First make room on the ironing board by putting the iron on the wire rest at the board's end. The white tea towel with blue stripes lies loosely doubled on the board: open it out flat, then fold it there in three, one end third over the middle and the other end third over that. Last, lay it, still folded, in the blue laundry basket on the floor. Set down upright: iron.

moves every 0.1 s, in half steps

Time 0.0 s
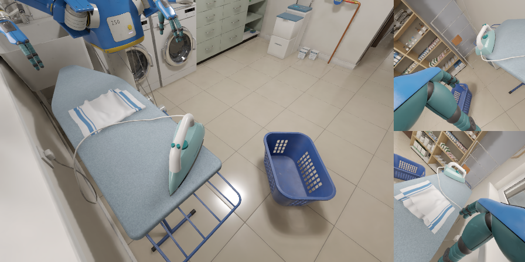C548 R339590429500600500572500431096t515488623i521606624m504606625e275539513 L468586475500600500428500569096t515512623i521394624m504394625e482566565

R500496504 L500498504
B500504497
B501513490
R502496504 L502496504 B502526481
B503538471
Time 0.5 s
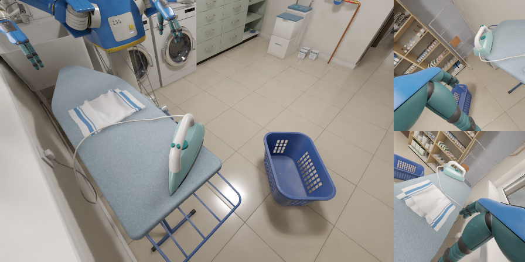C548 R337591433500600501570500428096t515488623i521606624m504606625e277539519 L467586474501600501431500572096t515512623i521394624m504394625e485566565

B503550463
B504559456
B505564451
B507567448
B507567448
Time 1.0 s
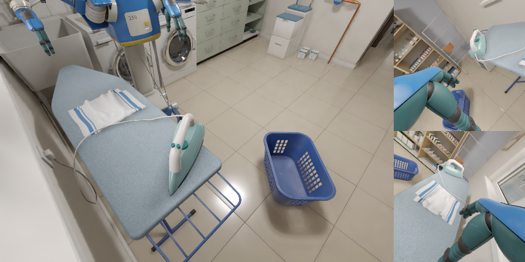C548 R339590461500600500557500418096t515488623i521606624m504606625e290539552 L474585480500600500443500582096t515512623i521394624m504394625e504566565

B506564451
B505559455
B504551461
B503541468
B502529478
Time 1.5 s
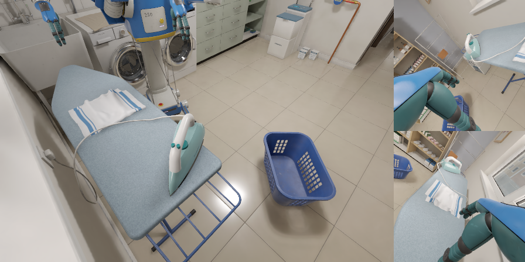C548 R343589482500600500545500411096t515488623i521606624m504606625e308539581 L479586482500600500455500589096t515512623i521394624m504394625e520566561

B501515489
B501506494
B505504492
B510509486
B516514477
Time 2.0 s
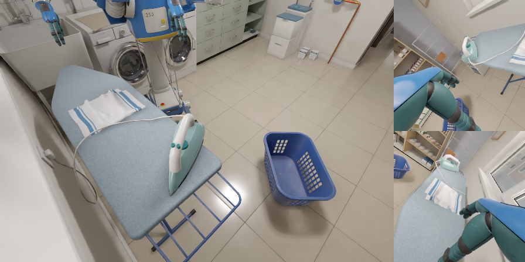C548 R340591484501600500541500409096t515488623i521606624m504606625e312539585 L476585478501600500459500591096t515512623i521394624m504394625e523566558

B521519469
B526524461
B531528455
B536531448
B541534440
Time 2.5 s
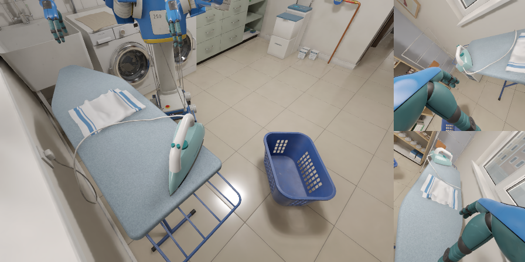C548 R339590490500600500527500404096t515488623i521606624m504606625e325539594 L473585463500600500474500596096t515512623i521394624m504394625e531566536

B544537435
B548540430
B551542426
B555545421
B557547418
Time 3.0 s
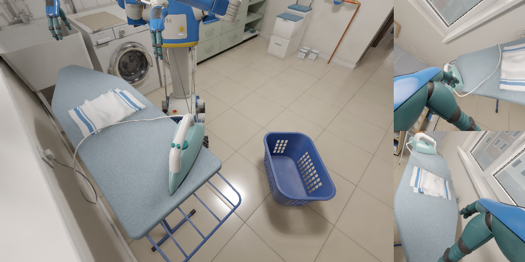C548 R337590499500600500501500400096t515488623i521606624m504606625e349539603 L459585439500600500499500600096t515512623i521394624m504394625e534566495

B558548416
B560548414
L500498502 B560549414
B560548414
B559548414
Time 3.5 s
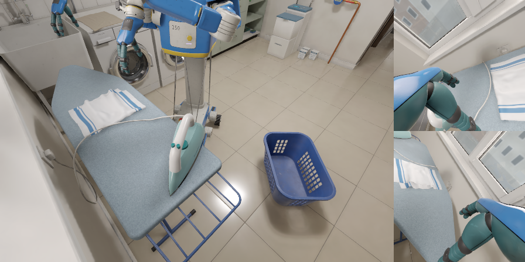C548 R338590510500600500471500404096t515488623i521606624m504606625e381539605 L436586415500600500530500596096t515512623i521394624m504394625e524566448

B559548415
B557547418
B556546420
B553543424
B549541429
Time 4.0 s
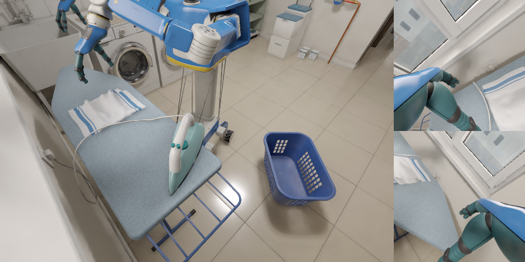C548 R341590519500600500445500416096t515488623i521606624m504606625e410539599 L410586401500600500555500583096t515512623i521394624m504394625e502566407

B546539433
B542536439
B538532445
B532528451
B528524458
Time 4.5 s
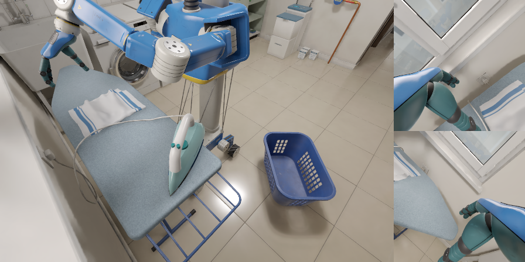C548 R345590525500600500429500429096t515488623i521606624m504606625e429539589 L388586395500600500571500571096t515512623i521394624m504394625e479566382

B523520466
B518516474
B512511481
B507507489
hold
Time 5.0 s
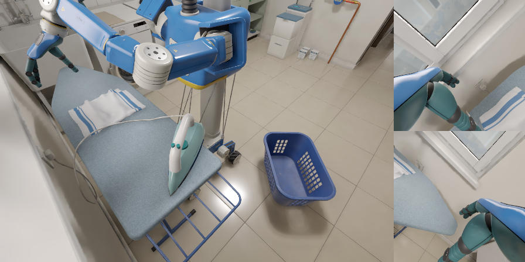C548 R347590527500600500424500435096t515488623i521606624m504606625e437539584 L380586395500600500576500565096t515512623i521394624m504394625e468566373

hold
hold
hold
hold
hold
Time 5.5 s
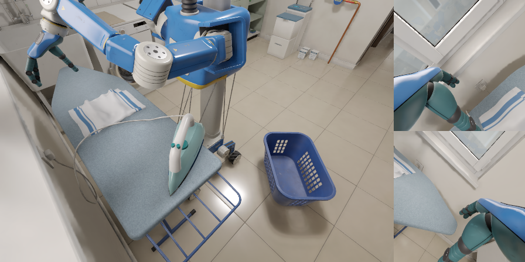C548 R347590527500600500424500435096t515488623i521606624m504606625e437539583 L380586395500600500576500565096t515512623i521394624m504394625e469566373

hold
hold
hold
hold
L517500494500504500500t500496501i500504501m500505500
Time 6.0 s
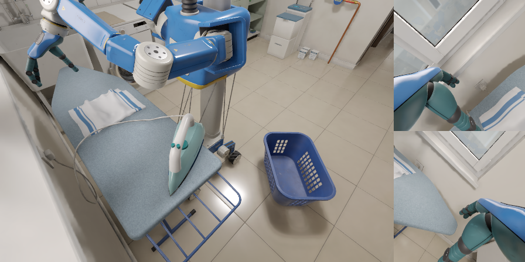C548 R347590527500600500424500434096t515488623i521606624m504606625e437539583 L381586395500600500576500565096t515512623i521394624m504394625e469566372

L536502488500508500500t500489501i500512501m500512500
L565504475500516500500i500514501m500512500
L590506466500522500500t500487500i500512500m500512500
L609512458500526500500t500488500i500511500m500512500
L616514454502528500500t500496500i500502500m500502500
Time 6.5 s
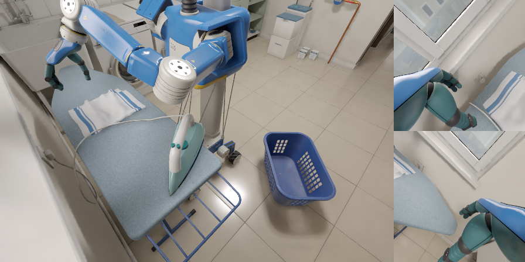C548 R347590527500600500424500434096t515488623i521606624m504606625e437539583 L399588388500600499585500552066t515494624i521414626m504412625e484571362

L618514455502530500500t500483500i500511500m500506500
L618512455500530500500t500495500i500502500m500502500e633522460
L617512457500530498500t501482498i500511499m500508499e640516471
L617512457500530498500t500504500i500498500m500502500
L617512457502530498500m500501500
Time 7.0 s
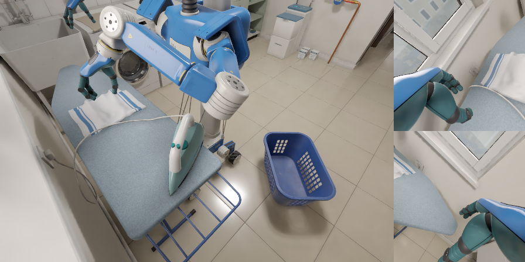C548 R347590527500600500424500434096t515488623i521606624m504606625e437539583 L427592377500600499596500530050t516483624i521420625m504417625e517576353

L618514455502528500500
L618514453500528500500
L618514455500530498500
L607510459500528498500
L594510464502524498500e623428570
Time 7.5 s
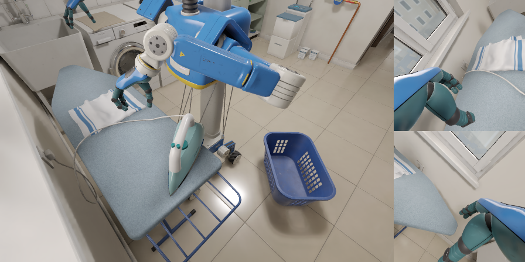C548 R347590527500600500424500434096t515488623i521606624m504606625e436539583 L454596367500600500600500506058t515490625i521417626m504417625e553574360

L586510469502522498500e606372596
L573508474500520498500
L565504477498516500500
L561504477500514500500
L572506472500516502500
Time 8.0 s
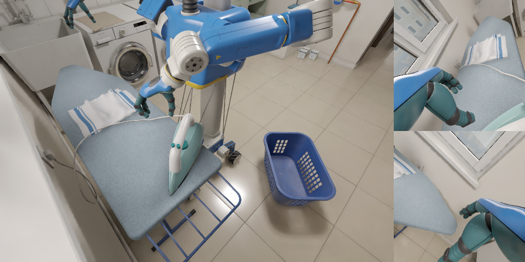C548 R347590527500600500424500435096t515488623i521606624m504606625e436539583 L470598361500600500600500491058t515490625i521417626m504417625e570544383

L588510465500522500500
L586510467500522500500
L567506475500518500500
L540504486
L517500496500504498500
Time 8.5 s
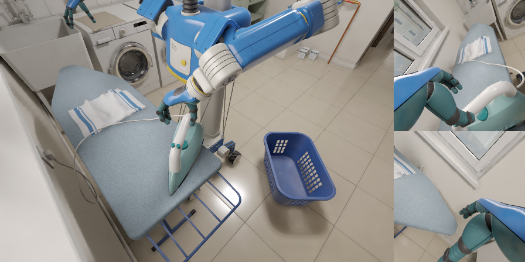C548 R347590527500600500424500434096t515488623i521606624m504606625e436539583 L486600354499600500598501479058t515490625i521417626m504417625e575540392

hold
L500498502
hold
hold
hold
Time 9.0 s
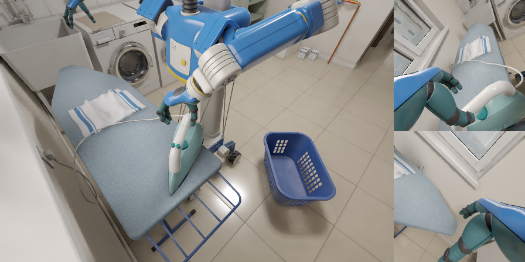C548 R347590527500600500424500434096t515488623i521606624m504606625e436539583 L485600354500600500598500478058t515490625i521417626m504417625e575541392

L502496502
L504496502
hold
hold
hold
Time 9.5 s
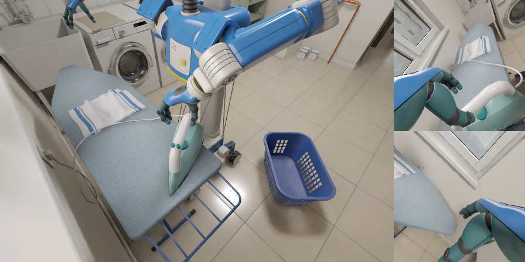C548 R347590527500600500424500435096t515488623i521606624m504606625e436539583 L486600355500600500598500478058t515490625i521417626m504417625e575540392

L500508498
L500522496
L501544494
L501558494
L500564496
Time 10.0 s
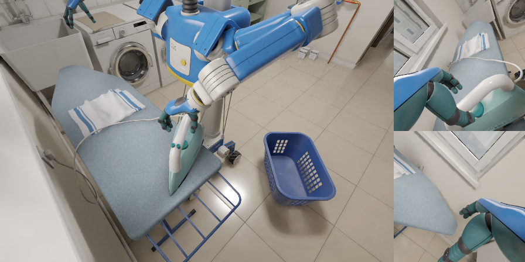C548 R347590527500600500424500435096t515488623i521606624m504606625e436539583 L485609353500600500598500478058t515490625i521417626m504417625e575542390

L500560498
L502546498
L502530500
L502512500
L502502502
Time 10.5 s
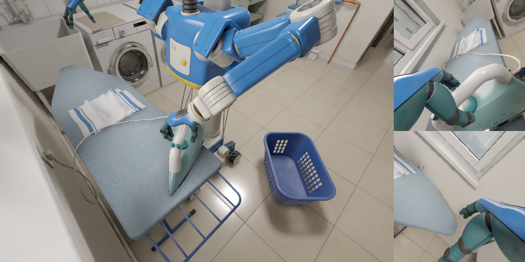C548 R347590527500600500424500434096t515488623i521606624m504606625e436539583 L485618353500600500598500478058t515490625i521417626m504417625e574544387

hold
hold
Lt500495500i500504500m500505500
hold
Li500504500m500505500
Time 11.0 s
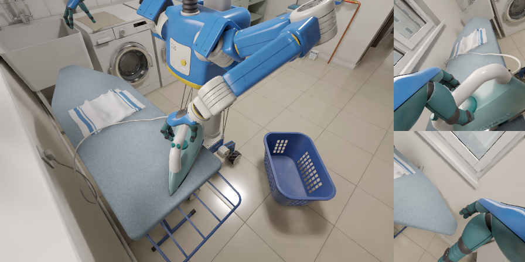C548 R347590527500600500424500435096t515488623i521606624m504606625e436539583 L485618353500600500598500478050t515486625i521420626m504421625e574544387

Lt500496500i500505500m500505500
Lt500496500i500505500m500505500
Lt500496500i500506500m500505500
Lt500496500i500506500m500505500
Lt500496500i500506500m500505500
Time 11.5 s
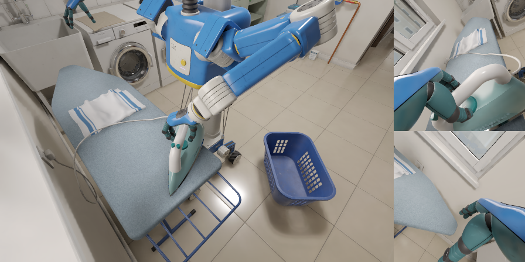C548 R347590527500600500424500435096t515488623i521606624m504606625e436539583 L485618353500600500598500478038t515481625i521428626m504428625e574544387

Lt500495500i500506500m500505500
Lt500495500i500507500m500505500
Lt500495500i500507500m500505500
Lt500495500i500507500m500505500
Lt499495500i500507500m500505500
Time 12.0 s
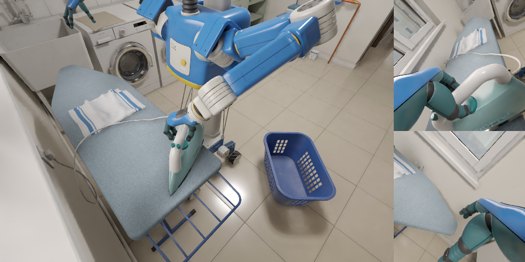C548 R347590527500600500424500435096t515488623i521606624m504606625e436539583 L485618353500600500598500478022t516474625i521438626m504436625e574544387

Lt499494500i500507500m500505500
Lt500494500i500507500m500505500
Lt500494500i500502499m500505500
Lt500494500m500505500
L504498500500502500500t500499500m500505500
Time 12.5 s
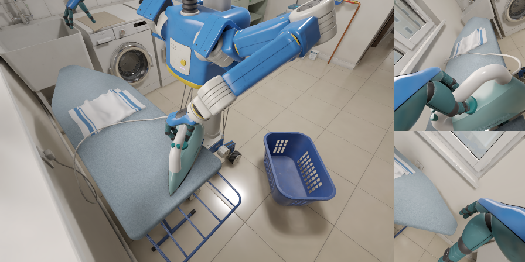C548 R347590527500600500424500435096t515488623i521606624m504606625e436539583 L485618353500600500598500478011t515468625i521441626m504443626e574544387

Lt500500499m500505500
Lt501491497i500506498m500502499
Lt502476491i499515494m500505496
Lt504464484i498522490m500509494
Lt505462481i498524489m501511494
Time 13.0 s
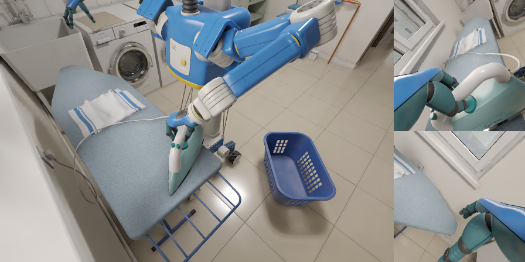C548 R347590527500600500424500434096t515488623i521606624m504606625e436539583 L486619353500600500597500478002t516462623i526444624m504447624e574545386

Lt504465482
Lt503467483
Li496523489
Li497524488
hold
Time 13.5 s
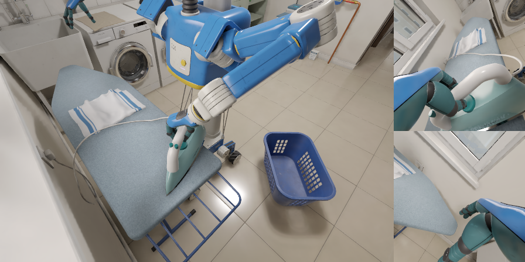C548 R347590527500600500424500435096t515488623i521606624m504606625e436539583 L486619353500600500597500477000t513461622i521444624m506448624e574545386

L500482502
L500470504
L500450504498498502500t508468484
L500438504498496502500
L500436498498488502500
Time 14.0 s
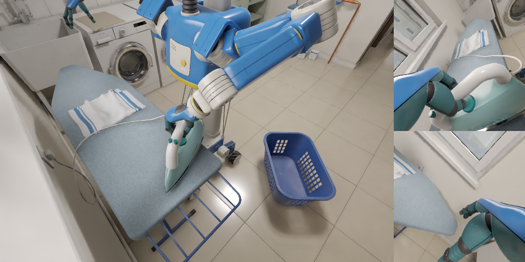C548 R347590527500600500424500435096t515488623i521606624m504606625e436539583 L485612352500600500598500479000t514461623i521444624m506448624e574543388

L499440492500480500500
L496456481500470500500
L495472475500462500500
L495486473498458500500
L497486472498458502500
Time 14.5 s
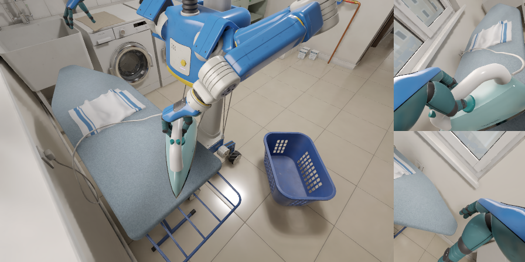C548 R347590527500600500424500435096t515488623i521606624m504606625e436539583 L484606346501600500600499507000t514461623i521444624m506448624e574540391

L497486473498458502500e495490506
L495484473498458502500e493488505
L495484473498458502500e485480506
L495484471498458502500
L495486473500458500500t509468484m499509495
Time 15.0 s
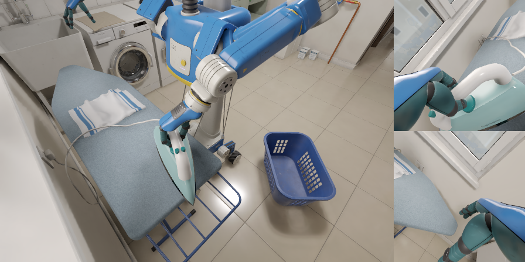C548 R347590527500600500424500435096t515488623i521606624m504606625e436539583 L483606339500600500591500541000t514461623i521444624m506448624e571535393

L495484473500458500500e469468507
L495484473498458500500e473476503
L495484473498456502500e478484498
L495484475498456502500e483492492
L497484473498456502500e483498488
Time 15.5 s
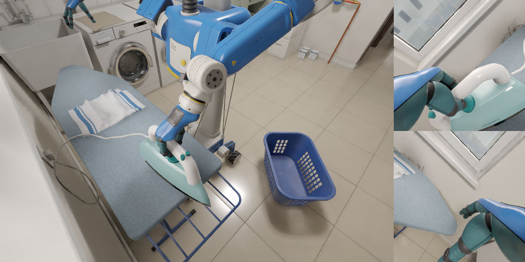C548 R347590527500600500424500435096t515488623i521606624m504606625e436539583 L481605331500600501571500570000t514461623i521444624m505448624e565531392

L497486473498458500500e486506480
L497484473498458500500e489514475
L497484473498456502500e482508478
L499484474498456502500e482510478
L505486474498458500500e482510478
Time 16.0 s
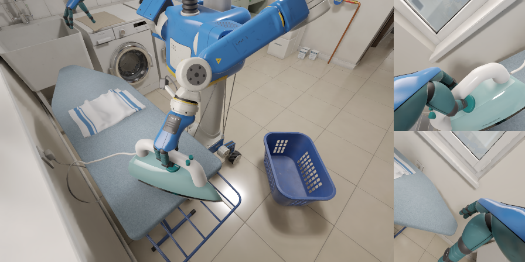C548 R347590527500600500424500434096t515488623i521606624m504606625e436539583 L481605323500600500542500591000t515461623i521444624m505448623e562533387

L511486475498458500500
L517490476498458500500
L521490476498458500500e475492491
L523490478498458500500e481504486
L523490478498458500500
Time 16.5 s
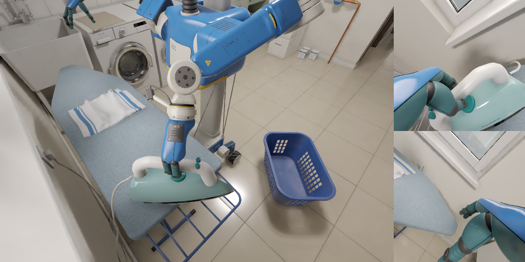C548 R347590527500600500424500435096t515488623i521606624m504606625e437539583 L485605316500600500508500600000t515461623i521444624m505449623e557533383

L523490478498458500500e471494491
L521488478498458500500e471498487
L521488478498458500500e474504483
L523490478498458500500e474508481
L523490476498458500500e467500486
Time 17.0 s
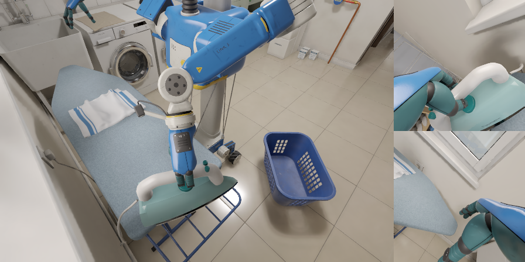C548 R347590527500600500424500435096t515488623i521606624m504606625e437539583 L490606310500600500472500596000t515461623i521444624m505449623e551534380

L523490476498458500500e465502486
L523490478498458500500e465502486
L523490478498458500500e468508482
L523490478498458500500e466510482
L521490478498458500500e466514480
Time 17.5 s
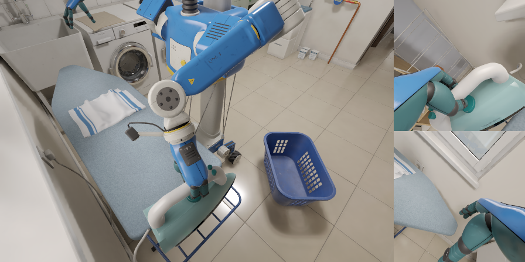C548 R347590526500600500424500435096t515488623i521606624m504606625e437539583 L495607303500600500440500580000t515461623i521444624m505449623e544535376

L520496482498462500500e468516480
L518502484498468500500
L513516491500478500500
L508528497500486500500
L504538502
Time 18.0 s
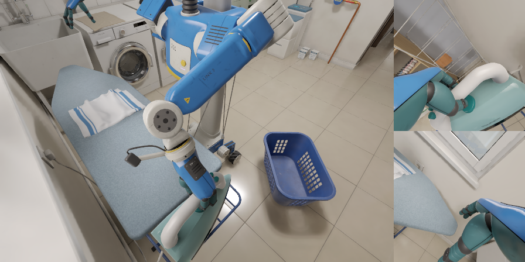C548 R347590526500600500424500435096t515488623i521606624m504606625e437539583 L498614299500600500425499566000t515461623i521444624m505449623e537538373

L502538504
L501532506
L501524506
L501512506
L499502506
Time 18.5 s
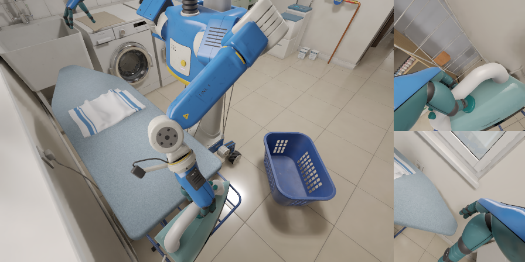C548 R347590526500600500424500434096t515488623i521606624m504606625e437539583 L498623299500600500425500566000t515461623i521444624m505449623e534541371

hold
Lt507469484
hold
hold
hold
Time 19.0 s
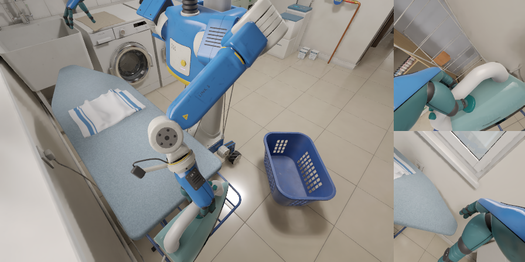C548 R347590527500600500424500435096t515488623i521606624m504606625e437539583 L498623299500600500425500566000t516461623i521444624m505449623e534541371

hold
L501484508
hold
hold
hold
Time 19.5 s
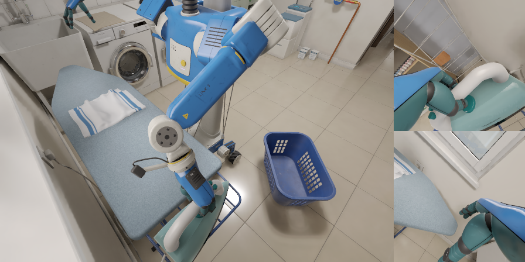C548 R347590526500600500424500435096t515488623i521606624m504606625e437539583 L498623299500600500425500566000t515461623i521444624m505449623e535541371

hold
hold
hold
Lt506469485i499524488
hold
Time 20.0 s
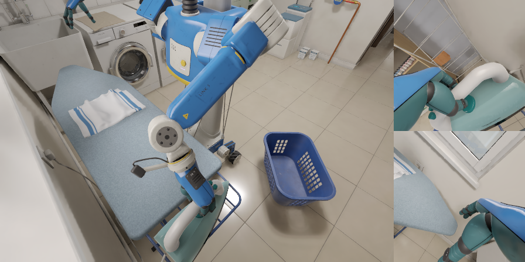C548 R347590526500600500424500434096t515488623i521606624m504606625e437539583 L498623299500600500425500566000t515461623i520444624m505449623e535541371

hold
hold
hold
hold
hold
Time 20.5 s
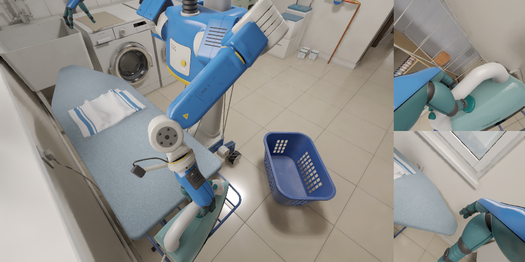C548 R347590526500600500424500435096t515488623i521606624m504606625e437539583 L498623299500600500425500566000t515461623i520444624m505449623e535541371

hold
hold
L499486508
L497488508500500498500
L497490510
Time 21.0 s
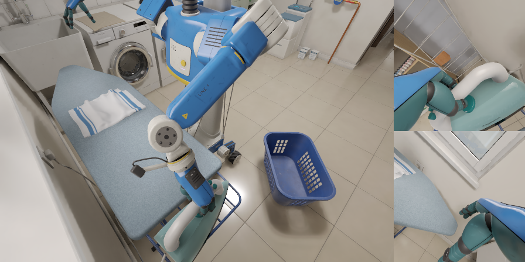C548 R347590526500600500424500435096t515488623i521606624m504606625e437539583 L498623299500600500425500566000t515461623i520444624m505449623e534541371

L497492510
L497494508
L499498506
L499500506
L500488504
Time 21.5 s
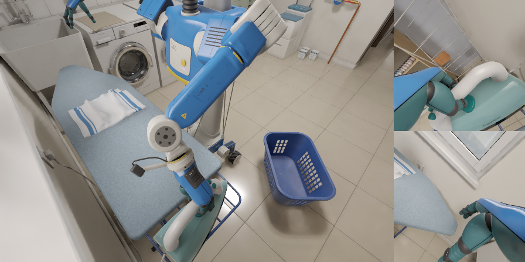C548 R347590527500600500424500434096t515488623i521606624m504606625e437539583 L498624300500600500425500566000t515460622i520444623m505449623e533541371

hold
L500488504
hold
hold
Lt505470486
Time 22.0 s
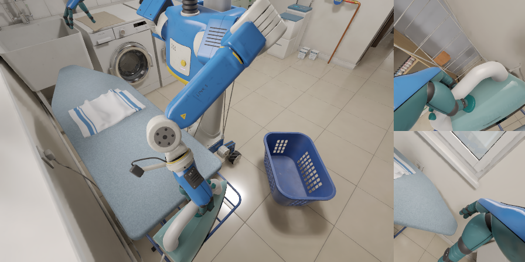C548 R347590527500600500424500435096t515488623i521606624m504606625e437539583 L497624300500600500425500566000t516460623i520444623m505449623e534541371

L501494506t504474489i500521491m500506497
Lt502489496i500509497m500503499
Lt500501500i500499500m500499500
Lt501503500i501498500m500497500
Lt500504500i500497500m500496500
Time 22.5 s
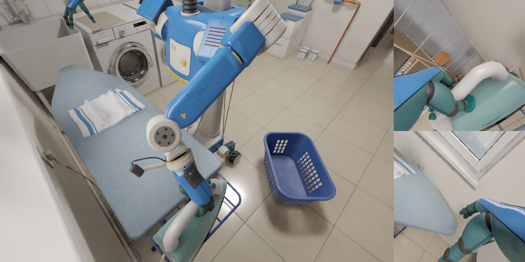C548 R347590527500600500424500435096t515488623i521606624m504606625e437539583 L497624300500600500425500566005t516463623i520441624m504447624e533541371

Lt500515501i500486501m500481501
Lt500523501i501475500m500474500
Lt500519501i501478500m500479500
Li501492500m500488500
Lm500497501
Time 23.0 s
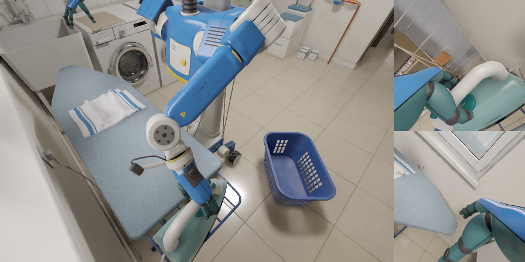C548 R347590527500600500424500435096t515488623i521606624m504606625e436539583 L497623300500600500425500566050t515485624i521418625m504421624e533541371

hold
hold
hold
hold
hold
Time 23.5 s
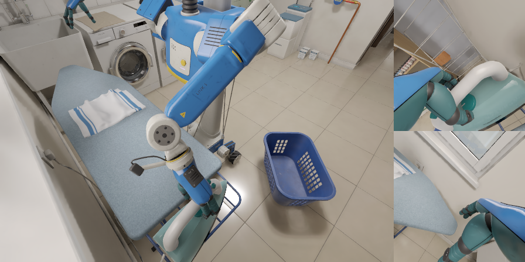C548 R347590527500600500424500435096t515488623i521606624m504606625e436539583 L497623300500600500425500566050t515486624i521420625m504421625e533541371

hold
L502500498
L502500496
hold
L502498500
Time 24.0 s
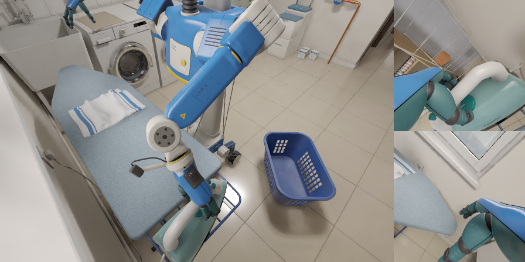C548 R347590527500600500424500435096t515488623i521606624m504606625e436539583 L497624300500600500425500566050t515486624i521420625m504421625e533541370

hold
hold
L502486500
L502470500
L502444502
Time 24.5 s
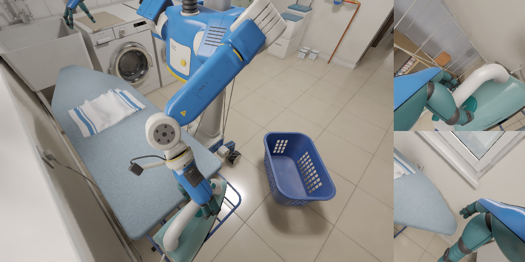C548 R347590527500600500424500434096t515488623i521606624m504606625e436539583 L497621300500600500425500566050t515486624i521420625m504421625e534540371

L502426502
L499416506500504500500e529492509
L497416508500508500500e533496508
L494430515500516500500
L488446521500526500500
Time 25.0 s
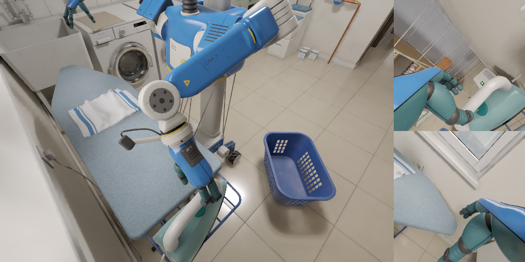C548 R347590527500600500424500435096t515488623i521606624m504606625e436539583 L496603302500600500430500571050t515486624i521420625m504421625e541538373

L483462530500536500500
L480468534500540500500
L478474536500542500500
L478474534500542500500
L478474534500542500500
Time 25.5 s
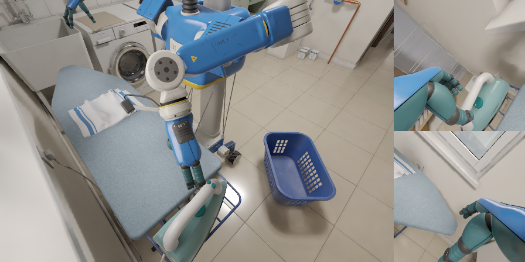C548 R347590527500600500424500434096t515488623i521606624m504606625e436539583 L491596309500600499458501591050t515486624i521420625m504421625e551539375

L478474534500542500500
L478474536500542500500
L478476536502542500500
L478474536502542500500
L480474534500542502500
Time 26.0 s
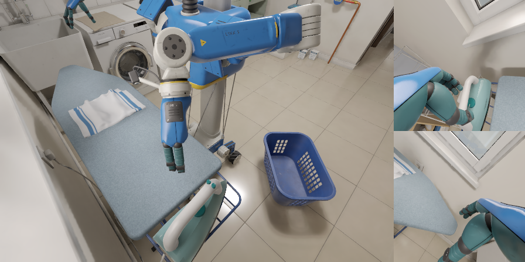C548 R347590527500600500424500435096t515488623i521606624m504606625e436539583 L485590318500600500492500600050t515486624i521420625m504421625e560545376

L480474534500542502500
L480474534500540500500
L478474534500540500500
L481478530500536500500
L485482525502528500500
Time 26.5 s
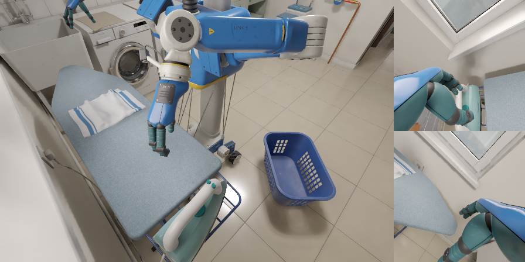C548 R347590527500600500424500435096t515488623i521606624m504606625e436539583 L480585325500600499525501597050t515486624i521420625m504421625e565550376

L492488517502518500500
hold
L502496504500504502500
hold
hold
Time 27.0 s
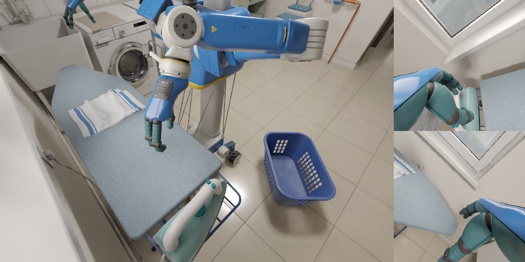C548 R347590527500600500424500434096t515488623i521606624m504606625e436539583 L479584326499600500531501595050t515486624i521420625m504421625e566551375

hold
Lt500501500i500499500m500501500
Lt500506501i499492501m500510497
Lt500515501i497484501m501528479
Lt500522500i495481500m502534459
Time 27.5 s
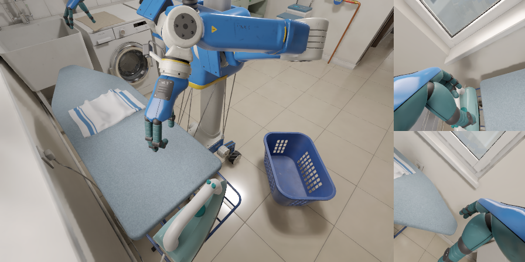C548 R347590527500600500424500435096t515488623i521606624m504606625e436539583 L479584326499600500530500595056t515496625i519409626m505441613e566551375

Lt500520498i495482498m501522460
Li498489498m501509474
Li499495498
Lm500501494
Lm500500495
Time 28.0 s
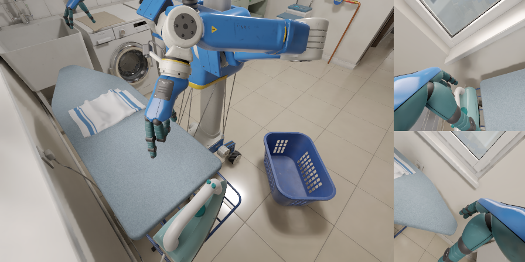C548 R347590527500600500424500435096t515488623i521606624m504606625e436539583 L479584326499600500530500595071t515512623i516394624m506457577e566551375

hold
hold
hold
hold
Ri498500500m500487500
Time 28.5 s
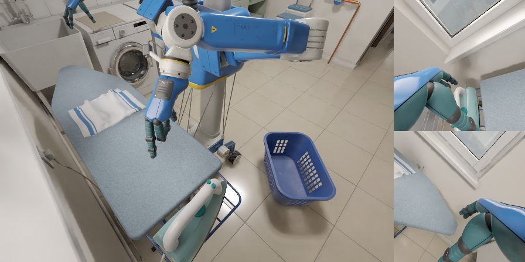C548 R347590527500600500424500435096t515488623i521606624m504606625e436539583 L479584326499600500530500595071t515512623i516394623m506457574e566551375

Ri496500500m500461491
Ri495500500m501443468
Rm502453453
Ri498500500m502476459
hold
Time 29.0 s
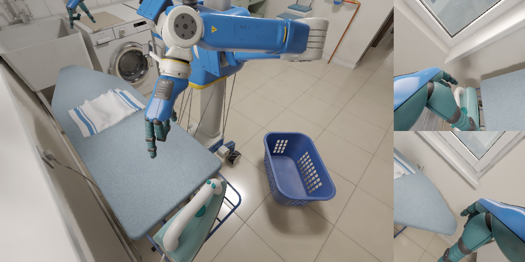C548 R347590527500600500424500435071t515488623i516604624m506544578e436539583 L479584326499600500530500595071t515512623i516394623m506457574e566551375

hold
hold
hold
hold
hold
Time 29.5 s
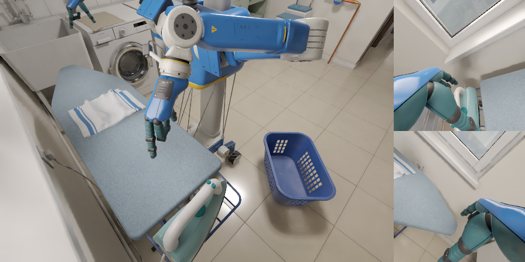C548 R347590527500600500424500435071t515488623i516605624m506543575e436539583 L479584326499600500530500595071t515512623i516394623m506457574e566551375

hold
R502498498
R503496492496496500500
R504496480494492501500
R504496468490488503500e490502499
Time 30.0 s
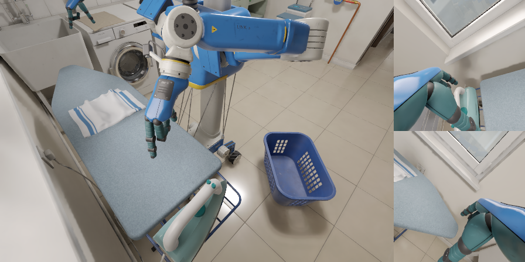C548 R347590524500600497427498432071t515488623i516605624m506543575e436540584 L479584326499600500530500595071t515512623i516394623m506457574e566551375

R505496456486486502500e488498497
R506494446482482502500e484500496
R505490436477480504500e478506500
R506486428473478505500e476508499
R507482422469478507500e474508499
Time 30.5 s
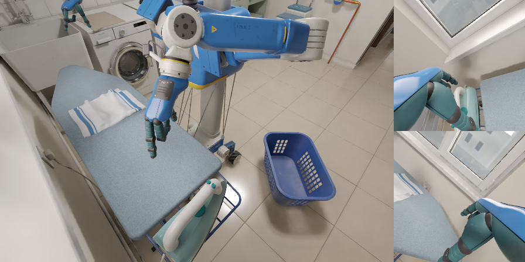C548 R348588509499598480439484423071t515488623i516605624m506543575e431540583 L479584326499600500530500595071t515512623i516394623m506457574e566551375

R507478416465478508500e470510497
R505474414465480510500e468510496
R503472414463484510500e464512496
R499470415461488510500e462514496
R497468419461492510500e460516494
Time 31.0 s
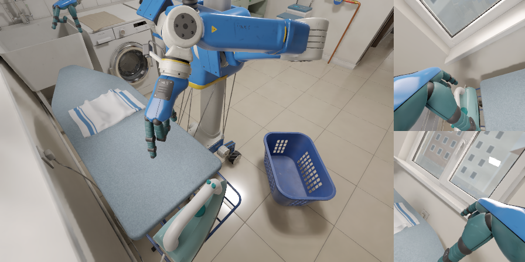C548 R348582487496587451452456424071t515488623i516605624m506543575e423543582 L479584326499600500530500595071t515512623i516394623m506457574e566551375

R492468423461498508500e459518491
R488472428463502506500e457518491
R483480436468508502500e455520491
R480490441474512501500e455522489
R480502447478516496500e455524487
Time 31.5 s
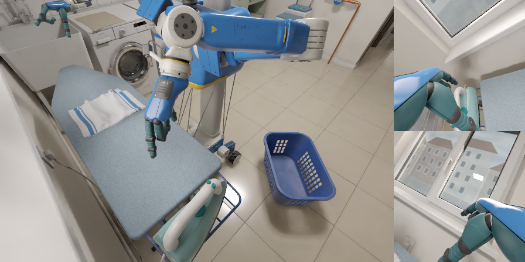C548 R344577469491571431450436441071t515488623i516605624m506543575e413547580 L479584326499600500530500595071t515512623i516394623m506457574e566551375

R481516452485518490500e455524485
R485530456494518485500e455524485
R493546455504516484500
R506556448517506496500
R524566442529496507500
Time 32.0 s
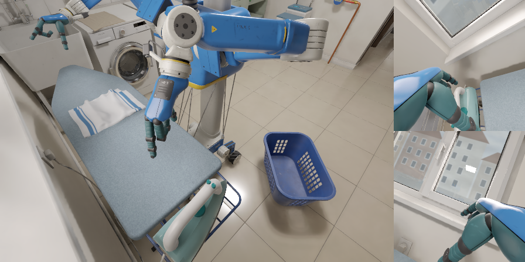C548 R342587457489573433440442446071t515488623i516605624m506543575e402553575 L479584327499600500530501595071t515512623i516394623m506457574e566551375

R543572438539486512500
R559574442543476511500e441544465
R572572448543468511500e444538458
R585570455545460511500e450530458
R597566462543454511500e452534457
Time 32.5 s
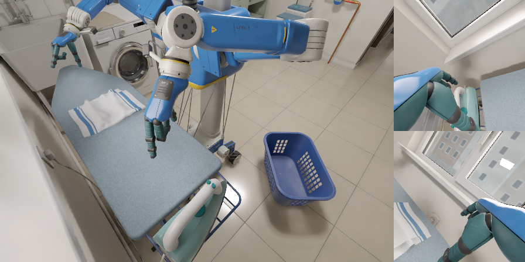C548 R358606445494592461461462416071t515488623i516605624m506543575e389562567 L479584326499600500530500595071t515512623i516394623m506457574e566551375

R602558471541448511500e456532457
R605550481535444508500e461532453
R606542490533440508500e464530458
R603532495527438507500e467532454
R599526501523438507500e471526457
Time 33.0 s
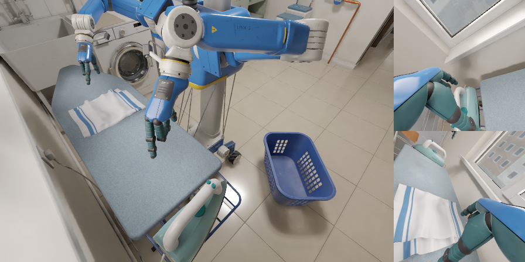C548 R383618443499599486508487401071t515488623i516605624m506543575e379569556 L479584326499600500530500595071t515512623i516394623m506457574e566552375

R592520508520440504500
R583514511516444504500
R573508514512448501500
R563504515510454501500
R553502514508460501500
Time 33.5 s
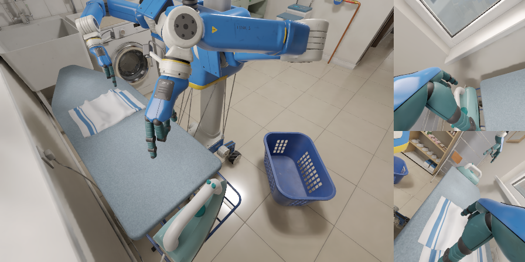C548 R401621446500600498550498413071t515488623i516605624m506543575e375574548 L479584326499600500530500595071t515512623i516394623m506457574e566552375

R545500513504466500500
R533498512502474500500
R523498509502482498500
R513498506502490500500
hold
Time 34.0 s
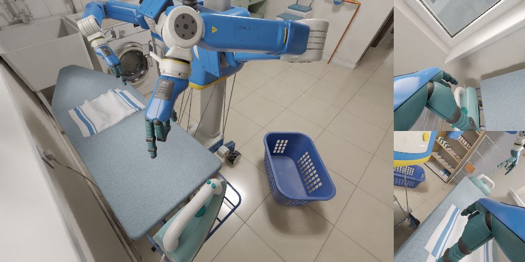C548 R408622448500600500564500423071t515488623i516605624m506543575e373576544 L479584326499600500530500595071t515512623i516394623m506457574e566552375

hold
hold
hold
hold
R502496504
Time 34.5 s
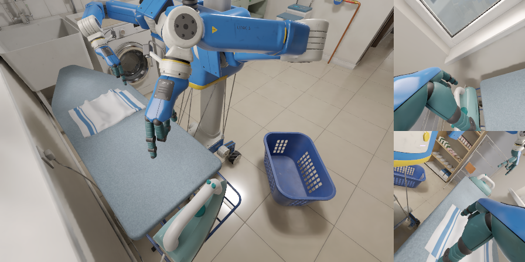C548 R408622448500600500564500423071t515488623i516605624m506543575e373576544 L479584326499600500530500595071t515512623i516394623m506457574e566552375

R502494504
hold
hold
hold
hold
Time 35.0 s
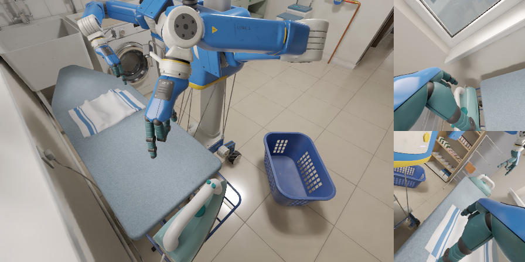C548 R408621448500600500564500423071t515488623i516605624m506543575e373576545 L479584326499600500530500595071t515512623i516394623m506457574e566552375

hold
hold
hold
L502496500
L506498497
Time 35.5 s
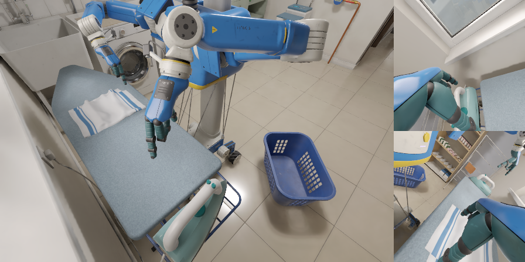C548 R408621448500600500564500423071t515488623i516605624m506543575e373576545 L479584326499600500530500595071t515512623i516394623m506457574e566552375

L513502491502502502500
L520506486504506504500
L523512478505510507500
L523518474507512507500e517550488
L519528474509516509500e514562483
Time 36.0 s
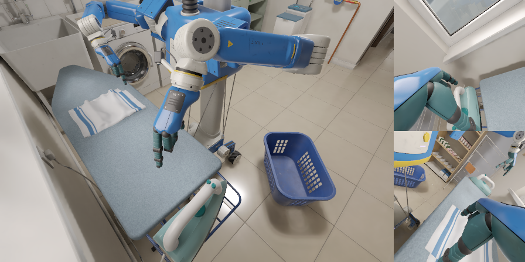C548 R408621448500600500564500423071t515488623i516605624m506543575e373576545 L483587321495600504537498593071t515512623i516394623m506457574e569559374

L507536477511520509500e508576479
L494550477511526511500e499586476
L476558483511532511500e485596470
R500498502 L453566493509540513500e466600464
L425568504509546513500e444602460
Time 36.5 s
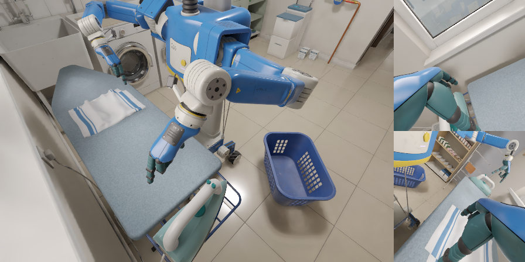C548 R408621448499600500564500423071t515488623i516605624m506543575e373576545 L478601317488598516560495580071t515512623i516394623m506457574e567580367

L395568519505554513500e428594460
L369562536503560512500e404590459
L345552557496566514500e384580461
L326538579493572513500e365564465
L314526600487576513500e354548474
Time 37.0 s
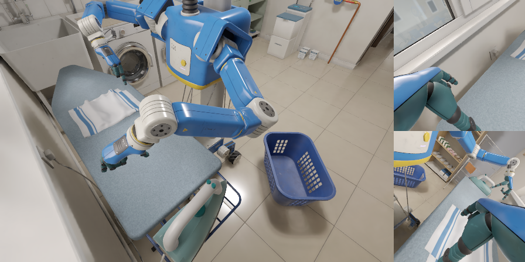C548 R408621448499600500564501423071t515488623i516605624m506543575e373576545 L443615329489597521593502537071t515512623i516394623m506457574e543600358

L311512622483578512500e345530483
L316498639478578514500e342516495
L328486652472576513500e345498505
L348480658470574513500e352484514
L368476660469570511500e361472523
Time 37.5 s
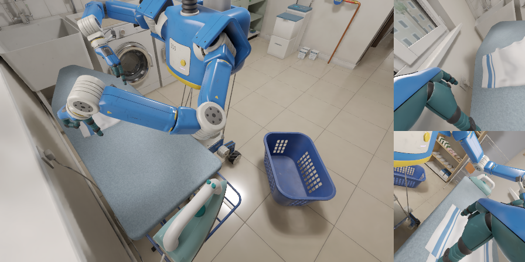C548 R408621448500600500564500423071t515488623i516605624m506543575e373575545 L401614363490599508595511472071t515512623i516394623m506457574e506603357

L388476655469564511500e374468530
L407476649469558509500e387464536
L427480633471552509500e403464538
L445484613473544507500e422466536
L460488592477536506500e438468531
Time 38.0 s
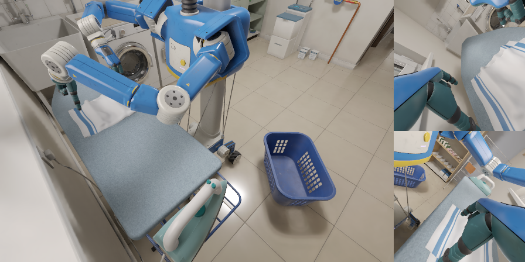C548 R407621448500600500564500423071t515488623i516605624m506543575e373575545 L380610394484598488573504431071t515512623i516394623m506457574e479594365

L472490569483526504500
L485492547489518505500
L493494523494510503500
hold
hold
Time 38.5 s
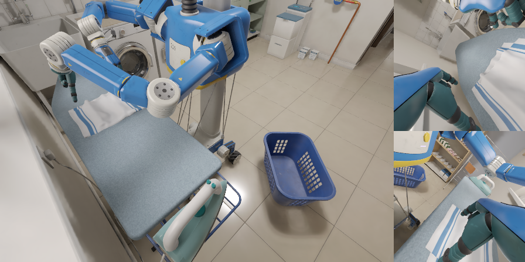C548 R407621448500600500564500423071t515488623i516605624m506543575e373575545 L376609403480597483564500423071t515512623i516394623m506457574e473590369

hold
hold
hold
L504496498
hold
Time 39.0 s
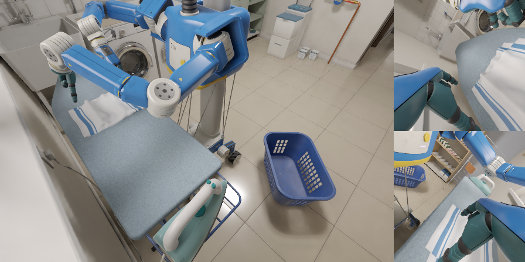C548 R407621448500600500564500423071t515488623i516605624m506543575e373575545 L377609402480597483564500424071t515512623i516394623m506457574e473590368

hold
L504498500
hold
hold
hold
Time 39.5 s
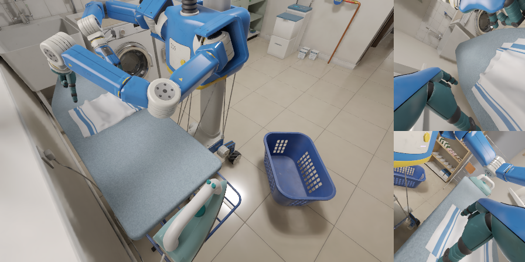C548 R407621448500600500564500423071t515488623i516605624m506543575e373575545 L377609402480597483564500424071t515512623i516394623m506457574e473591368

hold
hold
R502502500t500506501i499494501 L496508504t500494501i499513502
R504508500t500511501i499489501 L485522506t500489501i500519502
R504518498t500515501i500487501 L468546515t500485501
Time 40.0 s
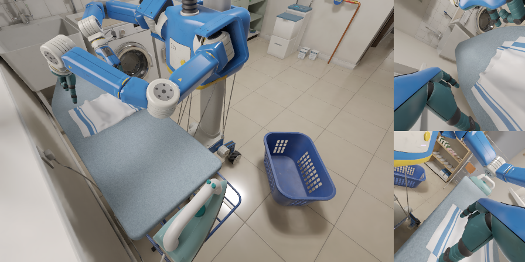C548 R408623448500600500564500423059t515496624i515597625m506543575e373576545 L375612403480597483565500424056t515504624i515409625m506457574e472591369

R504524498t500513500i500487500 L453564521t500487500i500512500
R502530498t500512500i500487500 L445576524t500488500i500512500
R502528500500498498500t500513500i500487500 L445574522t500487500i500512500
R502522500t500514500i500488500 L458556517t500487500i500505500
R504514500500500500500i501491500m500500499 L472538513t500495500i500501500
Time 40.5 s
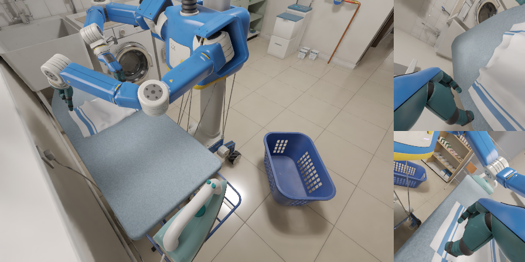C548 R407629448501600500565500424029t515516624i515577625m506543575e373579544 L362628408481597483564499424029t515485624i515423625m506457574e464598378

R504506498t500502500i500496500 L489516507t500493499i500510498m500500499
Rt500501500i500498500 Lt500499500i500503500m501500500
Rt500507499i500491499 Lt500501500i500501500
Rt501520496i502479495m500500497 Lt501487498i501511498m500500499
Rt500504500i500496500m500500501 Lt500499500i500499500m499500500
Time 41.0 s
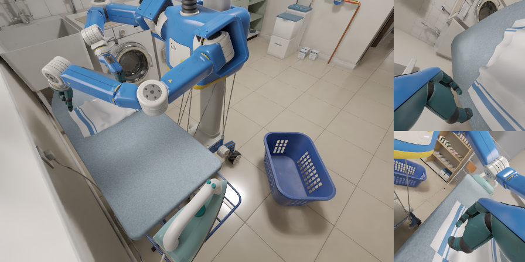C548 R408630448500600500564500424008t516529623i516561623m506543572e373580544 L361630409480597483564500424018t516477624i516432624m506457574e463599379

Rt499494501i499509501 Lt500491499i500507499m500500499
Rt499489502 Lt499505501i499492501m500500501
R504496498
hold
Lt500502500
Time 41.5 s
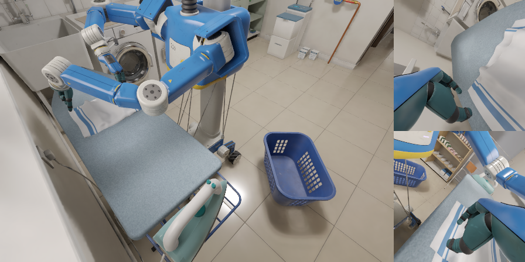C548 R408630448500600500564500424024t515520624i515574625m506543575e373580544 L361630409480597483564500424024t515480624i515426625m506457574e463599379

hold
hold
hold
R506504503500498500500 L497504508t500488500i500511500
R508514505 L492514517502498500500
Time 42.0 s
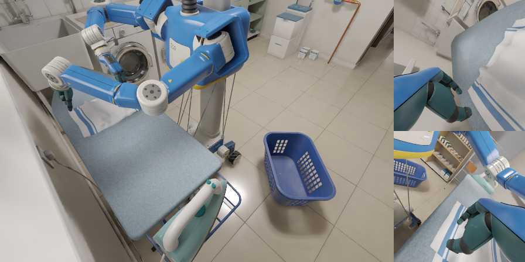C548 R408631448500600500565500424025t515519624i515575625m506543575e373580544 L361631410480597483564500424017t515475624i515430625m506457574e462599379

R511526509500496500500 L483526530502496500500t500488500i500511500
R511536511500494500500 L478534536500494500500t501497499i501504499
R509538511500494502500 L480536532500494500500t502486496i503514496m500500498
R507534507 L490532519t500498500i500504500m500499500
R506524503 L497524508i499500501
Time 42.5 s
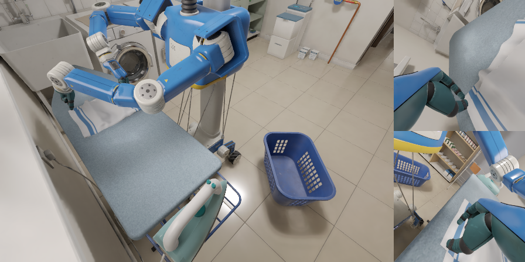C548 R409639450500600500568500426025t515519624i515575625m506543575e373583545 L356639416481597483567500426000t516463623i516443624m506456574e459602385

R506514499 L502516502t499503501i499496501m500500501
R502506498500500500500 Lt501487495i502513495m500500498
R502500500 Lt500501500i500499500m500501500
Lt501494498i501506498m500500499
L504496500t501495499i501504499m500500497
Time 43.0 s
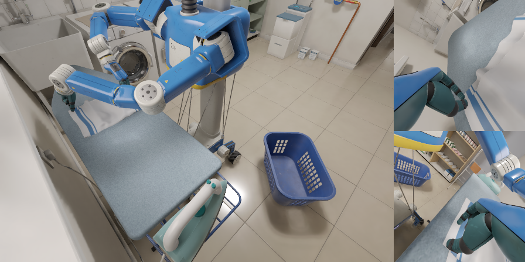C548 R410641450500600500568500426025t515519624i515575625m506543575e373585545 L356641416481597483567500426000t516460622i517446623m506456573e459603386

Lt501486495i502513495m500500497
R502498498 Lt501491497i502509497
R502500498 L502500498500498502500t500498499i500502499m500501501
R502502500 L502502498t500507502i499493502m500500502
R502504500 L502504500t499510502i498490503m500500502
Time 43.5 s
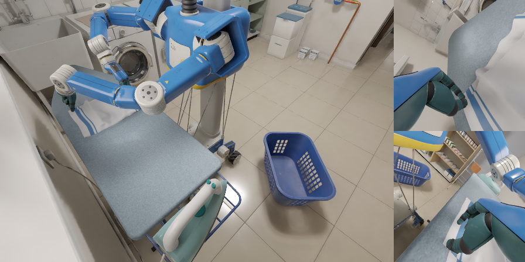C548 R410641450500600500568500426025t515519624i515575625m506543575e373585545 L356641416481597483568501427000t516461623i517445624m506457572e459604385

R502504500 L504502500498500500500t500508502m500500502
L504502500t499505501m500500502
R502502500 L502502498t500502501
hold
R504502500 L502500498
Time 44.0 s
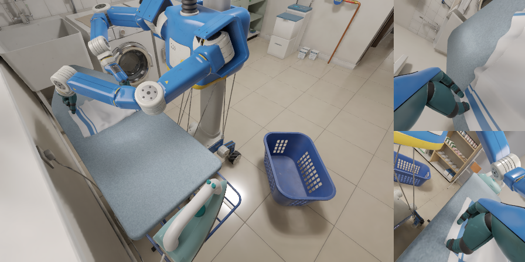C548 R409643450500600500568500426025t515519624i515575625m506543575e373586545 L356643416481596482568500427005t515468625i515438626m507457574e459604386

L502500498i500501500
R504500500 L502502498
Rt501500500
R502500498 Li500500499
hold
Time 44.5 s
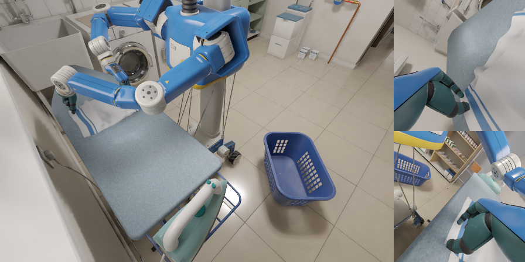C548 R410643450500600500568500426025t514519624i515574625m506543575e373586545 L356643416481596482568500427005t515468625i516439625m507457574e459604386

Ri500500501
Rt501506500i500496501 Lt500506499i499494500
Rt501505500 L504500498t500520499i499482500
Rt500505500i500494500 L505500494t500525499i499482501
Rt500504500i500492499 L507500493502500500500t500524499i500484500
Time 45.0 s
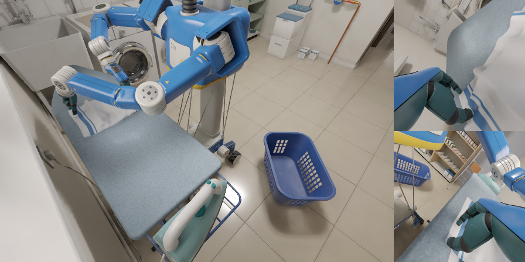C548 R410643450500600500568500426019t515524624i515572626m506543575e373586545 L356643415481596482568500427031t515486624i515424625m507457574e459604385

Rt500504500i500492499 L507500493t501516499i501490500
Rt500504500i500492500 L507500495i501493500
Rt500505500 L506500497t501503500
Rt500505500i501494500 L507500495t500499500
R500502500t500505500i501492500 L507502495t500497500
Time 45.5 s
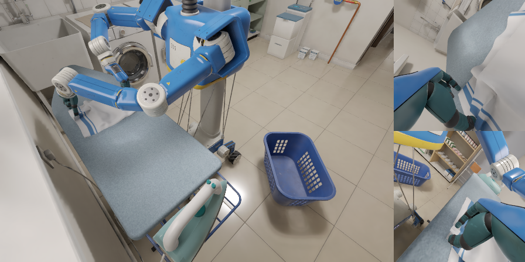C548 R410643450500600500568500426009t515529625i515564626m506543575e373586545 L357643414480597483568501427044t515495623i515415625m506457574e460605384

Rt500505500i501491499 L507502495t500495501i500501500
Rt500505500i501493499 L507500495t500495501i500503500
R500502502t500505500i501497499 L507500493t500494501i500504500
Rt500505500 L507502493t500495500i500504500
Rt500506500 L507502493t500497500
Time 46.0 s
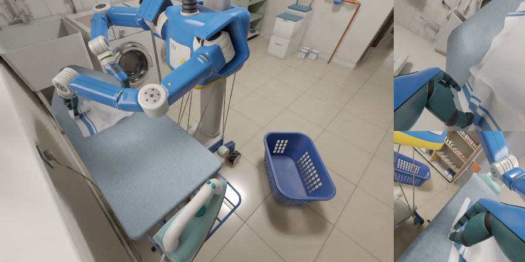C548 R410643450500600500568500426001t515535625i516558626m506543575e373586545 L359643413481597483568500427037t515489624i515418625m506457574e461605383

Rt500507500 L507502493t501494500i501507500m500500497
Rt500508499 Lt501494500i501507500
R502500498500498498500t500506498i500496499 Lt501494500i501507499m500500497
Rt501509497i501492498m500500497 Lt500495500i500506500m500500497
Ri501491498 Li500503500m500500497
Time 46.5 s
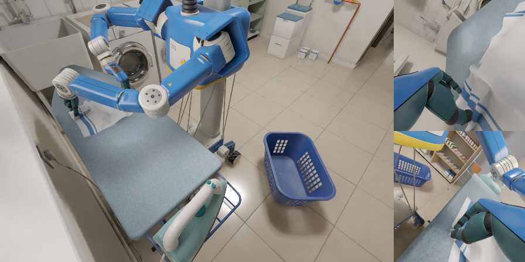C548 R410643450500600500568500427000t515540624i516557626m506543573e373586545 L359643412481597483568500427028t515484624i516426625m507456570e462605382

Rm500500497 Lm500500497
Rm500500497 Li500501500
Rt501508498m500500497 Lm500500501
Rm500500497 L502496500500502498500t500494500i500504500m500500501
Rm500500497 L502484500i500505500m500500499
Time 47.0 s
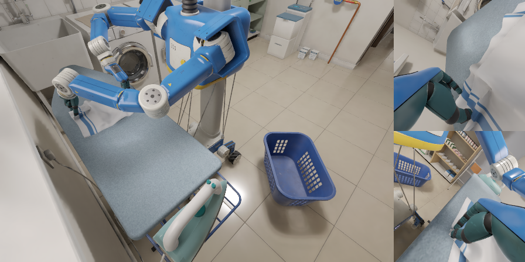C548 R410643450501600500568500427000t515540625i516556626m506544569e373586545 L359643412481597483568500426023t515480624i515428625m507456569e462605382

Ri501492497m500500497 L502472498t501493499i501506499m500500497
Rt501508497m500500497 L504464496
L511468487500496500500t500502500i499496500m500500506
Rm500501498 L521478474500486500500t500504501i499495501
L519488476500486500500
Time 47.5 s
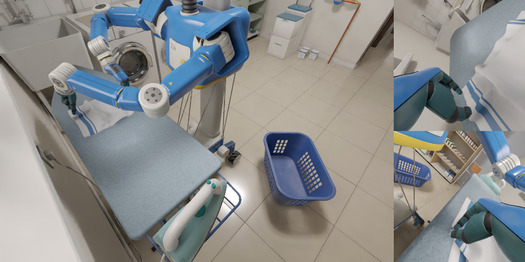C548 R410643450501600500568499427000t515540625i516556626m507544565e373586545 L361637409483597482571500430021t515479624i515428625m507457572e463602380

Lm500500503
hold
hold
R502498500 L511498487500496502500t500498500i500502500
L523502476500492502500t500494499i500506499m500500498
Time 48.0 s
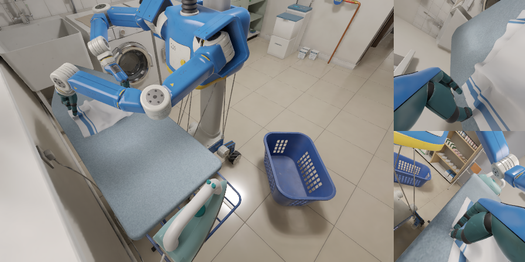C548 R410643450501600500568499427000t515540625i516556626m507545565e373586545 L363637407483597481573500432021t515479624i515428625m507457574e465603378

L523508476500492502500t500497500i500502500m500499500
L513514487t499500500
L507516495t500502501
L504518498i500499500
L502516500
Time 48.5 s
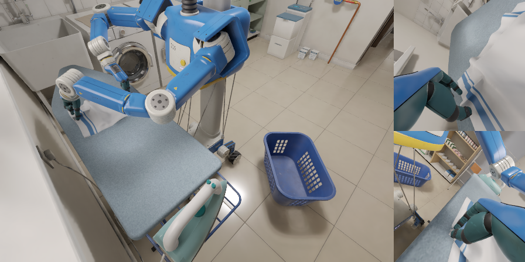C548 R410643450501600500568499427000t515540625i516556626m507545565e373586545 L365641405483597481575500434020t515478625i515429625m507456574e469606376

L502512500
hold
hold
hold
Lt500493499i500504500
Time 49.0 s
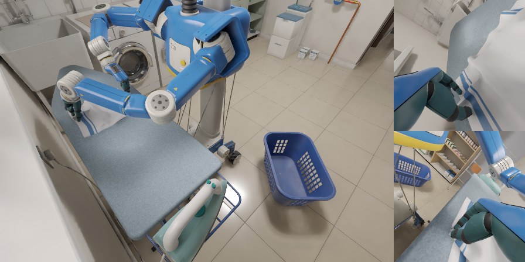C548 R410643450501600500568500427000t515540625i516556626m507545565e373586545 L365642404483597481575500434020t515478625i515429625m507456574e469607376

hold
Lt500494500i500504500
Lt500496500i500505500
Lt500497500
Lt500496500i500505500
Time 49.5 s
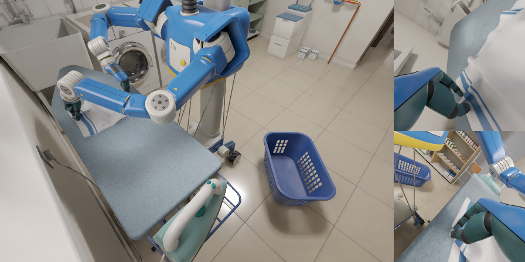C548 R410643450501600500568500427000t515540625i516556626m507545565e373586545 L365642404483597481575500434009t515470624i515435625m507456574e469606376

Lt500496500i500505500
Lt500496500i500505500
Lt500496500i501505500
Lt500496500i501505500
Lt500496500i501505500
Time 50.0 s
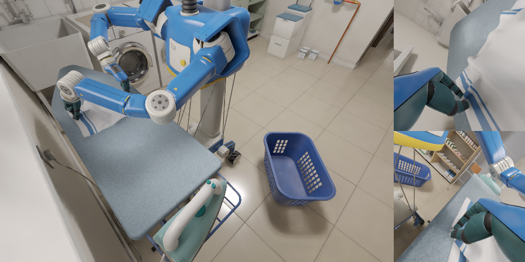C548 R410643450501600500568500427000t515540625i516556626m507545565e373586545 L365642404483597481575500434000t516464624i516443626m507456574e469606376

Lt499496500i500505500
Lt499496500i500505500
Lt500495500i501506499
Lt500494500i501507499
Lt500493500i501507498
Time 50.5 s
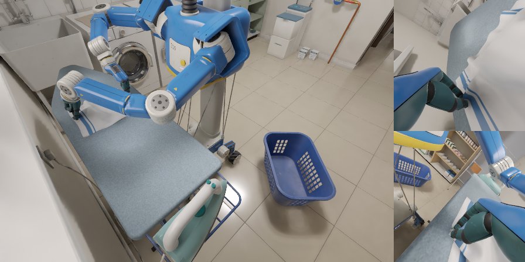C548 R410643450501600500568500427000t515540625i516556626m507545565e373586545 L365642404483597481575500434000t515461626i516446626m507456574e469606376

Lt500494499i500503499
Lt501491497i501508498m500501499
Lt502489496i502510497m500500497
hold
Lm500500497
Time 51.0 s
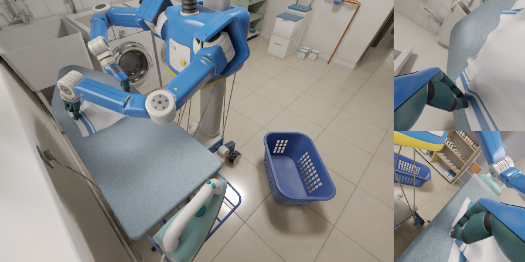C548 R410643450501600500568500427000t515540625i516556626m507545565e373586545 L365642404483597481575500434000t514462626i517448626m507456572e469606376

Lm500500497
Lm500500497
Lm500500497
R504492498 L504492498m500500497
R509482495 L506482497500502500500m500500497
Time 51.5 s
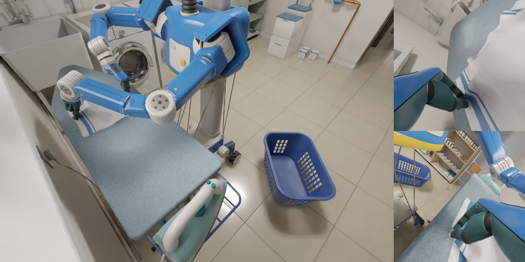C548 R410642450501600500568500427000t515540625i516556626m507545565e373586545 L365642404483597481575500434000t515462626i517448626m507456567e469606376

R515464488 L509464493500506500500m500500497
R522446480 L511448489500508500500
R523442478500502502500 L513444487500508500500
R520452482 L513454489500508500500
R513470489 L509468493
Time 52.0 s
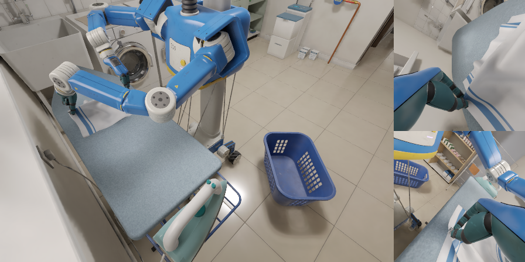C548 R414631446500600500567500426000t515540624i516556625m507545565e371583540 L367631402481597482571500429000t515462626i517448626m507456565e469602374

R508484497 Lm500499500
hold
hold
hold
R502498498
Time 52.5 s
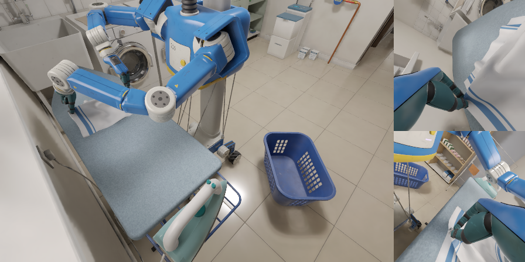C548 R414630446500600500567500426000t515540624i516556625m507545565e371582540 L367630402482597482570500429000t515462626i517448626m507455565e469601374

R504496498 L504496498
R509488493 L509488493
R516478486 L516476484500502500500
R529458471 L527456471
R541442460 L539440458500504500500
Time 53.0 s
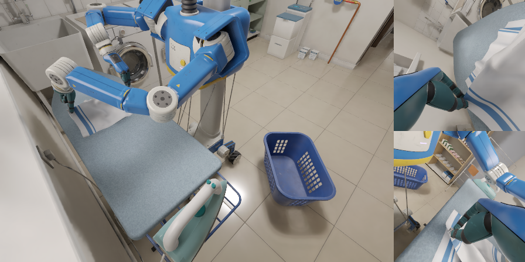C548 R417625442500600500568500426000t515540624i516556625m507545565e370582536 L370625398481597482570500428000t515462626i517448626m507455565e471600372

R552430449 L548428445500504500500
R558430444e490470408 L557426438
R565440437 L562436432502504498500
R570452431 L566448429
R573466426 L571466423
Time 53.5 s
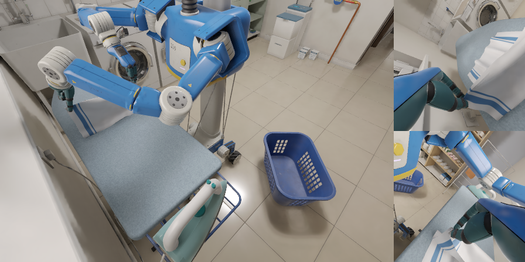C548 R432612427500600500568500426000t515540624i516556625m507545565e368576513 L384611383481597483567500426000t515462626i517448626m507455565e481594364

R575476422 L573476420500500500500e564492467
R577490420 L575490420e570500469
R579500422 L575500420e569502473
R577512424 L575514422
R575522426 L573522422
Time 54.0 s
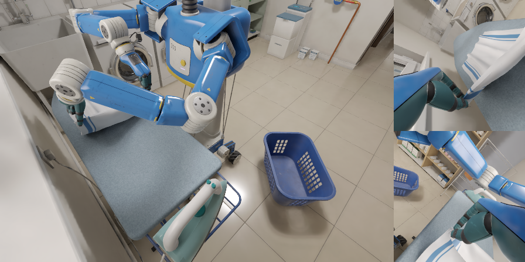C548 R450611408500600501568501426000t515540624i516556625m507545565e374573485 L402611363481597483567500426000t515462626i517448626m507455565e498594357

R568536429e546510409 L568534427
R564544435e545516420 L562542434
R557552442e541520434 L555552442
R550558449 L550556449
R539560460 L541560460
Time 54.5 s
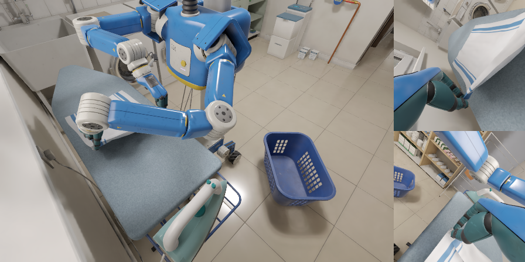C548 R464624393499600501568501426000t515540624i516556625m507545565e385577466 L416623347481597483567501426000t515462626i517448626m507455565e512600355

R530558469 L532556467
R522560480 L523558478
R516556486 L516556486
R513554489 L513552489498500500500
R511548491 L511548491
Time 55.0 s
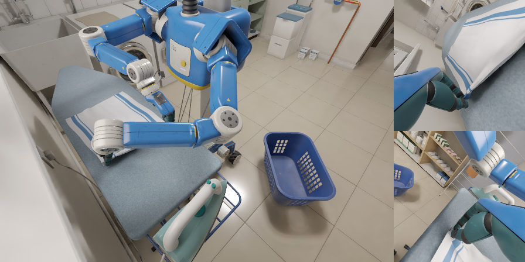C548 R469638387500600500568500426000t515540624i516556625m507545565e390585460 L421637342481597483567500426000t515462626i517448626m507455565e518606356

R509536493 L509536493
R506524497 L506522497
L504510500
hold
hold
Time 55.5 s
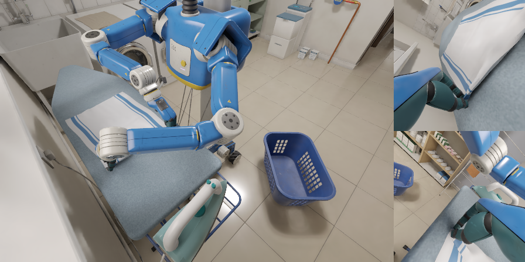C548 R470642386500600500567500426000t515540624i516556625m507545565e392588459 L422642341481597483567500426000t515462626i517448626m507455565e520609357

hold
hold
hold
L497496506
hold
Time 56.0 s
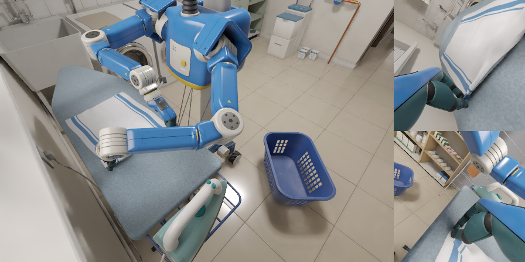C548 R470642386500600500567500426000t515540624i516555625m507545565e392588459 L422642341481597483567500426000t515462626i517448626m507455565e520609357

L497496506
Le498490498
hold
hold
hold
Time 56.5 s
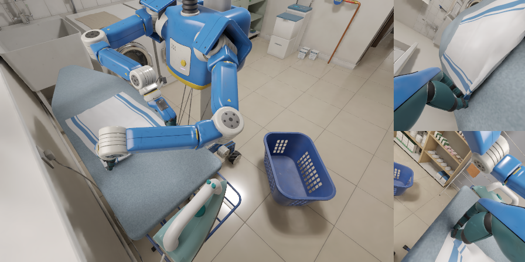C548 R470642386500600500567500426000t515540624i516555625m507545565e392588459 L421642342481597483567500426000t515462626i517448626m507455565e520607356

Lt501490497i501508498
Lt501500499i499497500m500501503
Lt501514499i498483501m500501507
Lt501520499i498477501m500502508
Lt500519499i498476499m499500506
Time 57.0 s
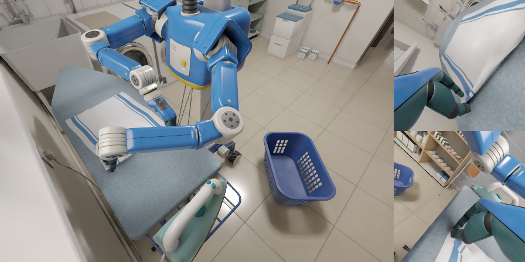C548 R470642386500600500567500426000t515540624i516555625m507545565e392588459 L421642342481597483567500426016t515476625i515432627m507457572e520607356

Li500487498
Li500495499m500500502
Lt500501500m500500501
hold
hold
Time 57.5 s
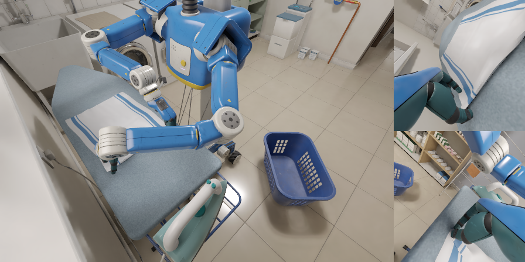C548 R470642386500600500567500426000t515540624i516555625m507545565e392588459 L421642342481597483567500426028t515483624i515423626m506457574e520607356

hold
hold
R500500502500498500500t501507498i501494498 L502500500
Rt500498500i500502500m500499503 L504502498
Rt500485500i499513500m500500505 L504502498
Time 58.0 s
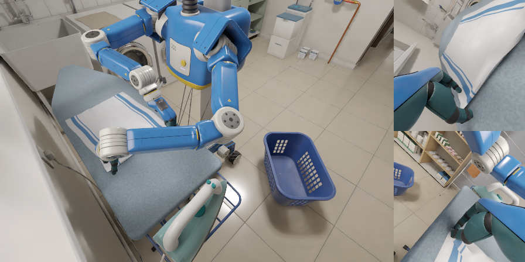C548 R470642386500600500568500427000t515540624i516557625m507544566e392588459 L422642341481597483567500426028t515483624i515423626m506457574e520608356

R502500502t500479500i499518500m500499508 L504500498
R506498499t500478500i499516500 L509498493i500501500
R511498493t500482500m500499504 L517498488
R518498486t500487499 L524498479
R522498480t500492499m500500501 L531498473i500502499
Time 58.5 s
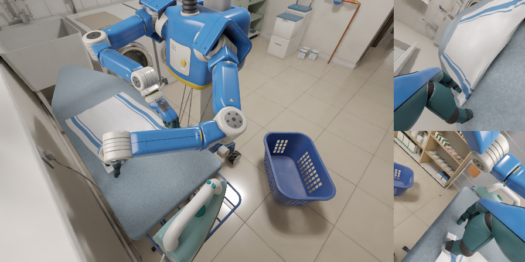C548 R472643384500600500568500427029t515514624i515574625m507543573e394588457 L425642338481597483567500426028t515483624i515423626m506457574e522608356

R527498477 L538498468
R529498473t500499500 L542498464500498500500
R533498471t500502501 L542496464
R534498469t501504501 L540498464
R531498473t501505501 L538498464i500500501
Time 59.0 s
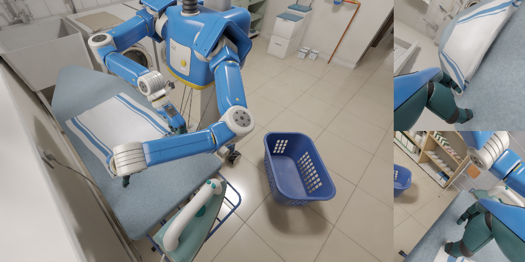C548 R480643377500600501568501427031t515513624i515574625m507543574e401589451 L435643329481597483568500427027t515483624i515424625m506457574e528607356

R527498477t501506500 L538496466i500500501
R520498484t501507500 L529498475
R513498489t500507500 L520498484
Rt500506500 L511498493
Rt500505500
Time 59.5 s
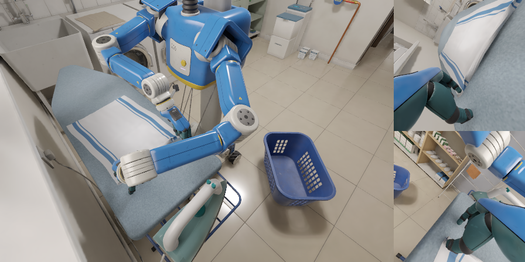C548 R483642374500600500568501427025t515519624i515574625m507543574e406589448 L440643324481597483568500427028t515483624i515423626m506457574e530606356

Rt500504500
Li500502499
hold
Li500502499
Li500502500
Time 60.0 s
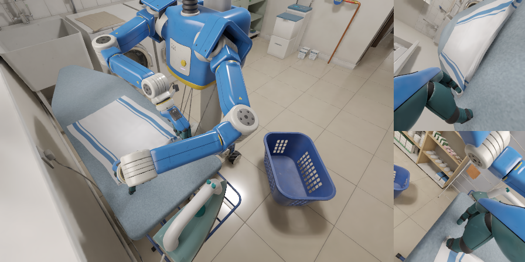C548 R483642374500600500568500427023t515520625i515574625m507543574e406589448 L440643324481597483568500427027t515483624i515424625m506457574e530606356

R504498500t500502500e504494496 L502496500
R507494495498502498500t500501500 L507492495498502500500
R511490489 L511488491
R516484486t500500499 L513482487
R515476488t500499500 L511474491i500499500
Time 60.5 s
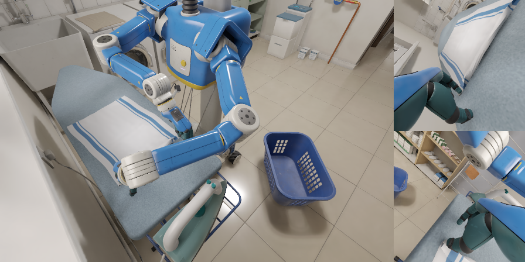C548 R486641371501600500567500426022t515521624i515574625m507543574e408588446 L442641321481597482567500426027t515483624i515425625m506457574e531605356

R513464489 L509464493
R507456495t500498500 L504456500
R500452504t500499500 L497452506
R493460509 L495460510
R495476510 L495476508
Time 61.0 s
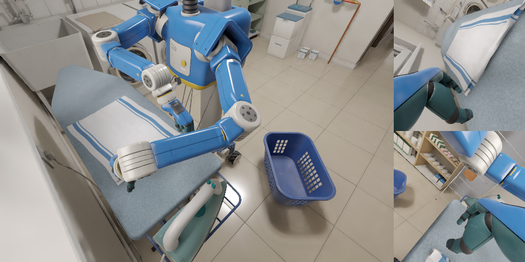C548 R486632370501600500568499426024t515519624i515574625m507543574e409583446 L443632321481597482567499426027t515483624i515424625m506457574e530601355

R497492506
hold
hold
hold
hold
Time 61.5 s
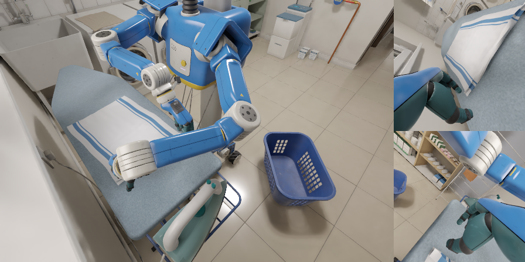C548 R486632371501600500567499426024t515519624i515574625m507543574e409583446 L442632321481597482567500426027t515483624i515424625m506457574e530601355

R497498506
hold
hold
hold
R489500509500498500500t500506500i500494500 L496500516500498500500t500494500i500506500
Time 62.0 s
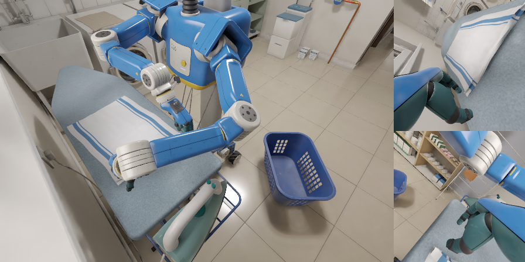C548 R486632371501600500568499426024t515519624i515574625m507543574e409583446 L442632321481597482567500426027t515483624i515424625m506457574e530601355

R476502513500496500500t500512500i500488500 L489502531500496500500t500488500i500512500
R453508521500492500500t500503500i500495500 L478508556498492500500t500488500
R441512526498490500500t500508498i501492498m500500499 L472512571498490500500t500498500i500502500e518508504
R437520527498488500500t500503500i500496500m500500501 L472520573498490498500t501490498i501510498m500500498
R447524522498490500500t500503500 L475524562500490498500t500498499i500503499m500499500
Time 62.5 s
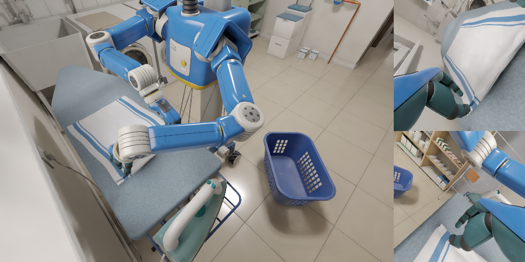C548 R474635375501600499573498431008t515530624i515563625m507543574e400587452 L437635335484597480572498431008t515470624i516437625m506457573e533602356

R464528516t500501501 L483528542500494500500t501488497i502512497m500500498
R481526510t500504499i501495498m499500500e489512511 L491526523t500500501i500500501m500500501
R495524506t501514496i502486495m500500497 L499524510t500496499i500504499m500501500
R500518502t500501500i500501500m499500500 L502520504t499504502i499496502m500500502
R502514502i499505502m500500501 L502512504t500495499i500505499m500500499
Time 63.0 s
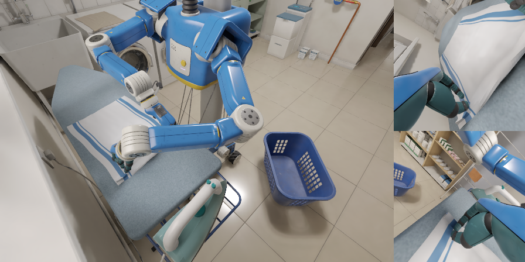C548 R470642377501600499574498432000t516537623i516556624m506543573e397590455 L435642339484597480574498432002t515466624i516440625m506457574e534606357

R500508504 L500506502t499503501i499496501m500500501
L500502504i500498501
Lt500504501m500500501
hold
Li499498500
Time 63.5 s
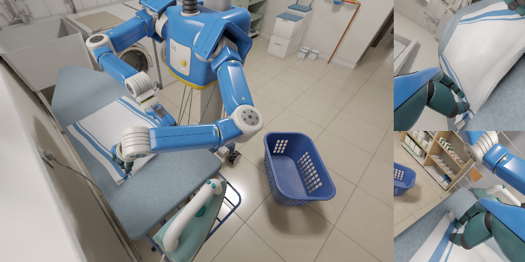C548 R470643377501600499574498432005t515532624i515561625m506543575e397591455 L435643339483596480574498432004t515468624i516440625m506457574e534607357

hold
Rt500488500i500515500 Lt500511500i499486500
R500500502t500476500i500530499 Lt500527499i499471499
Rt500474500i500537497 L500500500t501535498i500463497
R502500500500500498500t500480500i501532496 L502500500t500530497i501468496
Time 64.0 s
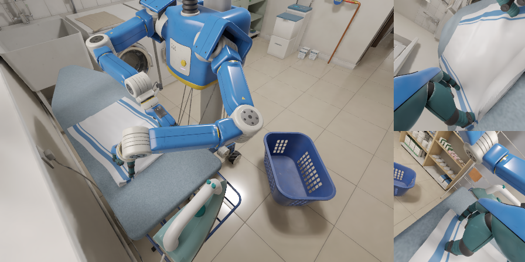C548 R470643377501600499574498432041t515511625i515591624m506543575e397591455 L435643339484597480574498432047t516495624i515408624m506457574e534607357

R504500498t500486499i500511499 L502498498t500520497i501491499
R506500499t500490499i500500501 L504496498i500506502
R504500498i499491503 L504496496t500504500i500511503
R504498498i499491502 L506496499t500499501
R504498498i500494501 L506498497t500495502i500506501
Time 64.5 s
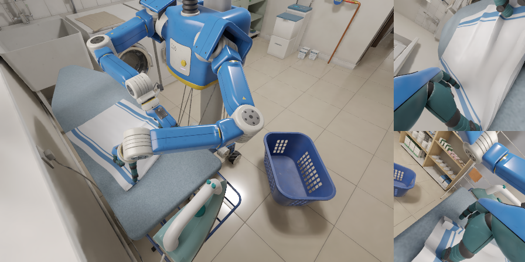C548 R471643376502600499574498432052t515500624i515591625m506543575e398592454 L436643338483597480574498433059t515507623i515409625m506457574e535606357

R506498497t500499500 L506498497t500482503i501514501m500500498
R506498497t500501500 L506498497t500473502i501522499m500500497
R506498497t500503501 L506498497t501472500i502525498m500500497
R506498497t500503501 L506500497i501517497m500500497
R506498497t500504501 L506500497t501488498i501510498m500500497
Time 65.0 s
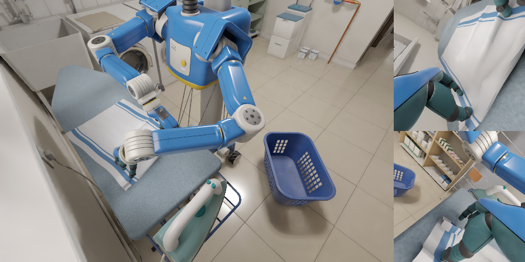C548 R473643375502600499574498432052t515499624i515590625m506543575e399592453 L438643337484597480574498432016t516477624i517436623m506457570e536606357

R506498497t500505500 L506498497t500497499i499501500m500500497
R506498497t500506500 L506498497t499516500i498479502m500500502
R506498497t500506500 L504496496t499527500i498474502m500499504
R506498497 L506498497t500526500i499475501
R506498497500500500500 L506500497t500510500i500483500m500500503
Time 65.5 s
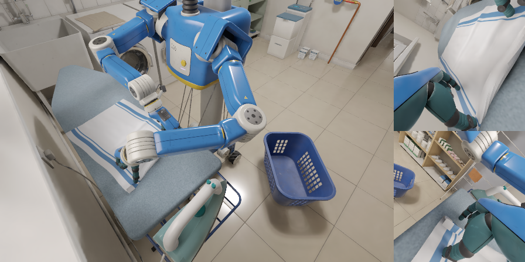C548 R474643373502600499574498433047t515504624i515590625m506543575e401592452 L439643335483597480574498432050t515499624i515412625m506456573e537606357

R506498497 L506498497t500499500i501490499
L504498498
R504498498 L504498498
R504498498 Li500503500
L504496500i500505501
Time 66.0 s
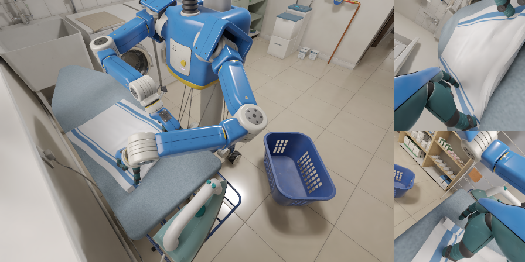C548 R475643372501600499574499433047t515505624i515590625m506543575e402592451 L440643334484597480574498432050t515496624i515406624m506457574e537606358

R504496500 L504494500t500499500i500506501
R504488498 L504488498i500506501
R504478498 L504476498
R502466498t500499500 L504464498i500501500
R502456502 L502456502
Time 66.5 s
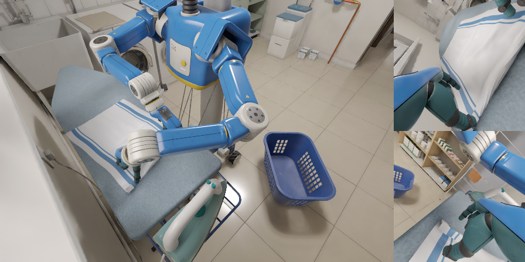C548 R476639371501600499574498433046t515506624i515590625m506543575e403590450 L441639333484597480574498432046t515496624i515412626m506457574e538604357

R500452504 L497452506i500499500
R497460506t500499500 L497458506
L498476504
hold
hold
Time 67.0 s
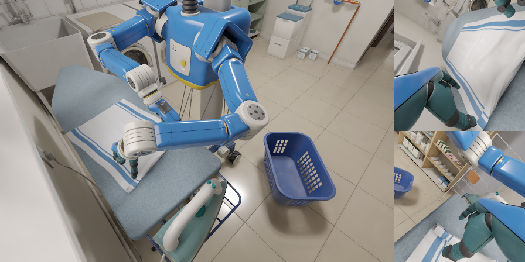C548 R476633372502600499574498432046t515505624i515590625m506543575e402587450 L441633334484597480574498432047t515496624i515411626m506457574e537602356

hold
R503498506500498500500t500506500i500494500 L503498492500496500500t500493500i500505500
R507500511500496500500t500512500i500488500 L508500481500490500500t500487500i500511500
R514504518500492502500t500512500i500488500 L514504461502484500500i500511500
R518508522500492502500t500511500i500488500e504500496 L518508450502480500500t500489500i500511500
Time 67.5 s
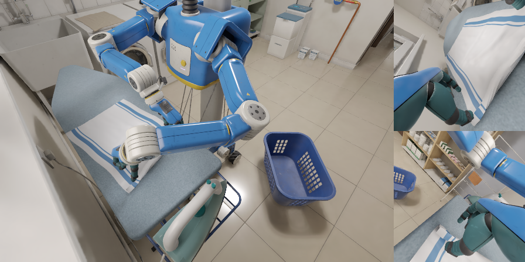C548 R477634374501600499576499435030t515515624i515578625m506543575e402587450 L442634328485597480578499438030t515484624i515421626m506457574e537602357

R518514522500492502500t500508500i500495500e504500496 L518512448502478502500t500499500i500503500
R514516520500494502500t500501500i500495500 L515518455500482502500t501490499i501511498m500500498
R510522515t500502500 L511522473t500498500i500503500m500500501
R505524509500498500500i500497500m500500499 L503524488498496500500t500498500m500500501
R502522504t501510498i501490498m500500498 L500522498t500494499i500507499m500500499
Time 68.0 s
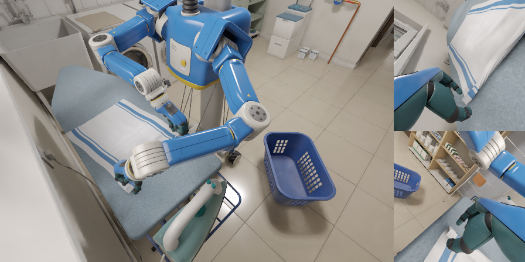C548 R480639377500600499578500438021t515521624i516572625m506543574e403589450 L445639320486597478584500446021t515478624i515428626m506457574e538603357

R500516502t500503499i500496499m500500499 L500518502t500501500i499500500m500499500
R500512504t499500500i500501500m500500501 L502512502i500499500m500500501
R500508504t499497501i499505501m500500501 L502508502t500503501m500500501
Li500498500
hold
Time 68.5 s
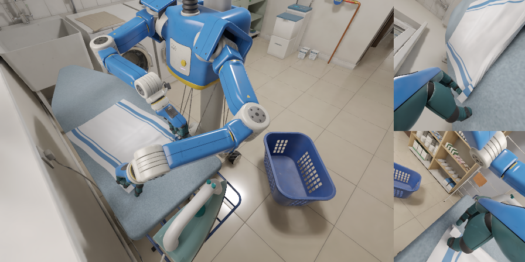C548 R480642377500600500578500438019t515523624i515571625m506543574e403591450 L445642320487597478585500447021t515479624i515428625m506456574e539605358

L500496504
hold
hold
Rt500506500i500495500 Lt500494500i500504500
hold
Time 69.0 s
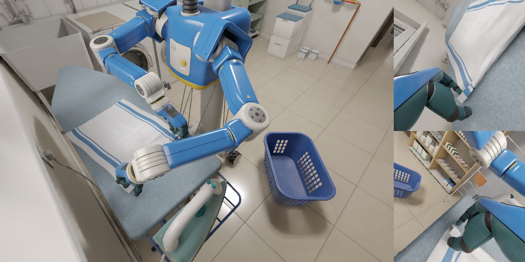C548 R480642377500600499578500438016t515525624i515569625m506543574e403591450 L445642320487597478584500446018t515476625i515429625m506457574e539605358

Ri500495500 Li500504500
Rt500505500i500495500 Lt500495500i500504500
Rt500504500i500495500 Lt500496500i500504500
Rt500504500i500495500 Lt500496500i500504500
Rt500504500i500495500 Lt500496500i500504500
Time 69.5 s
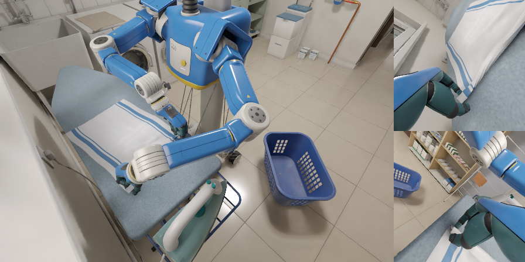C548 R480642377500600499578500438005t515532624i516562626m506543574e403591450 L445642320487597478584500446008t515469625i516435625m506457574e539605358

Rt500504500i500495500 Lt500496500i500504500
Rt500504500i501495500 Lt500495500i500505500
Rt500504500i501494500 Lt500495500i500505500
Rt500504500i501494500 Lt499495500i500505500
Rt500505500i501494500 Lt500495500i501505500
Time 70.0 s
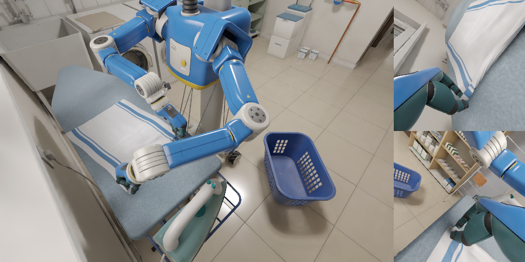C548 R480642377500600499578500438000t515537625i516554626m506543574e403591450 L445642320487597478584500446000t515462625i516442626m506457574e539605358

Rt500505500i501494499 Lt500495500i501505500
Rt500506500i501493498 Lt500495500i501505500
Ri500497499 Lt500494500i501505500
Rt500508498i501492498m500500499 Li501506499
Rt501510496i502489496m500500497 Lt500493499i501508498
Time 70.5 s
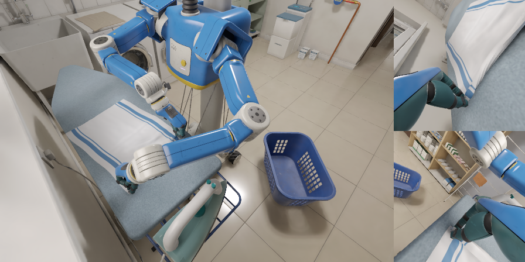C548 R480642377500600499578500438000t515538626i517554626m506543574e403591450 L445642320487597478584500446000t515459626i517445627m506457574e539605358

Ri502488496 Lt500495498i500506498
Rm500500497 Lt500489497i501512497m500500498
Rt500513497i501490497m500500497 Lt501488496i502512496m500500497
Rm500500497 Lm500500497
Rm500500497 Lm500500497
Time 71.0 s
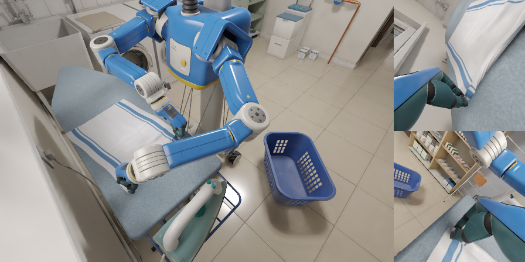C548 R480642377500600499578500438000t515538626i517553626m506543569e403591450 L445642320487597478584500446000t515459626i517446626m506456571e539605358

Rt501512496m500500497 Lm500500497
Rm500500497 Lm500500497
Lm500500497
Rm500501498 Lm500500497
Lm500500497
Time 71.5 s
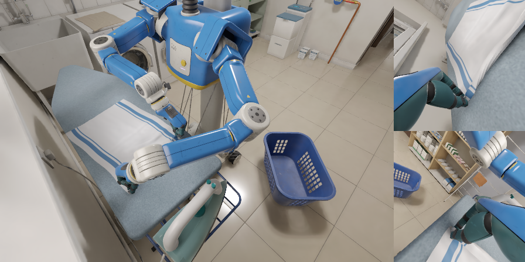C548 R480642377500600499578500438000t515537625i517552626m506544565e403591450 L445642320487597478584500446000t515459626i517446626m506456566e539605358

Lm500499498
Lm500499498
hold
hold
hold
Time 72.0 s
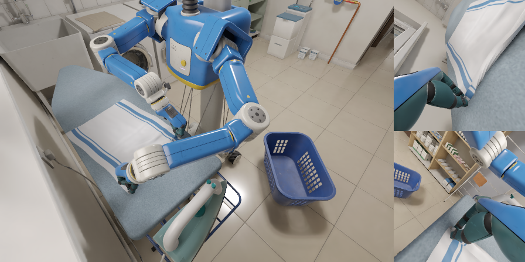C548 R480642377500600499578500438000t515537625i517553626m506544565e403591450 L445642320487597478584500446000t515459626i517446626m506455564e539605358

hold
hold
hold
hold
hold
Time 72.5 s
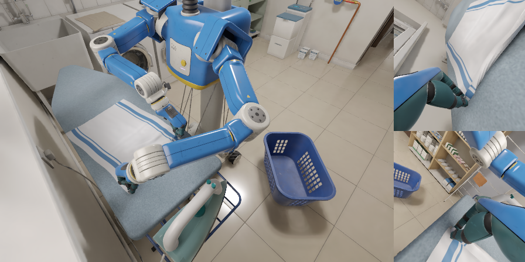C548 R480642377500600499578500438000t515538625i517553626m506544565e403591450 L445642320487597478584500446000t515459626i517446626m506455564e539605358

hold
hold
hold
hold
hold
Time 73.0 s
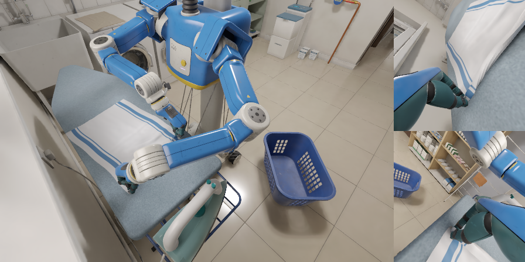C548 R480642377500600499578500438000t515538625i517553626m506544565e403591450 L445642320487597478584500446000t515459626i517446626m506455564e539605358

hold
hold
hold
hold
hold
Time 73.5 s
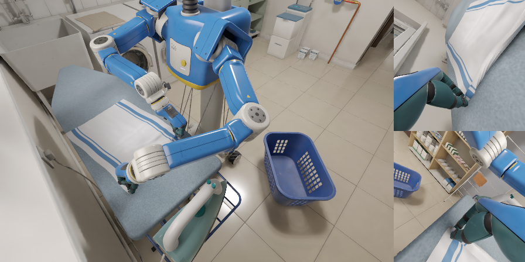C548 R480642377500600499578500438000t515538625i517553626m506544565e403591450 L445642320487597478584500446000t515459626i517446626m506455564e539605358

hold
hold
hold
hold
hold
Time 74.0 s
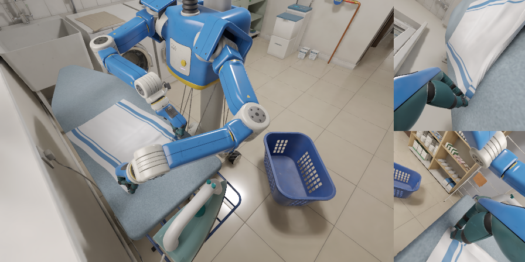C548 R480642377500600499578500438000t515538625i517553626m506544565e403591450 L445642320487597478584500446000t515459626i517446626m506455564e539605358

hold
hold
hold
hold
hold
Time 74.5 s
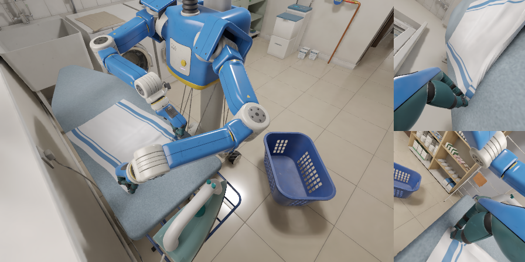C548 R480642377500600499578500438000t515538625i517553626m506544565e403591450 L445642320487597478584500446000t515459626i517446626m506455564e539605358

hold
hold
hold
hold
hold
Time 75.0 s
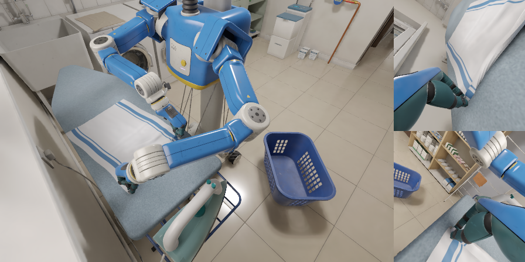C548 R480642377500600499578500438000t515538625i517553626m506544565e403591450 L445642320487597478584500446000t515459626i517446626m506455564e539605358

hold
hold
hold
hold
hold
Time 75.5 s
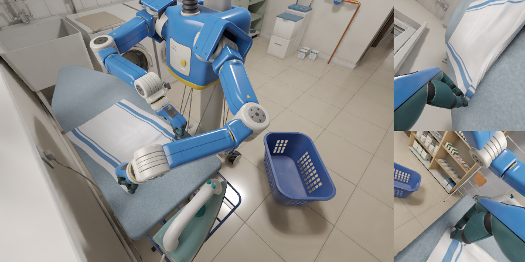C548 R480642377500600499578500438000t515538625i517553626m506544565e403591450 L445642320487597478584500446000t515459626i517446626m506455564e539605358

hold
hold
hold
hold
hold
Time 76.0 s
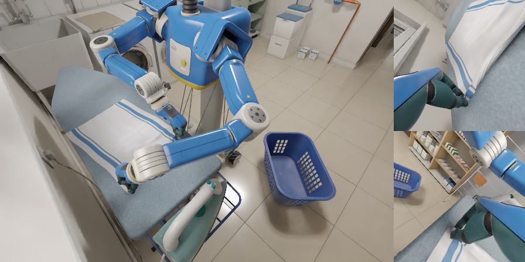C548 R480642377500600499578500438000t515538625i517553626m506544565e403591450 L445642320487597478584500446000t515459626i517446626m506455564e539605358

hold
hold
hold
hold
hold
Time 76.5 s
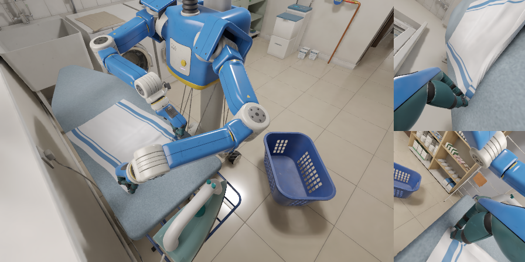C548 R480642377500600499578500438000t515538625i517553626m506544565e403591450 L445642320487597478584500446000t515459626i517446626m506455564e539605358

hold
R506492499502500500500 L502494502
R513486491 L502490500
R524484485 L507490495500504502500
R532490479 L511490491500508502500
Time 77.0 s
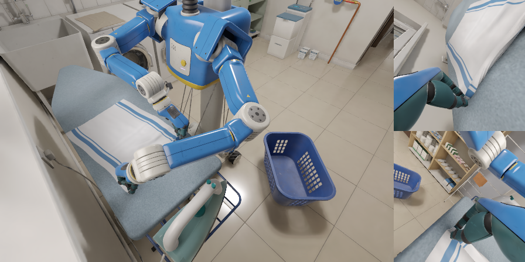C548 R483640374500600501578500438000t515538625i517553626m506544565e405590448 L446641319486597478584500445000t515459626i517446626m506455564e539604357

R535498476 L515496488500510500500
R533504475 L515498488500510500500
R522504484 L511500493
hold
hold
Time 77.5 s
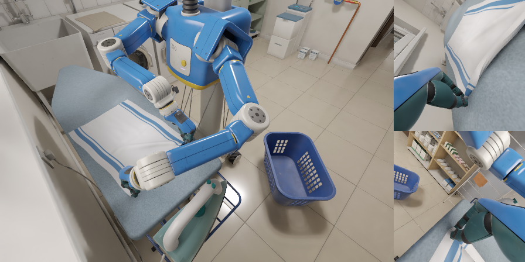C548 R488641370500600501578500438000t515538625i517553626m506544565e413590444 L448642317484597479581501441000t515459626i517446626m506455564e538604357

hold
hold
R502498504
R504498504 L500494500
R508496505e504486496 L500492498
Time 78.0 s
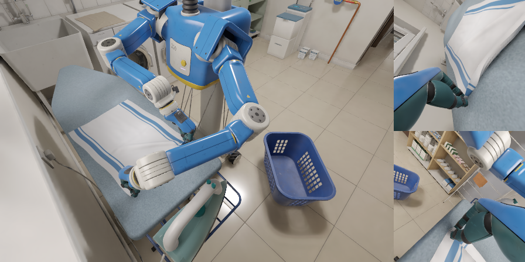C548 R488641370500600500578500438000t515538625i517553626m506544565e412590445 L448641316484597479581500441000t515459626i517446626m506455564e538604357

R510496503498500500500e504478496 L498492496
R510496503e509474491 L498496496
R510498503 L498496498e490494495
hold
hold
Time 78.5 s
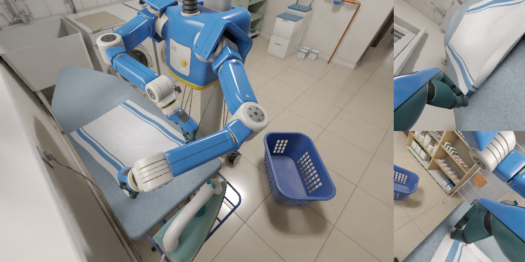C548 R490641370500600500578500438000t515538625i517553626m506544565e413586444 L448641315484597479581500441000t515459626i517446626m506455564e537603357

hold
hold
R495488508 L495486508500502500500
R488476515 L486474515
R477456524 L475452525
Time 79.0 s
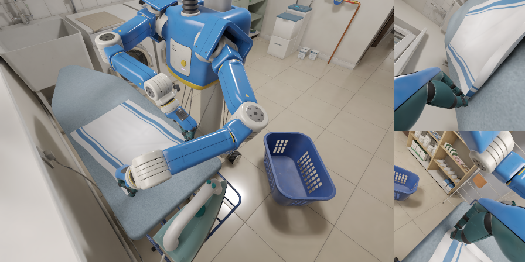C548 R489639371500600500578500438000t515538625i517553626m506544565e412585444 L446638317484597480580500440000t515459626i517446626m506455564e536603357

R468442533 L466436536498504498500
R459430540 L457422544
R455426545 L448418549500504500500
R448434549 L442428556500504500500
R444446554502502500500 L437440563500504500500
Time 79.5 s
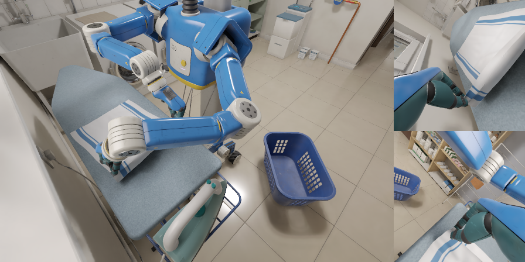C548 R478623381500600499578499438000t515538625i517553626m506544565e400578451 L434622327484597480578499438000t515459626i517446626m506455564e529597354

R437466559e442480550 L432462569
R432482565 L426478572500502500500
R430496567502502500500 L423498574
R430508565 L423510574500504502500e445506502
R433522561 L428526571e449516506
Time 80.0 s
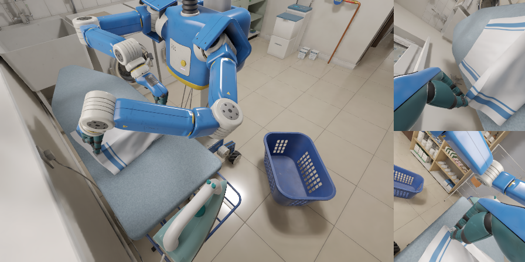C548 R462622396500600500577500436000t515538625i517553626m506544565e385576466 L416620344484597480577499436000t515459626i517446626m506455564e517598354

R439534558500502500500 L434536565e451520509
R448542551 L443548558
R455548543 L453552547500502500500
R466552532 L464558536
R475552525502502502500 L473556527
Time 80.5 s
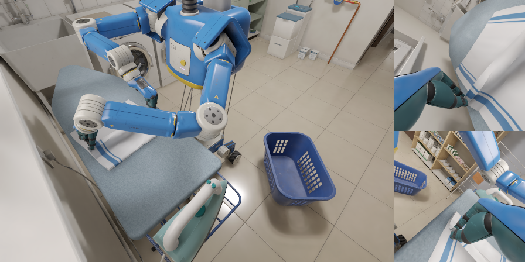C548 R450633406500600500577500436000t515538625i517553626m506544565e376583480 L404633356484597480576499435000t515459626i517446626m506455564e507603356

R484548518 L484554520
R489542513 L488546515500502502500
R493530509 L493534509
R495520508 L495520508
L497508506
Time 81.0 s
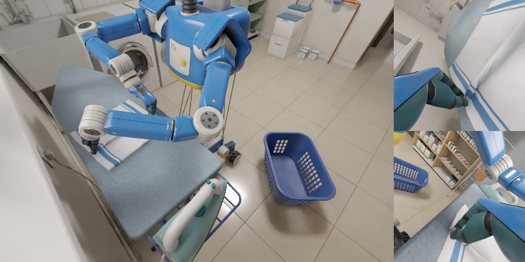C548 R448642408499600501576501435000t515538625i517553626m506544565e375588484 L401642358483597480576500435000t515459626i517446626m506455564e505609358

hold
hold
hold
R500498502
hold
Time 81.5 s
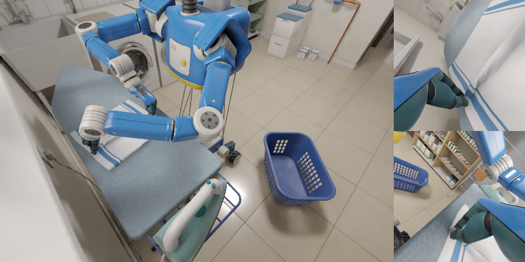C548 R448642408499600501576501435000t515538625i517553626m506544565e375588484 L401642358483597480576500435000t515459626i517446626m506455564e505609359

L502500502
hold
hold
hold
hold
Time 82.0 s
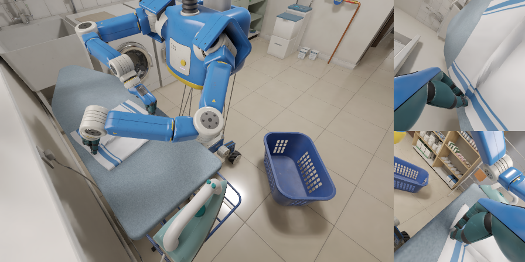C548 R448642408499600501576501435000t515538625i517553626m506544565e375588484 L401642358483597480576500435000t515459626i517446626m506455564e505609359

hold
hold
hold
hold
R500498500498500498500t501510497i502491497 L500496502t500490497i501511496m500500501
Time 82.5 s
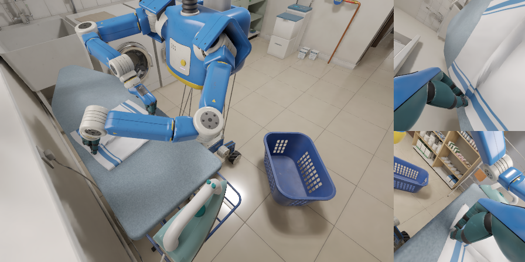C548 R448642408499600500576501435000t515538625i517553626m506544565e375588484 L401642358483597480576500435000t515459626i517446626m506455564e505609359

R500498500498502498500t501501499i500501500m500499503 L500494500t500501499i500501499m500501504
Rt500488499i498517501m500500506 Lt500515500i499487500m500500506
Rt500482499i498523500m500501507 L500496502t500521499i499481499m500500506
R497496506t500482500i499520499m500500506 L497496506t500520499i499481499m500499504
R493496509t500490500i500510499m500499504 L493496509i499489499m500500502
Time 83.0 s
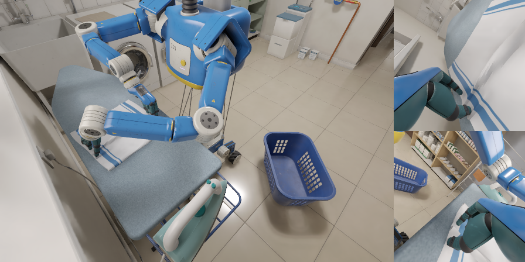C548 R447642408500600500575500434022t515521625i515573626m506544572e374589485 L401642358483597480576500434021t515478625i515428625m506455571e505609359

R489498513 L488496515m500500502
R486498517 L484496516t500501500m500501503
R482498518m500500501 L482496518
R480498520 L480496520
R477498522e489492529 L477498524
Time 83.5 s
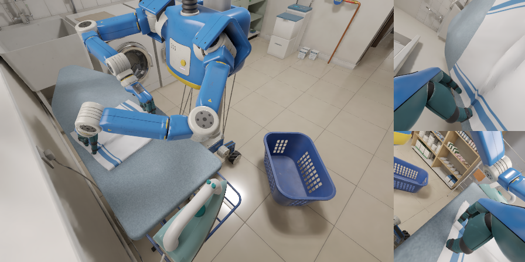C548 R443642412500600500575500434025t515519625i515575626m506543574e372589490 L397642362483597480576500435025t515481625i515425625m506456574e502609359

R477496524 L477496524
R484490518 L482490518
R489482513 L489480513
R487468513 L488468515
R478460518 L482460520
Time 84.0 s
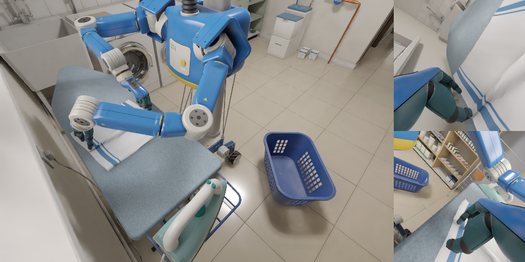C548 R439638415500600500575500434025t515519625i515575626m506543574e371586495 L393638366483597480576500435024t515481625i515425625m506456574e497608360

R463458528 L470458533
R448466536 L461464544
R431476545 L451476557
R422486548 L447486563
R422492548 L447492561
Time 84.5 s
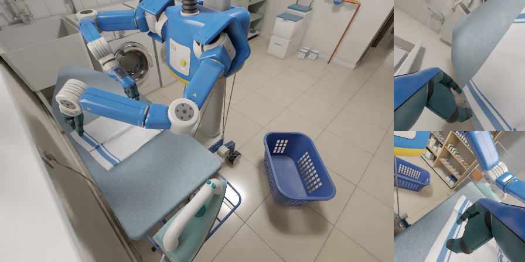C548 R424632424500600499575499434025t515519625i515575626m506543574e368583510 L382632377484597480576500434024t515480625i515425625m506456574e487605363

R433494543 L454492553
R450496531e499492548 L467494541
R470496521 L479494528
R487496509
hold
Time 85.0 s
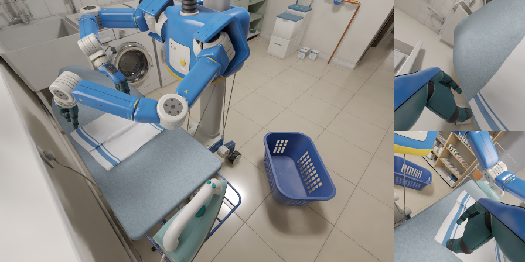C548 R414632430501600499576499434025t515519625i515575626m506543574e368581521 L375632384484597480576499435024t515480625i515425625m506456574e479604368

hold
hold
hold
hold
hold
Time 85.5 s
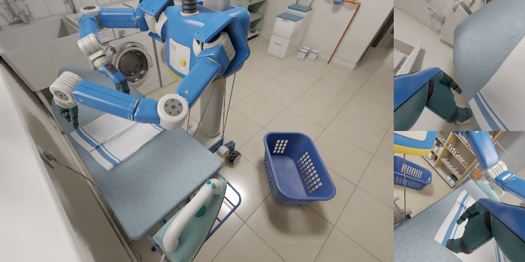C548 R414632430500600500575499434025t515519625i515575626m506543574e368581521 L375632384483597480576500434024t515480625i515425625m506456574e479604368

R504498498 L504496500
hold
R504498498
hold
hold
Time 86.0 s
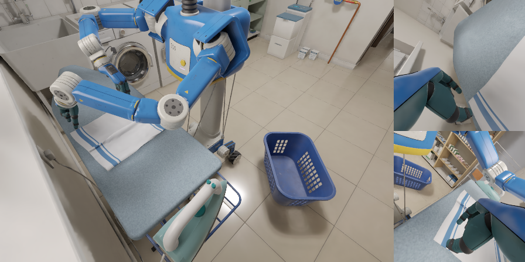C548 R415632430500600500575499434025t515519625i515575626m506543574e368582521 L375632384483597480576500435024t515480625i515425625m506456574e479604367

hold
R502508502 L502508500
R502522502 L500522498e502504500
R502540504500498500500 L500540498500498500500
R502548504 L500546498
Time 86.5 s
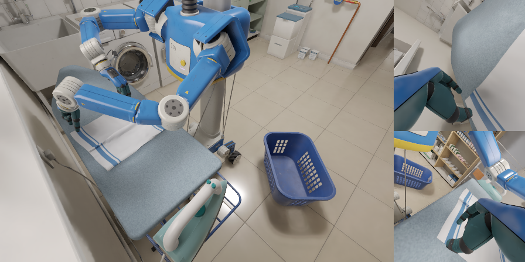C548 R415637430501600500576499435025t515519625i515575626m506543574e368584521 L375637384483597480576500435024t515480625i515425625m506456574e479605367

R502542504 L500540500
R502526502500500502500 L502526500
R502510500 L502510500
hold
hold
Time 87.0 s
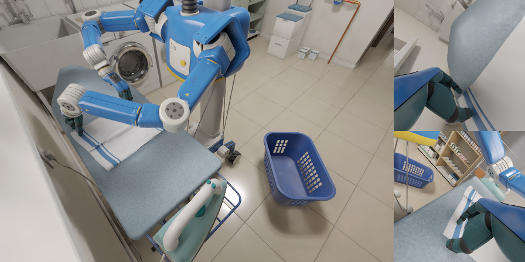C548 R415642430500600500576500435025t515519625i515575626m506543574e368587521 L375642384484597480576500435024t515480625i515425625m506456574e480608368

hold
R502498500 L502498500
R502500500 L502500500
R504502500 L502502500
R504502500 L502502500
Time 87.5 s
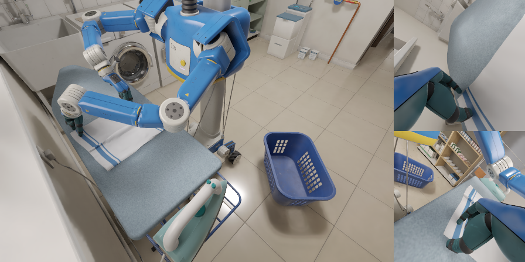C548 R415643430500600500576500435024t515519625i515575626m506543574e368587521 L375643384484597480576500435024t515481625i515425625m506456574e480608368

R502502500 L500502500
R502504500
hold
Ri499500500
hold
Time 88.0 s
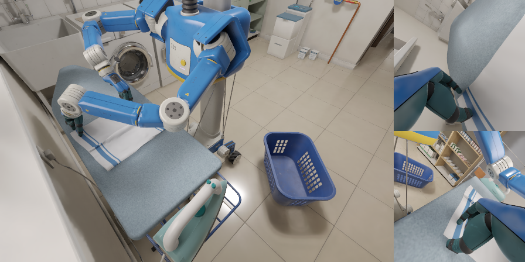C548 R415643430500600499576500435024t515519625i515574626m506543574e368587521 L375643384484597480576499435025t515481625i515425625m506456574e480608368

Li500501501
hold
Rt500506500i500494500 Lt500494500i500505500
R500502500 L502504498i500507500
L502504498t500495500
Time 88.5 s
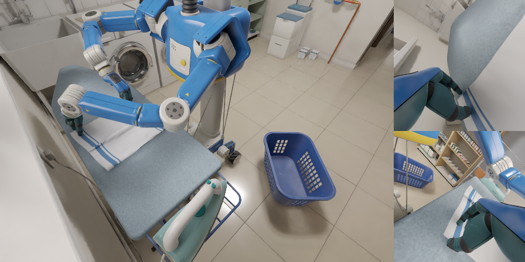C548 R415643430500600499576500435019t515523625i515571626m506543574e368587521 L375643384483597480576500435018t515476625i514428626m506456574e480608369

Rt501506500i501493500 Lt500495500i500507500
Rt501506500i501493500 Lt500495500i501508499
Ri500493500 Lt500495500i501509500
Rt500506499i501491499 Lt500495500i501508500
Rt500505499i501491499 Lt500495500i501507500
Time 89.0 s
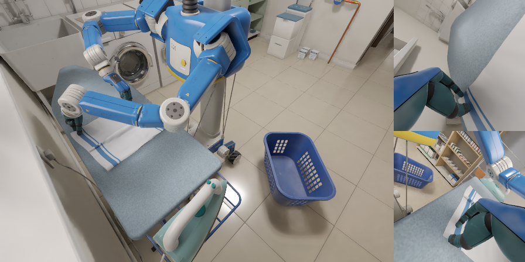C548 R415643430500600499576499435009t515530624i515565626m506543574e368587521 L375643384483597480576500435008t515470625i515436627m506456574e480608368

Ri501491499 Lt500495500i501509499
Rt500503500i501493499 Lt500495500i501510499
Ri501493499 Lt500495500i501509499
Rt500503501i501494500 Lt500495500i501509499
Rt500504500i501494500 L502504498t500495499i501509498
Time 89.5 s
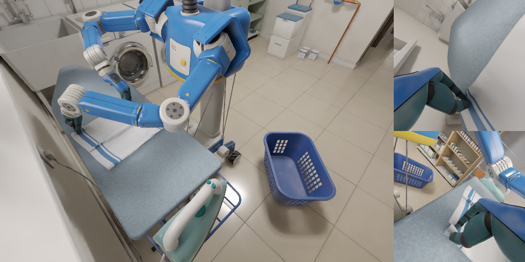C548 R415643430500600499576499435001t516534625i516557626m506543574e368587521 L374643384483597480576500435000t515463625i516445626m506456574e480608368

Rt500505500i501493500 Lt500494500i501508498
Rt500506500i501492499 Lt500495500i501507498
Ri501491498 Lt500494500
Rt500504499i501495498 Lt500495498
Rt500508497i501490497m500500499 Lt501491497i502510497m500500497
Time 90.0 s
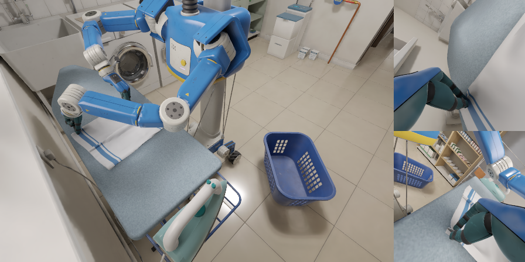C548 R415643430500600500576500435000t515536625i516554626m506543574e368587521 L375643384483597480576500435000t515461625i516447626m506456574e480608369

Rt500511497i502487496m500500497 Lt501490496
Lt501490497i502510497m500500497
Rm500500497 Lm500500497
Rm500500497 Lm500500497
Rm500500497 Lm500500497
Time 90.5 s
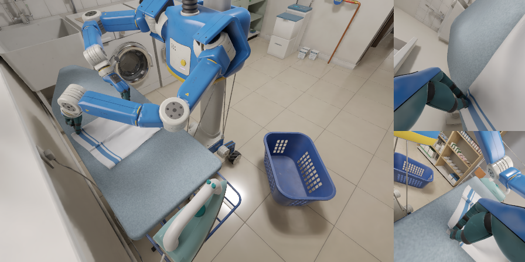C548 R415643430500600500576500435000t515537625i517552626m506543570e368587521 L375643384483597480576500435000t515462625i517448626m506456569e480608369

Rm500500497 Lm500500497
Rm500500497 Lm500500497
Rm500500497 Lm500500497
Rm500500497 Lm500499498
R502500500m500501498 L504500498
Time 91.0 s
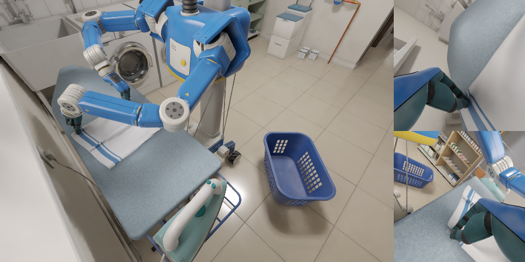C548 R415643430500600500576500435000t515537625i517552626m506544565e368587521 L375643384483597480576500435000t515461625i517448626m507456565e480608369

R504490498 L507490495
R509476493 L513476491502500500500
R516454486 L520454486t501491497i501509497
R522442484500500500500 L524442485t501493498i500507498
R522448486 L521446488m500501502
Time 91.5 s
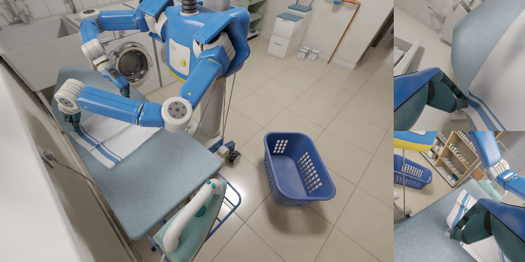C548 R417634428500600500576500435000t515537625i517552626m506544565e368584518 L378635381483597481576500435000t514462625i517448626m506455565e482605366

R515464492 L515464492500502500500
L506482497m500501502
R502492498
Lm500500501
hold
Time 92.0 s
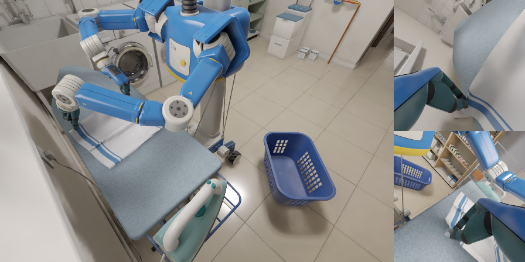C548 R419631427500600500576500435000t515537625i517552626m506544565e368583516 L379632380483597481576500434000t514461625i517450625m506456567e483603365

hold
Lt501493498i501505498
hold
Lt501491498i501506498
Lt501496499i500498501m500500502
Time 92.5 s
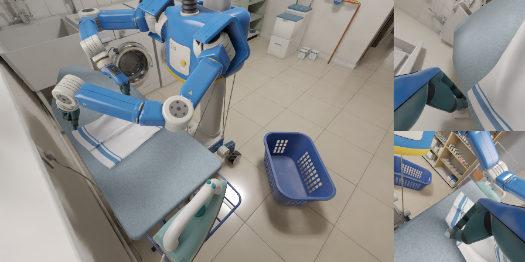C548 R419631427500600500576500435000t515537625i517552626m506544565e368583516 L379632380483597481576500434000t514462625i517452625m506456568e483603365

Lt501495499m500500504
Lt501495499i500499500m500500505
Lt501493498i500504499m500500502
hold
Lt501495499i500502500
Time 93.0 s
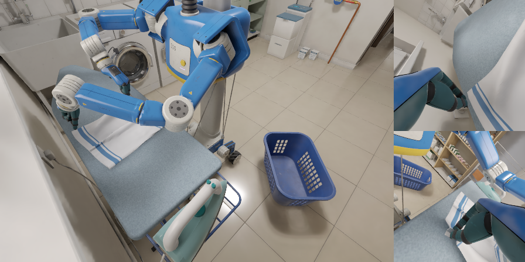C548 R419631427500600500576500435000t515537625i517552626m506544565e368583516 L379632380483597481576500434000t514459625i517449626m506456572e483603365

Lt501494499i501504499
hold
Lt501495498i500503499
Lt501496498i500502499
hold
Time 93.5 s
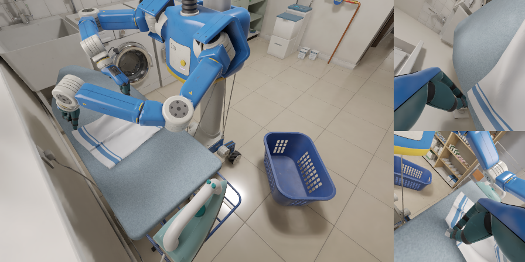C548 R419631427500600500576500435000t515537625i517552626m506544565e368583516 L379632380483597481576500434000t514460625i517450625m506456571e483603365

Lt501496499i501501500m500500501
Lt501498499i500498500
Lt501497499m500500502
Lt501495498i500501499m500500501
Lt501497499i500499500
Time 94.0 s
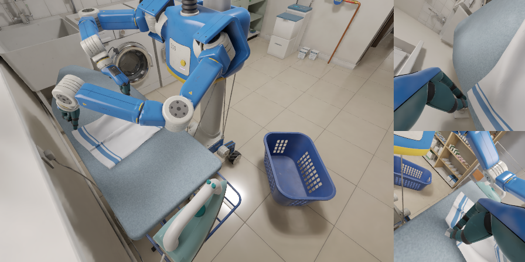C548 R419631427500600500576500435000t515537625i517552626m506544565e368583516 L379632380483597481576500434000t514461625i517450625m506457573e483603365

hold
Lm500500501
hold
hold
hold
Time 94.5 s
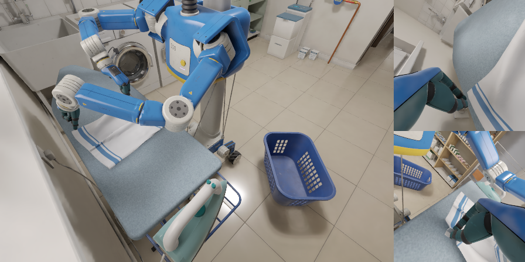C548 R419631427500600500576500435000t515537625i517552626m506544565e368583516 L379632380483597481576500434000t514461625i517450625m506457574e483603365

hold
hold
hold
Li500498500
hold
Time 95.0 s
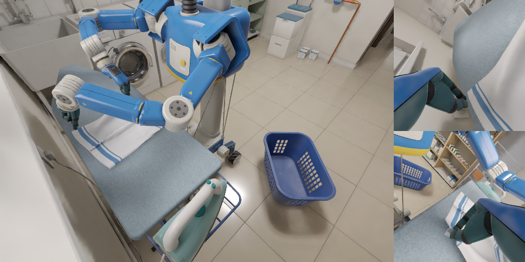C548 R419631427500600500576500435000t515537625i517552626m506544565e368583516 L379632380483597481576500434000t514461625i517450625m506457574e483603365

hold
hold
hold
hold
Lt501497499i500497501
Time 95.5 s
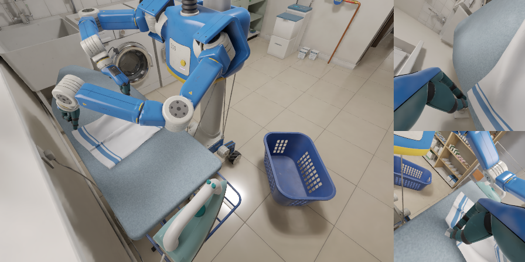C548 R419631427500600500576500435000t515537625i517552626m506544565e368583516 L379632380483597481576500434000t514461625i518450625m506457574e483603365

hold
Lt500496499i500499500
Lt501495498i501503498m500500498
L500500504500506500500t500498499i500500499
L497506508500514500500t501508500i499488501m500500499
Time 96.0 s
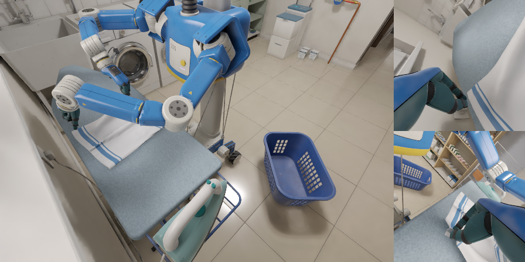C548 R419631427500600500576500435000t515537625i517552626m506544565e368583516 L379632381483597481574500433000t514461624i518450625m506457572e482604365

L495512511500514502500t500517500i498479502m500500502
L493516513t501518500i498478500
L493518513498502500500i498486499
L493518513t500505500
L495518510t500501500i499499500
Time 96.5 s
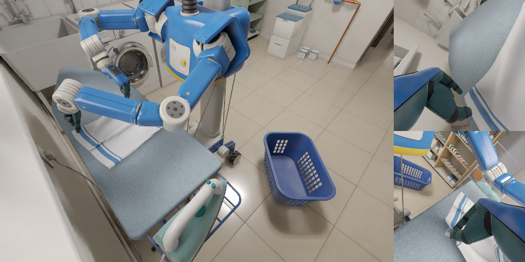C548 R419631427500600500576500435000t515537625i517552626m506544565e368583516 L376637383482597481570500429022t515479624i515427626m506457574e480605367

L497520506
L502518500i500501500
L502514500
L502510500t500499500
L502510500
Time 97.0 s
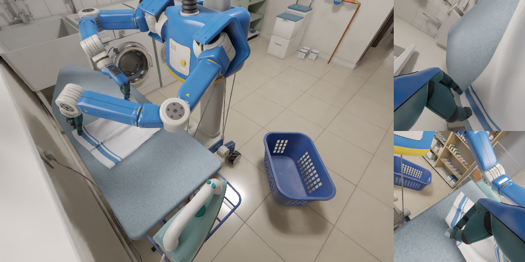C548 R419631427500600500576500435000t515537625i517552626m506544565e368583516 L376641384482597481570500429021t515478624i515428626m506457574e480608368

L502508500
L502506500
L502502500
hold
hold
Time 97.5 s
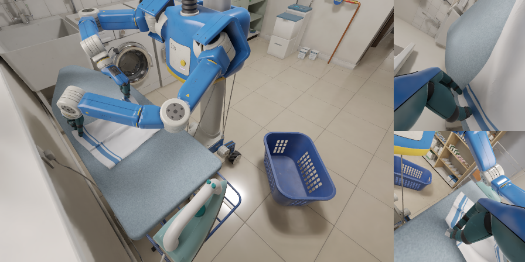C548 R419631427500600500576500435000t515537625i517552626m506544565e368583516 L376643383482597481570500429021t515478624i515428626m506457574e480608368

Li500501500
L502498502
L502502500
L502504500
hold
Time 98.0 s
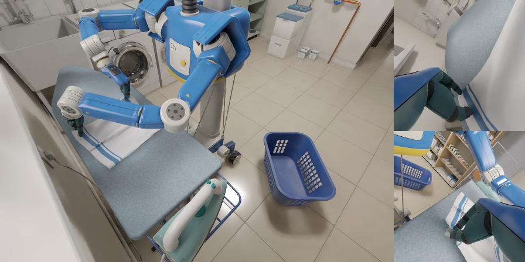C548 R419631427500600500576500435000t515537625i517552626m506544565e368583516 L376643384481596482570500429020t515478624i515429626m506457574e480609368

L502504498
Li500500499
hold
hold
L500504500500500500500
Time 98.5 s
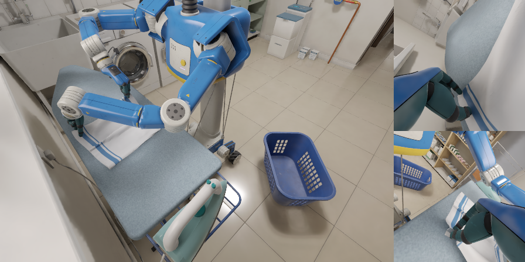C548 R419631427500600500576500435000t515537625i517552626m506544565e368583516 L376643384482597481570500429020t515478624i515428625m506457574e480609368

Lt500495500i500503500
hold
hold
Lt501495500i500503501
Lt501495500
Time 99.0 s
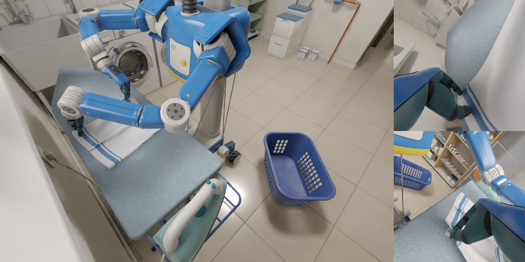C548 R419631427500600500576500435000t515537625i517552626m506544565e368583516 L376643384481596481570500429015t514474625i515431625m506457574e480609368

L502504500t501495500i500504500
Lt500495500i500506500
Lt500495500i500506500
L502504498i501506500
Lt501495500i501508500
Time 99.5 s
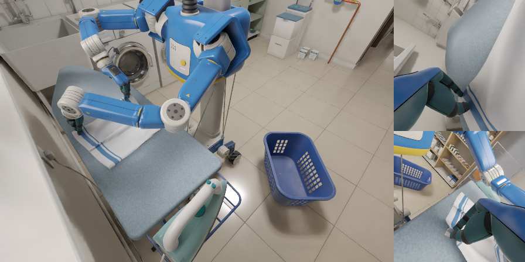C548 R419631427500600500576500435000t515537625i517552626m506544565e368583516 L376643384481596482570501429006t515467625i515435626m506457574e480609368

Lt500495500i501509499
Lt500495500i501510499
Lt500495500i501510499
Lt500495500i501508499
Lt500495500i501509498
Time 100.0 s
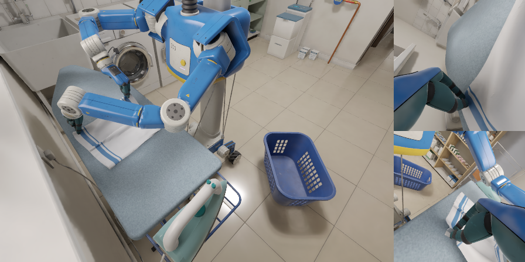C548 R419631427500600500576500435000t515537625i517552626m506544565e368583516 L376643384481596482570501429000t515460625i516444627m506457574e480609368

Lt500494500i501509498
Lt500494500
Lt500494499i501506498
Li501507498
Lt501489497i502513496m500500497
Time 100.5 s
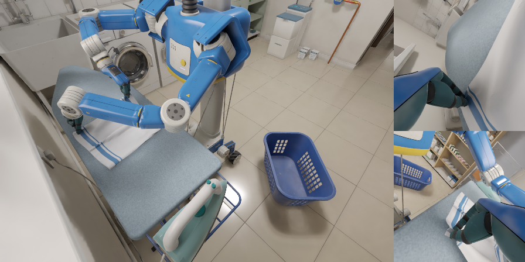C548 R419631427500600500576500435000t515537625i517552626m506544565e368583516 L376643384481596482570500429000t515458626i516445627m506457574e480609368

L502502498t501488496i502515495
L504498496m500500497
L505488494m500500497
L507478495500500498500m500500497
L511464493500496498500t501490497i502512496m500500497
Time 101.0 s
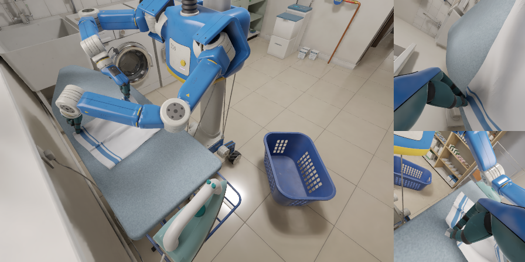C548 R419631427500600500576500435000t515537625i517552626m506544565e368583516 L376640383482597482570500429000t515458626i516446626m507456569e480608368

L517456490500492500500t501492498i502510497m500500497
L517456488500490500500
L515464490500492500500
L511476493500494500500i501507498
Lt501491497i501507497m500500501
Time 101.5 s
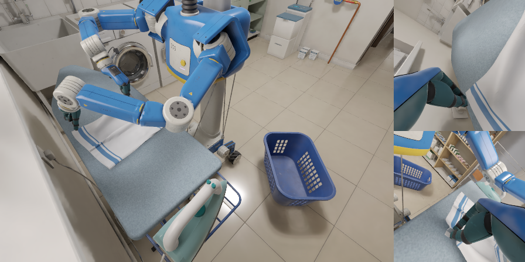C548 R419631427500600500576500435000t515537625i517552626m506544565e368583516 L379633380483597481575500434000t514459626i517449626m507456567e483604365

Lt501490497i501509497m500499500
Lt501498499i500501500m500500501
Lm500500503
Lm500501505
Lt501494498i500504499
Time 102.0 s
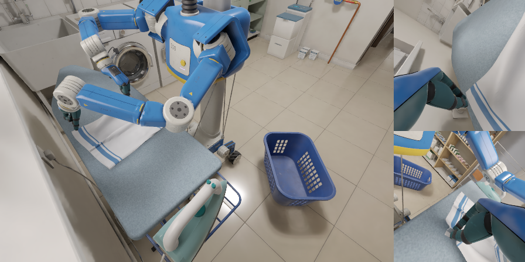C548 R419631427500600500576500435000t515537625i517552626m506544565e368583516 L379633380483597481575500434000t514460626i517448626m507457571e483604365

Lt501495498i500503499
hold
Lt501495498i501504499
Lt501494498i501505498m500500499
hold
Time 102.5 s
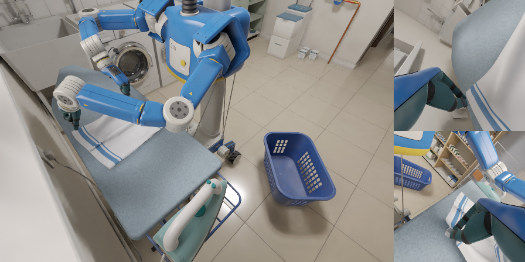C548 R419631427500600500576500435000t515537625i517552626m506544565e368583516 L379633380483597481575500434000t514459625i517449626m507457572e483604365

Lm500499498
L502498502500502500500t501495498i501504499
L500500504502508502500t501501499i500498500m499500500
L495504506502514504500t501514500i499486501m500500502
L493510507502512504500t501522500i498476501m500500504
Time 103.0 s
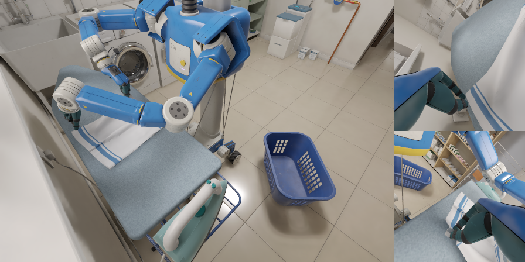C548 R419631427500600500576500435000t515537625i517552626m506544565e368583516 L379633381481597482571501430001t515465625i516441626m506456571e483605366

L491514511i498480500
L491516511
L493518509
L497518506t500501500
L500518502
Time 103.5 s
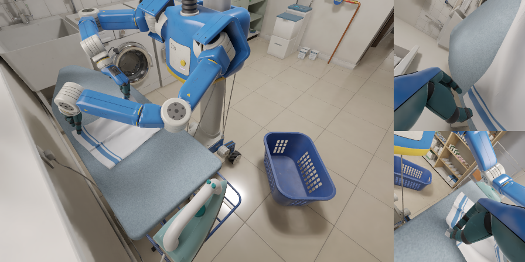C548 R419631427500600500576500435000t515537625i517552626m506544565e368583516 L376638383480597483570502429025t515481624i515426626m506456574e481607367

L502516500
L502514500
L502510500t500499500i500501500
L502510500
L502508500
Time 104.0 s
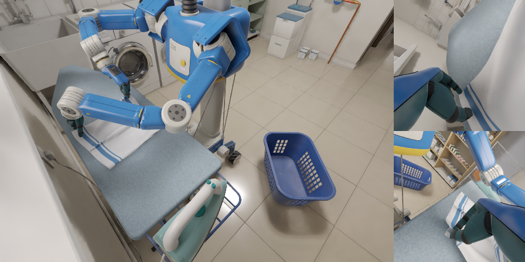C548 R419631427500600500576500435000t515537625i517552626m506544565e368583516 L376642383480597483570502429024t515480625i515426626m506456574e481609368

L502506500
L502504500
hold
hold
L502502500t500495500i500507500
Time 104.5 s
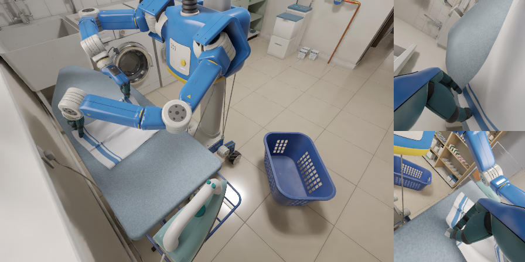C548 R419631427500600500576500435000t515537625i517552626m506544565e368583516 L376643383480596483570502429024t515480624i515426626m506456574e481610368

L502502500500500498500
Li500507500
L500502502502500500500t501494500i500507500
Lt501495500i501507500
L502502500t501494500i501508500
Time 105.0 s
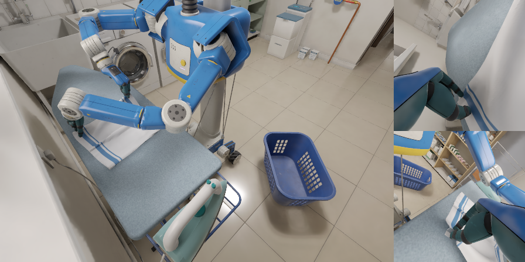C548 R419631427500600500576500435000t515537625i517552626m506544565e368583516 L376643383480597483570502429014t514475625i516437626m506456574e481610368

L502504500t501493499i501508499
L502506500502500502500t501493499i501508499
Li501508499
L502506498502500502500t501496500
L502506498502500500500t501496500i501506499
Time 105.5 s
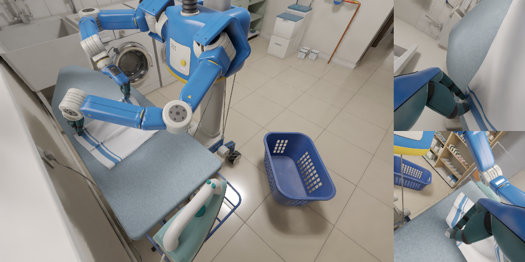C548 R419631427500600500576500435000t515537625i517552626m506544565e368583516 L376643383479596484570504429003t514469624i516445626m506456574e482610368

L502506498504500500500t501496500i501506499
R500498500 Lt501495500
L500506498504500502500t501495500i500503499
Lt501494500i500503499
L500506500502500502500t501494500
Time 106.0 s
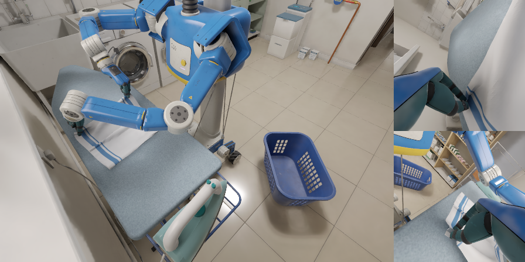C548 R419631427500600500576500435000t515537625i517552626m506544565e368583516 L377643383478596486570506429000t514465625i517451625m506456574e482611368

L500506502502500502500t501493500
Lt501493500
Lt501491499
Lt502490499i500498501
Lt502492498i500499500
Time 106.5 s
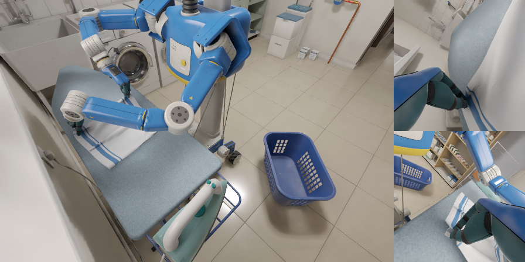C548 R419631427500600500576500435000t515537625i517552626m506544565e368583516 L377642383477596486570507429000t513460626i517448626m506456574e483611368

Lt503491497i501505499m500500499
Lt503486496i502512496m500500497
L500506502t503485495i502513495
Lm500500497
Lm500500497
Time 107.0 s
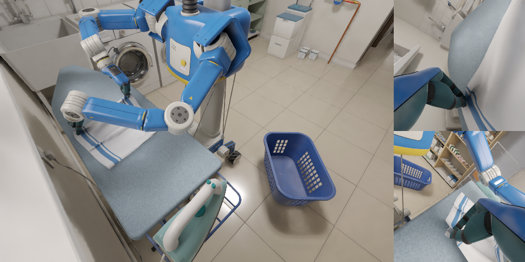C548 R419631427500600500576500435000t515537625i517552626m506544565e368583516 L376643383477596486570507429000t512457625i517450625m506456571e483611368

Lm500500497
Lm500500497
L502502500500500498500t504491497i501507497m500500499
L502496498t504506500i500493500m500500503
L502490498498502496500t504520500i499481500m500500506
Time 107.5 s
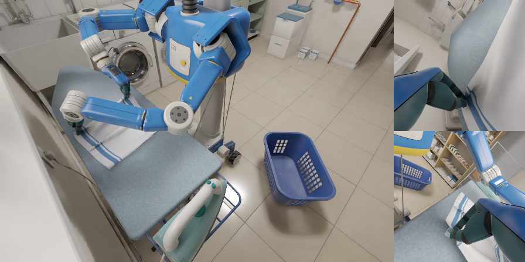C548 R419631427500600500576500435000t515537625i517552626m506544565e368583516 L376643383478597486570506429000t513460625i517447625m506456570e483611368

L502486498495502493500t503521500i498477501
L502484502493500493500t501518499i499482500m500500503
L500488502493500493500t500509499i499492500
L502492502495500493500
L500496502494500495500t500501500
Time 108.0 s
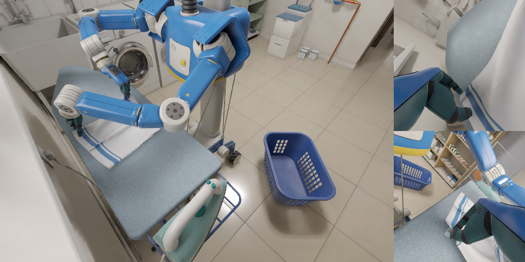C548 R419631427500600500576500435000t515537625i517552626m506544565e368583516 L377641382483597482570499429024t515480624i515426626m506456574e480608368

L502500502
hold
L504502500
L502506500
L502510500
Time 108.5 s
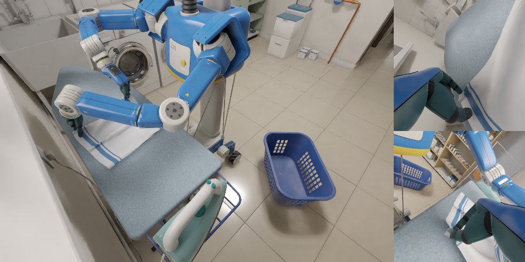C548 R419631427500600500576500435000t515537625i517552626m506544565e368583516 L376642382484597480570497429024t515480624i515426626m506456574e480608368

L502512502
L502510502
L504510500
L502512500
Li501499500
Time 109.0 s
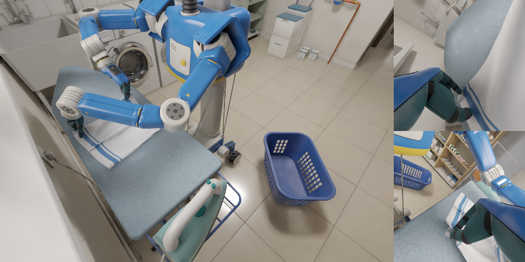C548 R419631427500600500576500435000t515537625i517552626m506544565e368583516 L376643383483597481570498429023t515480624i514427625m506456574e480609369

hold
hold
hold
L504510498t500495500i501503500
L506508497
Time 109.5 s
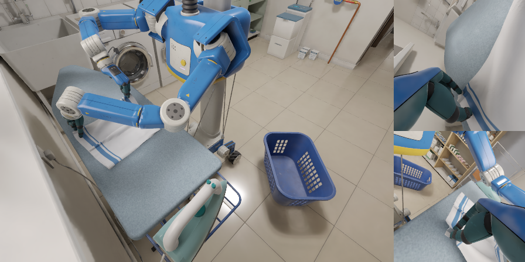C548 R419631427500600500576500435000t515537625i517552626m506544565e368583516 L376643383482597481570499429021t515478624i515427625m506456574e480609369

L509508495
L511506493t500496500
L511506493500500498500t500496500i501504500
L511506491
L511506491t500497500i501500500
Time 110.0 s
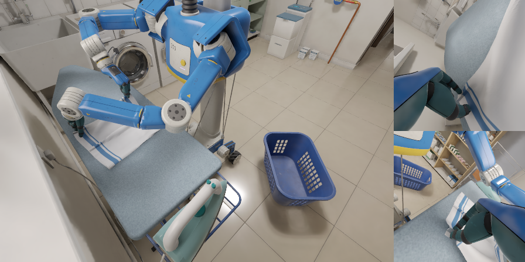C548 R419631427500600500576500435000t515537625i517552626m506544565e368583516 L378643382482597482570499428016t515472624i515427625m506456574e481609368

L511506491t500497500
L511506491500500498500t500497500
L511506491500500500500t500497500i501500500
L511506491
L509506491502500500500t500498500i501500500
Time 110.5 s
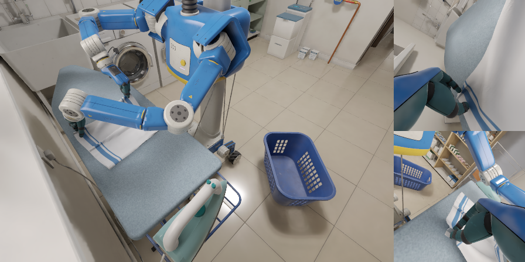C548 R419631427500600500576500435000t515537625i517552626m506544565e368583516 L379643381482597482570500428012t515467624i515422625m506456574e483610367

L509504491502500500500t500503500
L509504491t501500500i501505500
L509504491502500500500t501497499i501510499m500500497
Lt501494498i501512498
Lt501494498m500500497
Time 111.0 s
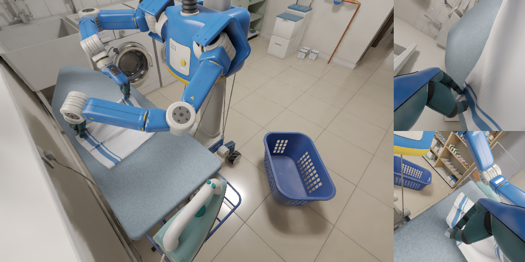C548 R419631427500600500576500435000t515537625i517552626m506544565e368583516 L380643379481597484570502428004t515463622i516431624m506456571e485610367

L504504498t501495499i501506499m500500497
Lm500500497
Lt500498500i500503500m500500497
Lt500497500i500504500m500500497
Lm500500497
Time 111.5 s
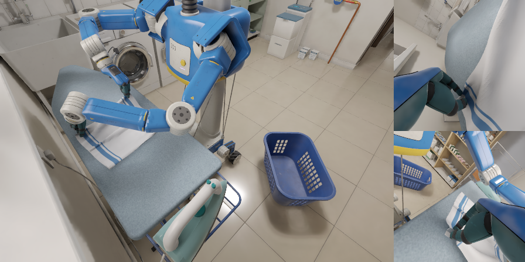C548 R419631427500600500576500435000t515537625i517552626m506544565e368583516 L380643379481597484570502428000t516458622i516434624m507456567e485610367

L504502498496498500500t500501500i500503500m500500499
L502502498492498497500t500509502i500499501m500501503
L502502498491498493500t500517502i500496501m500500505
L502502498491500491500t499516502i499495501m500500504
L500502498i499495501
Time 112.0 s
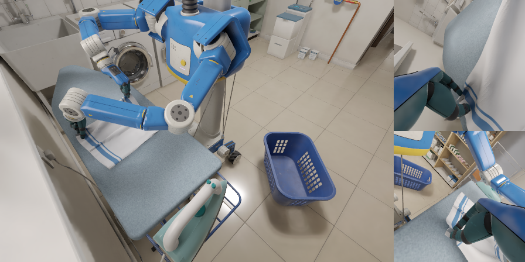C548 R419631427500600500576500435000t515537625i517552626m506544565e368583516 L380643379484596479570496429013t515473624i516433625m507456570e483609367

Li499495501m500500502
Lt500502500m500500502
Li499495501m500500502
L502502500i499495501m500500502
Li499494501m500500502
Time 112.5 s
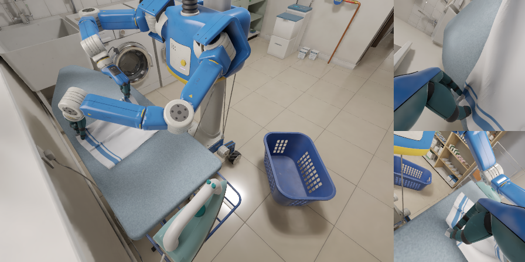C548 R419631427500600500576500435000t515537625i517552626m506544565e368583516 L380643379484596478570495429017t515476624i515431625m507457573e483608367

hold
L502504500502498500500i500495501
L502504500504498502500
L502504500504500504500i500495501
L502502500504500504500
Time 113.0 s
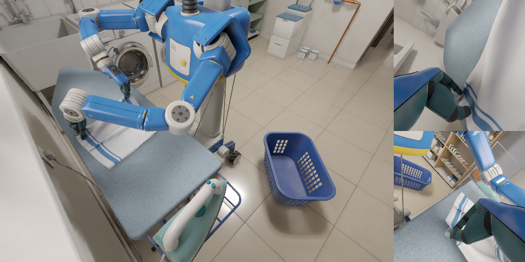C548 R419631427500600500576500435000t515537625i517552626m506544565e368583516 L380643379482596480570499429018t515476624i515430625m507457574e484609366

L502502500504500502500i500496501
hold
hold
L500502502500500500500
Li500498500
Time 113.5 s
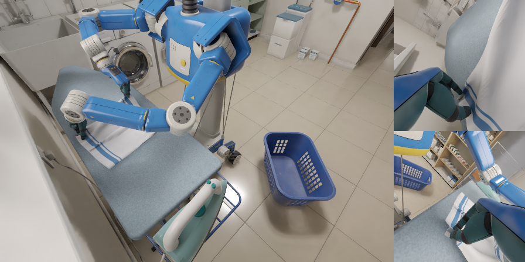C548 R419631427500600500576500435000t515537625i517552626m506544565e368583516 L380643379481597482571501429018t515476624i515429626m507457574e485610366

hold
L502502500
Li500499500
Lt500496500i500505500
L502502500500500500500
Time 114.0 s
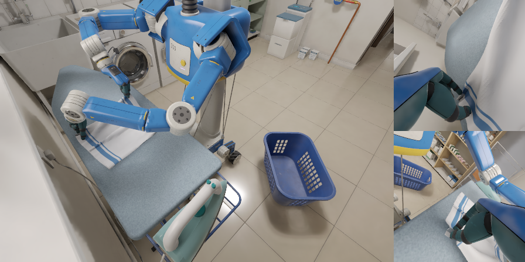C548 R419631427500600500576500435000t515537625i517552626m506544565e368583516 L380643379481597482571501429017t515475624i515429626m507457574e485610366

Li500506500
L504500498500502500500t500497500i500507499
L504502496t501497500i501507499
L504502496502500500500i501507500
L504502496t500497500
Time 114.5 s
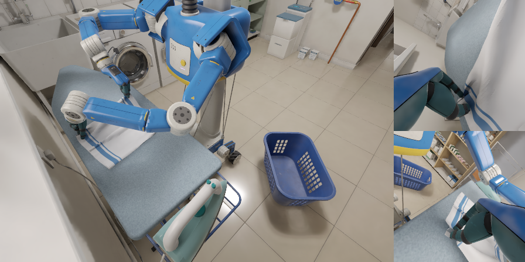C548 R419631427500600500576500435000t515537625i517552626m506544565e368583516 L381643379480597483570502429008t515471624i515438626m507457574e485610366

L504502496502500502500t500497500i500504500
L504502496502500502500i500506500
Lt500496500i501507499
L504502498502500502500i501506500
L504502498502500502500t500496500i501507499
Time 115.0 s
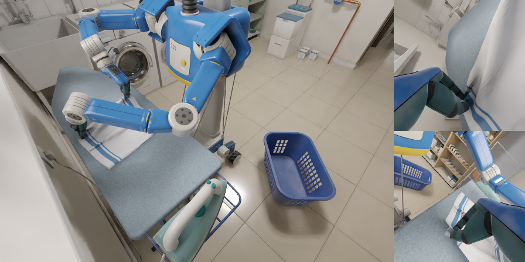C548 R419631427500600500576500435000t515537625i517552626m506544565e368583516 L381643378479596484570504429001t515467624i516445626m507457574e486611366

Lt500496500
L500502500502500500500t501496500i501506499
Lt501495500
Lt501494500i501504499
Lt501494500i501504499
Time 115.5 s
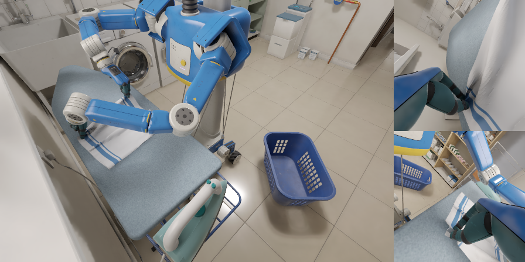C548 R419631427500600500576500435000t515537625i517552626m506544565e368583516 L381642378479596485570504429000t514465625i517449626m507457574e487611366

Lt501492499
Lt501491499
Li500501500
L500502502t501491497i500506498
L500500502t502487495i501511496m500500497
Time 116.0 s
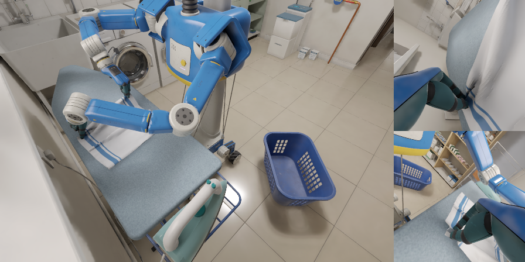C548 R419631427500600500576500435000t515537625i517552626m506544565e368583516 L381642378479596485570504429000t514463626i517448626m507457574e487611366

Lt502484495i502514495
L500498500m500500497
Lm500500497
Li502513495m500500497
Lm500500497
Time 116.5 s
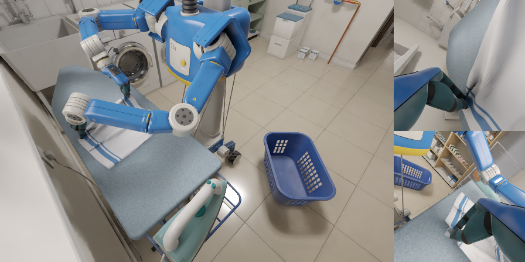C548 R419631427500600500576500435000t515537625i517552626m506544565e368583516 L381642378479597485570504429000t514463626i516448626m507457569e487611366

L502496502m500500497
L502494502498500500500m500500497
L502490502i502514495m500500497
L500484502498500498500t502488496i502510496m500500497
L500478502t502490497i502508497m500499499
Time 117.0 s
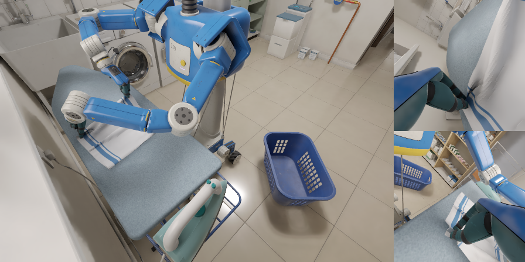C548 R419631427500600500576500435000t515537625i517552626m506544565e368583516 L381641378480597484570503429000t514463626i517449625m507456564e486610366

L500472502498500498500m500499501
L500468504i501508498
L498462504498500498500t501488497m500500502
L497464506498500498500
L500472504
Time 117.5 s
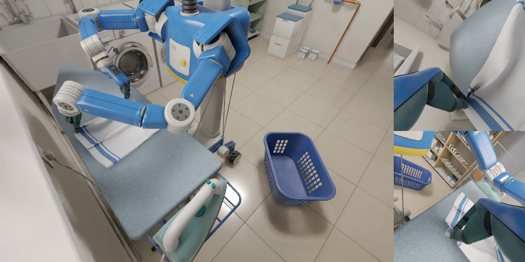C548 R419631427500600500576500435000t515537625i517552626m506544565e368583516 L380633379481597483570501429000t514462626i516447626m507456566e484606365

hold
Lm500500501
hold
hold
hold
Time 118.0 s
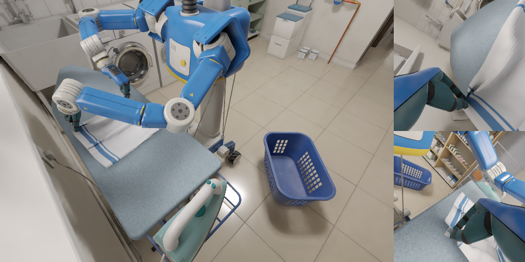C548 R419631427500600500576500435000t515537625i517552626m506544565e368583516 L380633379481597483570501429000t514462626i516447626m507456567e483605365

hold
R510494497 L506494497
R519488492500502500500 L513490491498498500500
R536480484500504500500 L522484480498494500500
R551474475500504500500 L534478469500492500500
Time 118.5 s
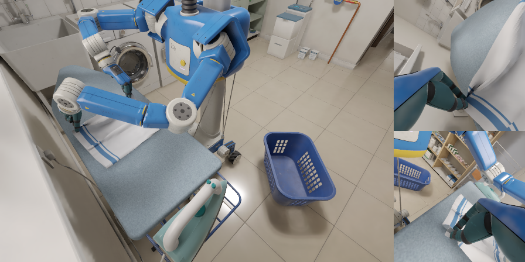C548 R423629425500600500575500434000t515537625i517552626m506544565e368582514 L383631377482597481572500430000t514462626i516447626m507456567e485605364

R564472467e505478440 L542476462500492500500
R567474459500502500500e508482430 L549478457
R568478453e513486423 L553482456500496500500
R566486451500500500500e517492419 L555488456
R566500449 L553500456500498500500
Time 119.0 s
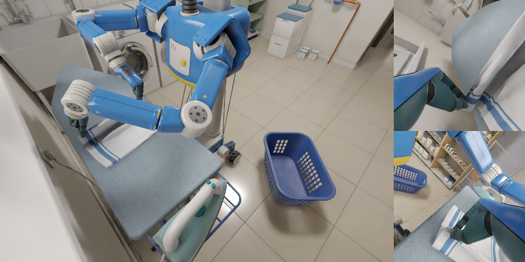C548 R438625414500600501574500433000t515537625i517552626m506544565e370578497 L395627366482597481574500433000t514462626i516447626m507456567e496604359

R564510449498498500500 L553508458
R562522452 L551518457500498500500
R555532456498498500500 L548526463
R546542465500498500500 L540534470500498500500
R537546472 L531540475
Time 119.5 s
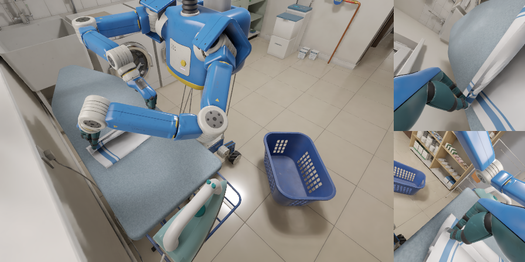C548 R451632403500600501575501434000t515537625i517552626m506544565e376581480 L406634357482597481575501434000t514462626i516447626m507456567e508607357

R526548481498498500500 L522542482498498498500
R520544486 L515538490
R511534493 L509526495
R508522499 L506516499500498500500
L502506500
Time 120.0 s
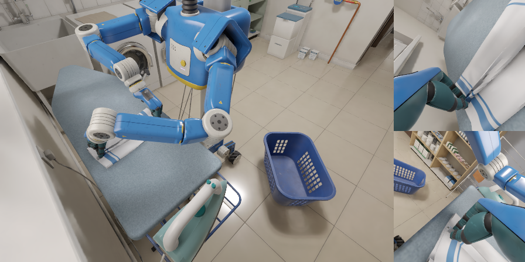C548 R455641400500600500576500435000t515537625i517552626m506544565e379587475 L409641354483597480576500435000t514462626i516447626m507456567e512610358

L502502502
hold
R500498502
hold
hold
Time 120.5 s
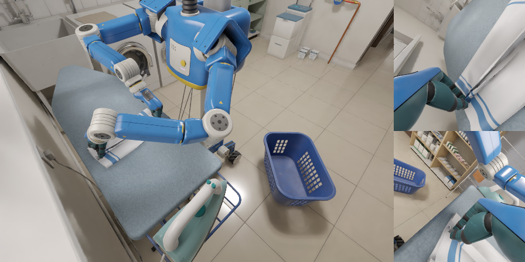C548 R455642400500600500576500435000t515537625i517552626m506544565e379587474 L409641354483597480576500435000t514462626i516447626m507456567e512611358

hold
R500498504
hold
hold
hold
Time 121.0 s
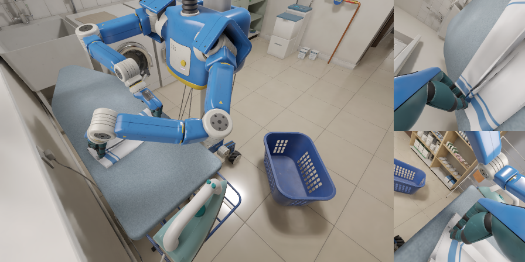C548 R455642400500600500576500435000t515537625i517552626m506544565e379587475 L409641354483597480576500435000t514462626i516447626m507456567e512611358

hold
hold
hold
hold
hold
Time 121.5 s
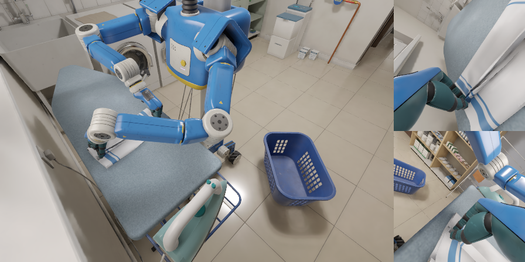C548 R455642400500600500576500435000t515537625i517552626m506544565e379587475 L409641354483597480576500435000t514462626i516447626m507456567e512611358

hold
hold
hold
hold
hold
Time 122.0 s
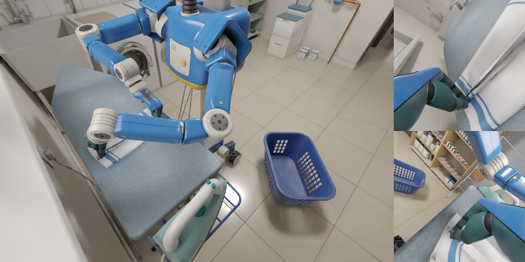C548 R455642400500600500576500435000t515537625i517552626m506544565e379587475 L409641354483597480576500435000t514462626i516447626m507456567e512611358

R500498504500498500500
Rt501505498i501496499m500500501 L500498502t502495498i501504498m500500501
Rt500494499i499509501m500499505 Lt501507499i499492500m500501504
R502496502t500484499i498522501m500498508 Lt501517499i498479500m500500506
R506496499t500482499i499520499m500499508 L504498498t501519499i498479499m500500506
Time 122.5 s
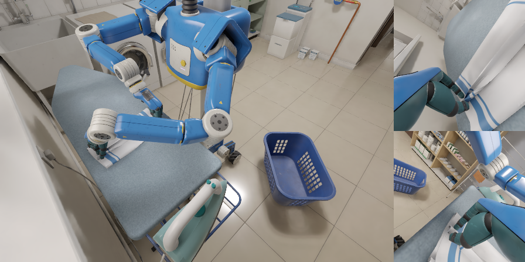C548 R455642400500600500576500435009t515529625i515563628m506543571e379588475 L409642354484597480576500435010t515471625i515435626m507456572e512611358

R511496495i499517498 L511496495i499485499m500500502
R515498490t500494500i500508498 L517496490m499500502
R520498486m500501501e515496477 L520496486i500499500
R524498483e517494474 L524496483m500500501
R528496479 L526496479
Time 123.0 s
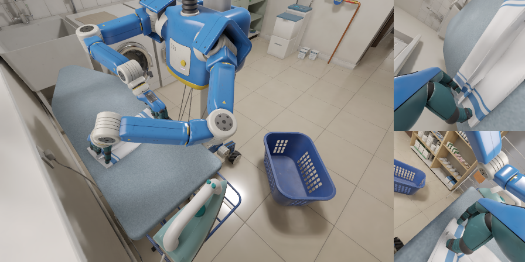C548 R459642397500600500576500435025t515519624i515574625m506544574e382587470 L413642350483597480576500435025t515481624i515425625m506456574e515610358

R531498477500500500500 L531498477
R530496479 L529496477e525492497
R520498486 L520496486e516492498
hold
R500498502
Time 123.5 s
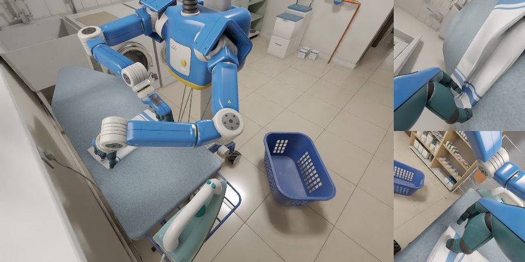C548 R464642393500600500576500436025t515519625i515575625m506544575e386587465 L418642346483597480576500435025t515481624i515426625m506456574e520609357

hold
hold
hold
hold
hold
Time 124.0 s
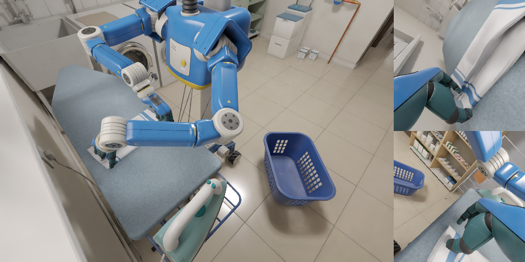C548 R464642393500600500576500436025t515519625i515575625m506544575e386587465 L418642346483597480576500435025t515481624i515426625m506456574e520609357

L500496504
hold
hold
hold
R506498499 L506498499500502502500
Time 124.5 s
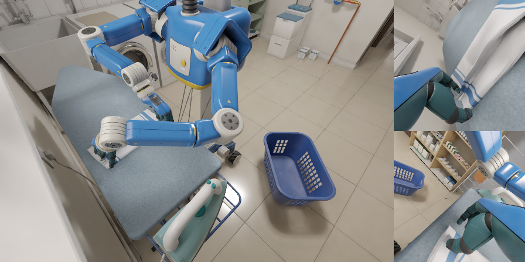C548 R464642393500600500576500436025t515519625i515575625m506544575e386587465 L418642346483597480576500435025t515481624i515426625m506456574e520609357

R511498495 L511498493
R515498490 L518496486
R517498488 L520496484
R517498488 L522496484
R517496488 L522496484
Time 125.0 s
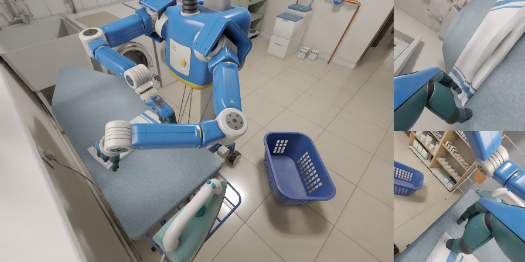C548 R468642390500600500576500436025t515519625i515575625m506544575e389587462 L422642343482596480576500435025t515481624i515426625m506456574e523609357

R515496490 L519496488
R513496493 L515496492
R508496497 L509498495
L502496498
hold
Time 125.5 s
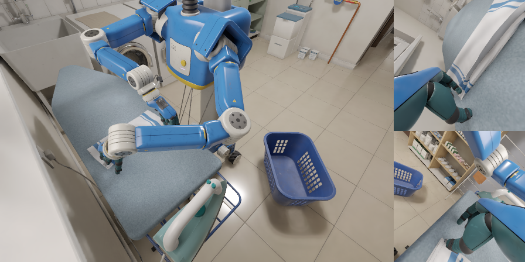C548 R470642388500600500576500436025t515519625i515575625m506544575e391587459 L425642340482596480576501435025t515481624i515426625m506456574e525609357

Rt500501500
hold
R500492504t500495500i500505501 L502492504t500505500i500495500
R500484502 L502482502
R498468504i500504500 L500468504
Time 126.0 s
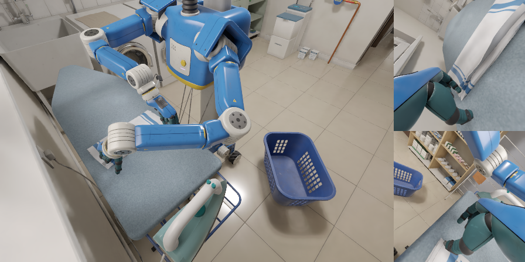C548 R470640388500600500576500436031t515515625i515579626m506544575e391587459 L425640340482596480576501435031t515485624i515421625m506456574e525608357

R495454508 L495454508
R480450520 L484450518
R460456536 L466456531500498500500
R434470551 L447470546
R419482563e441492578 L431480559500498498500
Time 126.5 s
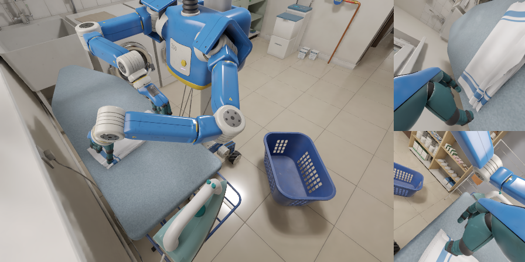C548 R461631394500600500576500435032t515514625i515579625m506544575e385582466 L417631346483597480576501435032t515486624i515421625m506456574e520605356

R410490571500500500500 L424488566
R412492569 L427490564
R429494557 L442492552500498500500
R449494541 L460492538
R473496523 L479496522
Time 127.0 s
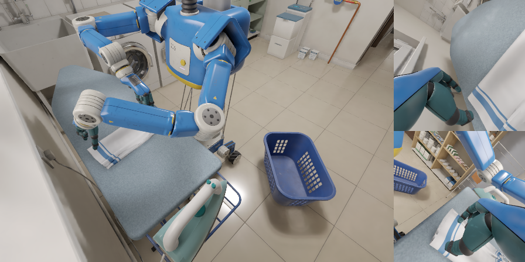C548 R443630408500600499576500436032t515514625i515579625m506544575e374582486 L403630359484597480577500436032t515486624i515421625m506456574e506605357

R491496511
hold
hold
L500496502
R500500502 L500498502
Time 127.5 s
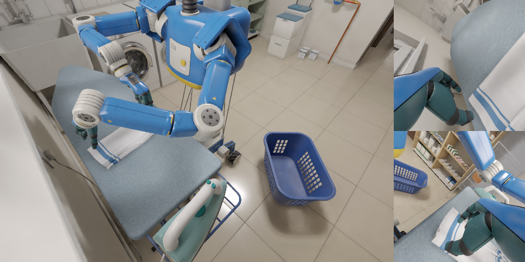C548 R443630408500600500576500436032t515514625i515579625m506544575e373582487 L402630359484597480577500436032t515486624i515421625m506456574e505605357

R500512502 L499510506
R498528502500498500500 L499526508
R498546504 L499546510498500500500
R496556504e500526504 L499558508
R498550504 L499550508e506520505
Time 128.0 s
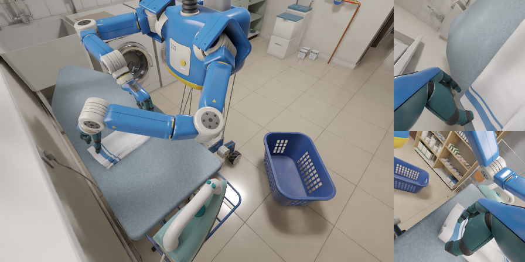C548 R442639408500600500577500436032t515514625i515579625m506544575e373587488 L402639360484597480577500436032t515486624i515421625m506456574e505609359

R500532504 L499530506
R502512504 L500510502
L502504502
R502498502
hold
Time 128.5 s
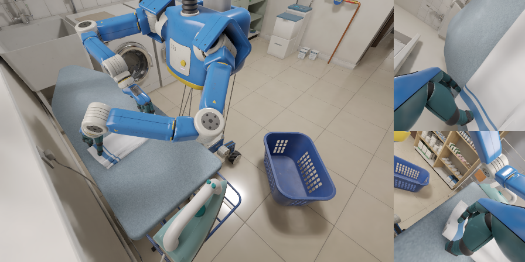C548 R442642409500600500577500436032t515514625i515579625m506544575e373588488 L402642361484597480577499436032t515486624i515421625m506456574e506610359

hold
hold
R500498502 L502498502
R500502502 L500502502
R500506502 L500504500
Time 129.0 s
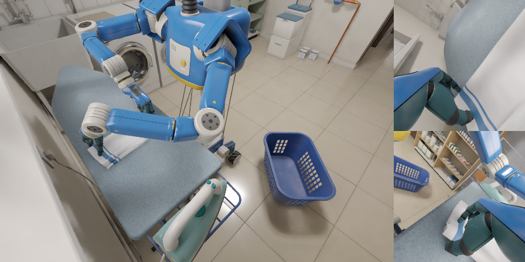C548 R442643409500600500577500436032t515514625i515579625m506544575e373589488 L402643360484597480577500436032t515486624i515421625m506456574e506611359

R502508502 L498506500
R500508502 L498508500
hold
Lt500499501
hold
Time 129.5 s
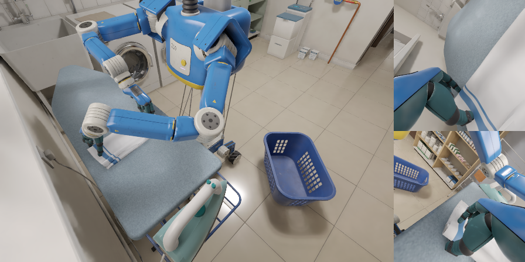C548 R442643409500600499577499436032t515514624i515579625m506544575e373589488 L402643361484596479577500436032t515486624i515421625m506456574e506611359

Ri500501501
Lt501499500i501499501
hold
Rt500506500i500495500 L500508498502502502500t500495500i500505501
R500508502504500502500t500505500i500494500 L500508498504502502500i500505500
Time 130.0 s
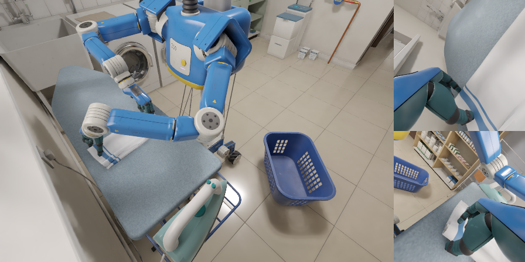C548 R442643409501600499577499436030t515516625i515578626m506544575e373589488 L402643360483596480577500436031t515486625i515422626m506456574e506611359

R500506502t500505500 L500508498506502505500i500506500
Rt500505500i501494500 Lt500495500i500508500
R496508502t500504500i501493500 L498508500504502502500t500495500i500507500
Rt500504500 Lt500495500i500507500
Rt500504500i501498500 L498510502504500502500t500494499i500508499
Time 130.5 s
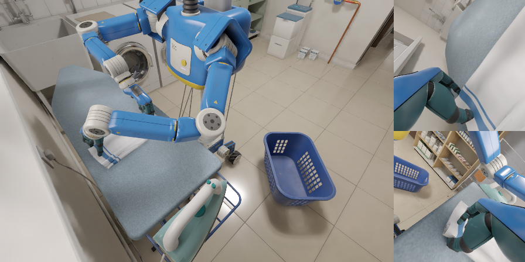C548 R443643408500600499577499436022t515522625i514576626m506544575e373589488 L402642360481596482576503436024t515484625i515433626m507456574e507611359

R496508504t500504500 L498508502i500507499
Rt500505500 Lt500498500i500507500
Rt500505500
Rt500505500 Li501505500
Rt500505500 L498508502502502502500i501507500
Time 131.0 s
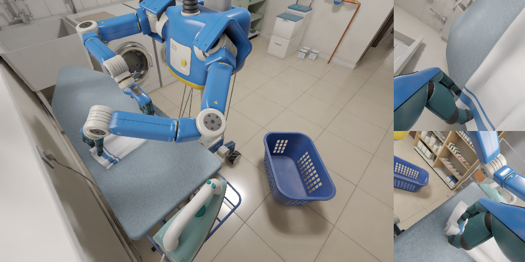C548 R443643408500600499577499436016t515529625i515577626m506544575e373589488 L402642360480596482577504436020t514484625i516442626m507456574e507612359

Rt500504500i501498500 L498508500504502502500
Rt500504500 Li501506500
Rt500504500 Li501507499
Rt500505500 Li501506498
Lt500494499i500503499
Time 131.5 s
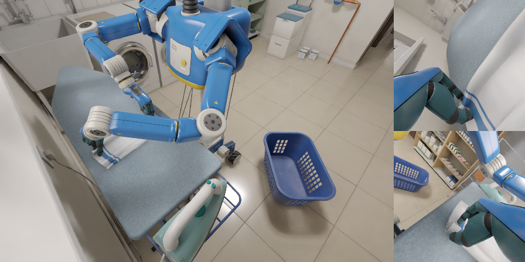C548 R442643408500600499577499436010t515535625i515577626m506544575e373589488 L402642360480596483576505436015t515485625i517453624m507456574e507612359

Rt500505500 Lt501487499i501505498m500500499
Rt500505500i501498500 Lt501483498i501507498m500500497
Rt500505500 L498508502t501483498i501508497
Rt499506500 Lt502486497i501506497m500500497
Rt500508499 Lt502488498m500500497
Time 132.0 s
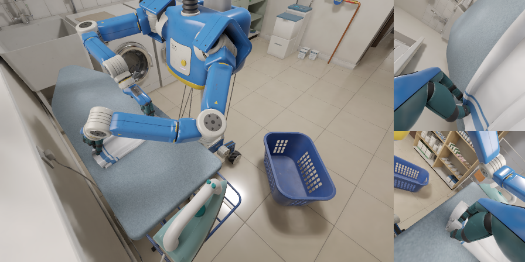C548 R442643408500600500577500436005t515540626i515577626m506544575e373589488 L402643360479596483576505436002t514474624i518457623m507456571e507612359

Ri500499500 Lm500500497
Rt500506499 Lm500500497
Rt500501499i500496500m500500499 Lm500500497
R498506504t500504498i501492499m500500497 Lm500500497
Rt501508496i502488498 Lm500500497
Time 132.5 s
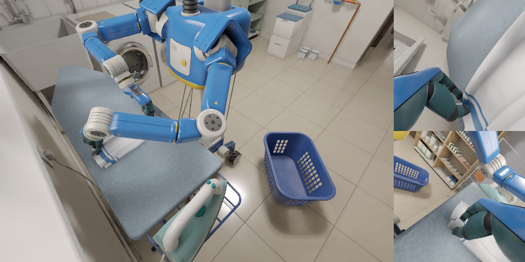C548 R442643408500600500577500436000t515547623i515576625m506544573e373589488 L402643360479596483576505436002t513473624i518457623m507456566e507612359

Rm500500497 Lm500500497
Rm500500497
Rm500500497 Lm500499498
Rm500500497
Rm500500497
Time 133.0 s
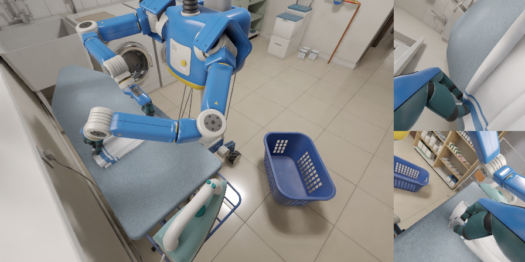C548 R442643408500600500577500436000t516552621i516571624m507544568e373589488 L402643360479596484576505436002t514473624i518457623m507455563e507612359

Rm500500497
Rm500500497
Rm500500497 L498504504
R498504504m500500497
R498502504m500501498
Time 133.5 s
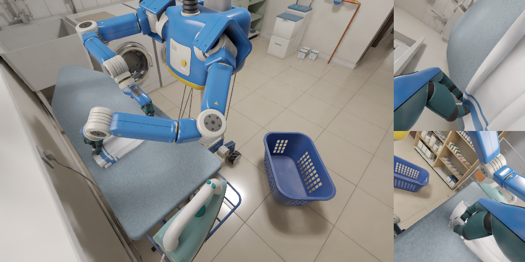C548 R442643408500600500577500436000t516552621i516571624m507544564e373589488 L402643360479596484576505436002t514473624i518457623m507455563e507612359

hold
Rm500501499 L500502504
hold
hold
hold
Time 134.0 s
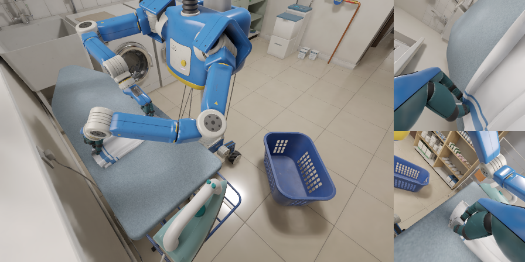C548 R442643408500600500577500436000t516552621i516570624m506545563e373589488 L402643360479596484576505436002t514473624i518457623m507455563e508612359

hold
R498502504
hold
hold
hold
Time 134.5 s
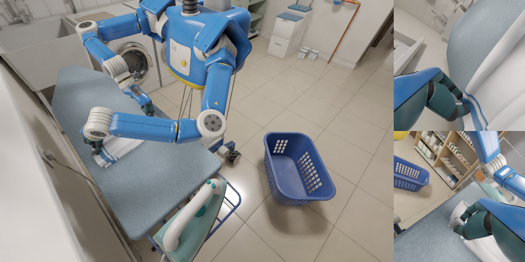C548 R442643408500600500577500436000t516552621i516570624m506545563e373589488 L402643360479596484576506436002t514473624i518456623m507455563e508612359

hold
hold
R498498504 L498500504
R498494504 L498496504
R500490502i500495499 L500490504
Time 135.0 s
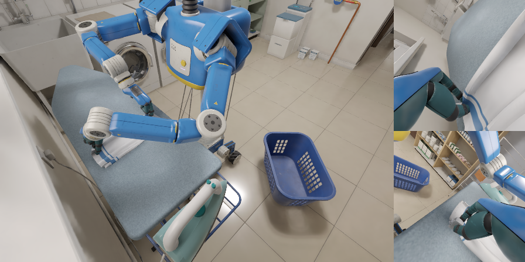C548 R442642409500600501577501436000t516552621i516569624m506545563e373589488 L402642360479597484576505435001t514472624i518457623m507455563e507612359

R502484502t500503499i500495499 L502484502t502491498
R504476500 L502474500
R504468500 L504468500498500498500
R506462499 L506460499496500498500
R508458497500502500500 L508458499496500496500
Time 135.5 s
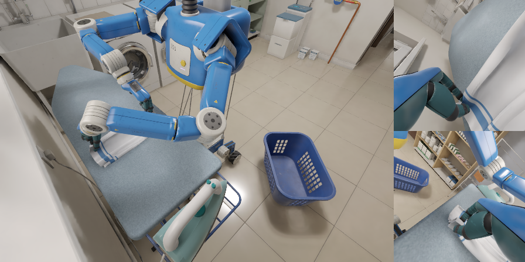C548 R443636408500600501577501436000t516552622i516568624m506545563e373586487 L402636360481597483576504435001t514472624i518457623m507455563e507609358

R508460497 L508458497496498496500
R508466497 L508466497496498496500
R506478499 L506478499496500498500
hold
L502496502
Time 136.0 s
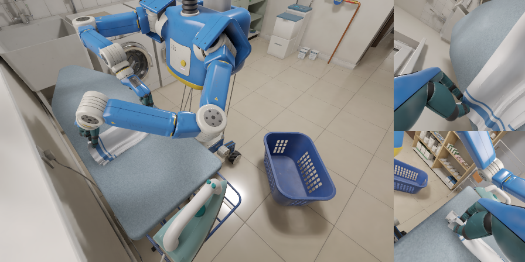C548 R444631407499600501576501435000t516552622i516568624m506545563e374582485 L404631359483597481577501436001t514472624i518457623m507455563e507605357

R500498502
hold
R502490502 L502490502
R504478500 L502478500
R506458497 L504456496
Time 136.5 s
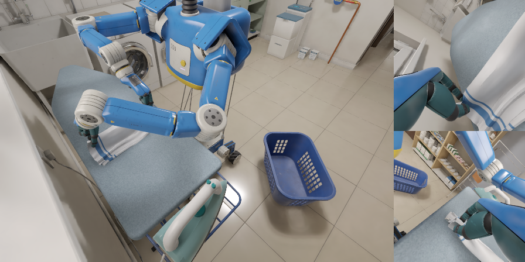C548 R444629407499600501576501435000t516552622i516568624m506545563e374582485 L404629358483597481577501436001t514472624i518457623m507455563e507605357

R509434493e505466489 L507434495
R509414491498498500500e507454487 L511414491498498498500
R511404491e509448487 L513404491
R504410500500494500500 L515408494500494498500
R495422511502486502500 L516422500500488496500
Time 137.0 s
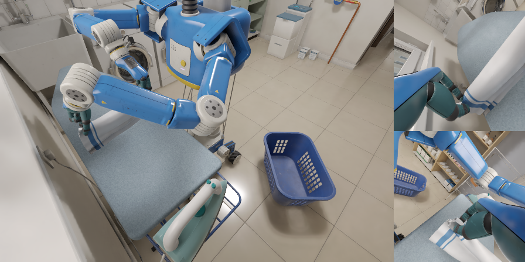C548 R446609405499600500578501438000t516552622i516568624m506545563e376571482 L407609356485597480578500438001t514472624i518457623m507455563e505595355

R479444528503478506500 L517446506501478492500
R465466542505470511500 L521464512501468490500
R456480553505464513500 L524478519501462488500
R453486557507460513500 L526484521501462488500
R453486557507460513500 L526484521501460488500
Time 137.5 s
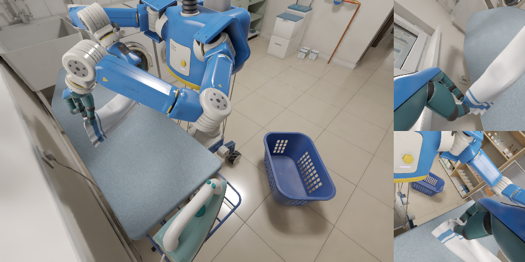C548 R437602415490599503592510462000t516552622i516568624m506545563e374569486 L413602359499598479592493461001t514472624i518457623m507455563e507589354

R452486555507460513500e491496523 L524484521503460488500
R452486551505462513500e494490521 L525484525503460488500
R450486549504460515500 L527486529505460489500
R451486545502460514500 L529486533505460490500
R451486541502462514500 L530484536507460491500
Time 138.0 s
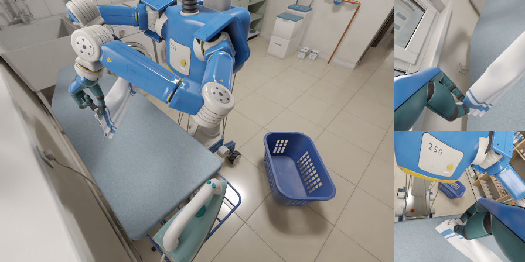C548 R424599426479598500598521494000t516552622i515568624m506545563e372568492 L420599365514598485599485494001t513472624i518457623m507455563e509584353

R451486539500462514500 L530484536507460491500
R449486539500462514500 L530484538507460489500
R450488537500462514500 L530486540507460489500
R452486535498462514500 L530486541509460491500
R453486529496462514500e497484524 L527486545509460493500e500470502
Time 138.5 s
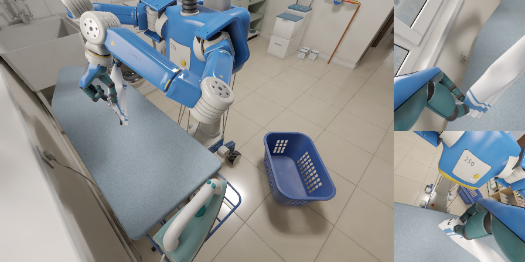C548 R412596434469595490592532524000t516552622i515568624m506545563e371568497 L427596374525597498594477525001t513472624i518457623m507455563e508580353

R453486525496462514500e499472530 L527484549511460493500e506452503
R455486523496462514500e500464534 L529484551511460493500e510440503
R455486523494462513500e502464536 L528484553511460495500e508446505
R457486521493462513500e502466538 L527486551511460495500e505452507
R458488519495464511500e504468539 L525488549511462495500e505456507
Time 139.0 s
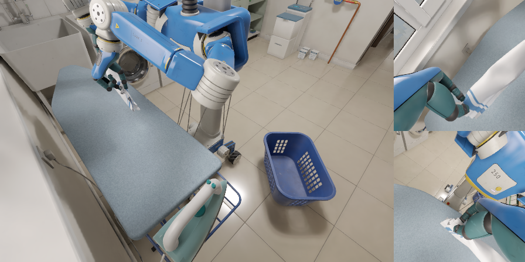C548 R400593439465590475576543550000t516552622i515568624m506545563e371560506 L434593387527595515579469552001t513472624i518457623m507455563e510568354

R466490516495472510500e505476531 L522488539509470495500e505460507
R475492511497480508500e502488520 L517490530506478497500e503468506
R487494507498488504500 L510492517504486498500e502480504
R496496504500494502500 L505496509
R500498502
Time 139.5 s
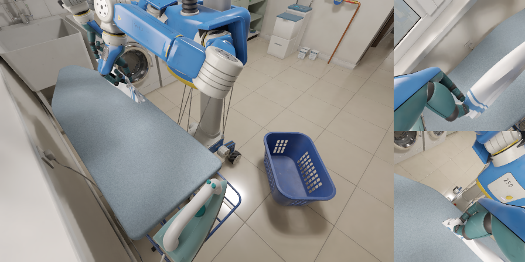C548 R395592440465588469567547558000t516552622i515568624m506545563e371557511 L436592392526594523571466562001t513472624i518457623m507455563e511561356

hold
hold
hold
hold
B500500501
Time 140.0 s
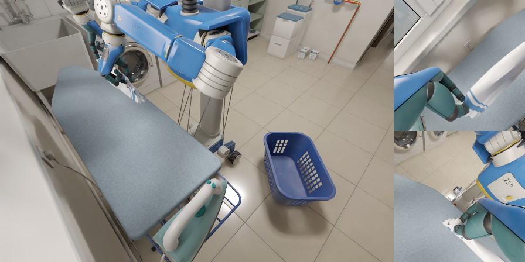C548 R395592440465588469567547558000t516552622i515568624m506545563e371557511 L436592392526594523571465562001t513472624i518457623m507455563e511561356

B499501506
B498501512
B497502519
B496503525
B495504532
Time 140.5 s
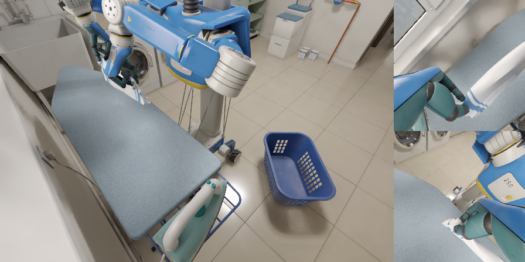C548 R400592434467588467563547562000t516552622i515568624m506545563e372557504 L444592389525594524567465566001t513472624i518457623m507455563e519561356

B494504538
B493504545
B492505550
B491505556
B490506561
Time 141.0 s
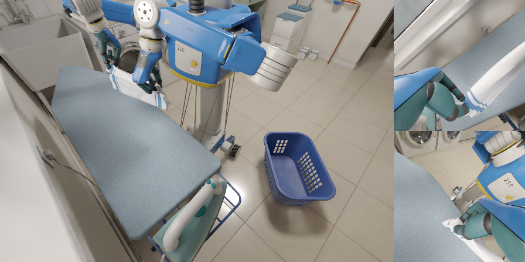C548 R415592419473588462551547572000t516552622i515568624m506545563e375557484 L466592381520594528554465576001t513472624i518457623m507455563e544561362

B489506566
B488507571
B488507575
B487508578
B487508581
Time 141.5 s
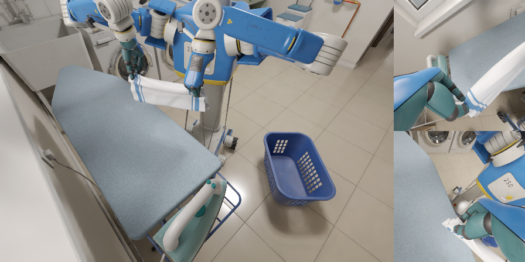C548 R444592400484588456531547583000t516552622i515568624m506545563e387557454 L503592378512594532533465588001t513472624i518457623m507455563e582561379

L502496502 B486508585
B486508586
B485509588
B485509589
B485508591
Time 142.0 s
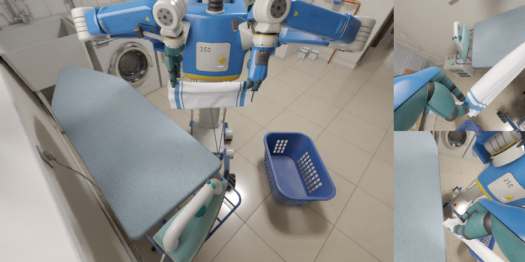C548 R482592390498588453504547588000t516552622i515568624m506545563e412557424 L545592386502594535504465594001t513472624i518457623m507455563e620561411

B485508591
B485508591
B485509591
B485509590
B485509587
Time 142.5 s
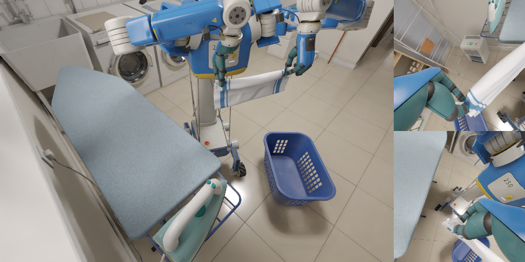C548 R523592391513588455476547585000t516552622i515568624m506545563e445557401 L584592408491594533474465590001t512472624i518457623m507455563e647561455

B486508585
B487507582
B487507579
B487507575
B488507572
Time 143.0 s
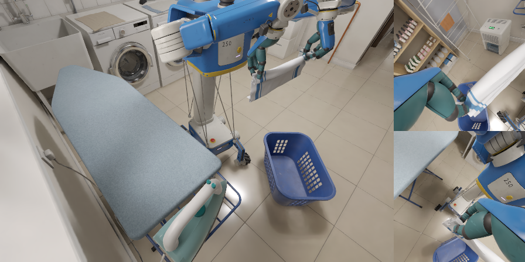C548 R557592403525588460453547575000t516552622i515568624m506545563e480557391 L611592436482594529450465580001t512472624i518457623m507455563e658561500

B489507567
B490506563
B491506557
B492505551
B492505546
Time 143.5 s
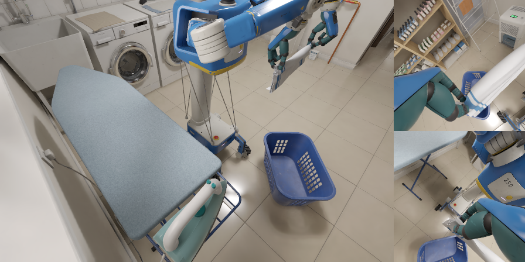C548 R579592418532588466439547564000t516552622i515568624m506545563e508557390 L625592461476594525435465568001t512472624i518457623m507455563e658561535

B493504540
B495503533
B496502527
B497502520
B498502513
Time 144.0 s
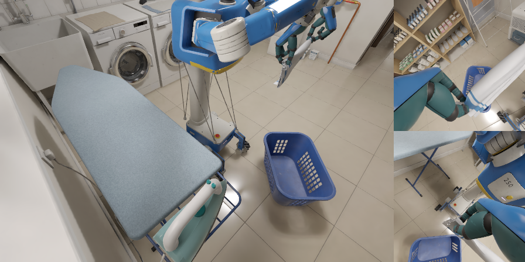C548 R589592427536588470433547557000t516552622i515568624m506545563e522557392 L630592474474594522428465561001t512472624i518457623m507455563e655561553

B499501507
B502499507
B509496516
B518493530
B527490545
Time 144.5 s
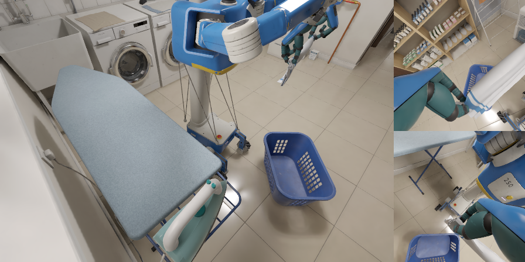C548 R596592427538588472429547553000t516552622i515568624m506545563e531557389 L635592477473594520424466556001t512472624i518457623m507455563e655561557

B534488558
B540487568
B544486574
B546485577
B546485577
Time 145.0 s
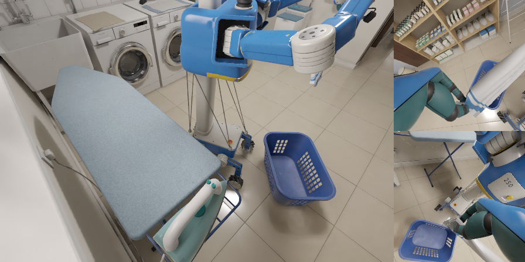C548 R632592429543588482418547534000t516552622i515568624m506545563e574557377 L656592487468594513413465535001t512472624i518457623m507455563e655561569

B544486575
B539488567
B533489557
B526491545
B518493531
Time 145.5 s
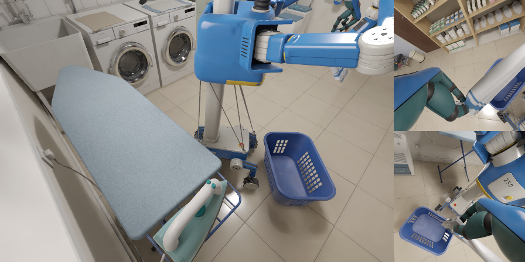C548 R659593438546589492413546516000t516552622i515568624m506545563e616557375 L671592500466594506408465517001t512472624i518457623m507455563e653561581

B509497516
hold
hold
hold
hold
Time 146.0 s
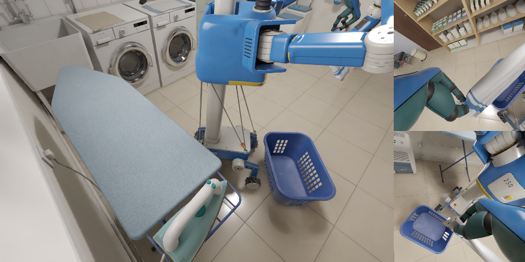C548 R660592440546588492413547515000t516552622i515568624m506545563e622557376 L672592502466594506407466515001t512472624i518457623m507455563e653561583

hold
hold
hold
hold
hold
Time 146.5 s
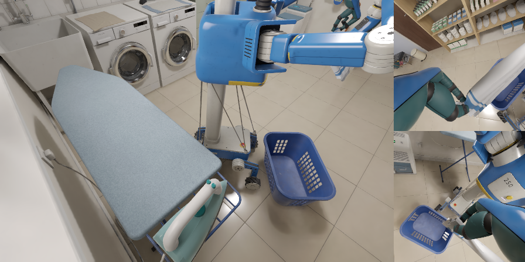C548 R661592439546588492413547515000t516552622i515568624m506545563e622557376 L672592502466594506407465515001t512472624i518457623m507455563e653561582

hold
hold
hold
hold
hold
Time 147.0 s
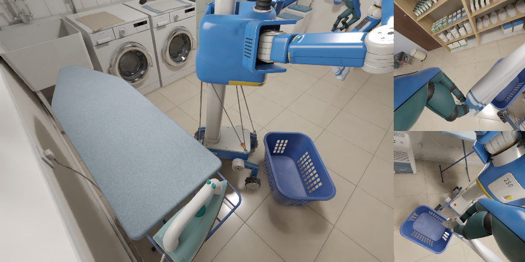C548 R661592439546588492413547515000t516552622i515568624m506545563e622557376 L672592502466594506407465515001t512472624i518457623m507455563e653561582

hold
hold
hold
hold
hold
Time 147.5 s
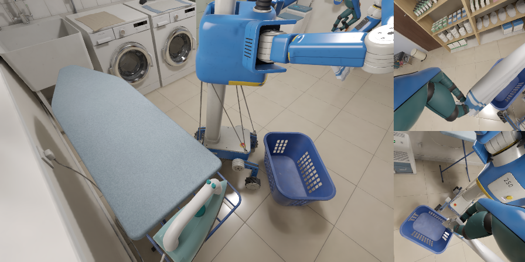C548 R661592439546588492413547515000t516552622i515568624m506545563e622557376 L672592502466594506407465515001t512472624i518457623m507455563e653561583

hold
hold
hold
hold
hold
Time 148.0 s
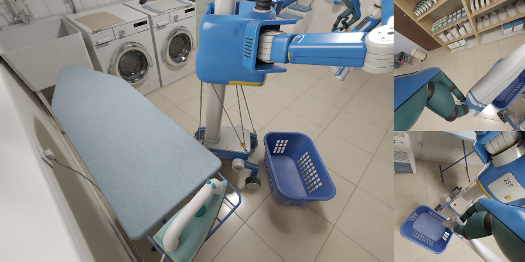C548 R661592439546588492413547515000t516552622i515568624m506545563e622557376 L672592502466594506407465515001t512472624i518457623m507455563e653561583

hold
hold
hold
hold
hold
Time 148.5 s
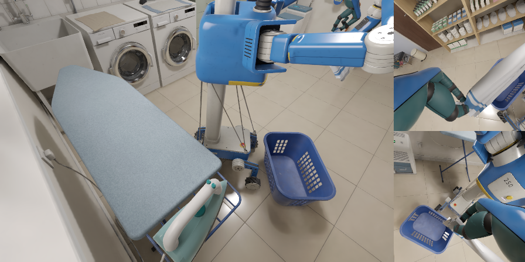C548 R661592439546588492413547515000t516552622i515568624m506545563e622557376 L672592502466594506407465515001t512472624i518457623m507455563e653561582

hold
R498502500 L498502500
R498508500e502512500 L498508500e500512498
R498516500e502520500 L498516500e500520498
R498524500e502528502 L498524500e500528498
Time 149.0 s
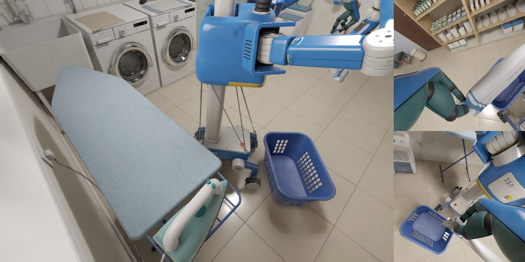C548 R661595439546588492413547515000t516552622i515568624m506545563e622559376 L672595501466594506407465515001t512472624i518457623m507455563e653563582

R498528500e502534502 L498528500e500534498
R498536500e502542500 L498536502e500542500
R498542500e502546500 L498542502e500546500
R498550502e502550500 L498550502e502550500
R498558502e502552498 L498556500e502554500
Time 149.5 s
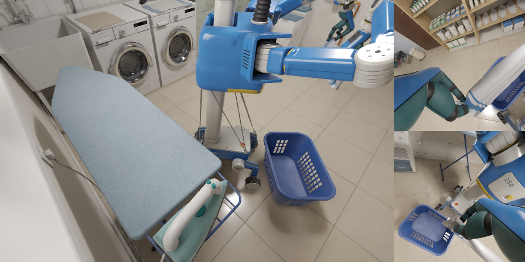C548 R661606439546588492413547515000t516552622i515568624m506545563e622568376 L672606502466594506407465515001t512472624i518457623m507455563e653572583

R498550500e500550498 L498550500e502550500
R498544500e500546500 L498544500e500546500
R496542500e500548500 L496542500e500546500
R496544500e500548500 L496542500e500548498
R498546500e500550500 L498546500e502550498
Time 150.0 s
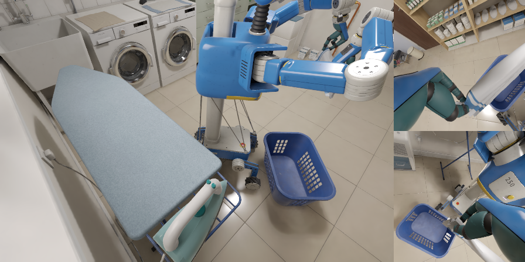C548 R661618439546588492413547515000t516552622i515568624m506545563e622580376 L672617501466594506407465515001t512472624i518457623m507455563e653584583

R498546500e502550500 L498548500e500550500
R498544500e502548500 L498544502e500548500
R498540500e502546500 L498540502e500546500
R498538500e502544502 L498538502e500544498
R498544500e502548500 L498544500e500548498
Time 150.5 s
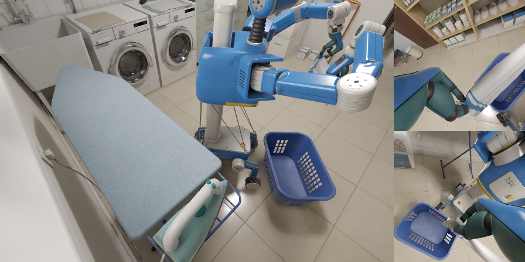C548 R661629439546588492413547515000t516552622i515568624m506545563e622591376 L672629502466594506407465515001t512472624i518457623m507455563e653595583

R498544500e500548500 L498544500e500548498
R498546500e502550500 L498546500e502550498
R498544500e502546500 L498544500e500546500
R498544502e502544500 L498542500e500544500
R498542500e500544500 L498542500e500546500
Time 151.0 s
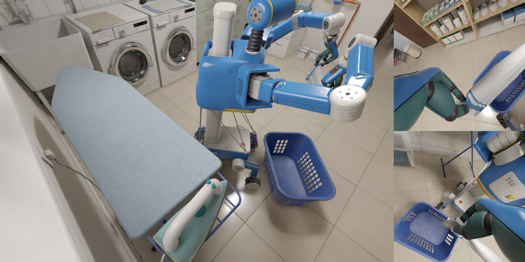C548 R661640439546588492413547515000t516552622i515568624m506545563e622603376 L672640501466594506407465515001t512472624i518457623m507455563e653606583

R498542500e500546500 L498542502e500548498
R498542500e500548500 L498542502e500548498
R498544500e502550500 L498544500e500548500
R498544500e502548500 L498544500e500548498
R498544500e502548500 L498544500e502548498
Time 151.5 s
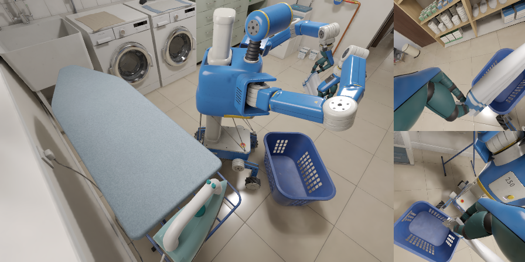C548 R661652439546588492413547515000t516552622i515568624m506545563e622614376 L672651502466594506407465515001t512472624i518457623m507455563e653618583

R498542500e502544500 L498542500e500546500
R498540502e502544500 L498540500e500544500
R498540500e500544502 L498540500e500544500
R498546500e502548500 L498546502e500550500
R498542500e500546500 L498542502e500546500
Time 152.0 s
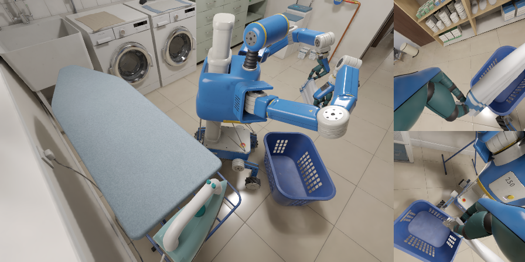C548 R661663439546588492413547515000t516552622i515568624m506545563e622625376 L672662502466594506407465515001t512472624i518457623m507455563e653629583

R498544502e502548500 L498544500e500546500
R498542500e502548500 L498542500e500546498
R498544500e502548500 L498544500e502548498
R498540500e500542500 L500538500e500544498
R498540500e500544502 L500540500e500544498
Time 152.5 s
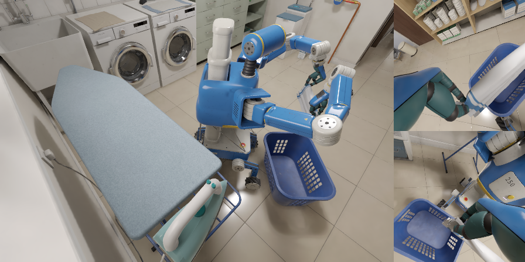C548 R661673439546588492413547515000t516552622i515568624m506545563e622636376 L672673501466594506407465515001t512472624i518457623m507455563e653640583

R498544500e500548500 L498544502e500548500
R498544500e502548500 L498544502e500550500
R498544500e502546500 L498542500e500548500
R498544500e502548500 L498544500e500546498
R498544500e502548500 L498546500e500548498
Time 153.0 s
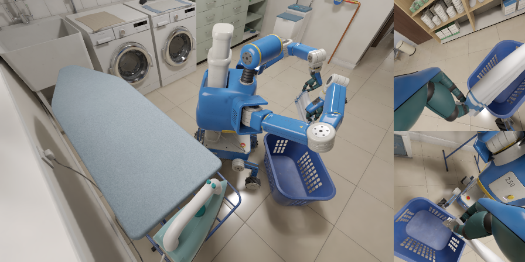C548 R661685439546588492413547515000t516552622i515568624m506545563e622647376 L672684502466594506407465515001t512472624i518457623m507455563e653651583

R500540500e502546502 L500542500e500546498
R500532500e500542502 L500532500e500544498
R498526500e500536502 L498524500e500536498
R498518500e500526502 L498518500e502526500
R498510502 L498512500e500514500
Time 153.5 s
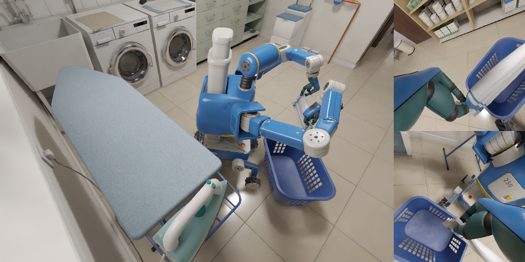C548 R661692439546588492413547515000t516552622i515568624m506545563e622656376 L672691501466594506407465516001t512472624i518457623m507455563e653660582

R498504502 Le502510500
hold
hold
hold
hold
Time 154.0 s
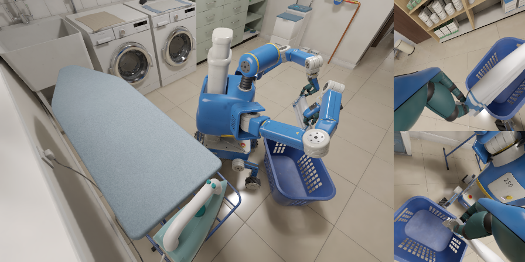C548 R661692439546588492413547515000t516552622i515568624m506545563e622657376 L672692501466594506407465515001t512472624i518457623m507455563e653661582

hold
hold
hold
R498502500 L498500502
R498512500e500516500 L498512502e500512500
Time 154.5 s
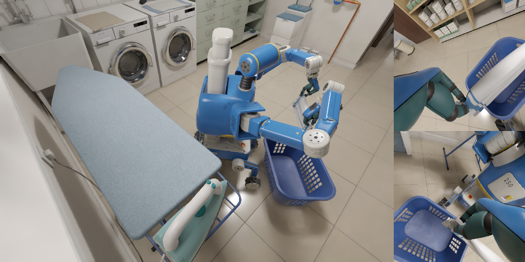C548 R661693439546588492413547515000t516552622i515568624m506545563e622657376 L672692502466594506407465515001t512472624i518457623m507455563e653661582

R498528500e500532500 L498528500e500528500
R500544500e500546500 L500544500e500544500
R500554500e500552500 L500554500e500552500
R498558500e500556498 L500556500e502556502
R498552500e500552498 L498550500e502552500
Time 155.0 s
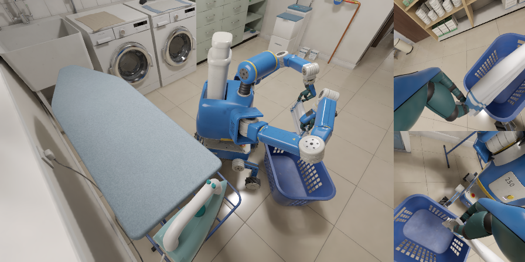C548 R661705439546588492413547515000t516552622i515568624m506545563e622667376 L672704502466594506407465515001t512472624i518457623m507455563e653671583

R498544500e500548500 L498544500e500548500
R498542500e500548500 L498544502e500548500
R498544500e502548500 L498544502e500548500
R500540500e502544500 L498540500e500544498
R500540500e502544500 L498540500e500544498
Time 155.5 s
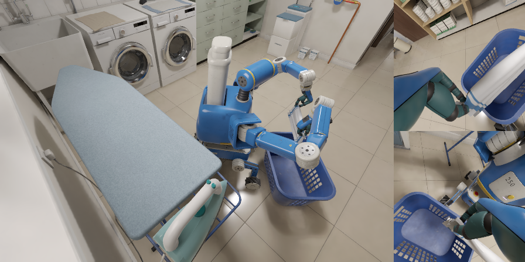C548 R661716439546588492413547515000t516552622i515568624m506545563e622678376 L672715502466594506407465515001t512472624i518457623m507455563e653682583

R498538500e500544502 L498538500e500544498
R498530500e500540502 L500530500e500542498
R498514500e500524502 L500514500
hold
hold
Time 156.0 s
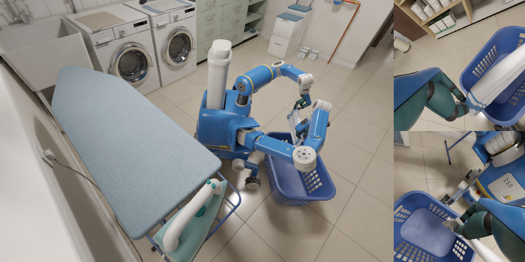C548 R661721439546588492413547515000t516552622i515568624m506545563e622685376 L672720502466594506407466516001t512472624i518457623m507455563e653689582

hold
hold
hold
hold
R499510492 L497512494
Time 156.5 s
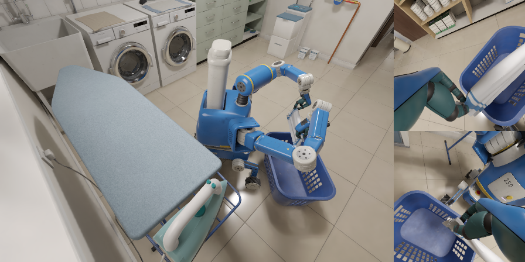C548 R661721439546588492413547515000t516552622i515568624m506545563e622685376 L672721501466594506407465515001t512472624i518457623m507455563e653689582

R500526482500498500500 L494528483500498500500
R502552466500496500500 L491554469500496500500
R503570454500494500500 L489572457500494500500
R502586444500492500500 L488590446500494500500
R503592440500492500500 L486598442500492500500
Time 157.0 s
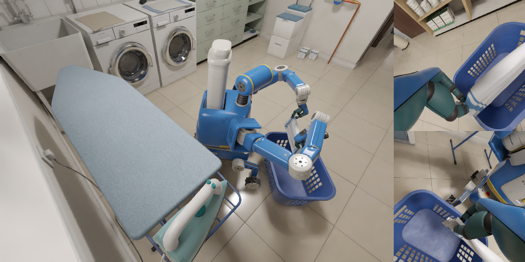C548 R661737430546588494412547511000t516552622i515568624m506545563e617693370 L670737492465594505407465512001t512472624i518457623m507455563e658695577

R501598436500492500500e456538461 L484602440500492498500
R503598436500494500500 L484604440498492498500
R503598438498492498500 L486604442498494498500
R502598446 L488604448498494500500
R501604458500494500500e481526488 L490606461500494500500e513556459
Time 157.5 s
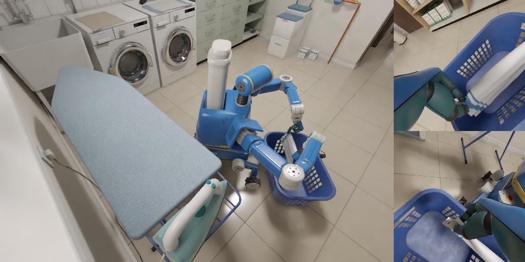C548 R662761415547588497412547506000t516552622i515568624m506545563e607702362 L667763478466594503406465506001t512472624i518457623m507455563e664709564

R499608470500496500500e489544491 L491610473e507556473
R500612484e498554496 L495614487
R497616494 L496618496
R498616500 L498618500
R496616502 L498618502
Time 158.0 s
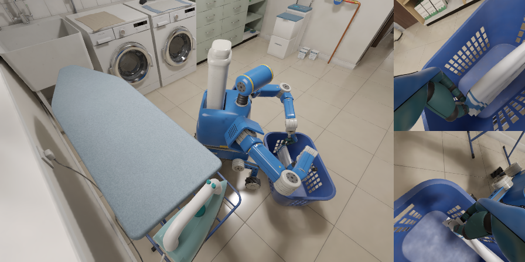C548 R662790412547588498412547505000t516552622i515568624m506545563e607714361 L666791476465594503406465505001t512472624i518457623m507455563e664724559

R496618502 L498620502
R496616502 L498618502e485564492
R496618500 L498618502e483562488
R500614500 L500614502e481560488
R506608501 L506610503e481556486
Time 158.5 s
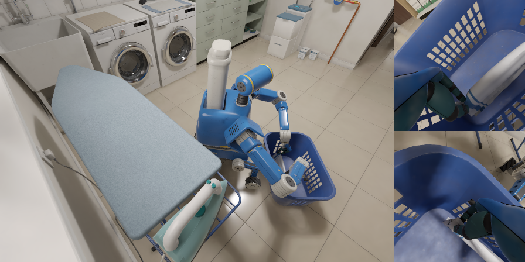C548 R662819412547588498412547505000t516552622i515568624m506545563e609730365 L665820476465594503406465505001t512472624i518457623m507455563e661739557

R516602500 L516604500e482552482
R526590499 L530592499e484544480
R536580498 L538582498e484538478
R547570497 L546572499e487532474
R551564496 L552564500e489526471
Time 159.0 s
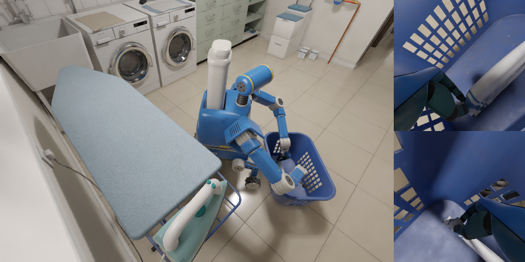C548 R670840412547588498412547505000t516552622i515568624m506545563e614743373 L674842475465594503406465505001t512472624i518457623m507455563e657750551

R555558498 L557558498
R555552498 L557552498
R555546498 L555546498
R553542496 L553542498
R549534497 L549536497
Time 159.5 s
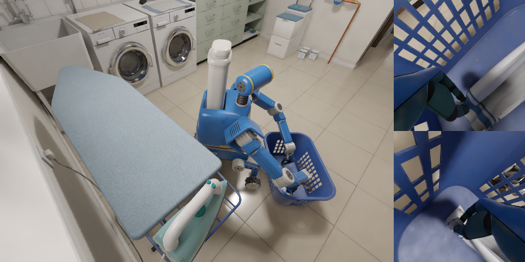C548 R683853411547588498412547505000t516552622i515568624m506545563e622752387 L687854475465594502406465505001t512472624i518457623m507455563e654755542

R545528497 L544530499
R532518498 L534520500
R520512498 L522512498
L510504499
R504500500
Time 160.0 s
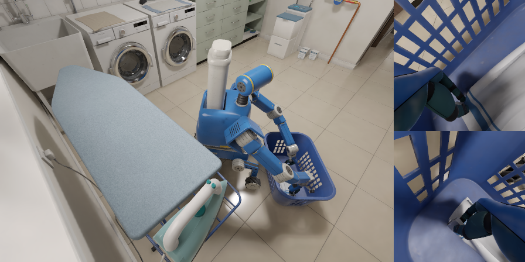C548 R689857411547588498412547505000t516552622i515568624m506545563e626756397 L693859474465594502406465505001t512472624i518457623m507455563e652758536

hold
R500496500
hold
hold
R500496500
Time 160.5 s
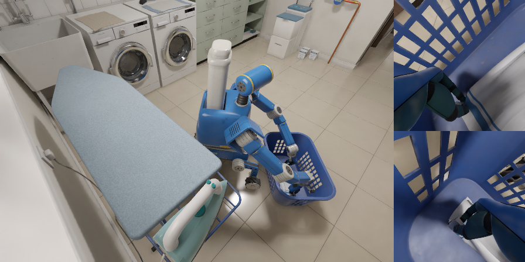C548 R689857411547588498412547505000t516552622i515568624m506545563e626756397 L693859474466594502406466505001t512472624i518457623m507455563e652758536

R502496500 L502498502
hold
hold
R500496500
hold
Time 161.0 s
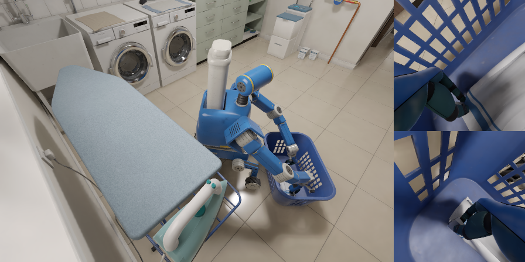C548 R690857411547588498412547505000t516552622i515568624m506545563e626756397 L693859475466594502406466505001t512472624i518457623m507455563e652758536

hold
Rt500500501m500500501 L500496500t503493499i500503499m500500501
Rt499488503i500500501m500499505 Lt503499500i499490503m500501505
Rt499474503i500504501m500497508 Lt503506500i498476503m500501509
Rt500473501i500506501m500497509 L500496500t502509501i497473503m500499508
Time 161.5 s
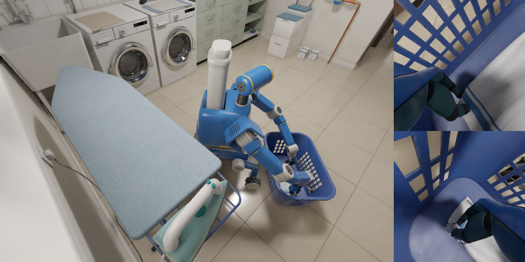C548 R690857411547588498412547505005t515536625i515570625m507543569e626756397 L693859475466594502406466505008t515474624i517444626m507456569e652758536

Rt500479500m500500507 Li498476501m500500506
L500496500i499488499m500501503
Lm500501501
Lm500500501
Rt500499500
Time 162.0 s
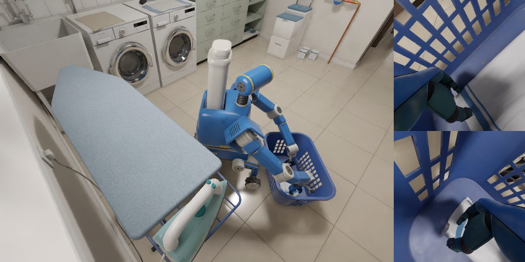C548 R690857411547588498412547505022t515521624i516573625m507544574e626756397 L693859475466594502406466505023t515480625i515427625m507456574e652758536

hold
hold
L500496500
R502496500 L502494500
R506496501 L504494500
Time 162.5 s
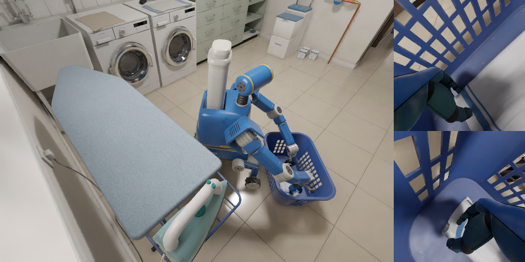C548 R690857411547588498412547505022t515521624i516573625m507544574e626756397 L694858475466594502406466505023t515480625i515427625m507456574e652758536

R510496501 L508494501
R514496500 L510496499
R518496500 L514496500
R522496498 L514496498
R522498500 L516496500
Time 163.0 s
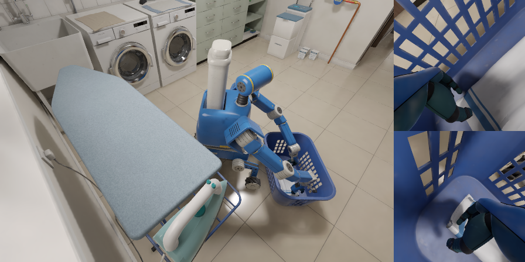C548 R694857411547588498412547505022t515521624i516573625m507544574e628756402 L697858474466594502406465505023t515480625i515427625m507456574e652758534

R518498498 L514496498
R512496499 L512498501
R506496499
R502496500
hold
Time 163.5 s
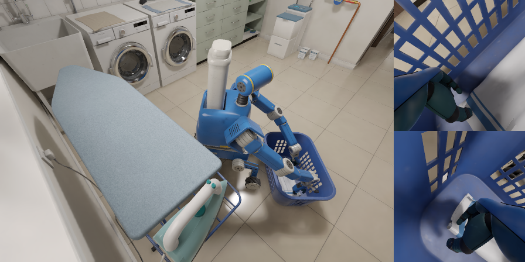C548 R696857411547588498412547505022t515521624i516573625m507544574e630756408 L698858474466594502406466505023t515480625i515427625m507456574e652758533

hold
hold
hold
R498486500 L498486500
R494472499 L494474499
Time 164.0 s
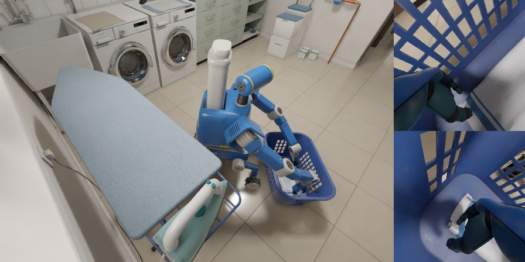C548 R696856411547588498412547505022t515521624i516573625m507544574e630756407 L698857474466594502406466505023t515480625i515427625m507456574e652758533

R486450498 L492452499498498500500e521472530
R480432502e486458422 L488436499e526462539
R476416501e485446418 L486416500e529454545
R474402501 L482404500500500500500e527452547
R474392501 L480392502e527446547
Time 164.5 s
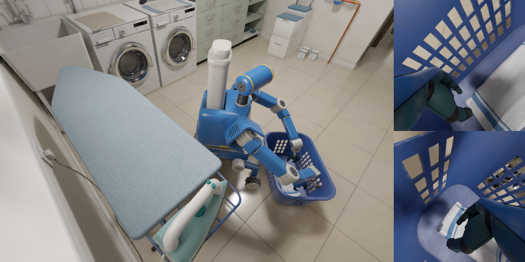C548 R691838411547588497412548504022t515521624i516573625m507544574e627746388 L695840474466594501406466505023t515480625i515427625m507456574e658748543

R476384501 L476386501e523444545
R476380501 L476380501e522440541
R474378501 L474378501e518438536
R475376503 L474378501e517436530
R475376503 L473378503
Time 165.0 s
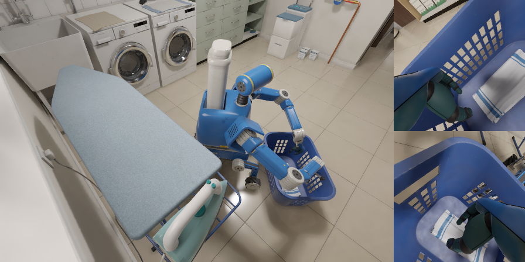C548 R685809411548588497412548504022t515521624i516573625m507544574e621730374 L689811474467594501406467505023t515480625i515427625m507456574e663734553

R476378501 L473378503
R476378501 L476376501
R480376502 L478374500
R482376502 L482376500e507436513
R486376502 L484378502e505434509
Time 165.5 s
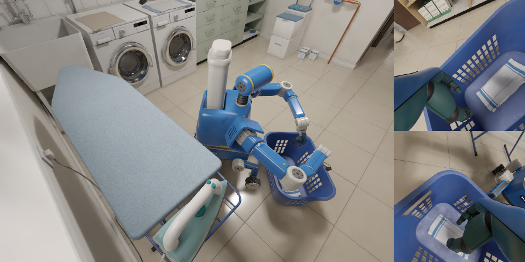C548 R680780412547588497412547504022t515521624i516573625m507544574e617716367 L683782475466594501406466505023t515480625i515427625m507456574e665719559

R486378502 L486378500e503434506
R488382503e496468498 L486382500e502438502
R488392501e492448497 L488390501
R492418501e498454502 L490416501
R496442500 L494444501
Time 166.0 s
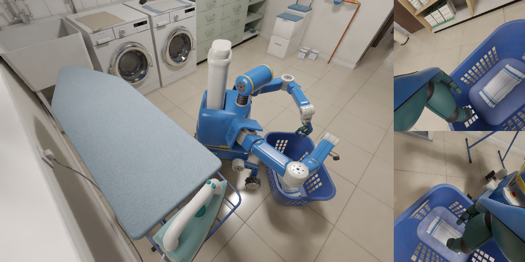C548 R677756412547588497412547504022t515521624i516573625m507544574e614703366 L681757475466594501406466505023t515480625i515427625m507456574e665705560

R496472502 L496472502
hold
hold
hold
hold
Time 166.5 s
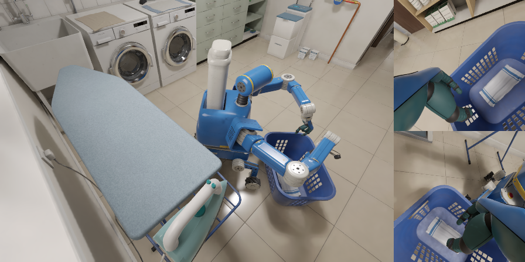C548 R677754412547588498412547504022t515521624i516573625m507544574e614702366 L680755475466594501406466505023t515480625i515427625m507456574e665703560

hold
hold
R500498502
hold
hold
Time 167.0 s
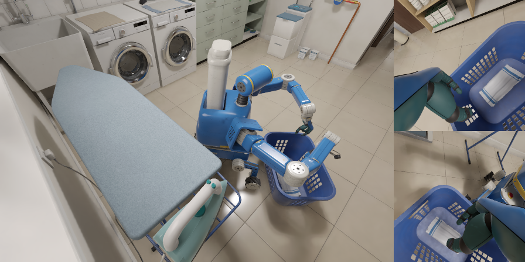C548 R677754412547588498412547504022t515521624i516573625m507544574e614702366 L680755475466594501406466505023t515480625i515427625m507456574e665704560

hold
hold
hold
hold
hold
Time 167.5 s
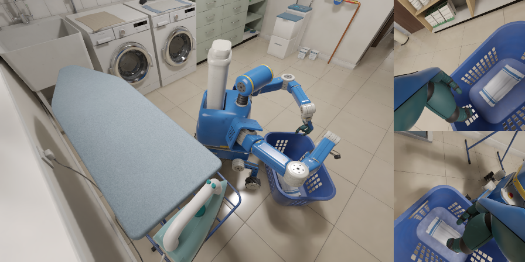C548 R677754412547588498412547504022t515521624i516573625m507544574e614702366 L680755475466594501406466505023t515480625i515427625m507456574e665704560

hold
hold
hold
hold
hold
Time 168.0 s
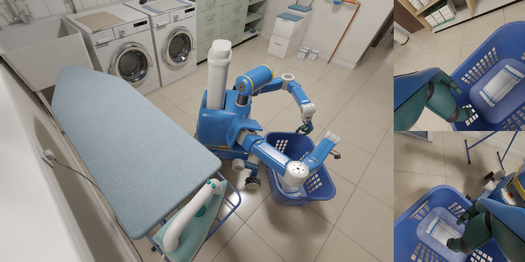C548 R677754412547588498412547504022t515521624i516573625m507544574e614702366 L680755475466594501406466505023t515480625i515427625m507456574e665704560

hold
hold
hold
hold
hold
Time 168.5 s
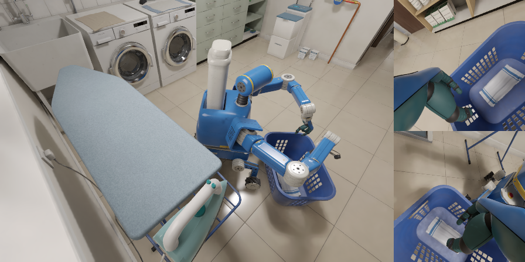C548 R677754412547588498412547504022t515521624i516573625m507544574e614702366 L680755475466594501406466505023t515480625i515427625m507456574e665704560

done
